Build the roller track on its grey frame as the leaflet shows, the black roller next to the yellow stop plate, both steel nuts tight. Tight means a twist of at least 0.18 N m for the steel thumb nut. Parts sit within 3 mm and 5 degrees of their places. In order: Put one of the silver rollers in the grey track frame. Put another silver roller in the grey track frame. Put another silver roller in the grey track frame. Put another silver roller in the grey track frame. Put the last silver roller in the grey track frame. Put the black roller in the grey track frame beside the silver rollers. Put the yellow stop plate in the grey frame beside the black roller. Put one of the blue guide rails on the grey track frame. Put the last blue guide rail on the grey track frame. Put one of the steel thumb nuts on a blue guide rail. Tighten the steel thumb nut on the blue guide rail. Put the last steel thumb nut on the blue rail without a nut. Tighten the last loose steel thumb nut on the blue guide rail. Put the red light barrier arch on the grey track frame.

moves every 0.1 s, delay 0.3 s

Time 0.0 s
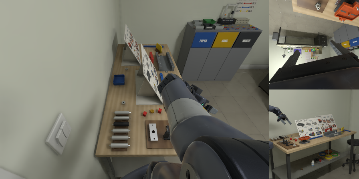C543 R573605338574563525454520587110e523530249 E477543

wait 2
B499499499
B499498498
B498498498
B498497498
B497496497
B496495496
B496494495
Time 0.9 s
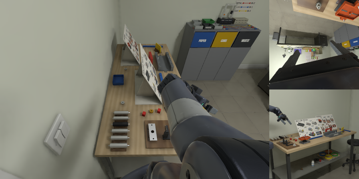C543 R573605338574563525454520587110e522530249 E477543

B496494494
B495494494
R500500500 B494493494
B494492494
B494492493
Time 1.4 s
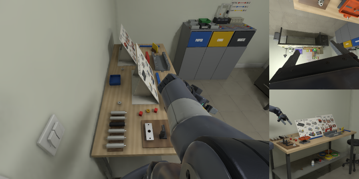C543 R574605338574563525454520587110e523530249 E477543

B494492493
B494492493
B494491492
B494491492
B494492492
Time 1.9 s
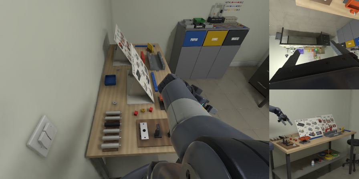C543 R573605338574563525454520587110e523530249 E477543

B493492493
B493492493
B494492493
B495492493
B495492493
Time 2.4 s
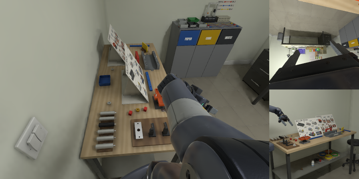C543 R574605338574563525454520587110e522530249 E477543

B495493494
B495494495
B495494495
B496495495
B497496496
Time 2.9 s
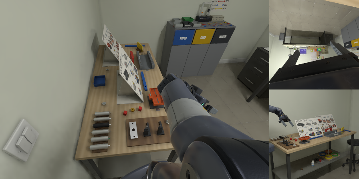C543 R573605338574563525454520587110e522530249 E477543

B497496497
B498497497
B499498498
B499499499
hold
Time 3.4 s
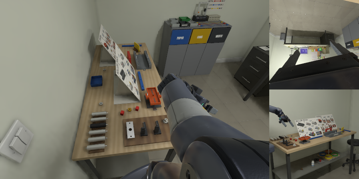C543 R573605338574563525454520587110e522530249 E477543

hold
hold
hold
hold
hold
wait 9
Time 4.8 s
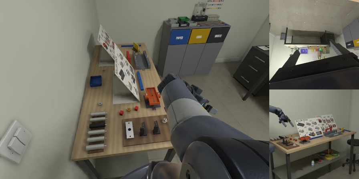C543 R573605338574563525454520587110e523530249 E477543

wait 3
E498501
E484505
E458512
E424522
E393532
E370539
E359542
E359541
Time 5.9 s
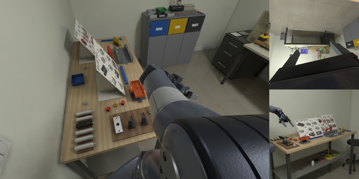C548 R542603354565563543433520572110e516528255 E462548

E373537
E398530
E433520
hold
hold
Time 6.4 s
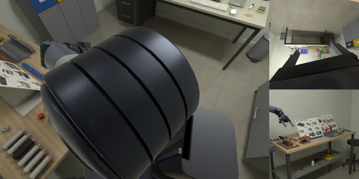C560 R450599354521563575403520511110e495524261 E421560

hold
hold
hold
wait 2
E508497
E531491
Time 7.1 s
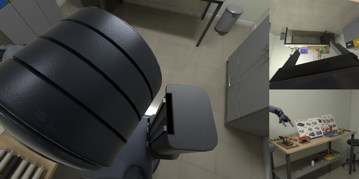C562 R435598347511563577402520499110e492523261 E414562

E563481
E597472
E624463
E640459
E644457
E634460
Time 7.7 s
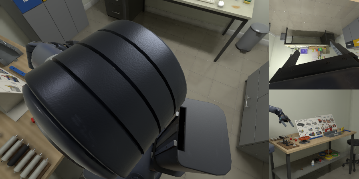C558 R462600357528563573404520520110e498524261 E427558

E612467
E580477
hold
hold
hold
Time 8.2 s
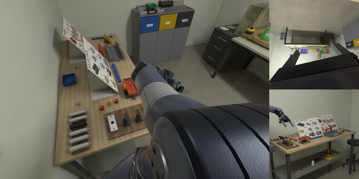C545 R561604345571563533445520581110e520529251 E471545

hold
hold
hold
hold
B498499498
B490495492
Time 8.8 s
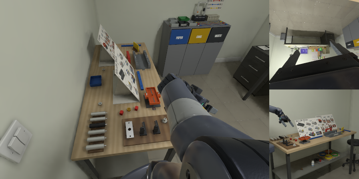C543 R573605338574563525454520587110e523530249 E477543

B478489481
B465482471
B455478463
B449475457
B447475455
B449476457
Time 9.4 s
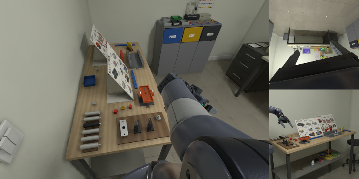C544 R574605338574563525454520587110e523530248 E477543

B454478461
B463481468
B474486477
B487493489
B496497499
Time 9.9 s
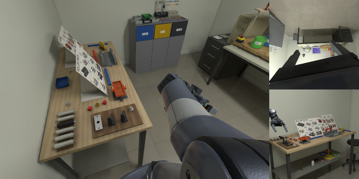C543 R573605338574563525454519587110e522530249 E477543

B501495507
B501488514
B501481521
B501475527
B501470533
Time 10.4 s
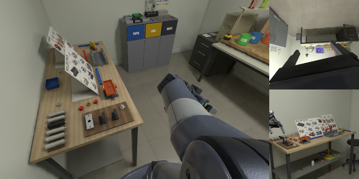C543 R574605338574563525454520587110e524530249 E477543

B502465540
B503460546
B503455550
B503451555
B504447560
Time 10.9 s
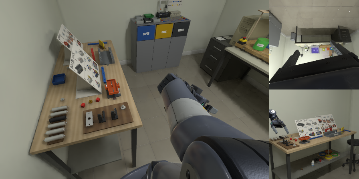C543 R574605338574563525454520587110e525530250 E477543

B505442565
B505438569
B506435573
B506434575
B506431578
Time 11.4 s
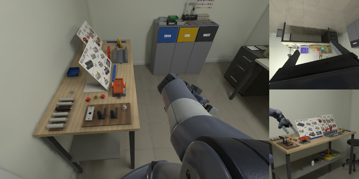C543 R574605338574563525454520587110e523530249 E477543

B507429581
B507428582
B507427582
B507426583
B507426583
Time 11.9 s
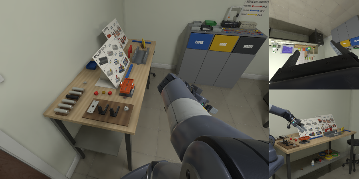C543 R573605338574563525454519587110e526530251 E477543

B507427582
B507428581
B506429580
B506431578
B506433575
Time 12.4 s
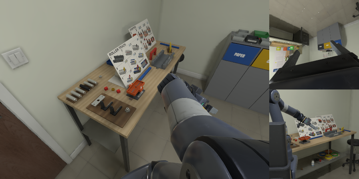C543 R573605338574563525454519587110e522530249 E477543

B506437571
B505440568
B504444563
B504447560
B504451555
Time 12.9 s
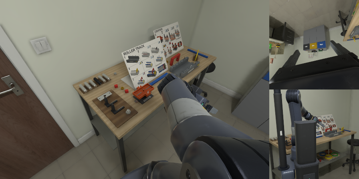C544 R573605338574563525454520587110e525530250 E477543

B503457549
B502462543
B502466538
B501472532
B501478525
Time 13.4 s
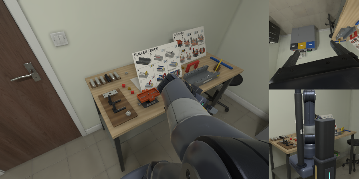C544 R573605338574563525454520587110e522530249 E477543

B501483519
B500489512
B500495505
B502495501
B507487500
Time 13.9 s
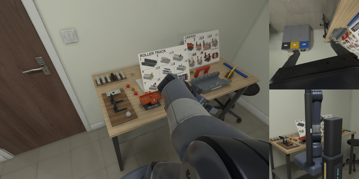C544 R573605338574563525454520587110e523530249 E477543

B513475500
B518464500
B522456500
B525450500
B528446500
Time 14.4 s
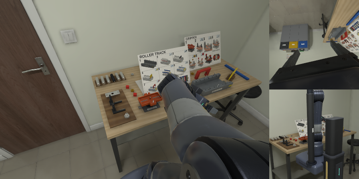C543 R574605338574563525454519587110e525530251 E477543

B529443500
B528444500
B527447501
B525451501
B521459500
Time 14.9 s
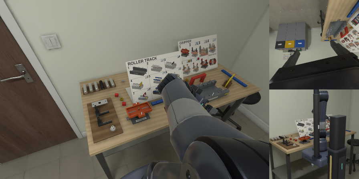C544 R573605338574563525454520587110e525530251 E477543

B516468500
B511479500
B505490500
hold
hold
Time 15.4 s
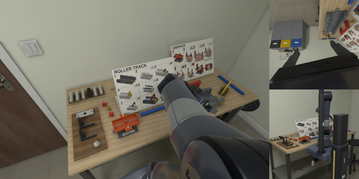C544 R573605338574563525454520587110e523530249 E477543

hold
hold
R494500509502500502460
R486500519505499504460
R476500530509499507460
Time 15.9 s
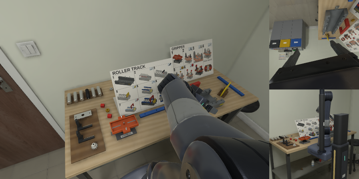C543 R573605338574563525454520587110e523530249 E477543

R467500537511499510460
R459499541512500511460
R455498540512501512460
R451497538511501514463
R450496536511501514500
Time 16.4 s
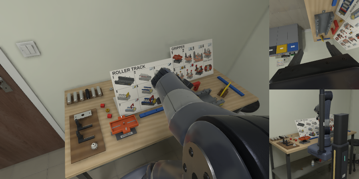C543 R561605352566567535452502588073e525528257 E477543

R447496534510502514500
R446496531509502515500
R444496528509503515500
R444496526508504515500
R444496524507504516500
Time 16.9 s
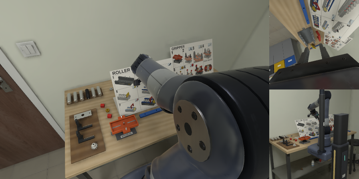C544 R534603371550573546459473587032e525527270 E477543

R442496522507505516500
R442497520506506516500
R441498520506506517500
R441499519505507518500
R441500517504508518500
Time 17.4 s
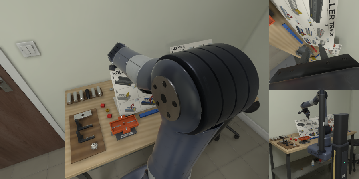C544 R506601383535577553474453585032e520528280 E477543

R441502517504509518500
R441505517504510519500
R441510518503512521500
R444514518502513522500
R447521519501514523500
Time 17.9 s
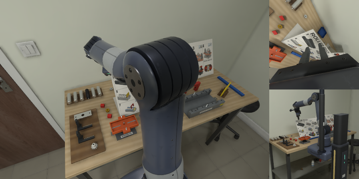C544 R471601394516581556507442581032e507533295 E477543

R451528520500515524500
R459536523499517524500
R467543524499518523500
R477548524498518522500
R485551524498517521500
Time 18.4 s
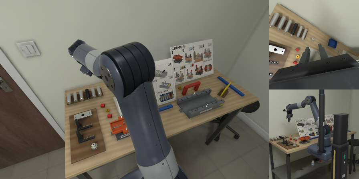C544 R445611403499583556546450574032e496540306 E477543

R494553524498516520500
R499553523497515518500
R503548521497514516500
R505542519498512514500
R505532514498509510500
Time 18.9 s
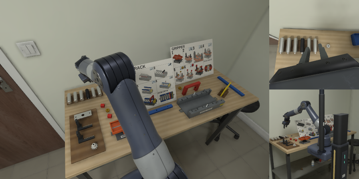C544 R432640417484581556583481552032e486557324 E477543

R505520508499506506500
R503509503500503503500
hold
hold
hold
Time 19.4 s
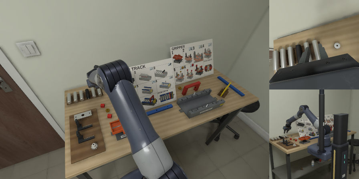C544 R433657425478580556593499537032e485565332 E477543

R501499500
R501501500
R501507500
R501514500500499501500
R501519500
R502521499
R501516499
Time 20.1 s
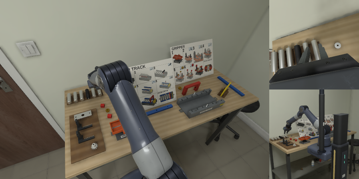C544 R433660425478580556593500537032e485567333 E477543

R501510499
R501504500
hold
hold
R500499499500500500468
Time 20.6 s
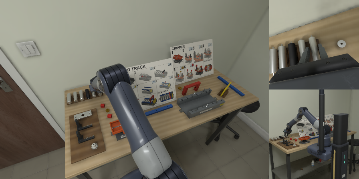C544 R434669425477580556593501538032e484571336 E477543

hold
hold
hold
hold
hold
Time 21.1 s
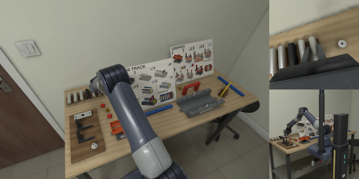C544 R433669425477580556593500538024e484572336 E477543

hold
hold
R502498499
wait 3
R501492500
R501483499
R502472498
R502463496
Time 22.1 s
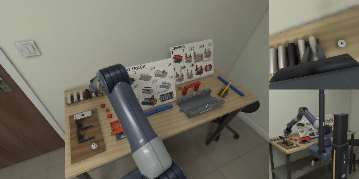C544 R434669425477580556593500538024e484571335 E477543

R504454491
R507451484
R511454474
R515462466
R518470458499500499500
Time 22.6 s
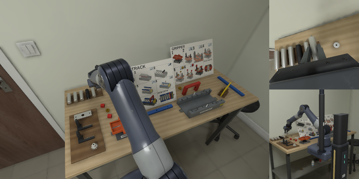C544 R435650422477580556593501538024e489558327 E477543

R520479453498500499500
R520489450497500499500
R522495449497500499500
R526499451497500499500
R531500453498500499500
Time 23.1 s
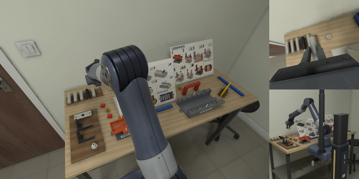C544 R442634404477580555593500538024e496543312 E477543

R537500459498500499500
R543500465498500499500
R548500473497500499500
R552500480
R554500487498500499500
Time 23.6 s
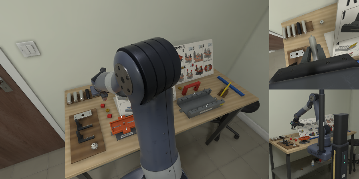C544 R460633378479583552593500538024e511531291 E477543

R555501491
R555500496499501499500
R556500500
R556500503
R556500505
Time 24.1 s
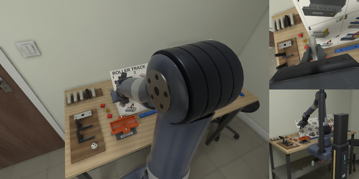C544 R485633369479585549592501538024e520528281 E477543

R556500507
R555500509
R556500511
R555501511
R555502512501500500500
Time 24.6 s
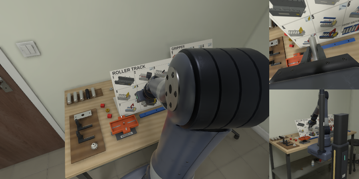C544 R517633371480585549593501538024e526528280 E477543

R555503512502500500500
R555504512502501500500
R554506511502501500500
R554509511
R552512511502500500500
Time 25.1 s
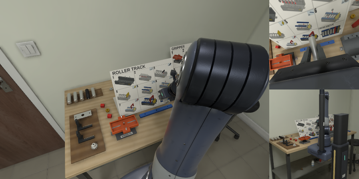C544 R546634377479584550593500538024e534530290 E477543

R551517510502500501500
R547522509502501501500
R539528508502501500500
R529532506503500500500
R517528503
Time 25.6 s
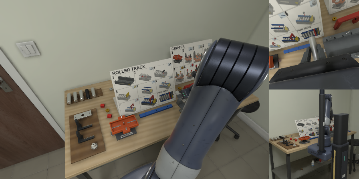C544 R572640382478582553593500538024e547536300 E477543

R507521501502501500500
R501510500
R499503500500500500500
hold
hold
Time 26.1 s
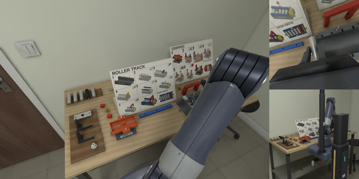C544 R586655385478580556593500537024e561545310 E477543

hold
hold
R499499499
R498499499
hold
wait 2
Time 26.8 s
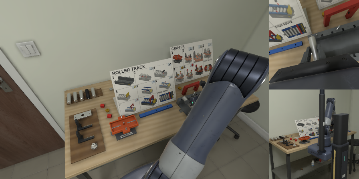C544 R586655385478580556593500537024e561545310 E477543

R500505500
R500510500
R499511500
R499510500
R500509500
R500508500
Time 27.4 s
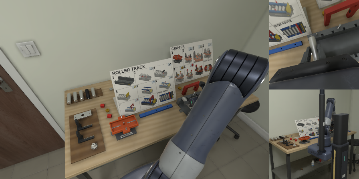C544 R585658385478580556593500537024e562547312 E477543

R500507500
R499506499
R500503499
hold
hold
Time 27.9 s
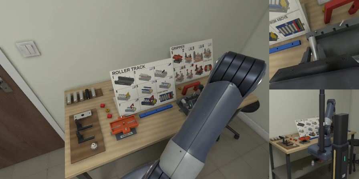C544 R585663385478580556593500537024e564549314 E477543

R499500500500500500515
R499500500500500500508
hold
hold
R500498499
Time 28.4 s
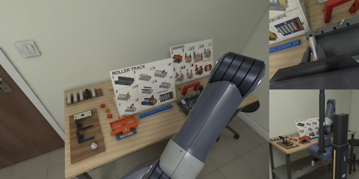C544 R585664385478580556593500537029e564550314 E477543

R500492499
R499486499499500499500
R492481497495500497500
R481480493489500495500
R466482489485500494500
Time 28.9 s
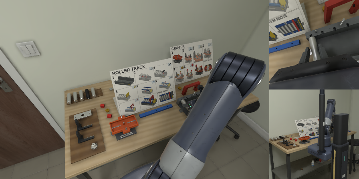C544 R585662385478580556593500537032e564549313 E477543

R453487486483500493500
R445492484483500493500
R444494483484500494500
R444496483485500495500
R444497483486500495500
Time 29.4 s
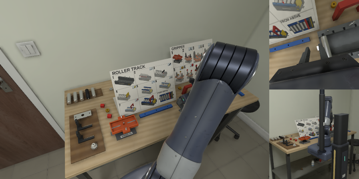C544 R569653380487593535593499537032e545538307 E477543

R444498484487500495500
R444498485489500496500
R443500485491500497500
R443500485493500498500
R443500486495500499500
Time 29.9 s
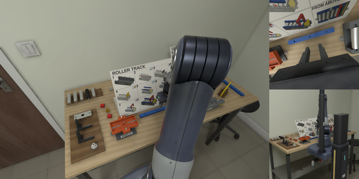C544 R538651371497599510593499538032e529535305 E477543

R443500487497500500500
R442500490499500501500
R440500492502500502500
R440500495504500503500
R440500498506500504500
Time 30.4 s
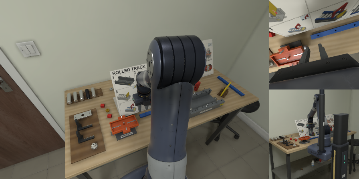C544 R507651364501600501592498538032e517534304 E477543

R440500503509500505500
R440500507511500506500
R441499512512500507500
R442499518514500507500
R444499526516500507500
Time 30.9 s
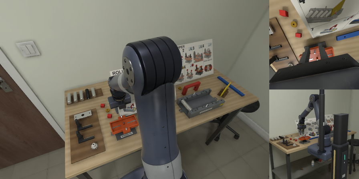C544 R475651363497599512592498538032e506536302 E477543

R448498534517500508500
R455497543518500509500
R462497551519500509500
R469498555517500508500
R475499557513500507500
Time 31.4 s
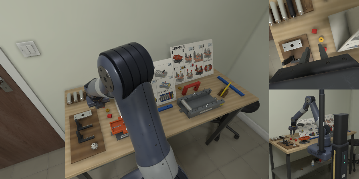C544 R445651376485591539593499538032e493542307 E477543

R479501558508500504500
R480505556
R483510550
R487514542
R492516529
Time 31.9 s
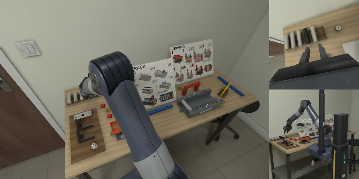C544 R429651405477578558593499538032e484555321 E477543

R498515516
R501509506
hold
hold
hold
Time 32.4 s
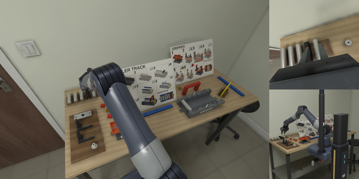C544 R423658420477578558593499538032e480567330 E477543

hold
R502499500
R503499500
hold
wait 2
R501507500500500501500
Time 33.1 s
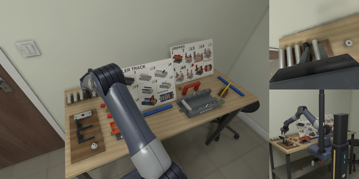C544 R424659421477578558593499538032e480567330 E477543

R502514501
R502519501
R501517500501500501500
R501514500
R501509500
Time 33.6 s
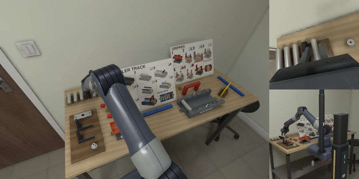C544 R424663421476578558593500538032e480569331 E477543

hold
hold
R501499499
R501499499500500500468
hold
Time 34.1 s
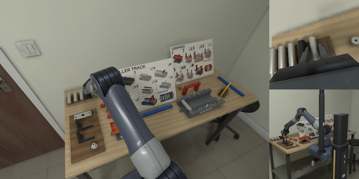C544 R424669422476577559593500538032e479573333 E477543

hold
hold
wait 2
R501492500
R501483499
R502472498
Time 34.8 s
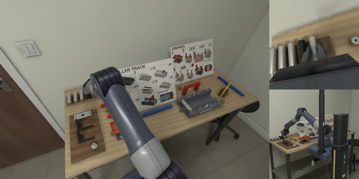C544 R424669422476577559593500538024e479573333 E477543

R503463495
R506457487
R509454478
R514459467
R517468459
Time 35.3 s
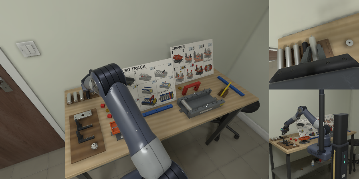C544 R425656420476577559593500538024e482563327 E477543

R520480453498500499500
R522488450495501498500
R523494449494501497500
R525498449495500498500
R530501453495500498500
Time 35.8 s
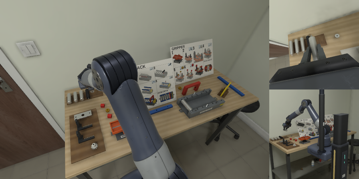C544 R432640402476578558593500538024e490547314 E477543

R537501458495500498500
R545501465495500498500
R549500473496500498500
R552500481496500498500
R554501487
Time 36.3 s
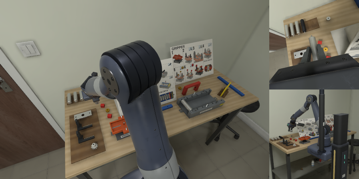C544 R446638377479583551593500537024e501535298 E477543

R557501492497500499500
R557500495497501499500
R556500499498501499500
R556500502498500498500
R556500505
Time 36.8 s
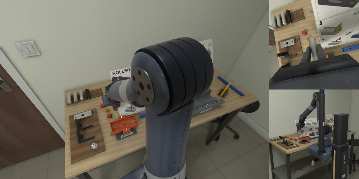C544 R474639367481587546593500538024e515530287 E477543

R556500507
R556500509
R556500510
R555500511
R556500512501501500500
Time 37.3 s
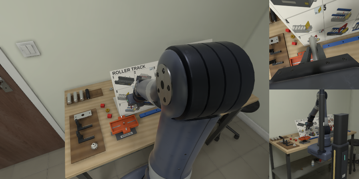C544 R507639368482588543593500538024e524528283 E477543

R556500513502501500500
R555501513502500500500
R555502513502500501500
R554503513503500501500
R554504513504501501500
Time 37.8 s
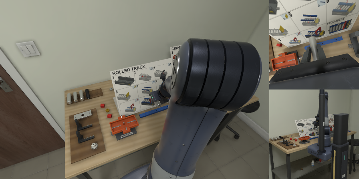C544 R533639373482588545593500537024e529529288 E477543

R554505513504501501500
R553506512504500501500
R553508512504500501500
R552512512504501501500
R550516512504501501500
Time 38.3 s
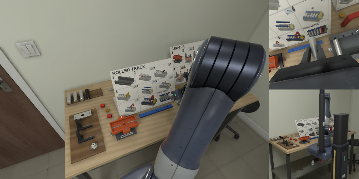C544 R565641381479584550593500537024e546535300 E477543

R543522510505500501500
R534526508505500501500
R520524505504500501500
R509519502503501501500
R502510500
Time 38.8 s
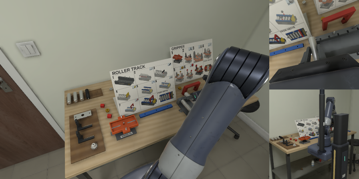C544 R589649387477580556593500538024e561544308 E477543

hold
hold
R499499500
hold
R499500500
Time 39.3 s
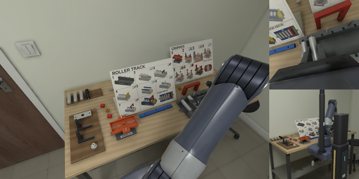C544 R595657388477577559593500537024e568551312 E477543

R498500500
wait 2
R499499499
hold
R499501500
R500506500500499500500
R500510500
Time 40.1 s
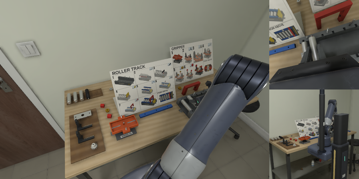C544 R595657388477577559593500537024e568550312 E477543

R500510500
R500509500
R500508500
R499506500
hold
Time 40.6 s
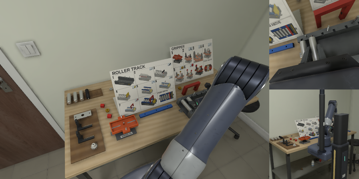C544 R595662389476577559593500538024e570553314 E477543

hold
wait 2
R500499499500500499515
R500499499500500499508
R499500499500500500500
hold
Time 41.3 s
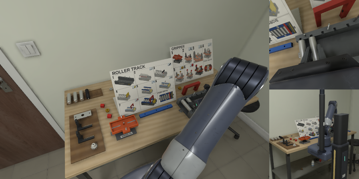C544 R595663389476577559593500538024e570554315 E477543

R500499500
R500493500
R499485499
R493476498499500499500
R484471497497500499500
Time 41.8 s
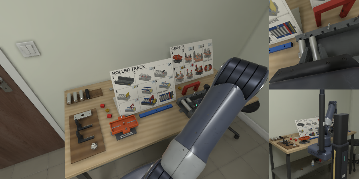C544 R595663389476577559593499538032e570553315 E477543

R469472495495500498500
R457476493495500498500
R449481493496499498500
R447487492496499499500
R446491492496500499500
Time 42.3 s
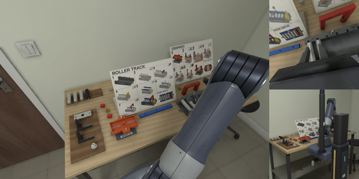C544 R588652387478580556593499538032e561545310 E477543

R446493492497500499500
R446495491497500499500
R446496491497500499500
R446496492497500499500
R446497492497500499500
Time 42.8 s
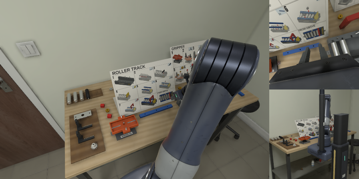C544 R559645384480584550593499538032e543535302 E477543

R446498492
R445499492498499500500
R446499492498499500500
R445500493
R446500493
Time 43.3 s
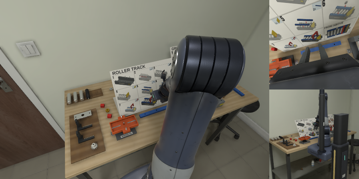C544 R527643379483587546593499537032e528531294 E477543

R445500493
R446499494
R445499494
R445500495501500501500
R445500497
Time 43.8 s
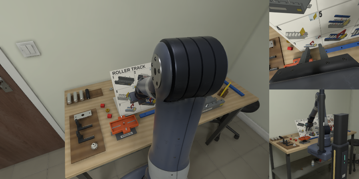C544 R497643375483588544592499538032e519530293 E477543

R445500498502500501500
R445499499502500502500
R444500500502500502500
R446500502503500502500
R445500504504500502500
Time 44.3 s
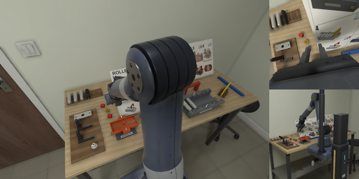C544 R467643373482587547592498538032e508533296 E477543

R446499506503500502500
R446499510504500502500
R448499514504500502500
R451499521504500503500
R455499528505500503500
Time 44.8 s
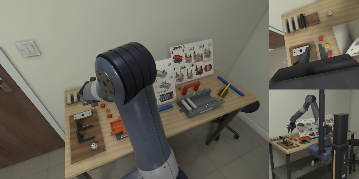C544 R440643375480584551593499538032e496538300 E477543

R463499538505500503500
R472500546505500503500
R479506551505500502500
R482513549
R486523541502499501500
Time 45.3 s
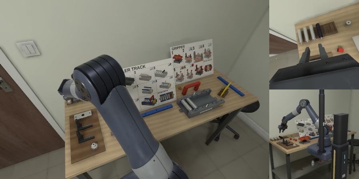C544 R412643391477578558593500537032e478553312 E477543

R491530531
R496529518
R500522507
R502511502
R503504500
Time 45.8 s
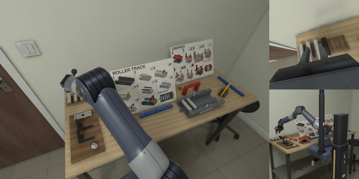C544 R403655412476576561593499538032e470571324 E477543

hold
hold
R501499500
hold
R501502500
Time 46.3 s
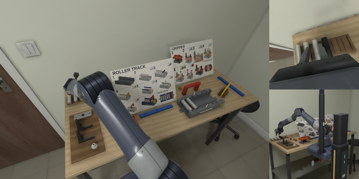C544 R404659413476575561593499538032e470572325 E477543

R502508501
R503515502500501501500
R502517502
R502516500
R501511500
R501507499
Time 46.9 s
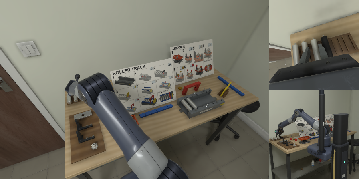C544 R404664414476575561593500537032e469575327 E477543

hold
hold
hold
R502499500500500500468
hold
hold
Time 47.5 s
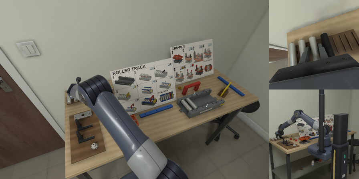C544 R404669414475575561593500537032e468578328 E477543

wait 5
R502498499
hold
R502498499
hold
hold
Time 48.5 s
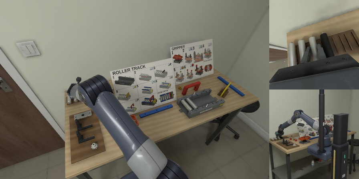C544 R404669414476575561593500537024e468578328 E477543

R501492500
R501484499
R503473496
R505466492
R509462480
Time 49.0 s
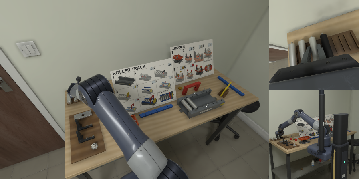C544 R404667414476575561593500537024e469577328 E477543

R514464468
R518472458
R520482453499500500500
R521490450496500499500
R522495449493500497500
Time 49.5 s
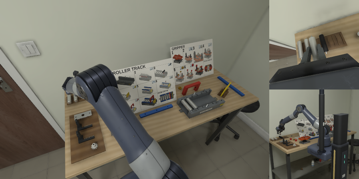C544 R410648401475575561593500537024e476558316 E477543

R525499450492500496500
R530500451492500497500
R538501458493500497500
R545501466493500497500
R550501475493500497500
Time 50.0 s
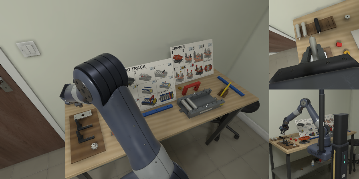C544 R422646374478582553593500538024e485543302 E477543

R553501482493501497500
R555501487494501497500
R556501492494500498500
R556500496494500498500
R556500499495500498500
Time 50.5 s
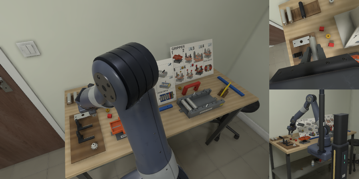C544 R448646361483588543593500537024e501534294 E477543

R555500502496500498500
R555501504497500498500
R555500505497500498500
R555500507498500498500
R555500509498501499500
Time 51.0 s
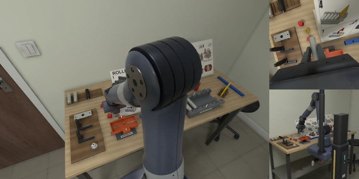C544 R478647361485592535593501538024e514530290 E477543

R554500510499501499500
R554500511
R554500512
R554500514501500500500
R553500514502500500500
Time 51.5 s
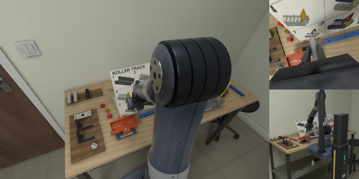C544 R507647366486593533593501537024e522530290 E477543

R553500514502500500500
R554500515503500500500
R554501515503500500500
R553501515504500501500
R553501515505501501500
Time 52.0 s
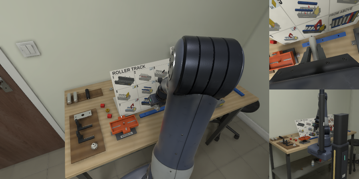C544 R536647373485592536593500538024e531531296 E477543

R553501514505501501500
R552502514505500502500
R552503515506500502500
R552503515506500502500
R551504514506500502500
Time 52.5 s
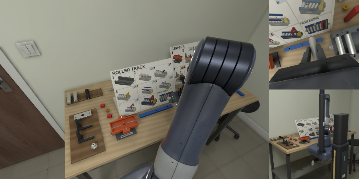C544 R561648380483589542593500538024e542535302 E477543

R551506514507501502500
R550507514507501502500
R546510513507500503500
R540513511507500503500
R527514508507501502500
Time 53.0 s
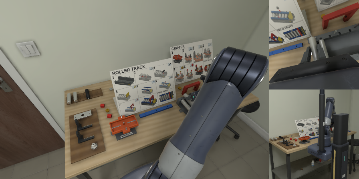C544 R592651389478582553593500538024e563547311 E477543

R514512504506501501500
R505507501
hold
hold
hold
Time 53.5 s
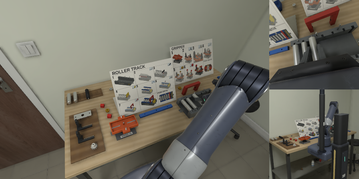C544 R605657392476575561593500537024e574556314 E477543

hold
R498499500
R497499500
hold
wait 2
R500504499
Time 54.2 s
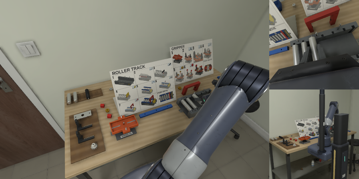C544 R605657393476575561593500537024e573556314 E477543

R500509499
R499510500
R499508500
R499508500
R500507499
hold
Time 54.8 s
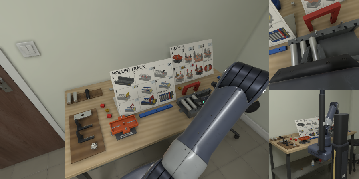C544 R605661393476575561593500537024e575558315 E477543

hold
R499499500
hold
R499500500500500500514
R499500499500500500508
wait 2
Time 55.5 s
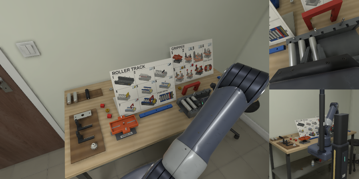C544 R605663393476575561593500537024e576559316 E477543

R500498500
R500492500
R499484499
R496473498498500499500
R491465496496500498500
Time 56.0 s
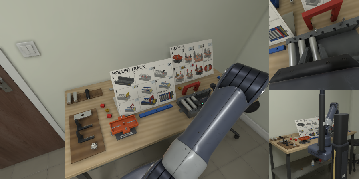C544 R605663393476575561593500537032e575559316 E477543

R479462491496500498500
R466465486496500499500
R456471483496500499500
R451479481496499499500
R449486480496499499500
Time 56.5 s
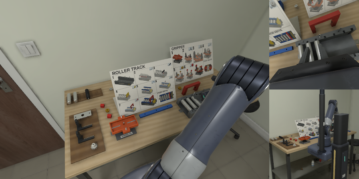C544 R598647390478579558593499537032e563546309 E477543

R448491480496500499500
R448495480496500499500
R448497480497499499500
R448498480497499499500
R447499480497500499500
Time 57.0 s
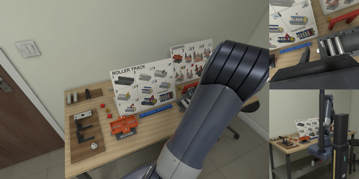C544 R572638380480583552593500537032e544534297 E477543

R447500483497500499500
R446500485
R445500488498499500500
R445500491498500500500
R444500494498500500500
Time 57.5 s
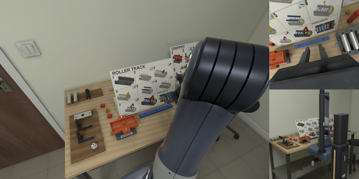C544 R546638371482586548593499537032e532529287 E477543

R444499497
R445499501499499500500
R445499503
R444500506
R444500509
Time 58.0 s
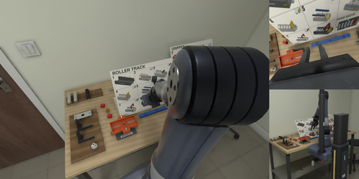C544 R513638366483587545593499537032e524528280 E477543

R445500512500500501500
R446500513
R446500516501500501500
R446499518
R447500520502500501500
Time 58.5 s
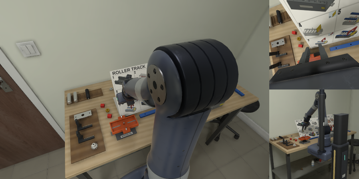C544 R483638371482588545593499537032e517530288 E477543

R448500522
R449500523502500502500
R450499524503499502500
R450500524503499502500
R450501524503500502500
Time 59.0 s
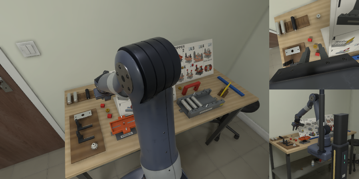C544 R454638381482586547593499537032e502536301 E477543

R450503524503500502500
R451505524503500501500
R451507524504500502500
R451510523504500502500
R453514522504500502500
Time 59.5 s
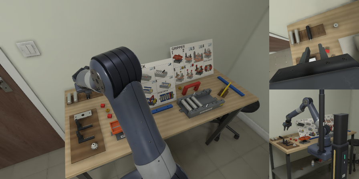C544 R426639394479583551593500537032e486548312 E477543

R455519522504499502500
R463527519505499502500
R472532515505500502500
R484528508504500502500
R494520504503500502500
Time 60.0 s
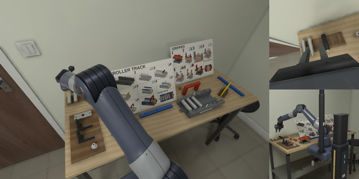C544 R400647406477579556593500538032e469569321 E477543

R500510501
hold
hold
hold
hold
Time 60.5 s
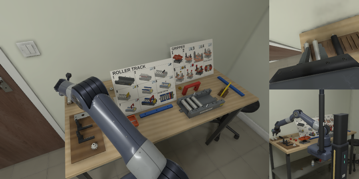C544 R394658409476576560593500537032e465577324 E477543

hold
R502499500
R504499500
hold
R502498500
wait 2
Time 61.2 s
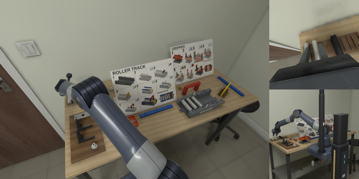C544 R394658410476576560593500537032e465576324 E477543

R501507500501500500500
R501515500
R501519500501500501500
R501517500
R501515500
R501510500
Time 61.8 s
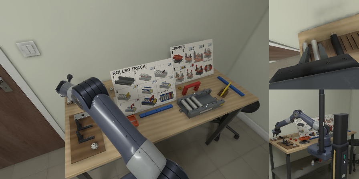C544 R394663410476575561593500537032e464579325 E477543

hold
R502500499
R501499499500500500468
hold
hold
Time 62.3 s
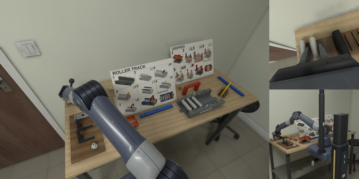C544 R394669410475575561593500537032e463582326 E477543

hold
hold
hold
hold
hold
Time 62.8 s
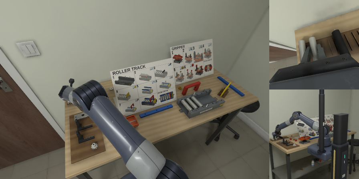C544 R394669410475575562593500537024e463582326 E477543

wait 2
R501492499
R501484499
R502472499499500500500
R503464498499500499500
R508454496498500499500
R513447494498500499500
R522444491498500499500
R529448487498500499500
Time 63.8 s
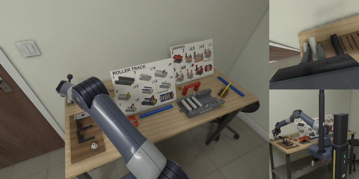C544 R395656409476576561593500537024e467573323 E477543

R536455484
R542462482498500499500
R548470480
R551476478498500499500
R555481477
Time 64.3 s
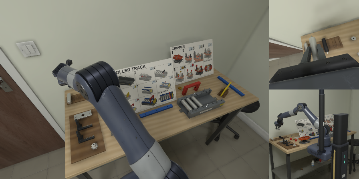C544 R407631404476578558593500538024e478555315 E477543

R555487476
R555492476498501499500
R556495476
R557497476
R557499476499500499500
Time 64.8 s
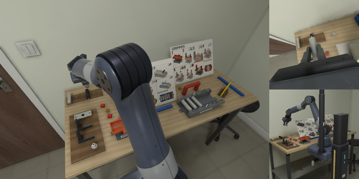C544 R434619392477579557592500538024e498538301 E477543

R557499478498500499500
R557500480
R557500482
R558499484
R559499487
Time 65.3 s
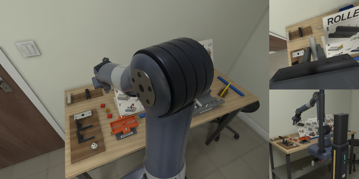C544 R464618380478581555593500538024e516529285 E477543

R559500489
R560500492
R560500495
R560500497
R561500500
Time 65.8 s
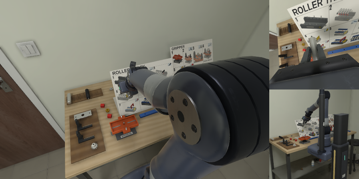C544 R495618371478581554593500538024e525527269 E477543

R561500504
R561500507500500500500
R561500509
R560500512501500500500
R560500515
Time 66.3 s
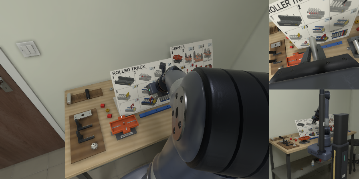C544 R530618370478581554593500538024e525527270 E477543

R559500518501501500500
R558500520
R557501521502500500500
R556504521
R556507521502501500500
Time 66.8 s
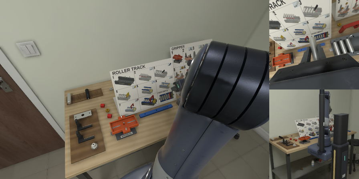C544 R558618376477580555592500538024e533529282 E477543

R554512521502501500500
R552517520
R549525518502500500500
R545532516
R538540514502501500500
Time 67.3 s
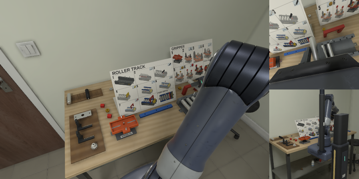C544 R592622389477578557592500538024e556539302 E477543

R529546512503501501500
R519547507
R511544504502500500500
R504533502502500500500
R501522500
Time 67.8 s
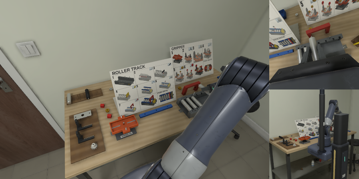C544 R612640396476576560593500538024e572553312 E477543

R499510499
R499503499
hold
hold
hold
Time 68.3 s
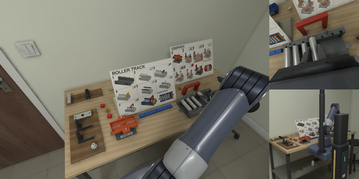C544 R615656397475575562593499538024e578562316 E477543

hold
R498499500
hold
R498499500
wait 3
R500504498
R500510497500501500500
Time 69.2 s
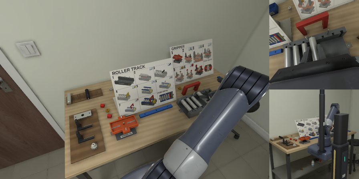C544 R614656397475575561593499538024e578562316 E477543

R500511498
R499509499
R499508499
R499507499
R500504499
hold
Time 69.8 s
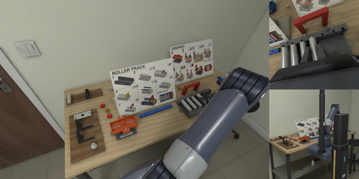C544 R614661397476575562593500537024e580564317 E477543

hold
R499500500500500500515
R499500500500500500508
hold
hold
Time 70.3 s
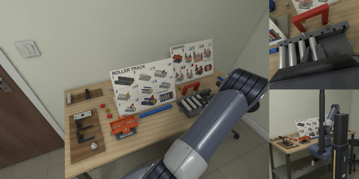C544 R615663397476575562593499537024e580565318 E477543

R499498499
R499492499
R499484499
R494475497498500498500
R487469493495500497500
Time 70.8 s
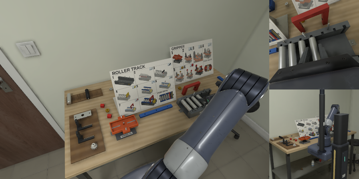C544 R614663397476575562593500537032e580564317 E477543

R472469488493500497500
R459474484493500498500
R452480481493500498500
R449487479494500498500
R448491479494500498500
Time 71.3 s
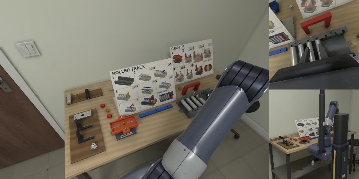C544 R608650394478579557593499537032e571554314 E477543

R447494479494499498500
R448497479494499498500
R448498479495500498500
R447499480495500498500
R448500480495500498500
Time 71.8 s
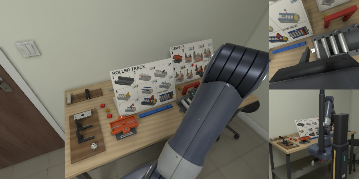C544 R581643383482586548593499537032e552539304 E477543

R447500481496500499500
R447500483496500499500
R447500486496499499500
R446500488497499499500
R446500491497500500500
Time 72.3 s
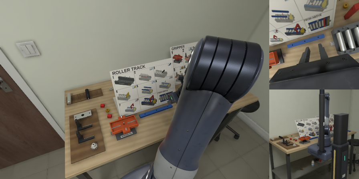C544 R550643372486591540593499536032e534531292 E477543

R445500493497500500500
R444500496
R444500499499500500500
R444500501
R444500503
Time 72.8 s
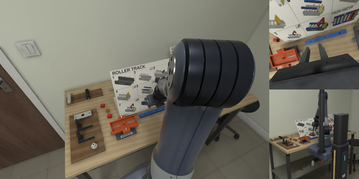C544 R520644366488593534593499537032e525529287 E477543

R445500506
R444500508
R444499510501500501500
R445499512
R445500515502499502500
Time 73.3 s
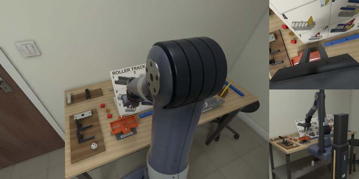C544 R493644368488593534593499537032e518530290 E477543

R446500517502499502500
R447500518503500502500
R448500519504500502500
R448499520504500502500
R449499521504500502500
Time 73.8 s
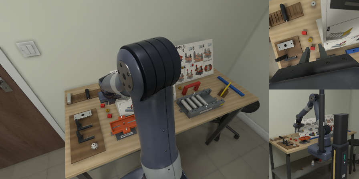C544 R460643375487592536593499537032e503536301 E477543

R448500522504500502500
R448501522505500503500
R449501522505499503500
R450502522505499502500
R449504522506500503500
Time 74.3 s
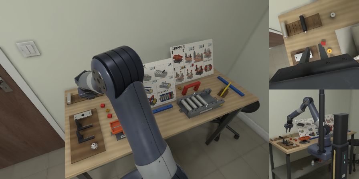C544 R431644387484589543593499537032e487546310 E477543

R449506522506500503500
R450509521506500503500
R452513521507500503500
R456519519507500503500
R465523516507499503500
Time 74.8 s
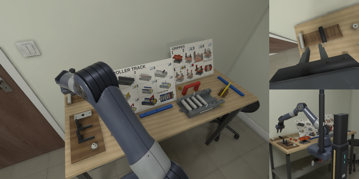C544 R403646398480584551593499537032e471564318 E477543

R479522510506499503500
R491517505505500503500
R498508502503500502500
R501503500
hold
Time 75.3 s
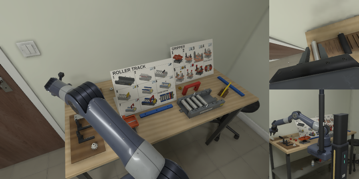C544 R385657406477577560593499537032e460583322 E477543

hold
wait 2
R502498500
R503498500
R503499500
hold
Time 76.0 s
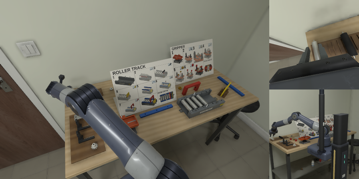C544 R384659407476575561593500537032e460583322 E477543

hold
hold
R501506498
R501513497
R501518497
R501517498
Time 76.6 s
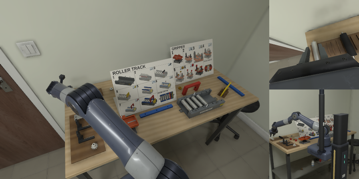C544 R385659407476575561593500537032e460583322 E477543

R502514498
R502509499
hold
R501500500
R501499500501500500468
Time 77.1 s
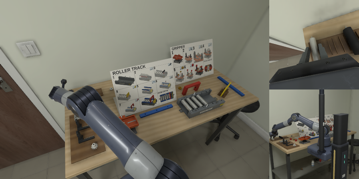C544 R385668406476575561593500537032e459587323 E477543

hold
R501499499
hold
hold
hold
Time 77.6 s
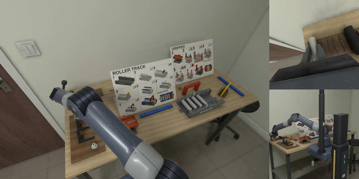C544 R385669406476575562593499537024e458587323 E477543

R501492499
R501483499
R502471499499500500500
R505461498498500500500
R513452496498500500500
R521446493498500499500
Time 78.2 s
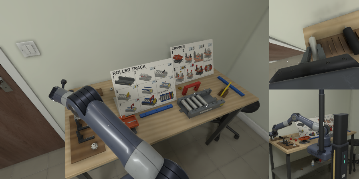C544 R385666406476575562593499537024e459585322 E477543

R530447489498500499500
R538455486498500499500
R546462483498500499500
R551470481498500499500
R554477480498500499500
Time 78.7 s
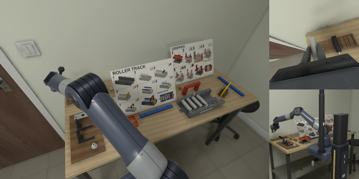C544 R393641403476577559593500537024e468566318 E477543

R557483480
R559487479498500499500
R559491478
R560495478498501499500
R560498478
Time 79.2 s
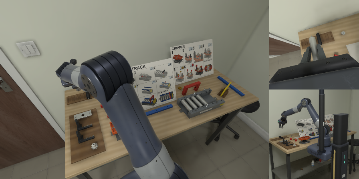C544 R423625392477579557593500538024e492541304 E477543

R559499479
R559500480499500499500
R560500481
R561500483499500500500
R561500485499500500500
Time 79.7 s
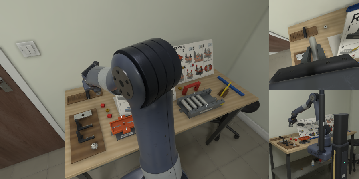C544 R451624381478580555593500538024e508532292 E477543

R560500487
R562500490499501499500
R562500492
R562501495
R563501497
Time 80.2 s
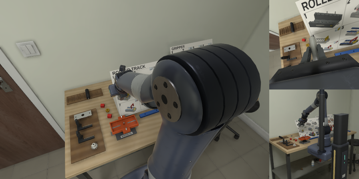C544 R483624372477581554592500538024e522528277 E477543

R563500500
R563500503500500500500
R562501506
R562501508
R561501511501500499500
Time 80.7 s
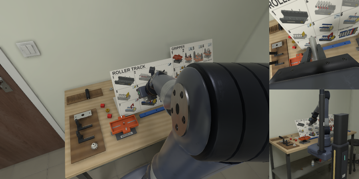C544 R516624370478581554593500538024e525527270 E477543

R561500514501500500500
R561500516
R561501518501501500500
R559501520
R559501522502500500500
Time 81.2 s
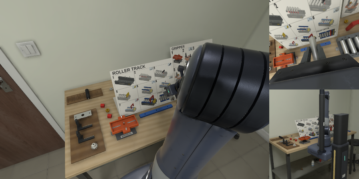C544 R552624375477581554592501538024e534529284 E477543

R558503522
R558505522502500500500
R556508521
R556512521502501500500
R555518521502501501500
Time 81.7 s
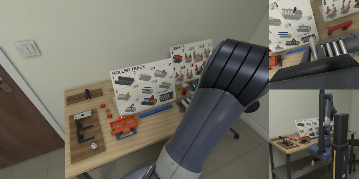C544 R581625385477580556592500538024e548535297 E477543

R551524519502501501500
R545533517502500500500
R539540515502500500500
R528545511503501500500
R517544507503501500500
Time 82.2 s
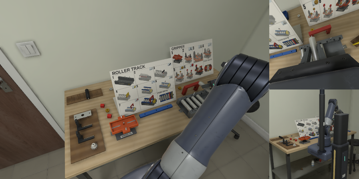C544 R611633396476578558593501538024e569550310 E477543

R507534503
R501522501501500500500
R499510500
R499504499
hold
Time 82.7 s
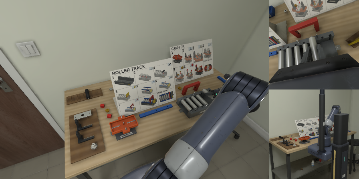C544 R624656401475575561593500538024e583569319 E477543

hold
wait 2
R498499500
R497499499
hold
hold
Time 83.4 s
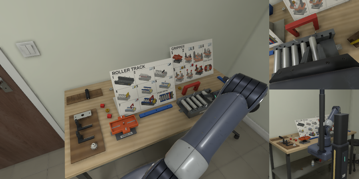C544 R625658401475575561593500538024e584570319 E477543

hold
R499503499
R499507497500501500500
R500508497
R500508498
R499507500
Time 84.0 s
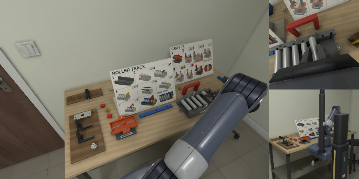C544 R624659401475575561593500538024e584570319 E477543

R499505500
R499503500
hold
hold
R499500500501500500515
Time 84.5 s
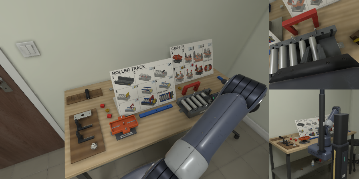C544 R624663400476575561593500537024e585572319 E477543

R499500500501500500508
hold
hold
R500498499
R500492499
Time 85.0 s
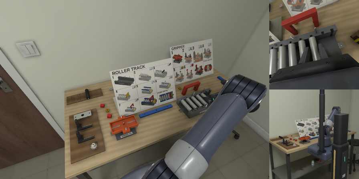C544 R624663401476575562593500537033e585572319 E477543

R498485499499500500500
R490479497497500499500
R480476494494500497500
R465479491493500497500
R453484488493500497500
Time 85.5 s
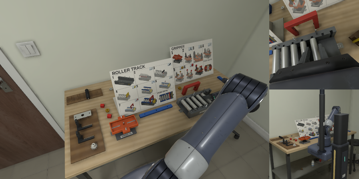C544 R623658400476576560593500537032e582568318 E477543

R448490487493500497500
R448492486493500497500
R447494486493499498500
R447495486493499498500
R447496487493500498500
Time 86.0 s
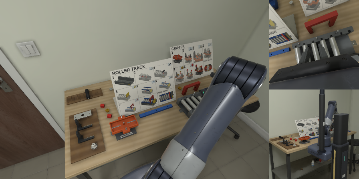C544 R599650394481585550593499537032e565550314 E477543

R446497487494500498500
R447498486495500498500
R447498486495499499500
R447498487496499499500
R448499487496500499500
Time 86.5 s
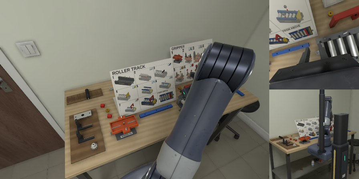C544 R573649388484590541593499537032e551541310 E477543

R448499487496500499500
R447499487497500499500
R448499488
R448499488499499500500
R447500488
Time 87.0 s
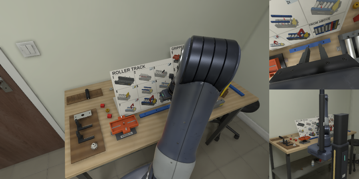C544 R545648381487593534593499537032e536535304 E477543

R447500489499500500500
R447499490
R447499490501500501500
R447499491
R446500492502500502500
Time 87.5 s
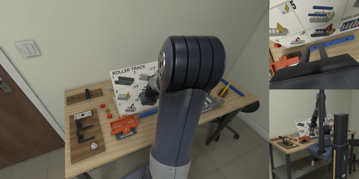C544 R516648375488594532593499537032e525532298 E477543

R446500494503500502500
R446500495503499502500
R446499497503499502500
R446499499504500502500
R445499501505500503500
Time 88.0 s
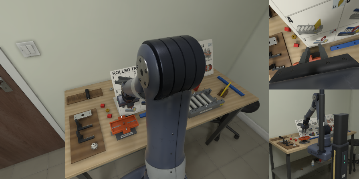C544 R486648371486592536593499537032e516532296 E477543

R445499503505500503500
R446499506505500503500
R446499509505500503500
R448499515506500503500
R451498521506500503500
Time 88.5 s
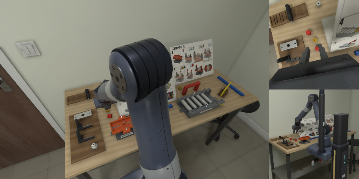C544 R456648371483588544593499537032e504535299 E477543

R456498529506500503500
R462498537507499503500
R471499545507499504500
R478500550507500503500
R481502552
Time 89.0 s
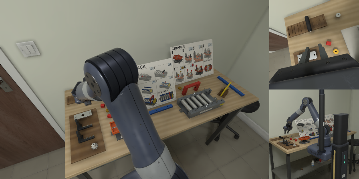C544 R428647385479582554593499537032e487545308 E477543

R482506550502500501500
R485514545
R488520538
R494520524
R499517511
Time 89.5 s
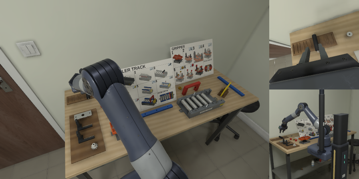C544 R416651411477578559593500537032e478561323 E477543

R502509504
R502503501
hold
hold
hold
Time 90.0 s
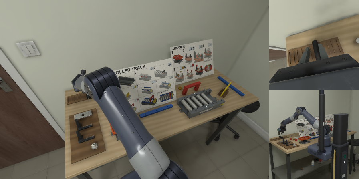C544 R414658418477577559593500537032e475570328 E477543

hold
R502499500
R503499500
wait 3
R501506499
R501514499
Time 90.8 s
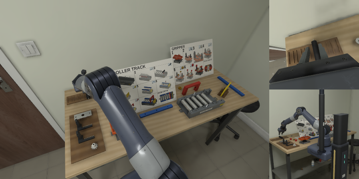C544 R414658418477577559593500537032e475569328 E477543

R501519499
R501519500
R501515499499500501500
R501509500
R501504500500500500500
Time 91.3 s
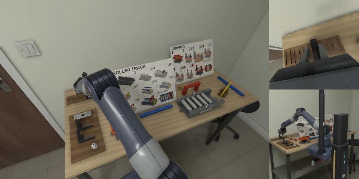C544 R414665418477577559593500537032e474572329 E477543

hold
hold
R501498499500500500468
hold
hold
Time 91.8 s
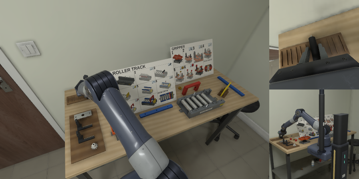C544 R414669418476578558593500537032e473575331 E477543

R501499500
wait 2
R501492500
R501483500
R502471499
R503462499
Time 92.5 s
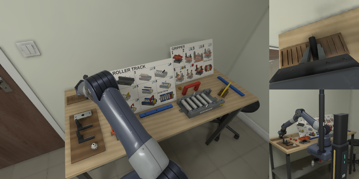C544 R414669418477578558593500537024e474575330 E477543

R504451499
R507443499
R512439499
R516441499
R521442499
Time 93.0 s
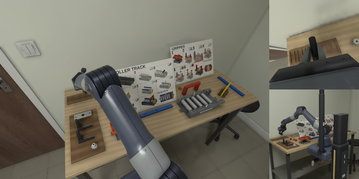C544 R415649417476578558593500537024e479563325 E477543

R527444498
R534448497
R540453497
R546460497
R552467497
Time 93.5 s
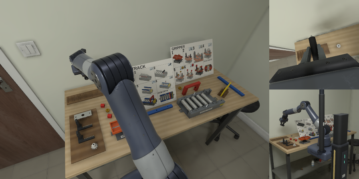C544 R426618417476578558593500537024e491549317 E477543

R557475496
R559482496
R560489496
R561494496
R562497496
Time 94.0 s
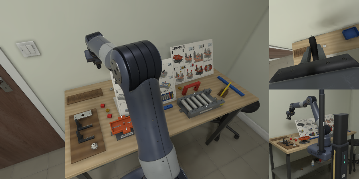C544 R449601415476578558593500538024e504539309 E477543

R562498496
R561499496
R561500496
R561500496
R562499495
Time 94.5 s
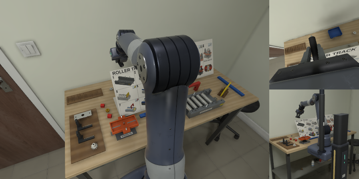C544 R482598413476578558593500538024e517533300 E477543

R561500495
R561500496
R562499497
R561499496
R561500496501500500500
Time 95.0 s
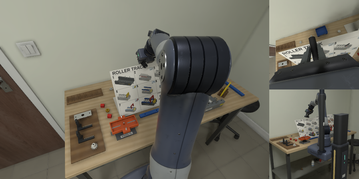C544 R518598411476578558593500538024e528531295 E477543

R561500496
R562500496
R560500496
R560500496
R561500496
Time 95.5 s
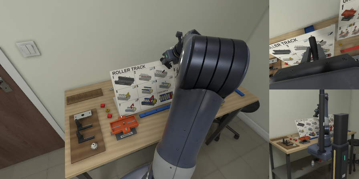C544 R552598409476577559593500538024e537533299 E477543

R560501496
R560503496
R560507496
R559512496
R556519496
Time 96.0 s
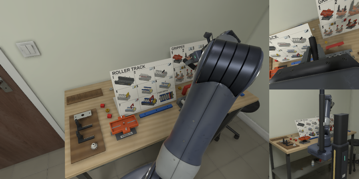C544 R585599407476577559593500538024e552540306 E477543

R554526496
R549534497
R543541497
R535546498
R529552498
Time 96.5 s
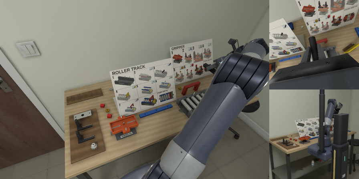C544 R616609405476577559593500538024e571554313 E477543

R521556498
R514556498
R509553498
R505547499
R502527499
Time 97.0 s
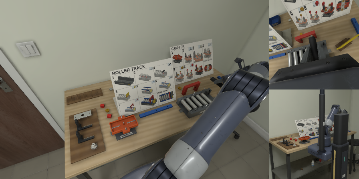C544 R632637404476577559593500538024e584570318 E477543

R500508499
hold
hold
hold
hold
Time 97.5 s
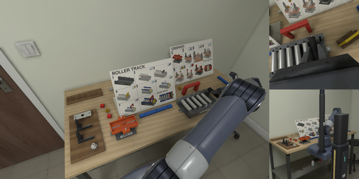C544 R634653404477577559593500538024e587576320 E477543

R498499500
R496498500
R497498499
hold
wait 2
R499506500
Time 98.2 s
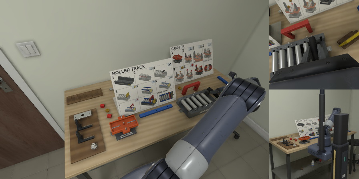C544 R634653404476577559593500538024e587575320 E477543

R499512501
R499510501
hold
hold
hold
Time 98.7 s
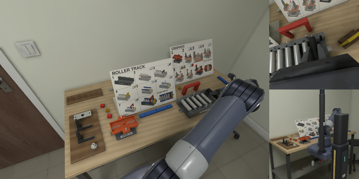C544 R634656404476577559593500538024e587577320 E477543

R500504498500500499500
R500509498
R500510498
R500508499500501500500
R499508499
R498507500
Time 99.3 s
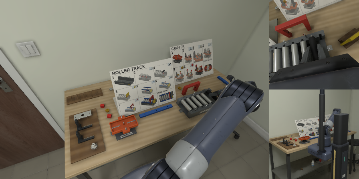C544 R634660404477578559593499538024e588578321 E477543

R499504500
hold
hold
R499499499500500500515
R499499499500500500508
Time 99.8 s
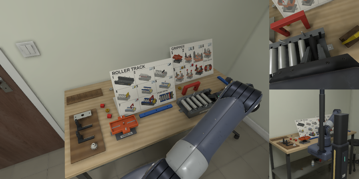C544 R634663404477578559593499537024e589580321 E477543

hold
hold
R499498500
R499493500
R499486499
R497481499500504500500
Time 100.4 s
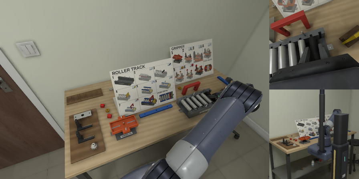C544 R634663404477578559593499537032e589580321 E477543

R493479501500508500500
R487480503500512499500
R483483503499516499500
R481486503499517500500
R481488502499517500500
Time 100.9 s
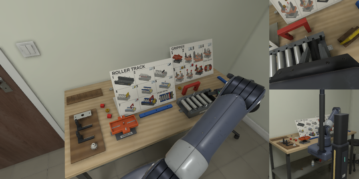C544 R632655405482578561596499529032e586574320 E477543

R481490502500517500500
R481491502500517500500
R481492502499518500500
R481492502499518500500
R480492502499517500500
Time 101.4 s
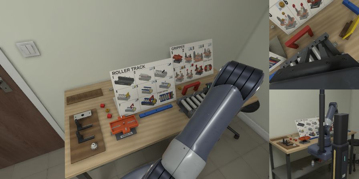C544 R622649406502578562600499497032e573559318 E477543

R479492502499517500500
R479492502500516500500
R480491502500515500500
R484493501500511501500
R488495501500507501500
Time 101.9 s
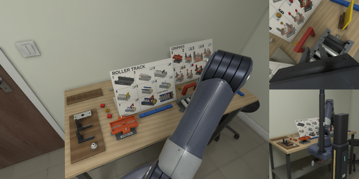C544 R612645408522579557594499465032e560550318 E477543

R494497500500504500500
hold
hold
hold
hold
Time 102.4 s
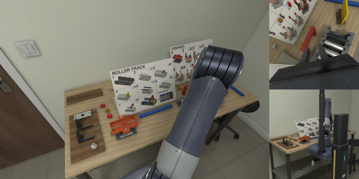C544 R606642408530579553587499452032e553547318 E477543

hold
R500500499
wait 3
B499497500
B498489500
B496478499
B493467499
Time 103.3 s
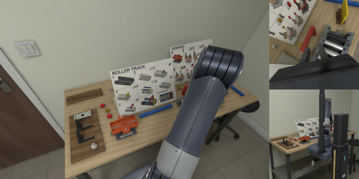C544 R606642408530579553587499452032e554547318 E477543

B491457499
B490448498
B489442498
R501500500 B487437498
B487435498
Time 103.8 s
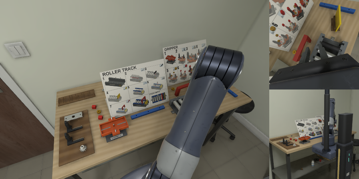C544 R606642408530579553587499452032e554547318 E477543

B487436498
B488440498
B489444498
B490450498
B492459499
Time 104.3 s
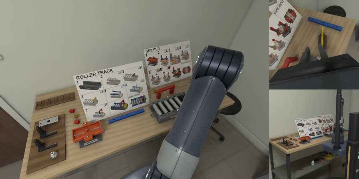C544 R606642408530579553587500452032e550547317 E477543

B494469499
B496480499
hold
hold
hold
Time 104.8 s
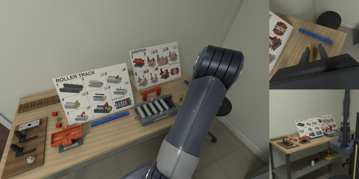C544 R605642408530579553588500452032e552547317 E477543

hold
hold
hold
hold
R495500500500503500500
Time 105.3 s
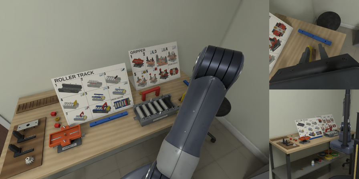C544 R606642408530579553587499452032e553547318 E477543

R489501501500506500494
R484501501500509500500
R483501501499512501500
R483501501499513501500
R484502501500513500500
R487503501500510500500
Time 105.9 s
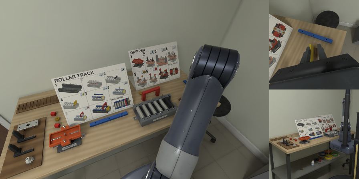C544 R601643409535579550582500443026e549546319 E477543

R492503500500506500500
R496502500500503500500
hold
hold
hold
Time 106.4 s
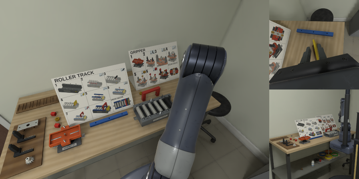C544 R595644410543580542571500429026e545547322 E477543

R500509499
R499518499501500501500
R499523499
R500524499
R500519499
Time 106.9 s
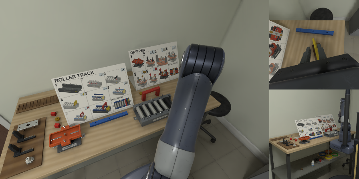C544 R594647410543580542570500429026e545547323 E477543

R500513499
hold
hold
hold
R500500499500500500474
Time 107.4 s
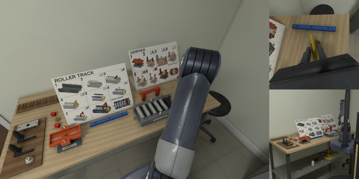C544 R594657410542580543570501429026e547552327 E477543

hold
hold
hold
hold
hold
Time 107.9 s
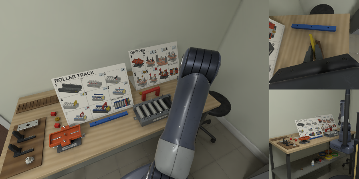C544 R594657410542580543570501429007e548552328 E477543

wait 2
R499493499
R499486499
R499481499499498501500
R497480499498495502500
R493483496497489502500
R488486493497484502500
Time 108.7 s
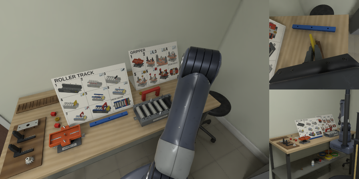C544 R594655409542580543570501429007e547551326 E477543

R486490491498482502500
R485492491498482502500
R485493491497481501500
R485495491498481501500
R485495492499481501500
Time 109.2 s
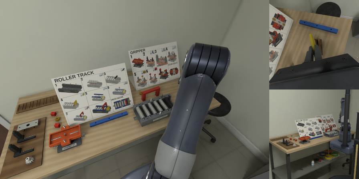C544 R589646407528583548586501449007e546544318 E477543

R485496491499481500500
R486496491500480500500
R485497491500480500500
R485496492501481500500
R485496491502481500500
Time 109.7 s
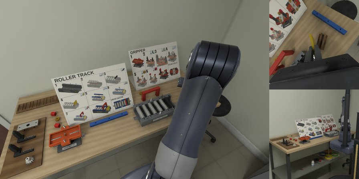C544 R581644402510585552598500482007e546541312 E477543

R485497490503481500500
R484497490503481500500
R484497489503482501500
R484498490504484501500
R488501493504489501500
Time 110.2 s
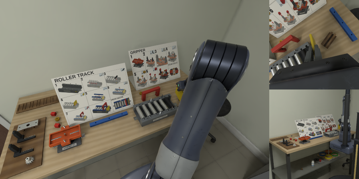C544 R573642397491583554598500517007e547539309 E477543

R493503495503493501500
R497502497501496501500
hold
hold
hold
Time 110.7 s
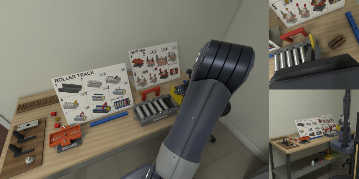C544 R566643394477580556592500539007e548539308 E477543

R499502500
R498504500
R498505500
R498505500500500499500
R498505500
R499505500
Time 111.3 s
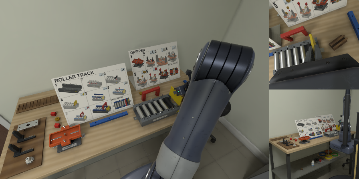C544 R566644394476580555592500539007e548540309 E477543

R500505499
R500505499
R500505500501500500500
R500505500
R500505499
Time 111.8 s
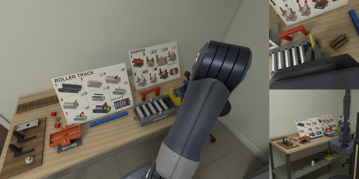C544 R565647394477580555592499539007e549541310 E477543

R500505499
R500505500
R500505500
R500505500
R500505499
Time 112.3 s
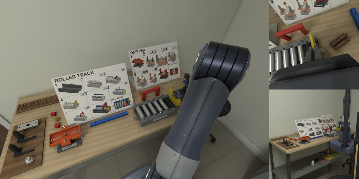C544 R565650394477580556592499539007e550542312 E477543

R500505499
R500505499
R500505500
R500505500
R500505500
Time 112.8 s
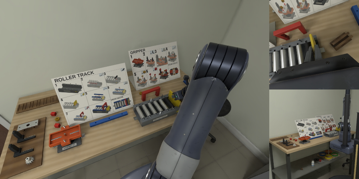C544 R565654394477580556592499539007e551543314 E477543

R500505499
R500503499
hold
hold
R500501500500500500515
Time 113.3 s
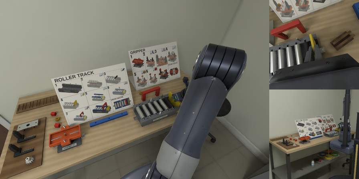C544 R565656394477580556592499539007e552544315 E477543

R500501500500500500508
hold
hold
R499498499
R499492499
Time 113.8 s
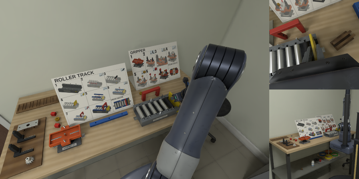C544 R565657394477580556592499539015e552545315 E477543

R501485500500500500522
R506479504
R513480510
R526488520501501501500
R538496529
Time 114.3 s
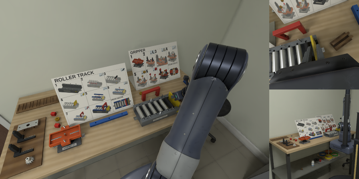C544 R566651395477580556592499539027e551543313 E477543

R543503532501501501500
R544507533502501500500
R542509532502501500500
R542510532502501501500
R542511532503502501500
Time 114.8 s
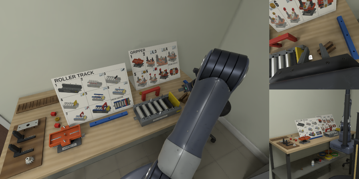C544 R583649408477579557593500538037e558549318 E477543

R541512531
R538513529502501500500
R534514525502501500500
R523513517
R512510509
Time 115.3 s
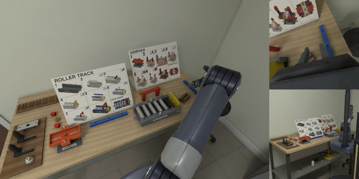C544 R608656426477577560593500536037e575574332 E477543

R505505504
hold
hold
hold
hold
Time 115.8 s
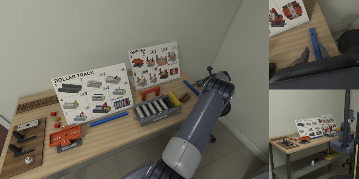C544 R615661432477576561594500535037e579586335 E477543

hold
R499498499
hold
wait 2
R499507499501500501500
R500515499
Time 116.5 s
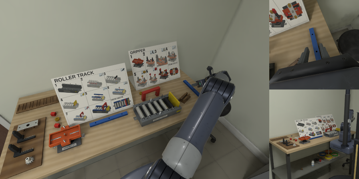C544 R615661432477576561594500535037e579585335 E477543

R501520498501500500500
R500520498
R499517499
R500510500
R499504499
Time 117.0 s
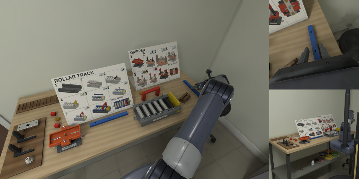C544 R615668431476575562594500535037e580589335 E477543

hold
hold
hold
R500499499500500500463
hold
hold
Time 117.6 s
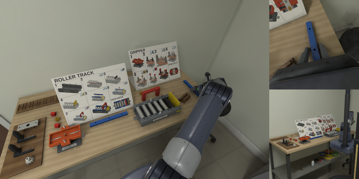C544 R615672431477575562594500535037e580591336 E477543

hold
hold
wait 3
R499491500500501500500
R499482499500502500500
R497471498498506499500
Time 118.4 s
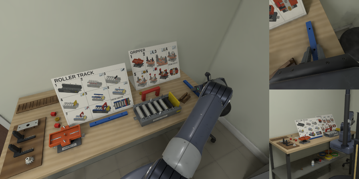C544 R616672431477575562594500535021e581592336 E477543

R493463495496510499500
R482457491496515499500
R471458487496519499500
R460465483496521499500
R455474480496523500500
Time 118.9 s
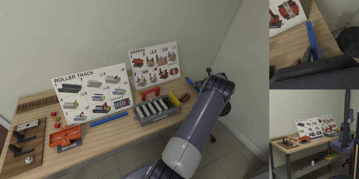C544 R614661431483577562596500527021e577581334 E477543

R453483478497524501500
R454488479498523501500
R457493481498521500500
R462496483499520500500
R464497483500519501500
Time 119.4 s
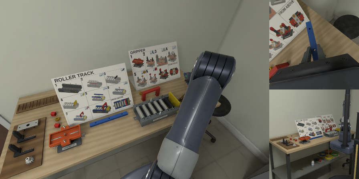C544 R591644420510581558598501482021e551549323 E477543

R464498483500519501500
R463500483500519500500
R462500482500520499500
R458500480501522499500
R453501478502523499500
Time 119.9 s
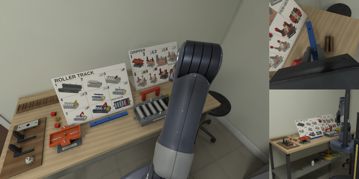C544 R572642412527581551588501452021e539543318 E477543

R450502477503523498500
R450504476503523497500
R454507478502520497500
R460510481502516497500
R473513487501511498500
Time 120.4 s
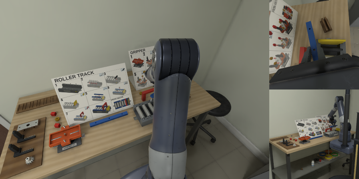C544 R546643400550579537558501419021e520541317 E477543

R486513493501507498500
R495508497
hold
hold
R501500499
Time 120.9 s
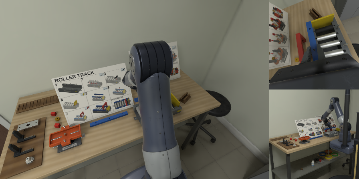C544 R530649393560575527539501408021e511544321 E477543

hold
hold
R501500499
R502500499
hold
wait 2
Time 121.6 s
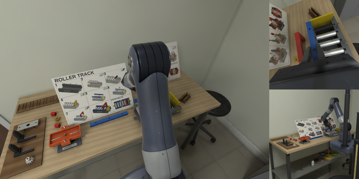C544 R530650393561575526539501408021e511545321 E477543

R501501499
R501503499
R502504499499500499500
R501505499
R501505500500500500500
R500505500
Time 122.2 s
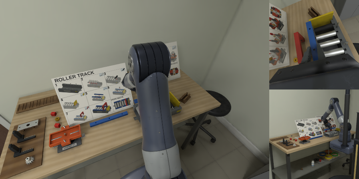C544 R530651393561575526539501408021e511545322 E477543

R501505499
R500505499
R500505499
R500505499
R501505499
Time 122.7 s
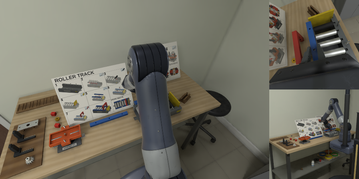C544 R531654393561575526539500408021e510547324 E477543

R501505500
R501505500
R500505499
R500504499
R500504500
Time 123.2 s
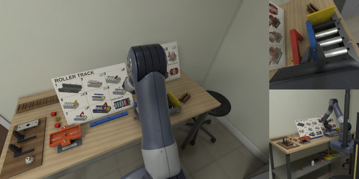C544 R531657393561575526539500408021e510549326 E477543

R501504500
hold
hold
R500500499500500500515
R500500499500500500508
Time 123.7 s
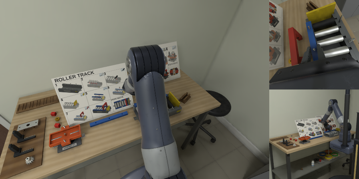C544 R531660393561575526539500408021e509550327 E477543

hold
hold
R501499499
R501493499
R499486499500499501500
R492481494498493504500
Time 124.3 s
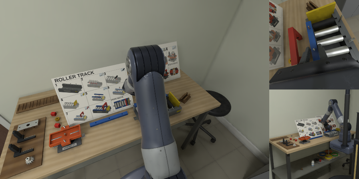C544 R531660393561575526539500408029e509550327 E477543

R482480487496486506500
R471483478495479508500
R463488472495473508500
R460492470494469507500
R460494470494468506500
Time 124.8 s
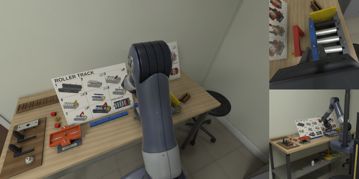C544 R525652389552579531552500415029e511543319 E477543

R463496471494468504500
R463497472495467503500
R464498472495467502500
R464499472496467502500
R464499472497466501500
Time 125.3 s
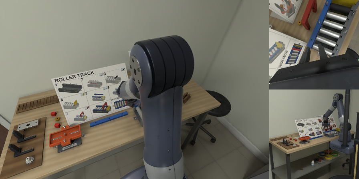C544 R502648372518588545593500463029e513532296 E477543

R465498472498466500500
R465498472499466501500
R465499472500467501500
R463499470501467501500
R462498469502466502500
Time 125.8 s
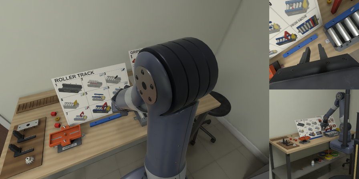C544 R485647359492590544598500518029e515530287 E477543

R461498467502466503500
R460497466503467504500
R460497466503470504500
R463496469502474505500
R471497475502480505500
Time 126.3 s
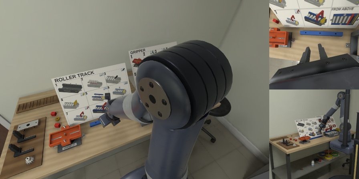C544 R464646342465588534570500572029e516528281 E477543

R481498483501488504500
R490499492500494502500
hold
R500499500
hold
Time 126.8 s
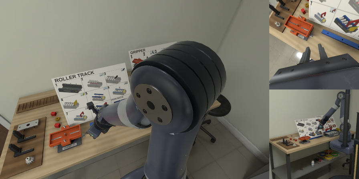C544 R449645329450583522540500592029e515529280 E477543

hold
B502494500
B506484500
B511472500
B516462501
B519454501
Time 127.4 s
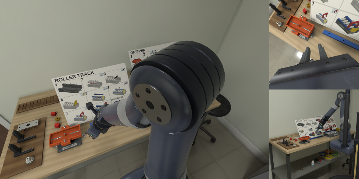C543 R449645329449583522539500592029e515529281 E477543

B521447501
B523443501
B524441501
B524441501
B523443501
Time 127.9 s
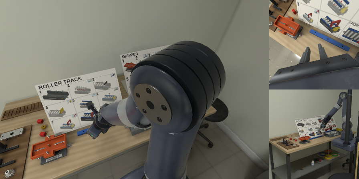C543 R449645329449583521539500592029e517529283 E477543

B521447501
B518453500
B515462500
B511472500
B507484501
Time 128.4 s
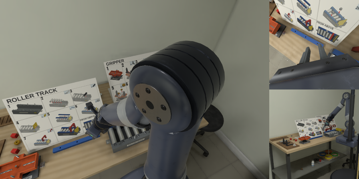C544 R449645329449583521539500592029e516529282 E477543

hold
hold
hold
hold
R492502497500496500508
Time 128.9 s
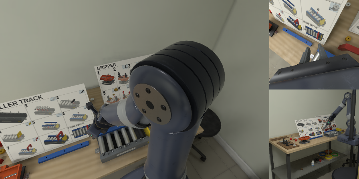C544 R449645329449583521539500592029e514529280 E477543

R483505494500492500500
R475508492500488499500
R472509489500485499500
R471509488499483500500
R471508489499481500500
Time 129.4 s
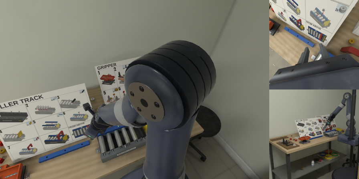C544 R444646327448584517531500595037e509530284 E477543

R472508489500481499500
R473508489500481499500
R473509489500481499500
R473510489500482500500
R473511489500483500500
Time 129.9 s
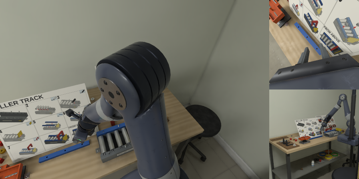C544 R428652321447585499499500600037e497535292 E477543

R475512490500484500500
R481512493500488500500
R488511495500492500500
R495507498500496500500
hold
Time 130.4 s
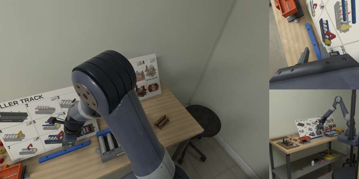C544 R413658316451586483467500594037e484542297 E477543

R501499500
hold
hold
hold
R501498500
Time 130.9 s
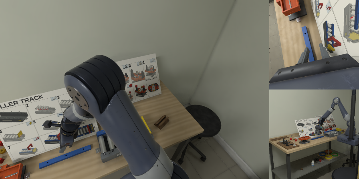C544 R411661315452586480462500593037e482543298 E477543

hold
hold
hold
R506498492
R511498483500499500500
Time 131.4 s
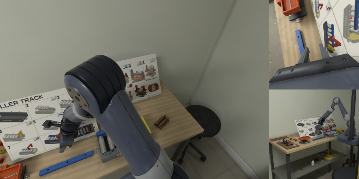C544 R411660315452586480462500593037e482543298 E477543

R516497475
R517497472500499500500
R515500476
R510503484
R505502492
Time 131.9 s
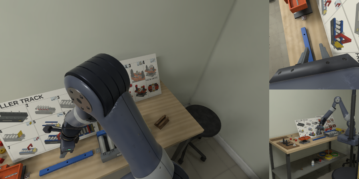C544 R415660307452586480461500592037e485541295 E477543

hold
hold
R501508500
R501517500
R501523499
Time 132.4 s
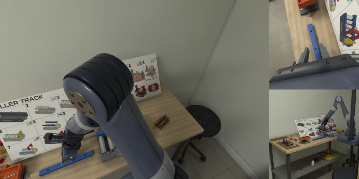C544 R419660301453586480461500592037e486539291 E477543

R501523499
R501518500500500501500
R501511500
R501505500
hold
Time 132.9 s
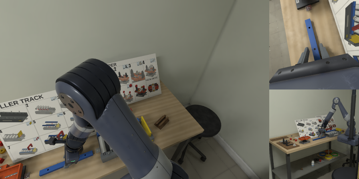C544 R419671301452585480460500592037e479545296 E477543

hold
R501499500500500500462
hold
hold
hold
hold
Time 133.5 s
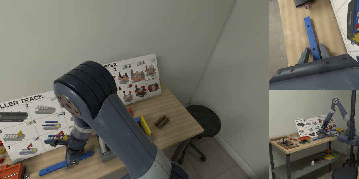C544 R419673301452585480461500592030e477546296 E477543

hold
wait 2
R501491500
R502482500
R508472501
R515466503
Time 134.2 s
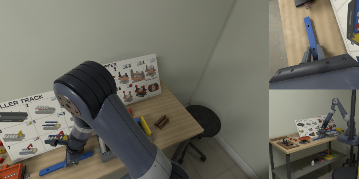C544 R419671301452585480460500592021e478545296 E477543

R527465506
R538469508
R546475510
R550481510
R552487510
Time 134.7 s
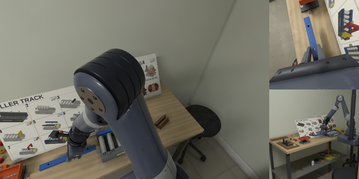C544 R429655303452585480461500592021e496534289 E477543

R552491511
R552493511500500499500
R553494511
R553495511
R552496511
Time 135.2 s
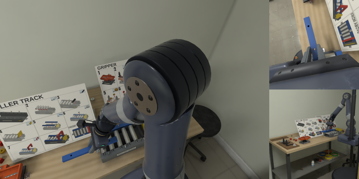C544 R454648309452585480461500592021e512529284 E477543

R549498511
R544501510
R533504507
R521506505
R510505503
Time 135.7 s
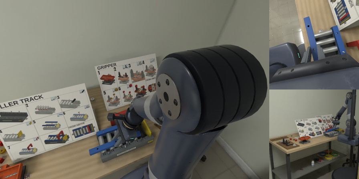C544 R483646315452586480461500592021e523528278 E477543

hold
hold
hold
hold
hold
R500500500
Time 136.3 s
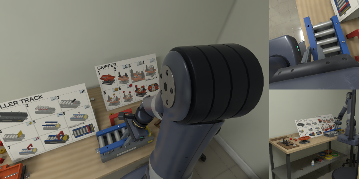C544 R489648316453586480461500592021e523528281 E477543

hold
R500500500
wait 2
R500501500
R500503500
R500505499500501500500
R500505499
R500505498
R501505499
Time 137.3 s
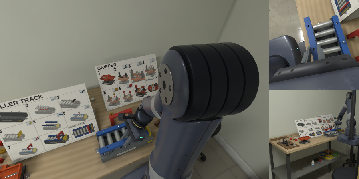C544 R489649316453586480461500592021e523528282 E477543

R501505499
R500505499
R500505499
R500506500
R501506500
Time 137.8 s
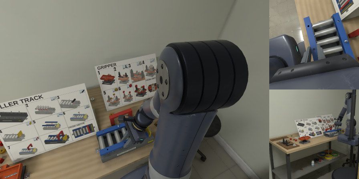C544 R489652315453586480461500592021e523529286 E477543

R501505500
R500505500
R500505500
R500505500
R500505500
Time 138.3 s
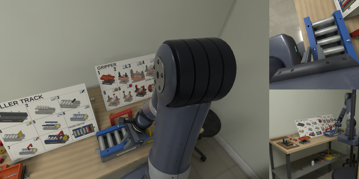C544 R489655315453586480462500592021e522530289 E477543

R500506500
R500506500
R500505500
R500505500
R500504500
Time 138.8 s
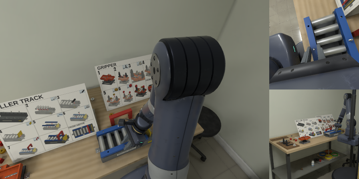C544 R489659315453586480461500592021e521531295 E477543

hold
R501501500501501500500
hold
hold
R500500500500500500500
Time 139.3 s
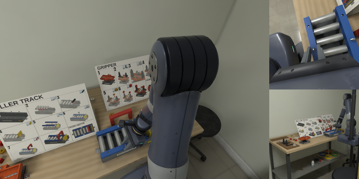C544 R489660315452586480462500592021e521532297 E477543

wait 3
R500500500500500500515
R500500500500500500508
hold
hold
R501497500
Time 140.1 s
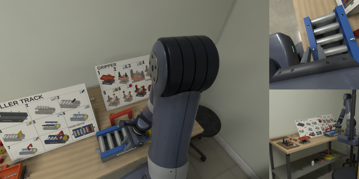C544 R489660315452586481462500592029e521532297 E477543

R501491500
R499484503
R497476509497501501500
R494471519494502502500
R491473533491503503500
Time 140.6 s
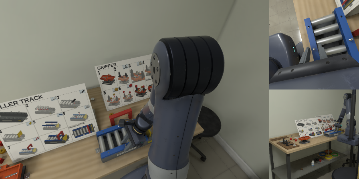C544 R488657316452586481462499592029e522530292 E477543

R487478543488504504500
R486483548487504504500
R485486550486504505500
R485488550485503505500
R484489550485503505500
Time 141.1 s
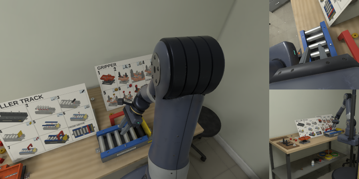C544 R483644334447579469467514593029e521532299 E477543

R483489548486503505500
R479489547486502505500
R474488544487501505500
R467488536488501504500
R458487520489501504500
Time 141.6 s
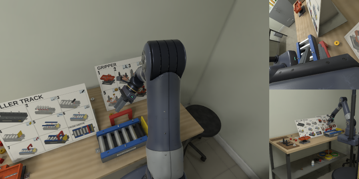C544 R475638358439565454469535589029e519543320 E477543

R452488504491501503500
R453490491
R459492485
R471494487
R482497492500500501500
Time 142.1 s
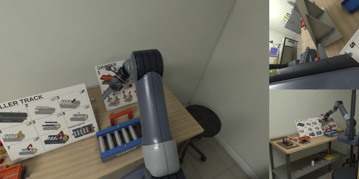C544 R454631370436551442467550580029e510556334 E477543

R493498496
hold
R501499499
hold
hold
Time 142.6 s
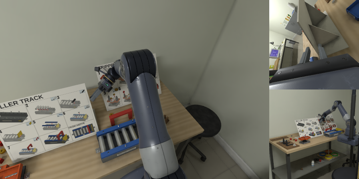C544 R443630365435550442467550580029e504555332 E477543

hold
R501499498
hold
hold
R501499499
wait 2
R496503494
R490508489
R485511485
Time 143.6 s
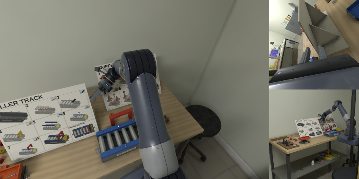C544 R443629365435550442467550580029e504555331 E477543

R484512484499501500500
R487510485
R491507489
R495503495
R499500498
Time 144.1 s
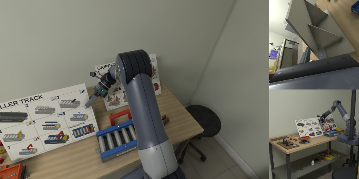C544 R435635358435549442468551580029e500555330 E477543

hold
R501499499500500500470
hold
hold
hold
hold
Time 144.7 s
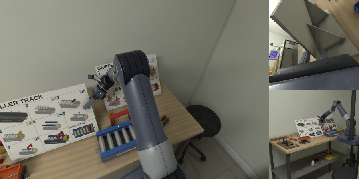C544 R434636357435550442468551580021e499555330 E477543

hold
R501499499500500500500
hold
hold
R495499497
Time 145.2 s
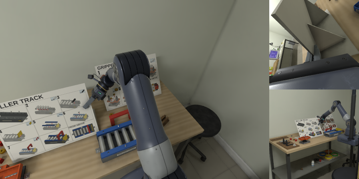C544 R434636357435550443467550580003e499555330 E477543

R488499495
R484499493
R485499492499499500500
R487499493
R490500494
R494500496
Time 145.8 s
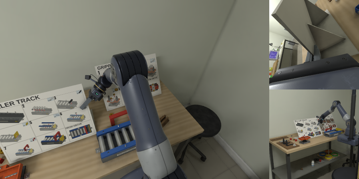C544 R429636355435550443467550581003e497555329 E477543

hold
hold
hold
R501500499499500499523
hold
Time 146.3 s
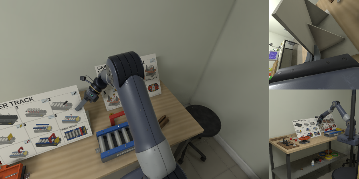C544 R425636353435550443467549580003e494556328 E477543

hold
hold
hold
hold
R505496502
R511491508
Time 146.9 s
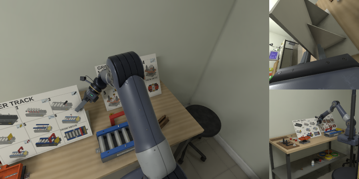C544 R425636353435550442467550580026e494556328 E477543

R517487514500500500516
R521484517
R521487519502502499500
R520494521506507496500
R516500520509510493500
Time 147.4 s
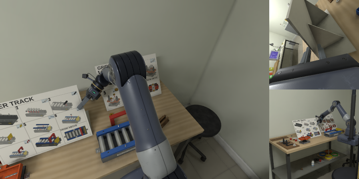C544 R430633358435550442468551580033e498555329 E477543

R512504517510511492500
R509507516510511491500
R507508516510512490500
R505508515509512490500
R504509514509511490500
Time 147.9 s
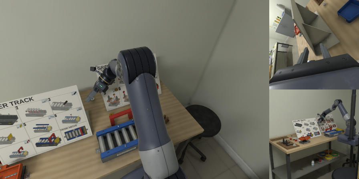C544 R438632368434563459485542590042e504549325 E477543

R502509515509511489500
R500509515509511489500
R498509515509511489500
R497509515508511488500
R494508514507510487500
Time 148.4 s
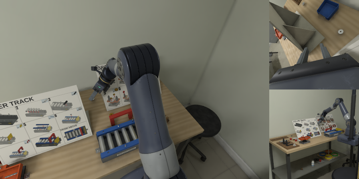C544 R440637377442580485512527596042e503546320 E477543

R492509514505510487500
R490510513504511487500
R488510513503511486500
R486509511501511486500
R485510510498511487500
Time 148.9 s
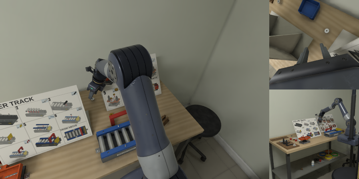C544 R436642385461592505535510593042e496548319 E477543

R484511510496512488500
R483511510495512488500
R485514513494511489500
R490517518494508491500
R496521521494505494500
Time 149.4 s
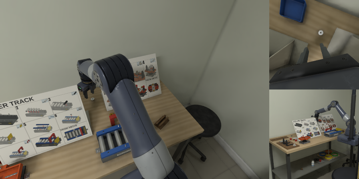C544 R429647391484598509553501585042e485557324 E477543

R502522522496503496500
R505521518
R505519512500499499500
R503512505
R502506501
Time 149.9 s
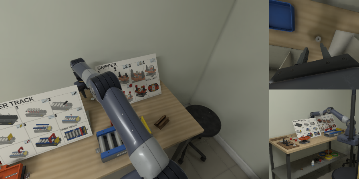C544 R424657401500600499564501577042e475581336 E477543

R501500500
hold
hold
R502507500500500501500
R502514501501500502500
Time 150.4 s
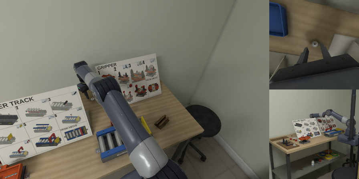C544 R426663404501600499563500577042e474587338 E477543

R502519501
R502518500
R502514500
R501509500
R501504499
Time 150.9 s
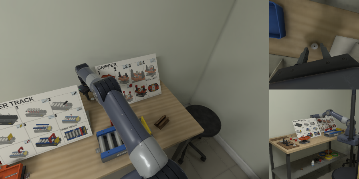C544 R426670405500600500563500577042e474589339 E477543

hold
hold
hold
R501499500500500500460
R501499500500500500460
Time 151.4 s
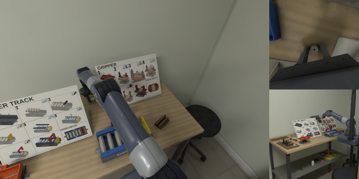C544 R426673405500600500563500577042e474590340 E477543

R501499499500500500462
R501499499
hold
hold
hold
hold
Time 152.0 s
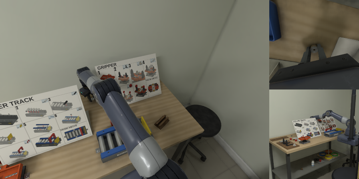C544 R426673405500600500563500577024e474590340 E477543

R501492499
R501483498
R501472493499500499500
R501466487497499497500
R501463482496498495500
R504463479496498494500
R509463478496498494500
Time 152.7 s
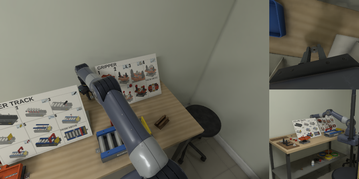C544 R426665403501600499563500577024e475587338 E477543

R516466478496497495500
R523471480497496496500
R529475481498495497500
R534481481499494499500
R536487480500493500500
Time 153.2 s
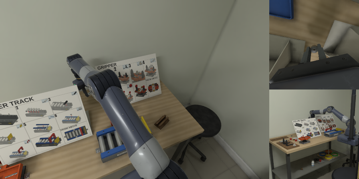C544 R432645391511599492559500581024e477571331 E477543

R536493477500492501500
R533497475501492501500
R532499472501492502500
R530501471501492503500
R528503470501492503500
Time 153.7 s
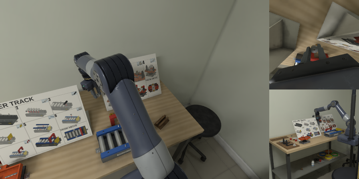C544 R450640379512599494547500588024e489551319 E477543

R527504469501491503500
R526504468501491503500
R525505467501491504500
R524507467501491504500
R524508467501491504500
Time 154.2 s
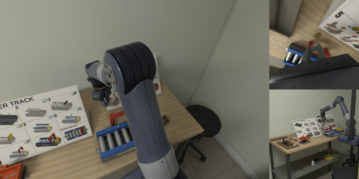C544 R463642365508600498534500594024e499540308 E477543

R523510467501492503500
R521512469501492503500
R515514477500494502500
R509513486500497501500
R504508494500499501500
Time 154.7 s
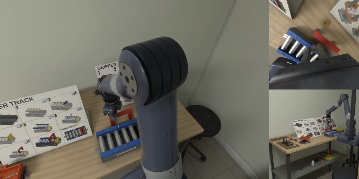C544 R475647347501600501518499598024e509532295 E477543

hold
hold
hold
hold
hold
R500500501
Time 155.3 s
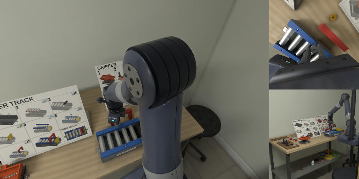C544 R479651342499600501514499599024e511531292 E477543

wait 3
R501501500
R501503500499499500500
R501505500
R501505500
R501505500
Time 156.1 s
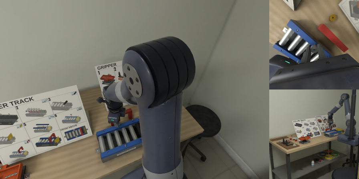C544 R479652343499600501514499599024e510532293 E477543

R501505500
R501505500
R500505500
R500505500
R501505500
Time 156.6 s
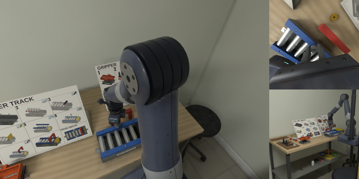C544 R479655343499600500513500599024e509533296 E477543

R501502500
hold
hold
R501501500500521499500
R501501500499542499500
R501501500499551500500
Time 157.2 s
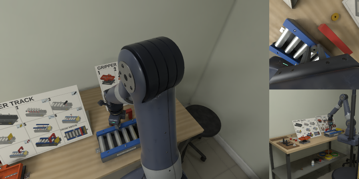C544 R479657343499600500513500599024e508533297 E477543

R500501499500551500500
R500500499500551500500
R500500499499551500500
R500500499499551500500
R500500499499551500500
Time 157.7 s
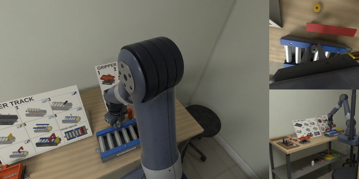C544 R479657343500600500578500562024e508533297 E477543

R499500499500551501500
R499500499500551500500
R499500499500552500500
R499500499500552501500
R498500499500551501500
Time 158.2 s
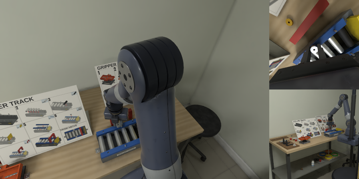C544 R479657343500600500596500473024e508533297 E477543

R498500499499550501500
R498500500499551500500
R499500500500551500500
R499500500500550500500
R499500500500551500500
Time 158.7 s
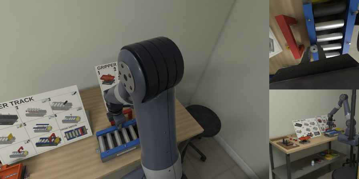C544 R479657343499600500534500406023e508533297 E477543

R499500500500551500500
R499500500500548500500
R499500500500530500500
R499500500500511500500
hold
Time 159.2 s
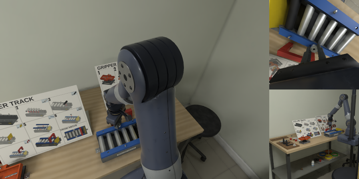C544 R479657343499600500452500412023e508533297 E477543

hold
R500500500
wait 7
R500500500500500500515
R501500500500500500509
hold
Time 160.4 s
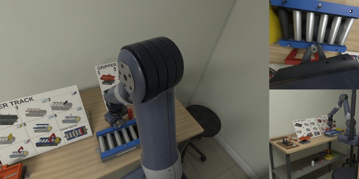C544 R479657343500600500431500428023e508533297 E477543

hold
hold
R500500499500486501500
R499500500500464501500
R500500500500450500500
R500500500500445500500
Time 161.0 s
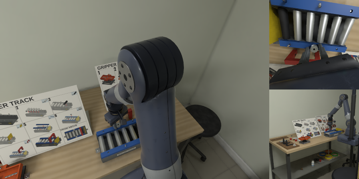C544 R479657343500600500431500428032e508533297 E477543

R500500500500445501500
R501499500500445501500
R501499500501445500500
R501500499501445500500
R501500499500445500500
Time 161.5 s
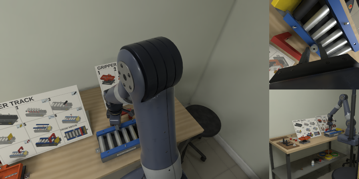C544 R478657343499600499520500402032e508533298 E477543

R501499500500445501500
R500499500500445501500
R501500500500445500500
R501500500500445500500
R500500500500446501500
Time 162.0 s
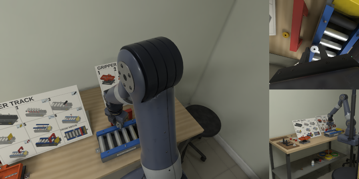C544 R479657343499600500590501457032e508533297 E477543

R500500500501445501500
R501500500501445500500
R501499499501445500500
R501499500500445500500
R501500500500445500500
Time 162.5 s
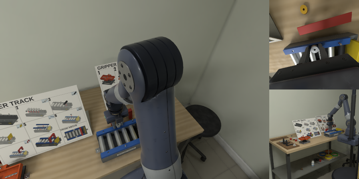C544 R478657343499600500583501555032e508533297 E477543

R501500500500445500500
R500500499500445501500
R500499500500445501500
R501499500501445500500
R501500500501446500500
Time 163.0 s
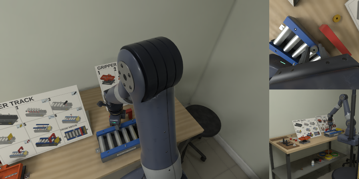C544 R479657343499600500496500600032e508533297 E477543

R501500499500445501500
R501500500500445501500
R501499500501445500500
R500499500501446500500
R500500499500460500500
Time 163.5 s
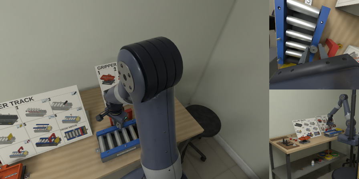C544 R479657343499600499408499538032e508533297 E477543

R501500500500482500500
hold
hold
hold
R501500499
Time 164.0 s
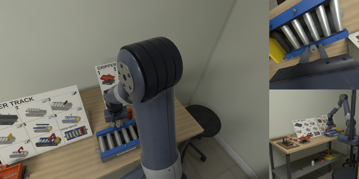C544 R479657343500600500404500472032e508533297 E477543

R501500499500500501468
hold
R501499499500500500500
hold
R500499499500504500500
R500499499500523500500
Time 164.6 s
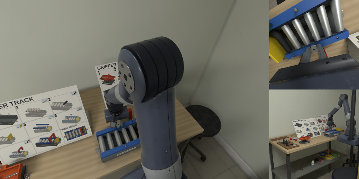C544 R479657343499600500404499472025e508533297 E477543

R500499499500543500500
R500499499499553500500
R500499499499555500500
R500499499499556500500
R500500499500556500500
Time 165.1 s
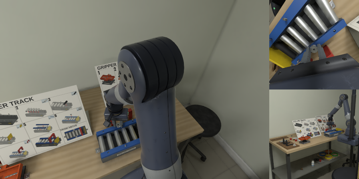C544 R479657343499600500403499524024e508533297 E477543

R500500499499555499500
R500500499499555500500
R500500499499555500500
R500500499499556500500
R500500499499556500500
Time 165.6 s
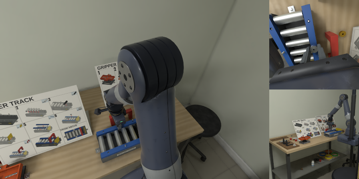C544 R479657343499600500461500592024e508533297 E477543

R500500499499555500500
R500500499499555500500
R500500499499555500500
R500500499499555500500
R500500499499554500500
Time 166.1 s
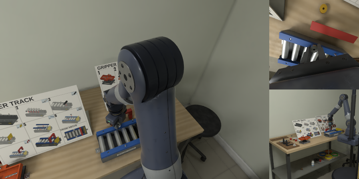C544 R479657343499600500567500574024e508533297 E477543

R500500499499555500500
R500500499499555500500
R500500499500555500500
R500500499500555500500
R500500499499555500500
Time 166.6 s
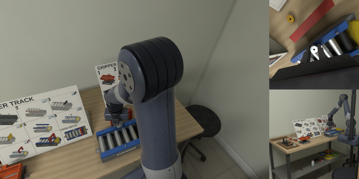C544 R479657343499600500598501481024e508533297 E477543

R500500499499555500500
R500500499500556500500
R500500499500556500500
R500500499499555500500
R500500499499555500500
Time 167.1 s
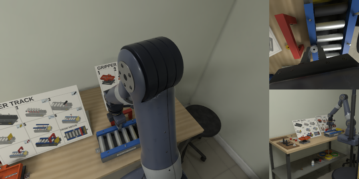C544 R479657343499600500544500410024e508533297 E477543

R500500499499555500500
R500500499499551500500
R501500499500532500500
R501500499500512500500
hold
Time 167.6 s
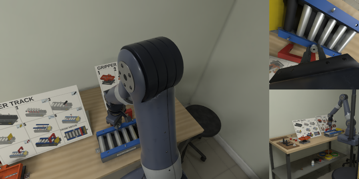C544 R479657343499600500439499420024e508533297 E477543

hold
R500500499500499500514
R500500499500500500509
R500500499499500500500
hold
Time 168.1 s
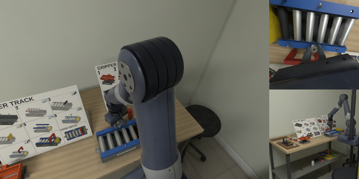C544 R479657343499600500431500427023e508533297 E477543

R501499500500496500500
R501499500501477500500
R501500500501457500500
R501500500500447500500
R501500500500445500500
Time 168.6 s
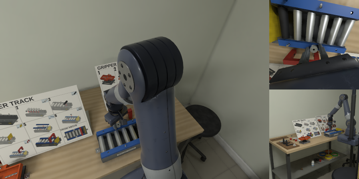C544 R479657342499600500436499423032e508533297 E477543

R500499500500446501500
R500499499500445501500
R501499500500445500500
R501500500500445500500
R501500500500445501500
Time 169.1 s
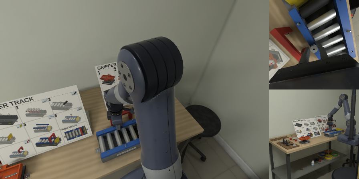C544 R479657342499600500529500404032e508533297 E477543

R501500500500446501500
R501500500501445500500
R500500499501445500500
R500499499500446500500
R501499500500445500500
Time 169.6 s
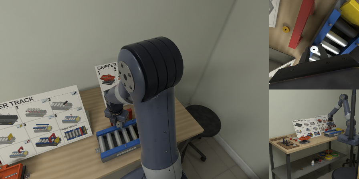C544 R479657343499600500597501476032e508533298 E477543

R501500500500445501500
R501500500500445501500
R501500500501445500500
R500499500501445500500
R500499499500445500500
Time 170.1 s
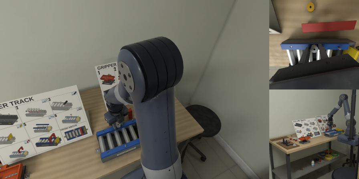C544 R479657342499600500563501577032e508533297 E477543

R501500500500446500500
R501500500500445501500
R501500500500445501500
R501499500501445500500
R500499500501446500500
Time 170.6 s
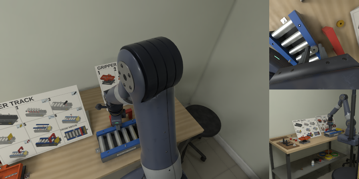C544 R479657342499600500466500594032e508533298 E477543

R500500499500445500500
R501500500500445501500
R501500500500445501500
R501499500501449500500
R500499499501468500500
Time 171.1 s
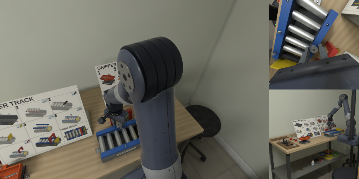C544 R479657342500600500404500529032e508533297 E477543

hold
R501500500
R501500500500500500500
hold
R501500500500500500468
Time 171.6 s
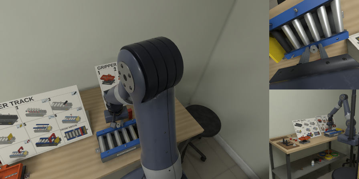C544 R479657342499600500404499471032e508533297 E477543

hold
hold
hold
R500499500500504500500
R500499500500523500500
R500499500500543500500
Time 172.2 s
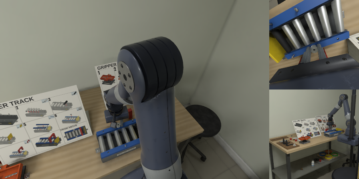C544 R479657342500600500404500471025e508533297 E477543

R500499500500553500500
R500499500500554500500
R500499500499554500500
R500499500499555500500
R500499500500556500500
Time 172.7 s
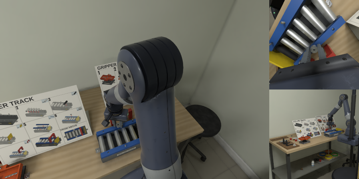C544 R479657342499600500406499534024e508533297 E477543

R500499500500555500500
R500499500499555500500
R501499500499555500500
R501499499500555500500
R501500499500555499500
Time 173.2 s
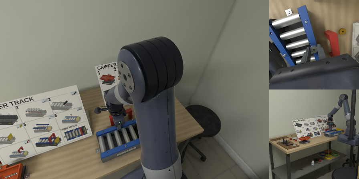C544 R479657343499600500470500595024e508533297 E477543

R500500499499555500500
R500500499499555500500
R500500499499554500500
R500500499499555500500
R500500499499555500500
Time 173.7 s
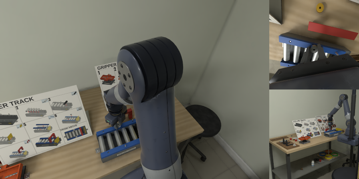C544 R479658343499600500567500574024e508533297 E477543

R500500499500555500500
R500500499500554500500
R500500499500555500500
R500500499499556500500
R500500499499555500500
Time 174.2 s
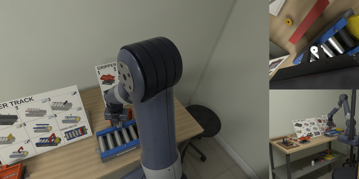C544 R479658343500600500598500482024e508534298 E477543

R499500499500555500500
R499500499500555500500
R500500499500554500500
R501500500500554500500
R501500499499555500500
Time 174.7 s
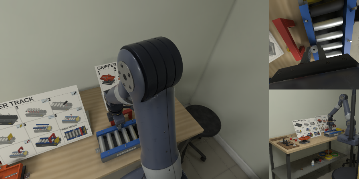C544 R479658343500600500525500403024e507533298 E477543

R501500499499552500500
R501500499499532500500
hold
R501499498499502500500
hold
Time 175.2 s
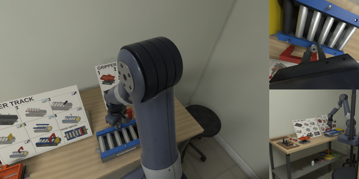C544 R479658343499600500435500424023e508533297 E477543

hold
R501499499500500500500
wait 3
R501499499500500500515
R501499499500500500509
hold
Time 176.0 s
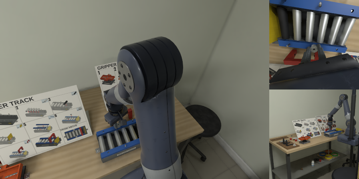C544 R479658343499600500431500427023e508533297 E477543

hold
R500500500500498500500
R500500500500481500500
R501500500500459500500
R501500499500448500500
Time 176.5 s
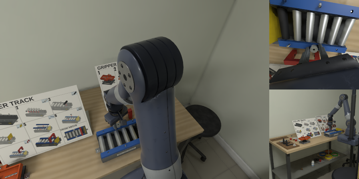C544 R479658343499600500432500427032e508533297 E477543

R501500499500445501500
R500499500500445501500
R501499500500445500500
R501500500500446500500
R501500500500445500500
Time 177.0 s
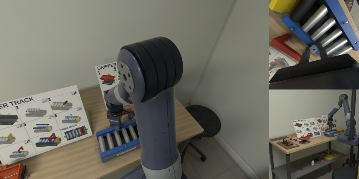C544 R479658342499600500516500401032e508533298 E477543

R501499500500445501500
R500499499500445501500
R501500499501445500500
R501500500501445500500
R500500500500445500500
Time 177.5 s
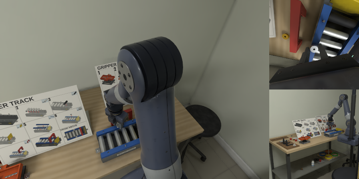C544 R479657342499600499593501462032e508533298 E477543

R500500500500445501500
R501500500500445501500
R501499500500445500500
R500499500501445500500
R501500500501445500500
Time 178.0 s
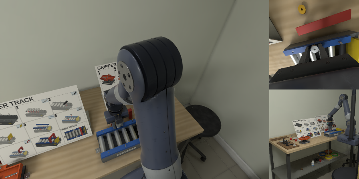C544 R479658342499600500586501551032e508533298 E477543

R501500499500446500500
R501500500500445500500
R501499500500445501500
R501499500500445501500
R500500500501446500500
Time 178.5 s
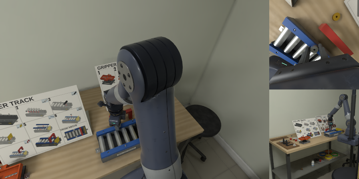C544 R479658342500600500490500600032e508534298 E477543

R500500500501445500500
R501500499500445500500
R501499500500445501500
R501499500500445501500
R501499500501447501500
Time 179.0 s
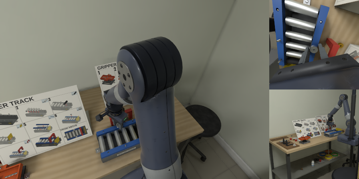C544 R479658343500600500415500552032e508534298 E477543

R500500499501463500500
R500500499500485500500
hold
hold
R501500500500500500468
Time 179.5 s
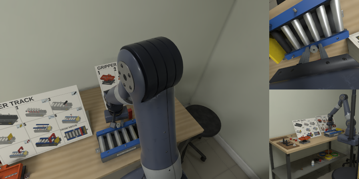C544 R479658342499600500404499471032e508533297 E477543

hold
hold
hold
R500499500500502500500
R500499500500519500500
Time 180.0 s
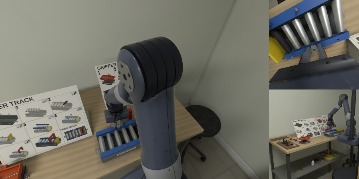C544 R479658342499600500404499471025e508533298 E477543

R500499500500540500500
R500499500500552500500
R500499500500555500500
R500499500500555500500
R500499500499555500500
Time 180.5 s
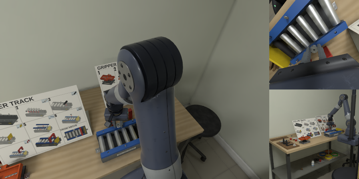C544 R479658342499600500402499520025e508533298 E477543

R500499500499555500500
R500499500499555499500
R500499500500555499500
R500499499500555500500
R500500499500555500500
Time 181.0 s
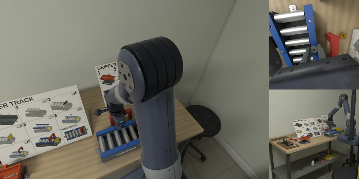C544 R479658343499600500457500590024e508533298 E477543

R500500499499555500500
R500500499499555500500
R500500499499555500500
R500500499499555500500
R500500499500555500500
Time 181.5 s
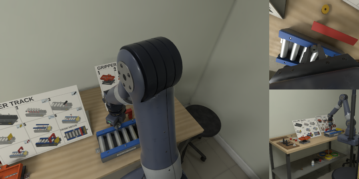C544 R479658343500600500564500577024e507534298 E477543

R500500499500555500500
R500500499499555500500
R500500499499555500500
R500500499500555500500
R500500499500555500500
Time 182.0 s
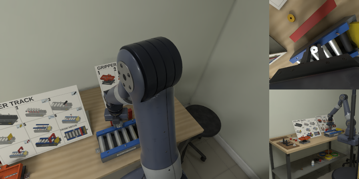C544 R479658343500600500599500485024e507534298 E477543

R500500499500555500500
R499500499500555500500
R499500499499556500500
R499500499499555500500
R500500499500555500500
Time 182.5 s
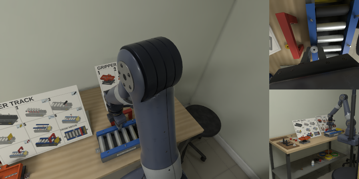C544 R479658343500600500539500408024e507534298 E477543

R501500499500556500500
R501500499500553500500
R501500499500537500500
hold
R501500498500503500500
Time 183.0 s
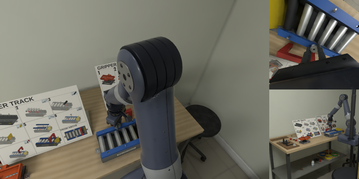C544 R479658343499600500449500414023e508534298 E477543

hold
hold
R501499499500500500500
hold
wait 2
R501500500500500500500
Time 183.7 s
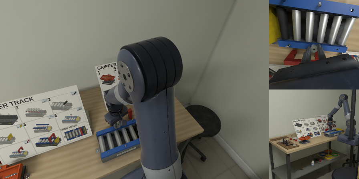C544 R479658343499600500430500428023e508534298 E477543

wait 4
R501500499500500500515
R501500499500500500509
hold
R500499500
R500499500500489500500
R501499499500467500500
R501500499500451500500
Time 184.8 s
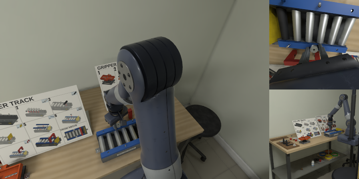C544 R479658343499600500430500428032e508534298 E477543

R501500499500445500500
R500500500500445501500
R500499500500445501500
R501499500500445500500
R501500500501445500500
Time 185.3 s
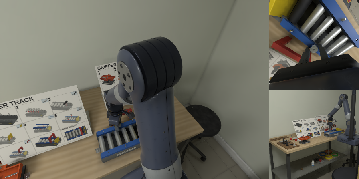C544 R479658342499600500506500400032e508534298 E477543

R501500500500445501500
R501499500500445501500
R501499500500445500500
R500500499501445500500
R500500500501445500500
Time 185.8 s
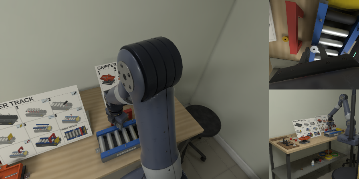C544 R479658343499600500584501445032e508534298 E477543

R501500500500445500500
R501500500500445500500
R501500500500445501500
R501499499500445501500
R501499500500445500500
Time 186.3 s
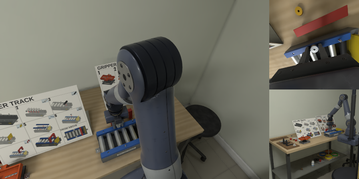C544 R479658343500600500590500544032e508534298 E477543

R500500500501446500500
R500500500501445500500
R501499499500445500500
R501499500500445500500
R501500500500445501500
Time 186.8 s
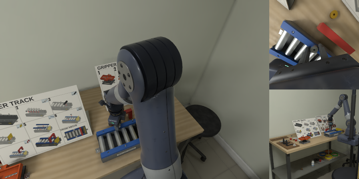C544 R479658342499600500510500599032e508534298 E477543

R500500500500445501500
R501500500501446500500
R501500500501446500500
R501499499500445501500
R500499500500445501500
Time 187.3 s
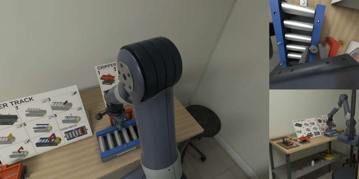C544 R479658343499600500420500560032e508534298 E477543

R500500500501455500500
R501500500500477500500
hold
hold
hold
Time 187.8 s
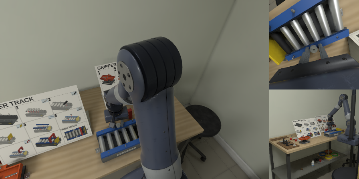C544 R479658342499600500404499472032e508534298 E477543

R500500499500500500468
hold
hold
hold
R500499500500511500500
R500499500500533500500
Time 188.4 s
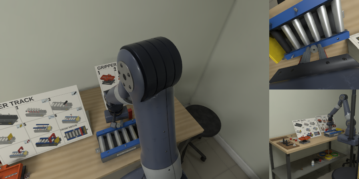C544 R479658342499600500404499471025e507534298 E477543

R500499500500549500500
R500499500500555500500
R500499500500555500500
R500499500500555499500
R500499500499556499500
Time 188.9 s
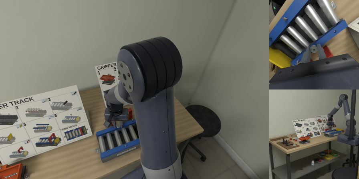C544 R479658342499600500403499523025e508534298 E477543

R500499499499555500500
R500500499500556500500
R500500499500556500500
R500500499499555500500
R500500499499555500500
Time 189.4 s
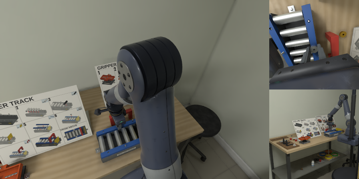C544 R479658342499600500461500592025e508534298 E477543

R500500499499556500500
R500500499499556500500
R500500499499555500500
R500500499499555500500
R500500499500555500500
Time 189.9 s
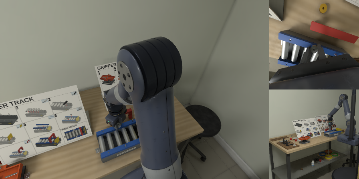C544 R479658343499600500568500573024e507534298 E477543

R500500499500556500500
R500500499499549500500
R500499499499536500500
R500499499500525500500
R500499499500521500500
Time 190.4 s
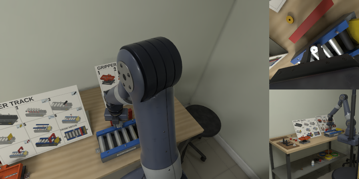C544 R479658343500600500599500489024e507534298 E477543

R500499499500520500500
R500500499500520500500
R500500499500521500500
R500500499500521500500
R500500499499521501500
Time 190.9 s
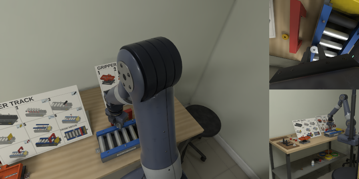C544 R479658343500600500578500438024e507534298 E477543

R500499499499520501500
R500499499500520500500
R500499499500520500500
R500499499500521500500
R500500499500521500500
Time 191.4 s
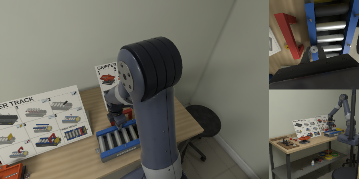C544 R479658343499600500552500415024e508534298 E477543

R500500499500520500500
R500500499500520500500
R500500499499520500500
R500500499499521500500
R500500499500521500500
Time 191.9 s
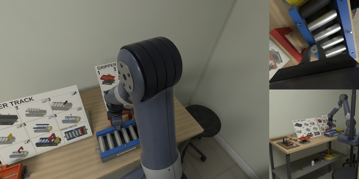C544 R479658343499600500516500401024e507534298 E477543

R500500499500520500500
R501500499500520500500
R501500499499521500500
R501500499499521500500
R501500499499520500500
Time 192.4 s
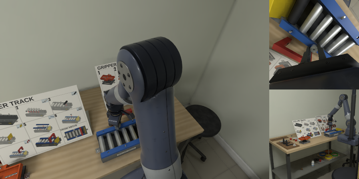C544 R479658343499600500478500403024e508534298 E477543

R501500499499518500500
R501500499500513500500
R501499499500509500500
R501499498499507500500
R501499498499507500500
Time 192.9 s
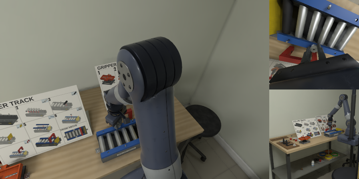C544 R479658343499600500444500417023e507534298 E477543

R501499499500500500500
hold
hold
hold
hold
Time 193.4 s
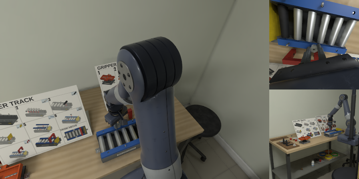C544 R479658343499600500435500424023e508534298 E477543

R501499500500506500500
R501499500500513500500
R501499499500511500500
hold
hold
R500499499500501500514
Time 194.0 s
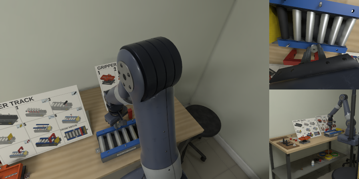C544 R479658343499600500428500431023e508534298 E477543

R500499499500501500509
R501500500
hold
R501499500
R500493500
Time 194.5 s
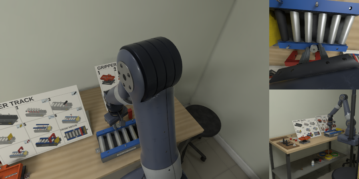C544 R479658343499600501427500432032e508534298 E477543

R500487500
R501482500499497499500
R502479501498493498500
R502477504496490497500
R503477507495487496500
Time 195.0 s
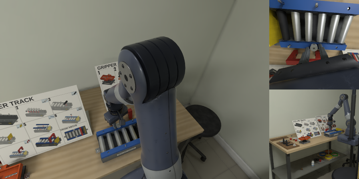C544 R479654343499600500427500432032e509532295 E477543

R503480510496485495500
R503482512496485494500
R504484514496486494500
R504485514497488495500
R503488512498491496500
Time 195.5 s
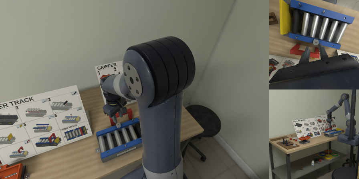C544 R480643346507600494444499417032e510532294 E477543

R502491508499494497500
R502495505
hold
hold
hold
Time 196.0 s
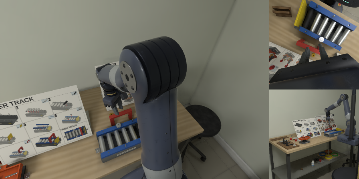C544 R481636352516598492459499409032e509533297 E477543

B500502500
B500507500
B499514500
B498522500
B498529500
B498536500
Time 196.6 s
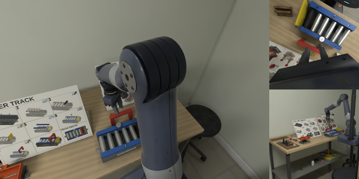C544 R481636352516598492459499409032e508533296 E477543

B497543500
B497549501
B496554501
B496559500
B496563500
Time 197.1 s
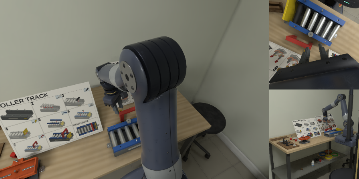C544 R481636352516598492459499409032e506533295 E477543

B496566501
B495569501
B495571500
B496572500
B496571500
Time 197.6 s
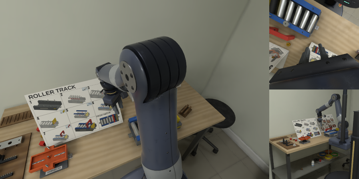C544 R481636352516598492459499409032e505533295 E477543

B495571501
B495569501
B495567500
B496563500
B496560500
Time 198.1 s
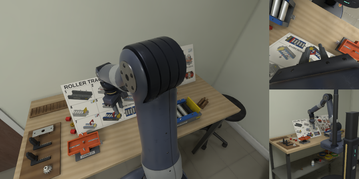C544 R481636353516598492459499409032e505533295 E477543

B497556500
B497551501
B497544501
B497537500
B498530500
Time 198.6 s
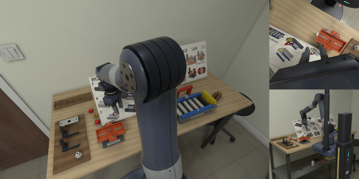C543 R481636353516598492459500409032e507533296 E477543

B499524500
B499517500
B499508500
hold
hold
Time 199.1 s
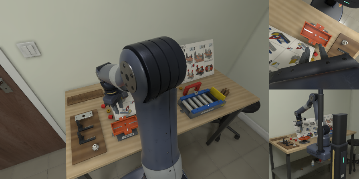C544 R482636353516598492459500409032e509533296 E477543

hold
hold
R492500505500498500510
R483501510500495499500
R476503515499490497500
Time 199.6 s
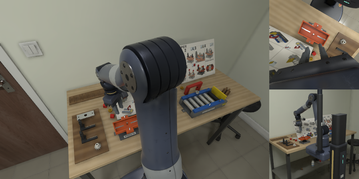C544 R481636353516598492459500409032e509533297 E477543

R472505519499486496500
R472506520499484496500
R475506520499483496500
R479506522499483495500
R482507525500483494500
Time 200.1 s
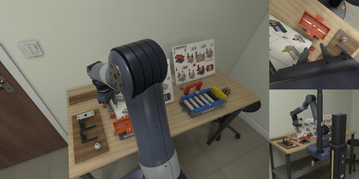C544 R471638359521598494472500404042e501537303 E477543

R485507527501484494500
R488507529501484494500
R491508532501484494500
R494509534501484493500
R497509537502484492500
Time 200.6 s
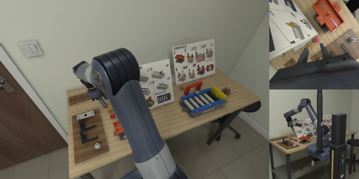C544 R460641372532595501503500400042e489547313 E477543

R500509539503484492500
R503509541504485492500
R505510543504485492500
R507510544505484493500
R508510545505484493500
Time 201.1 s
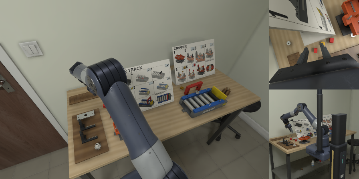C544 R457647393544588516536499407042e480562325 E477543

R508510545506485493500
R509512545506486493500
R509513542506487494500
R509514538505488495500
R507513527504491497500
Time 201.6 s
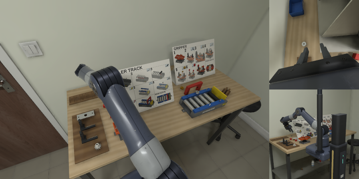C544 R459652415548580534558500419042e478573333 E477543

R505512516503495499500
R503507507
hold
hold
hold
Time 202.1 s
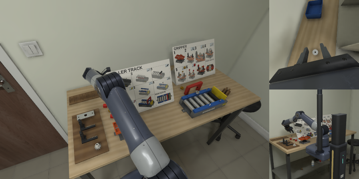C544 R463660433547573549572500431042e479584340 E477543

hold
hold
R501498499
hold
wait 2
R499508499
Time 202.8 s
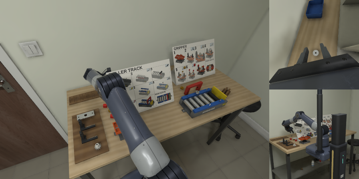C544 R463660433547573549572500431042e479583340 E477543

R497516499500500499500
R497522499
R498522499
R500517499
R500510499
R501505499
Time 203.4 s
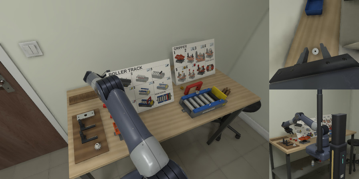C544 R462666433548573549572500431042e477588341 E477543

hold
hold
R501499500500500500460
R501499500500500500460
R501499499500500500463
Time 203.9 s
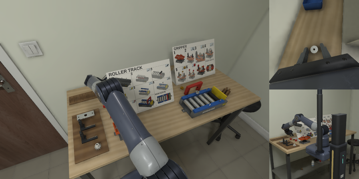C544 R462672433548573549572500431042e476591341 E477543

hold
hold
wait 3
R501492499
R500484497500500501500
R496479485498500502500
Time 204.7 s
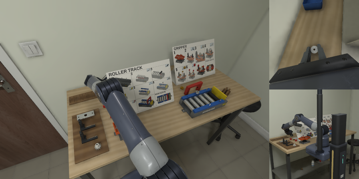C544 R462672433548573549572499431024e476591341 E477543

R492478471497500503500
R490478459496500504500
R489479452495500504500
R490480449495500505500
R491482448494500505500
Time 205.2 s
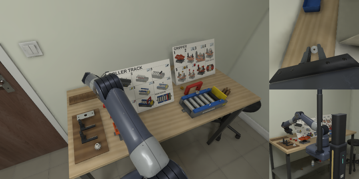C544 R459663424545576547572500431024e477577335 E477543

R494482447494499505500
R497483447494499505500
R502482447493498506500
R508483449493496506500
R518483451493495505500
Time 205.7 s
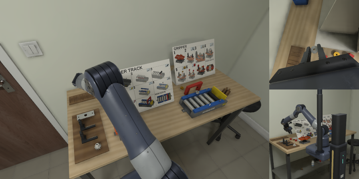C544 R454653397537583541573500432024e480556319 E477543

R526484455494494505500
R535485462494492504500
R542487469495491503500
R548490477496491502500
R551492484497491502500
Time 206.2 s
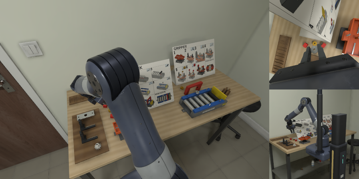C544 R462645371525591534580501439024e496538301 E477543

R553494490498491501500
R554495494499491500500
R554496497500492500500
R554497500501492499500
R555498502501492499500
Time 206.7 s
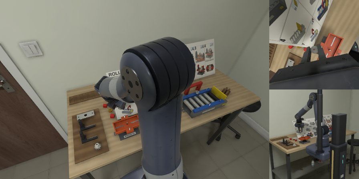C544 R488640361516593532589501454024e515530288 E477543

R554499504502492499500
R554500506502493499500
R554500507503493498500
R554500508503493498500
R554501509504493499500
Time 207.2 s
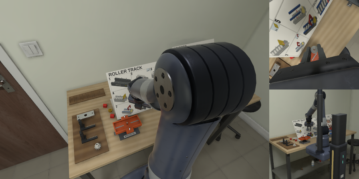C544 R514639362511593536595501467024e522528280 E477543

R554502510504493499500
R554502511504493498500
R554502511505493498500
R554502512505493499500
R554502512505494499500
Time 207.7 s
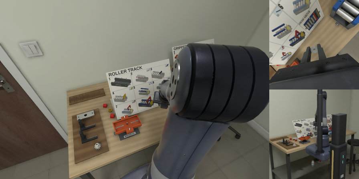C544 R546640366507590543598501482024e529528283 E477543

R554503512506494499500
R553504512506494499500
R552504512506493499500
R552503512507493499500
R552504512507494500500
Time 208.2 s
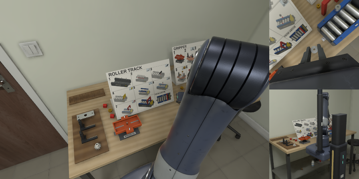C544 R572641372503586552600501493024e539531292 E477543

R552505512507494500500
R550506512507494500500
R547507511506495500500
R543508510506496500500
R531509507505497500500
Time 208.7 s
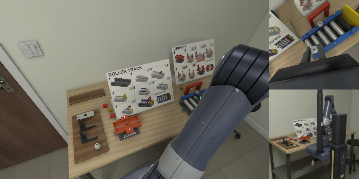C544 R604644379495578562600501507024e562542302 E477543

R519509504503498500500
R508505502
hold
hold
hold
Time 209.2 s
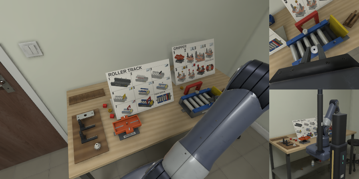C544 R621649383490573568599501513024e575552306 E477543

hold
hold
R498499500
R497499500
hold
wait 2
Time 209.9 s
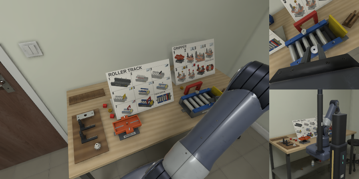C544 R621649383491573568599501513024e574551306 E477543

R499501499
R499503498
R499504497
R498504497500500499500
R498504497
R498504497
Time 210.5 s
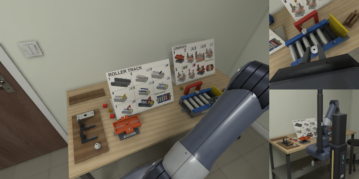C544 R620650383491573568599500513024e575551306 E477543

R499505498
R499505499
R499505500
R499505500
R499505500
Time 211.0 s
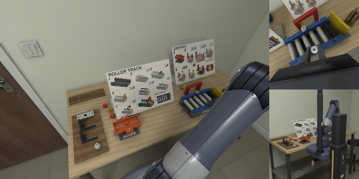C544 R620652382491573568599500513024e575552306 E477543

R499503500
hold
hold
R500501499500500500515
R500501499500500500513
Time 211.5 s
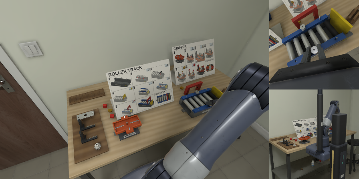C544 R620655382491573568599500513023e576553307 E477543

hold
R499499500
R499499500498497499500
R499499500494490498500
R499499499489484497500
R499500498485479495500
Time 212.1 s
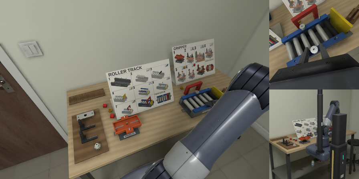C544 R620655382491573568599500514036e576553307 E477543

R499501498483476493500
R499501498483474491500
R499501497483473489500
R499501498484472487500
R500501499486472486500
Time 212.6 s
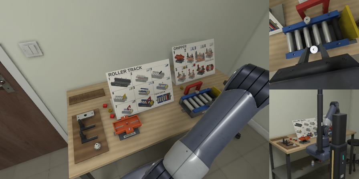C544 R620656381479588542588499548036e577558313 E477543

R500502499488474485500
R500502498490477486500
R500501498493481487500
R501500499495486490500
hold
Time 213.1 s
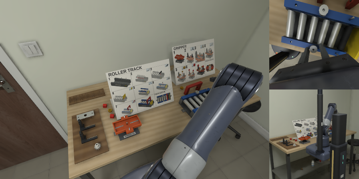C544 R620657380488599510557498582036e574561320 E477543

hold
hold
R499499499
R498499499500500500464
R499499499
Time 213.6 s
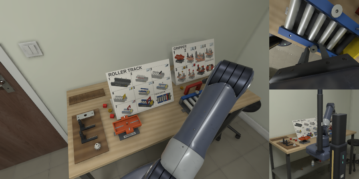C544 R620657380501600501538499592036e571560322 E477543

hold
hold
hold
hold
hold
hold
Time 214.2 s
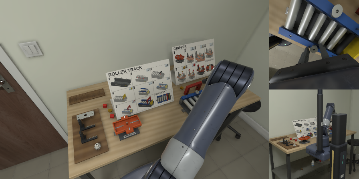C544 R620657380501600501538499592036e571560322 E477543

R499499500501504500500
R499499500501522500500
R499499500501542500500
R500499500500551500500
R500499500500552500500
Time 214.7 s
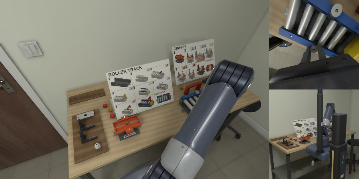C544 R620657380501600501551499586024e570560322 E477543

R500499500501553500500
R500499500501553500500
R500499500501553500500
R500499500501553500500
R500499500501553500500
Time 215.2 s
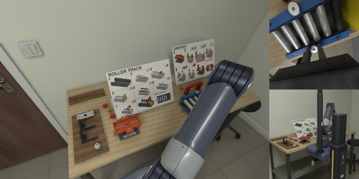C544 R620657380501600501599499516024e570560322 E477543

R500499500501553500500
R500499500501552501500
R499499500500552501500
R499499500500553501500
R499499500501554500500
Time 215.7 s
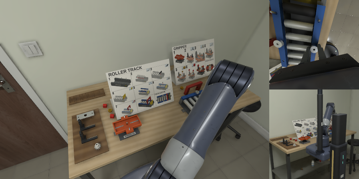C544 R620657380501600501560500420023e570560322 E477543

R499499500501554500500
R499499500501553501500
R499499500501553501500
R499499500501553500500
R499499500501553500500
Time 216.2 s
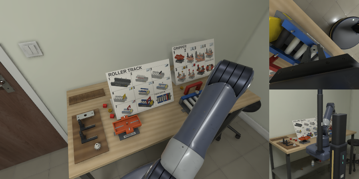C544 R620657380501600500475501403023e570560322 E477543

R499499500501553500500
R499499501501553500500
R499499501501553500500
R500499501501553500500
R500499501501550500500
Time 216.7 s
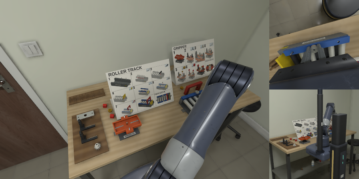C544 R620657380501600500403501478023e570560322 E477543

R500499501501531500500
R500499501501511499500
hold
R500499501501500500500
hold
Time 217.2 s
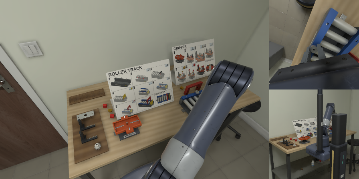C544 R620657380501600500410501544023e571560323 E477543

hold
R500499500500500500500
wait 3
R500499500500499500514
R500499500500499500509
hold
hold
R499500499
R499500499500500500500
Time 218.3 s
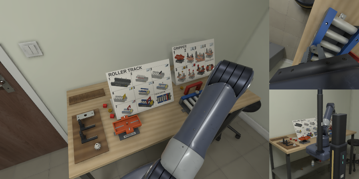C544 R620657380501600500410500544024e571560323 E477543

R499499499500498500500
R500499500501481499500
R500499500501460499500
R499499500500448500500
R499500499500445500500
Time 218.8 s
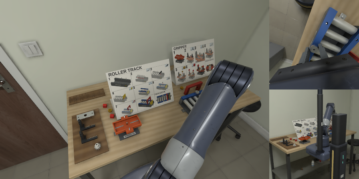C544 R620657380501600500408501540032e570560322 E477543

R500500499500445500500
R500499499500445499500
R499499500500445499500
R499499500500444500500
R499499499499445500500
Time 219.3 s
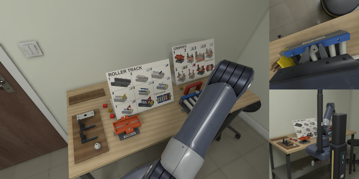C544 R620657380501600501410501456032e571560322 E477543

R500500499499446499500
R499500500500445499500
R499499499500445500500
R500499499500445500500
R500499499500446500500
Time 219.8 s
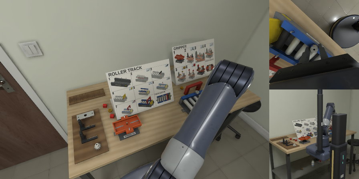C544 R620657380501600501491501400032e570560322 E477543

R499499500499446499500
R499499500499445499500
R499500500500444500500
R500500499500445500500
R500499499500445499500
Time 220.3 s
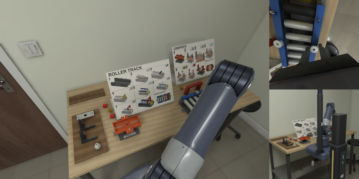C544 R620657380501600501586499450032e570560322 E477543

R499499499500446499500
R499499499500446499500
R500499499500446499500
R500499500499445499500
R499499500499445500500
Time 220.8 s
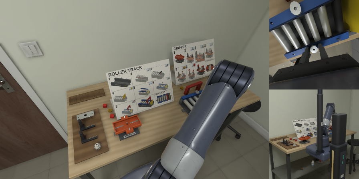C544 R620657380501600501592499539032e570560322 E477543

R499500500500445500500
R500500499500445499500
R499499499500445499500
R499499499500447500500
R499499499500464500500
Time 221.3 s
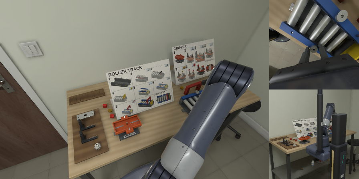C544 R620657380501600501514499599032e571560322 E477543

R500499499500485500500
hold
hold
R499500500500501499468
hold
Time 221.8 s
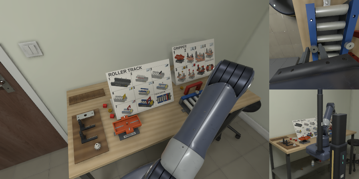C544 R620657380501600501444499583032e570560322 E477543

R499499500500500500500
hold
R499499500500502500500
R499499500500519500500
R499499500501540500500
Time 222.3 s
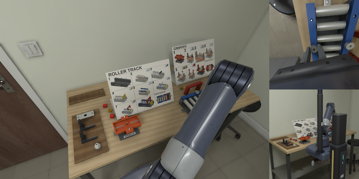C544 R620657380501600501444500583025e570560322 E477543

R499499500501552501500
R499499500501554501500
R499499500501555501500
R499499500501555500500
R499499500501555500500
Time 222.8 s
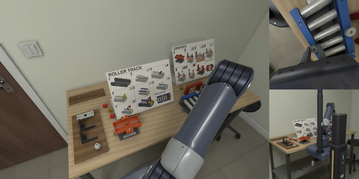C544 R620657380501600501501499600024e570560322 E477543

R499499500501555500500
R499499500501555501500
R499499500501555501500
R499499500501555500500
R500499500501555500500
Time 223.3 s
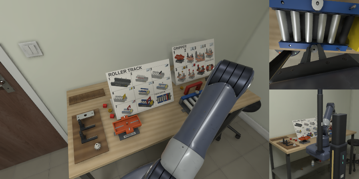C544 R620657380501600501586499551024e570560322 E477543

R500499500501555501500
R500499500501555501500
R500499500500555500500
R500499500500554500500
R500499500501555500500
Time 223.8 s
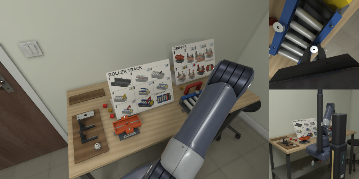C544 R620657380501600501588500452024e571560322 E477543

R500499500501555500500
R500499500501555500500
R500499500501555500500
R500499500501555500500
R500499500501555501500
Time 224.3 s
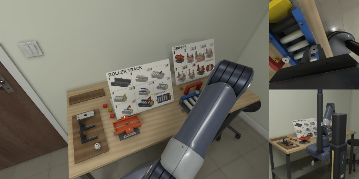C544 R620657380501600501505501400024e570560322 E477543

R500499500501555500500
R500499500501555500500
R500499500501556500500
R500499500501555500500
R500499500501555500500
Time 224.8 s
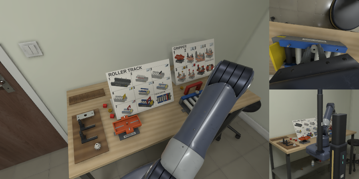C544 R620657380501600501417501444024e571560322 E477543

R500499500500553500500
R500499500500536500500
R500499500500515500500
hold
hold
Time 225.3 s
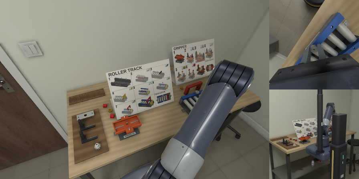C544 R620657380501600501408500539024e571560322 E477543

R500499500501499500515
R500499500501499500507
hold
R499500499
R499500499500492499500
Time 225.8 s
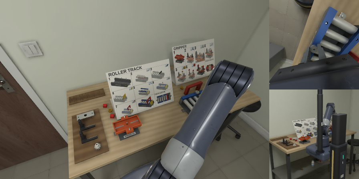C544 R620657380501600501410500545031e571560322 E477543

R499499499500471499500
R499499499499453500500
R499499499499445500500
R499500500500445499500
R499499500500445499500
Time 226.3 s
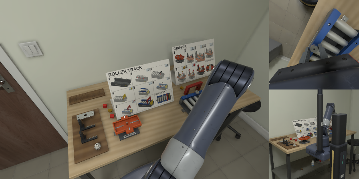C544 R620657380501600501401501517031e571560322 E477543

R499499499500445500500
R500499499500445500500
R500500499500446500500
R499500499499445499500
R499499499499446499500
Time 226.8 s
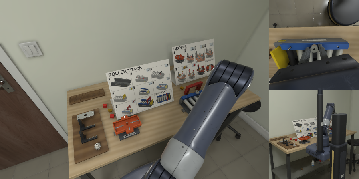C544 R620657380501600501435502424031e571560322 E477543

R499499500500446500500
R500499500500445500500
R500500499500445499500
R499499499500445499500
R499499499499445500500
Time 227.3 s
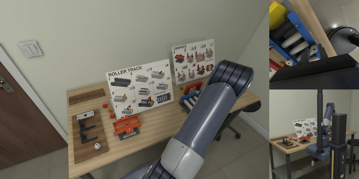C544 R620657380501600501521501402031e570560322 E477543

R499499500499446500500
R500500500500446499500
R500499499500445499500
R500499499500445500500
R499499500500445500500
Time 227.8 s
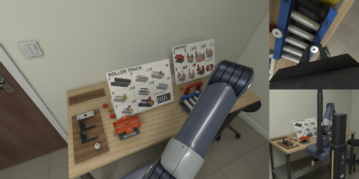C544 R620657380501600501597500477031e570560322 E477543

R499500499500446499500
R499499499500446499500
R500499499499445499500
R500499500499445499500
R499500500500446500500
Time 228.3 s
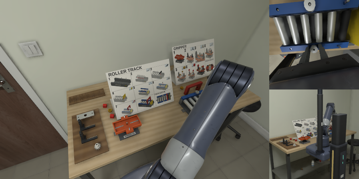C544 R620657380501600501570498572031e570560322 E477543

R499499499500445500500
R499499499500445499500
R499499500500454499500
R500500500500475500500
R500500499500493500500
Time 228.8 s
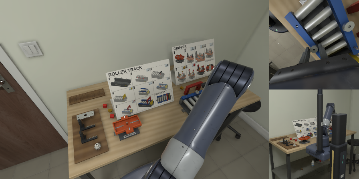C544 R620657380501600501474499597031e570560322 E477543

R500499499500499500500
hold
hold
R499500499500500500468
hold
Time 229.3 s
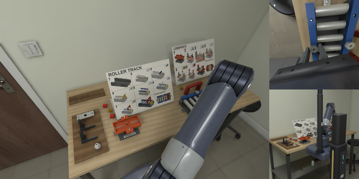C544 R620657380501600501444500583031e571560322 E477543

hold
hold
R499499500500509500500
R499499500501530500500
R499499500501547500500
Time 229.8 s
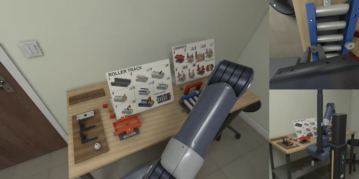C544 R620657380501600501444500583025e571560322 E477543

R499499500500553501500
R499499500501555501500
R499499500501555500500
R499499500501555500500
R499499500501555500500
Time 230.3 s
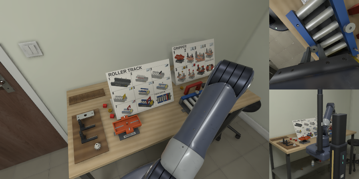C544 R620657380501600501511499599025e570560322 E477543

R499499500501555501500
R499499500501555501500
R499499500501555500500
R500499500500555500500
R500499500501555501500
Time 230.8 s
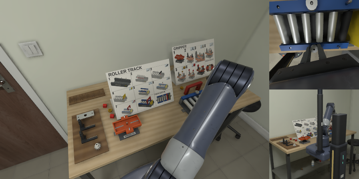C544 R620657380501600501586499551025e570560322 E477543

R500499500501554500500
R500499500501555500500
R500499500501556500500
R500499500501556501500
R500499500501554501500
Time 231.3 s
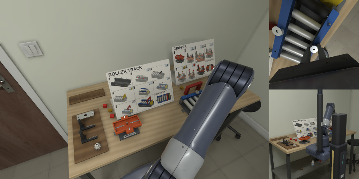C544 R620657380501600501583500444025e570560322 E477543

R500499500501554500500
R500499500501555500500
R500499500501555500500
R500499500501555500500
R500499500501556500500
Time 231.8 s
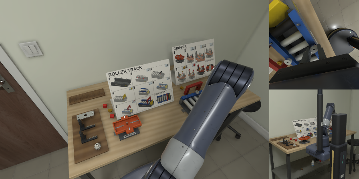C544 R620658380501600501495501400025e571560322 E477543

R500499500501555500500
R500499500501555500500
R500499500501554500500
R500499500501555500500
R500499500501555500500
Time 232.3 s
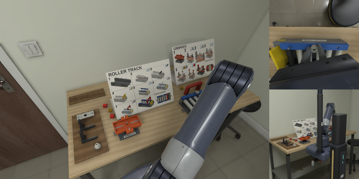C544 R620658380501600501412501453025e571560322 E477543

R500499500500547500500
R500499500500525500500
R499499500500508500500
hold
hold
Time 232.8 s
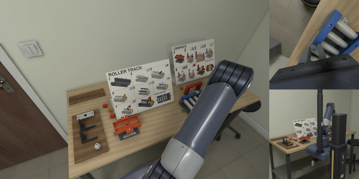C544 R620658380501600501409501542025e571560323 E477543

R500499500501499500514
R500499500501499500507
R499499499500500500500
hold
R499500499500492500500
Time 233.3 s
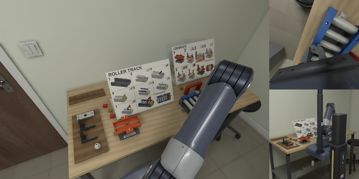C544 R620657380501600501410500544031e571560322 E477543

R500500499500470500500
R500499499500453500500
R499499500500447499500
R499499500500445499500
R499499499499445500500
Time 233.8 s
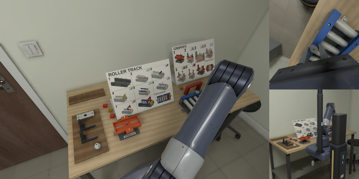C544 R620658380501600501401501516032e571560322 E477543

R500500499499445500500
R500500499500445499500
R499499499500445499500
R499499499500446500500
R499499500500446500500
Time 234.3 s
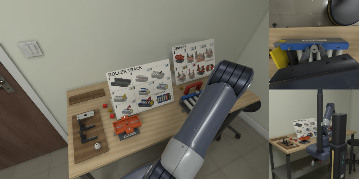C544 R620658380501600501428501431032e571560322 E477543

R500499500500446500500
R499499499499445499500
R499500499499444499500
R499499500500445500500
R500499500500446500500
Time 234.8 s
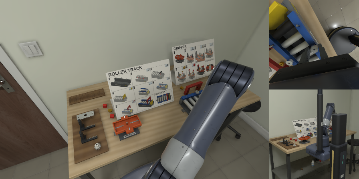C544 R620657380501600501521501402032e571560322 E477543

R500500499500446499500
R499500499500445499500
R499499499499444499500
R500499499499445500500
R500499500500446500500
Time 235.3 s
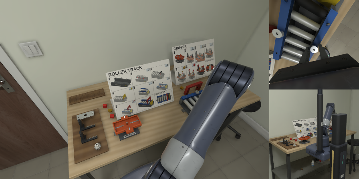C544 R620658380501600501595500467032e571560322 E477543

R500499500500445499500
R499499499500446499500
R499500499500446500500
R499499499500445500500
R499499500500445499500
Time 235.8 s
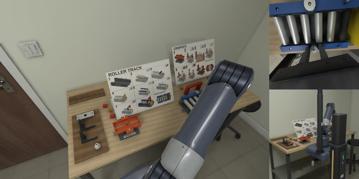C544 R620657380501600501576498565032e571560322 E477543

R499499500500446499500
R500500499500446499500
R500500499500453499500
R499499499500475500500
R499499500500492500500
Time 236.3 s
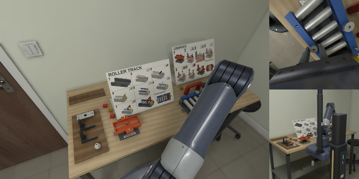C544 R620657380501600501474499597032e571560322 E477543

hold
hold
R499499499500501500468
hold
hold
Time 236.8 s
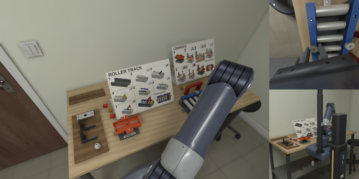C544 R620658380501600501444499583032e571560322 E477543

hold
R499499500500508500500
R499499500500529500500
R499499500500547500500
R499499500500554501500
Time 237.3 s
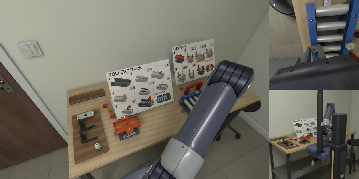C544 R620658380501600501446499584023e570560322 E477543

R499499500501555501500
R499499500501555501500
R499499500501555500500
R499499500501555500500
R499499500501554500500
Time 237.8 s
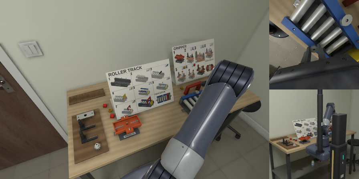C544 R620658380501600501531499595023e570560322 E477543

R499499500501555501500
R500499500501555501500
R500499500501555500500
R500499500501555500500
R500499500501555500500
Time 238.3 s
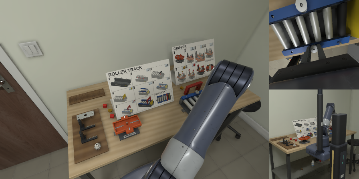C544 R620658380501600501595499532023e570560322 E477543

R500499500501554500500
R500499500501554500500
R500499500501555500500
R500499500501555500500
R500499500502555500500
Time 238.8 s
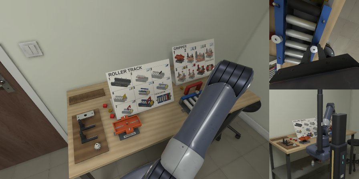C544 R620658380501600500577499436023e571560323 E477543

R500499500502555500500
R500499500501555500500
R500499500501555500500
R500499500501554500500
R500499500501555500500
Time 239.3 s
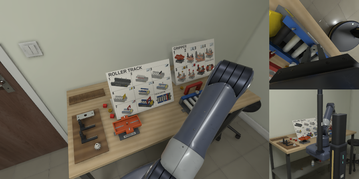C544 R620658380501600500474501404023e571560323 E477543

R500499500501555500500
R500499500501555500500
R500499500501555500500
R500499500501555500500
R500499500501546500500
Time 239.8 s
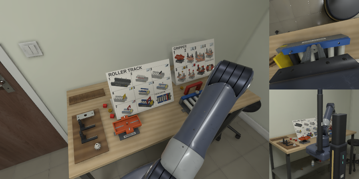C544 R620658380501600500404501472023e571561323 E477543

R500499500501525500500
hold
R500499500501501500500
hold
R500499500501500500515
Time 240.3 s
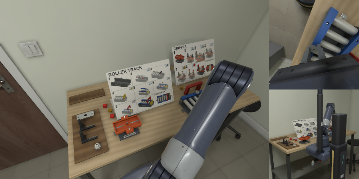C544 R620658380501600500410500544023e571561323 E477543

R500499500501499500509
R499500499
hold
hold
hold
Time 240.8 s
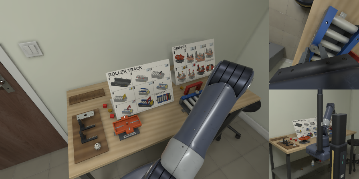C544 R620658380501600501410500544038e571560322 E477543

R499499499500500500504
hold
R499499500500492500500
R500500500500472499500
R500500499500455499500
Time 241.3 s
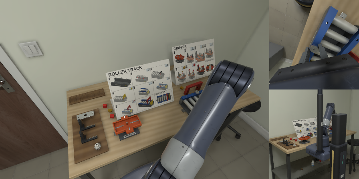C544 R620658380501600501410500544032e571560322 E477543

R499499499499449499500
R499499499499448500500
R499499500500448500500
R500500500500448500500
R499499499500447499500
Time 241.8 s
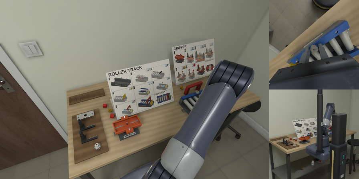C544 R620658380501600501402501479032e571560322 E477543

R499499499500448499500
R499499499500448500500
R500500500499448500500
R500500500499447499500
R499499499500448499500
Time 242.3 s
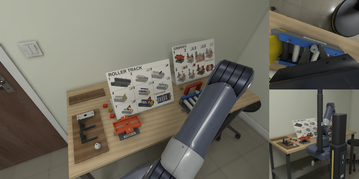C544 R620658380501600501463502407032e571560322 E477543

R499499499500448500500
R500499499500448500500
R500499500500448500500
R499499499500448499500
R499500499499448499500
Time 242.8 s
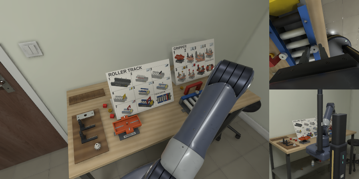C544 R620658380501600501557501418032e571560322 E477543

R499499499499447499500
R499499500500448500500
R500499500500448500500
R500500499500448499500
R500500499500448499500
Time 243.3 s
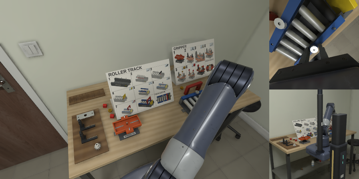C544 R620658380501600501600499492032e570560322 E477543

R499499499500448499500
R499499499499456500500
R499499500500476500500
R500499500500492500500
R500499499
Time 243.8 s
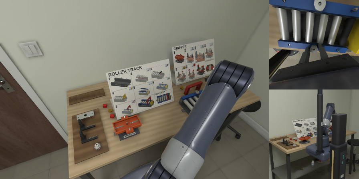C544 R620658380501600501563498578032e571560322 E477543

hold
hold
R499499500500500500468
hold
hold
hold
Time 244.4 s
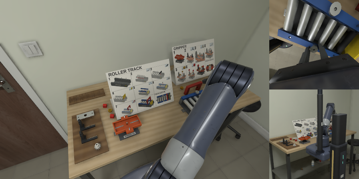C544 R620658380501600501544499590032e571560322 E477543

R500499500501502499500
R500500500501518500500
R500500500501538500500
R500500500500549500500
R500500500501552500500
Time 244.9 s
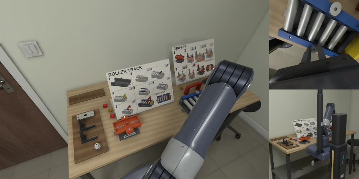C544 R620658380501600501545499589023e571560322 E477543

R500500500501552500500
R500500500501551500500
R500500500501552500500
R500500500501552501500
R500500500501552501500
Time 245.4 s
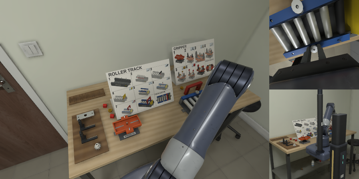C544 R620658380501600501597499525023e571560322 E477543

R500500500501551500500
R500500500501552500500
R500500500501552500500
R500500500501551500500
R500499500501551500500
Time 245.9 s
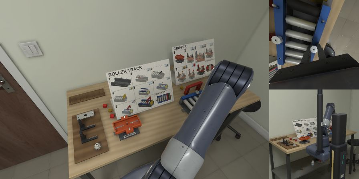C544 R620658380501600501569500427023e571560323 E477543

R499499500501541500500
R500500500501529500500
R500500500501522500500
R500499500501520500500
R500499500501520500500
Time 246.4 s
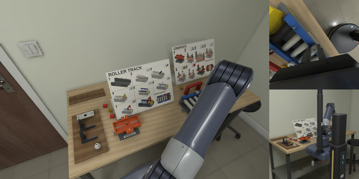C544 R620658380501600500490500401023e571561323 E477543

R500499500501520500500
R500499500501520500500
R500499500501521500500
R500499500501521500500
R500500500501520500500
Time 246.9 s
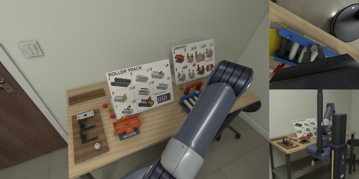C544 R620658380501600500457500410023e571561323 E477543

R500500500501520500500
R500500500501520500500
R500499500501516500500
R500499500501511499500
R500499500501508499500
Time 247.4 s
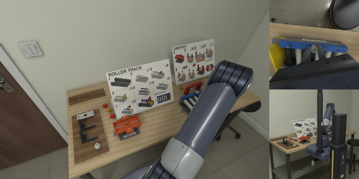C544 R620658380501600500426501433023e571561323 E477543

R499499499500499500500
hold
hold
hold
hold
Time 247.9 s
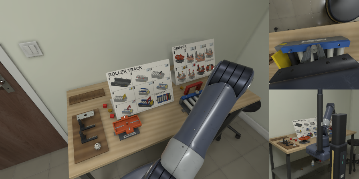C544 R620658380501600501416501446023e571560322 E477543

R500499500500511500500
R500499500500521500500
R500499500500517500500
hold
hold
R500499500500501500514
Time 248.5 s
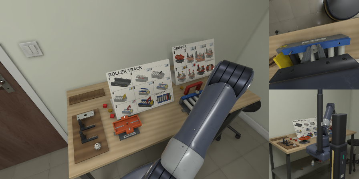C544 R620658380501600500408501460023e571561323 E477543

R500499500500501500509
hold
R499500499
hold
hold
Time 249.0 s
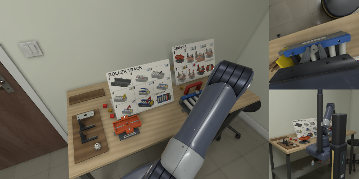C544 R620658380500600500407501462037e571561323 E477543

hold
hold
R499498499
R499492499
R499485500500499500508
R498479505498492498500
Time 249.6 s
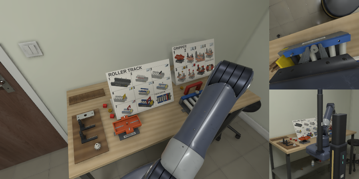C544 R620658380500600500407500463032e571561323 E477543

R497477511494484497500
R495480519491476495500
R495486526490471493500
R495490529490469491500
R496492528491469489500
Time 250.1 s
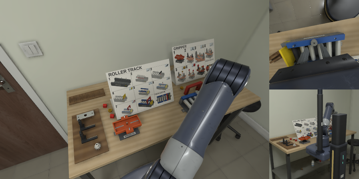C544 R619649383504600495415501448040e569560323 E477543

R496493528493469488500
R496494529494468488500
R496495530496468487500
R496495530497469487500
R495495531499469487500
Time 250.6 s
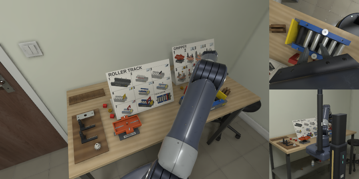C544 R617644401531594488464500407040e560566335 E477543

R495496533501469487500
R494497534502471487500
R493499533503474488500
R494504525503481492500
R496506515502487495500
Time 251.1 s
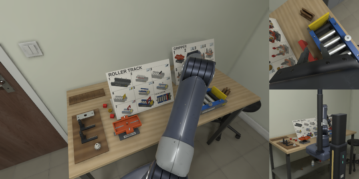C544 R615642418554583512521500402040e553565338 E477543

R498504507
R499500501501498499500
R500499499
hold
hold
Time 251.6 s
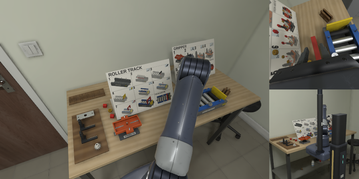C544 R613644427558577526541500409040e551565338 E477543

hold
R501499499
R501499498
hold
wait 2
R500509500
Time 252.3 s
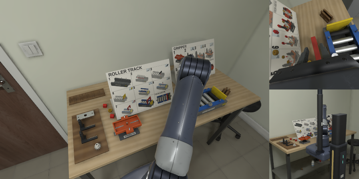C544 R613644426558577526541500409040e551565338 E477543

R501519500500499500500
R501525500
R500525499500499500500
R499521499
R500514499
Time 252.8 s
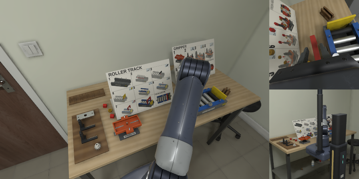C544 R613649427558577526542500409040e552567339 E477543

hold
R500500499
R499499499500500500460
hold
hold
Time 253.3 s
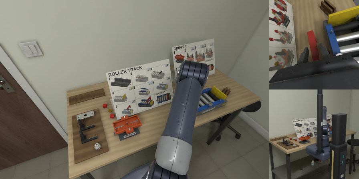C544 R613657427557577527542500409040e553571342 E477543

R500499499
hold
hold
hold
hold
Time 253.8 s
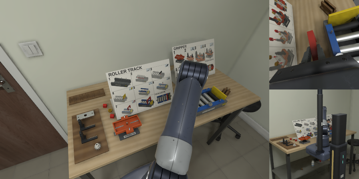C544 R613658427557577527542500409021e553571342 E477543

R500491499500499500500
R500482499500496500500
R499470500500488500500
R499463501500480500500
R499460500500474500500
R500461499500470501500
R506469493500470501500
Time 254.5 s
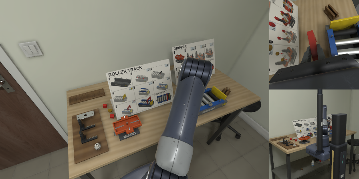C544 R613647427552578536557500418021e553564336 E477543

R512481487501472500500
R515490483501472500500
R516494480500472500500
R518496478500471500500
R520497475500469501500
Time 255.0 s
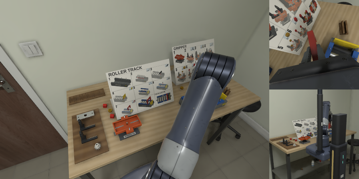C544 R616634424529578556589500454021e558555326 E477543

R522497472501467501500
R523496471501468500500
R522498472500471500500
R516504478500478500500
R509509486500486500500
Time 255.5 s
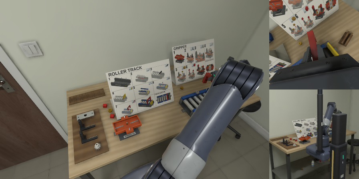C544 R628632409491578562599500514021e576560317 E477543

R503508494500493500500
hold
R499499499
hold
hold
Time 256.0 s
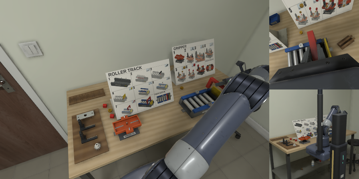C544 R633635403476578558593501538021e584568317 E477543

hold
R498499500
hold
R498499500
R499499500
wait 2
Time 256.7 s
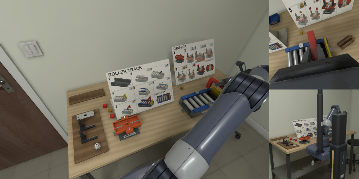C544 R633635403476578558593501537021e584568317 E477543

R499500499
R499502500500499499500
R499504500
R499505500
R499505499
R499505499
R499504499
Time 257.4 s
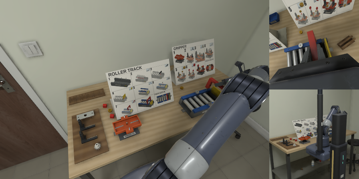C544 R633636403476578558592500538021e584569317 E477543

R499504500
R500505500
R500505500
R499504499
R499504499501500499500
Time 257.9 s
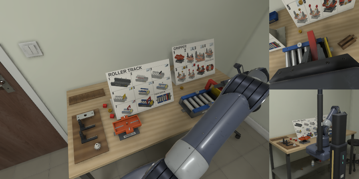C544 R633639403476578558592500538021e584570318 E477543

hold
hold
hold
R499499499500500500515
R499499499500500500510
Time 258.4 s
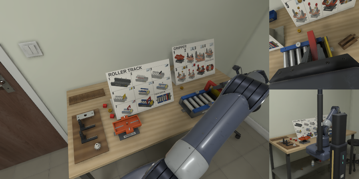C544 R633642403476578559592499538021e585570318 E477543

hold
hold
hold
R499494500
R499487500500500500528
R500478499
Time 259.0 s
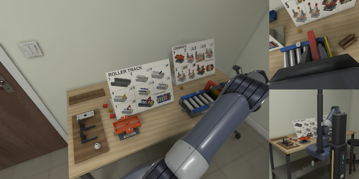C544 R633642403476578558592500538031e585570318 E477543

R501472496
R504466487
R507463478
R511469471
R512477469
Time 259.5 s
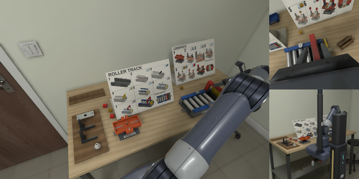C544 R634632402476578558592500538055e583566315 E477543

R509484474
R505490483
R503495492
hold
R499500499
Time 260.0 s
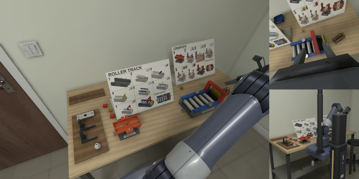C544 R639618388476578559592499538059e583560308 E477543

hold
hold
hold
hold
hold
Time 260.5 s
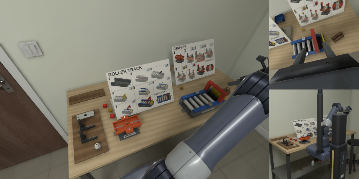C544 R640618387476578558592500538059e583560307 E477543

hold
hold
hold
hold
hold
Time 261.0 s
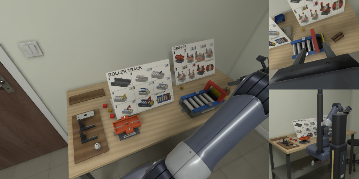C544 R640618387476578558592500538059e583560307 E477543

done
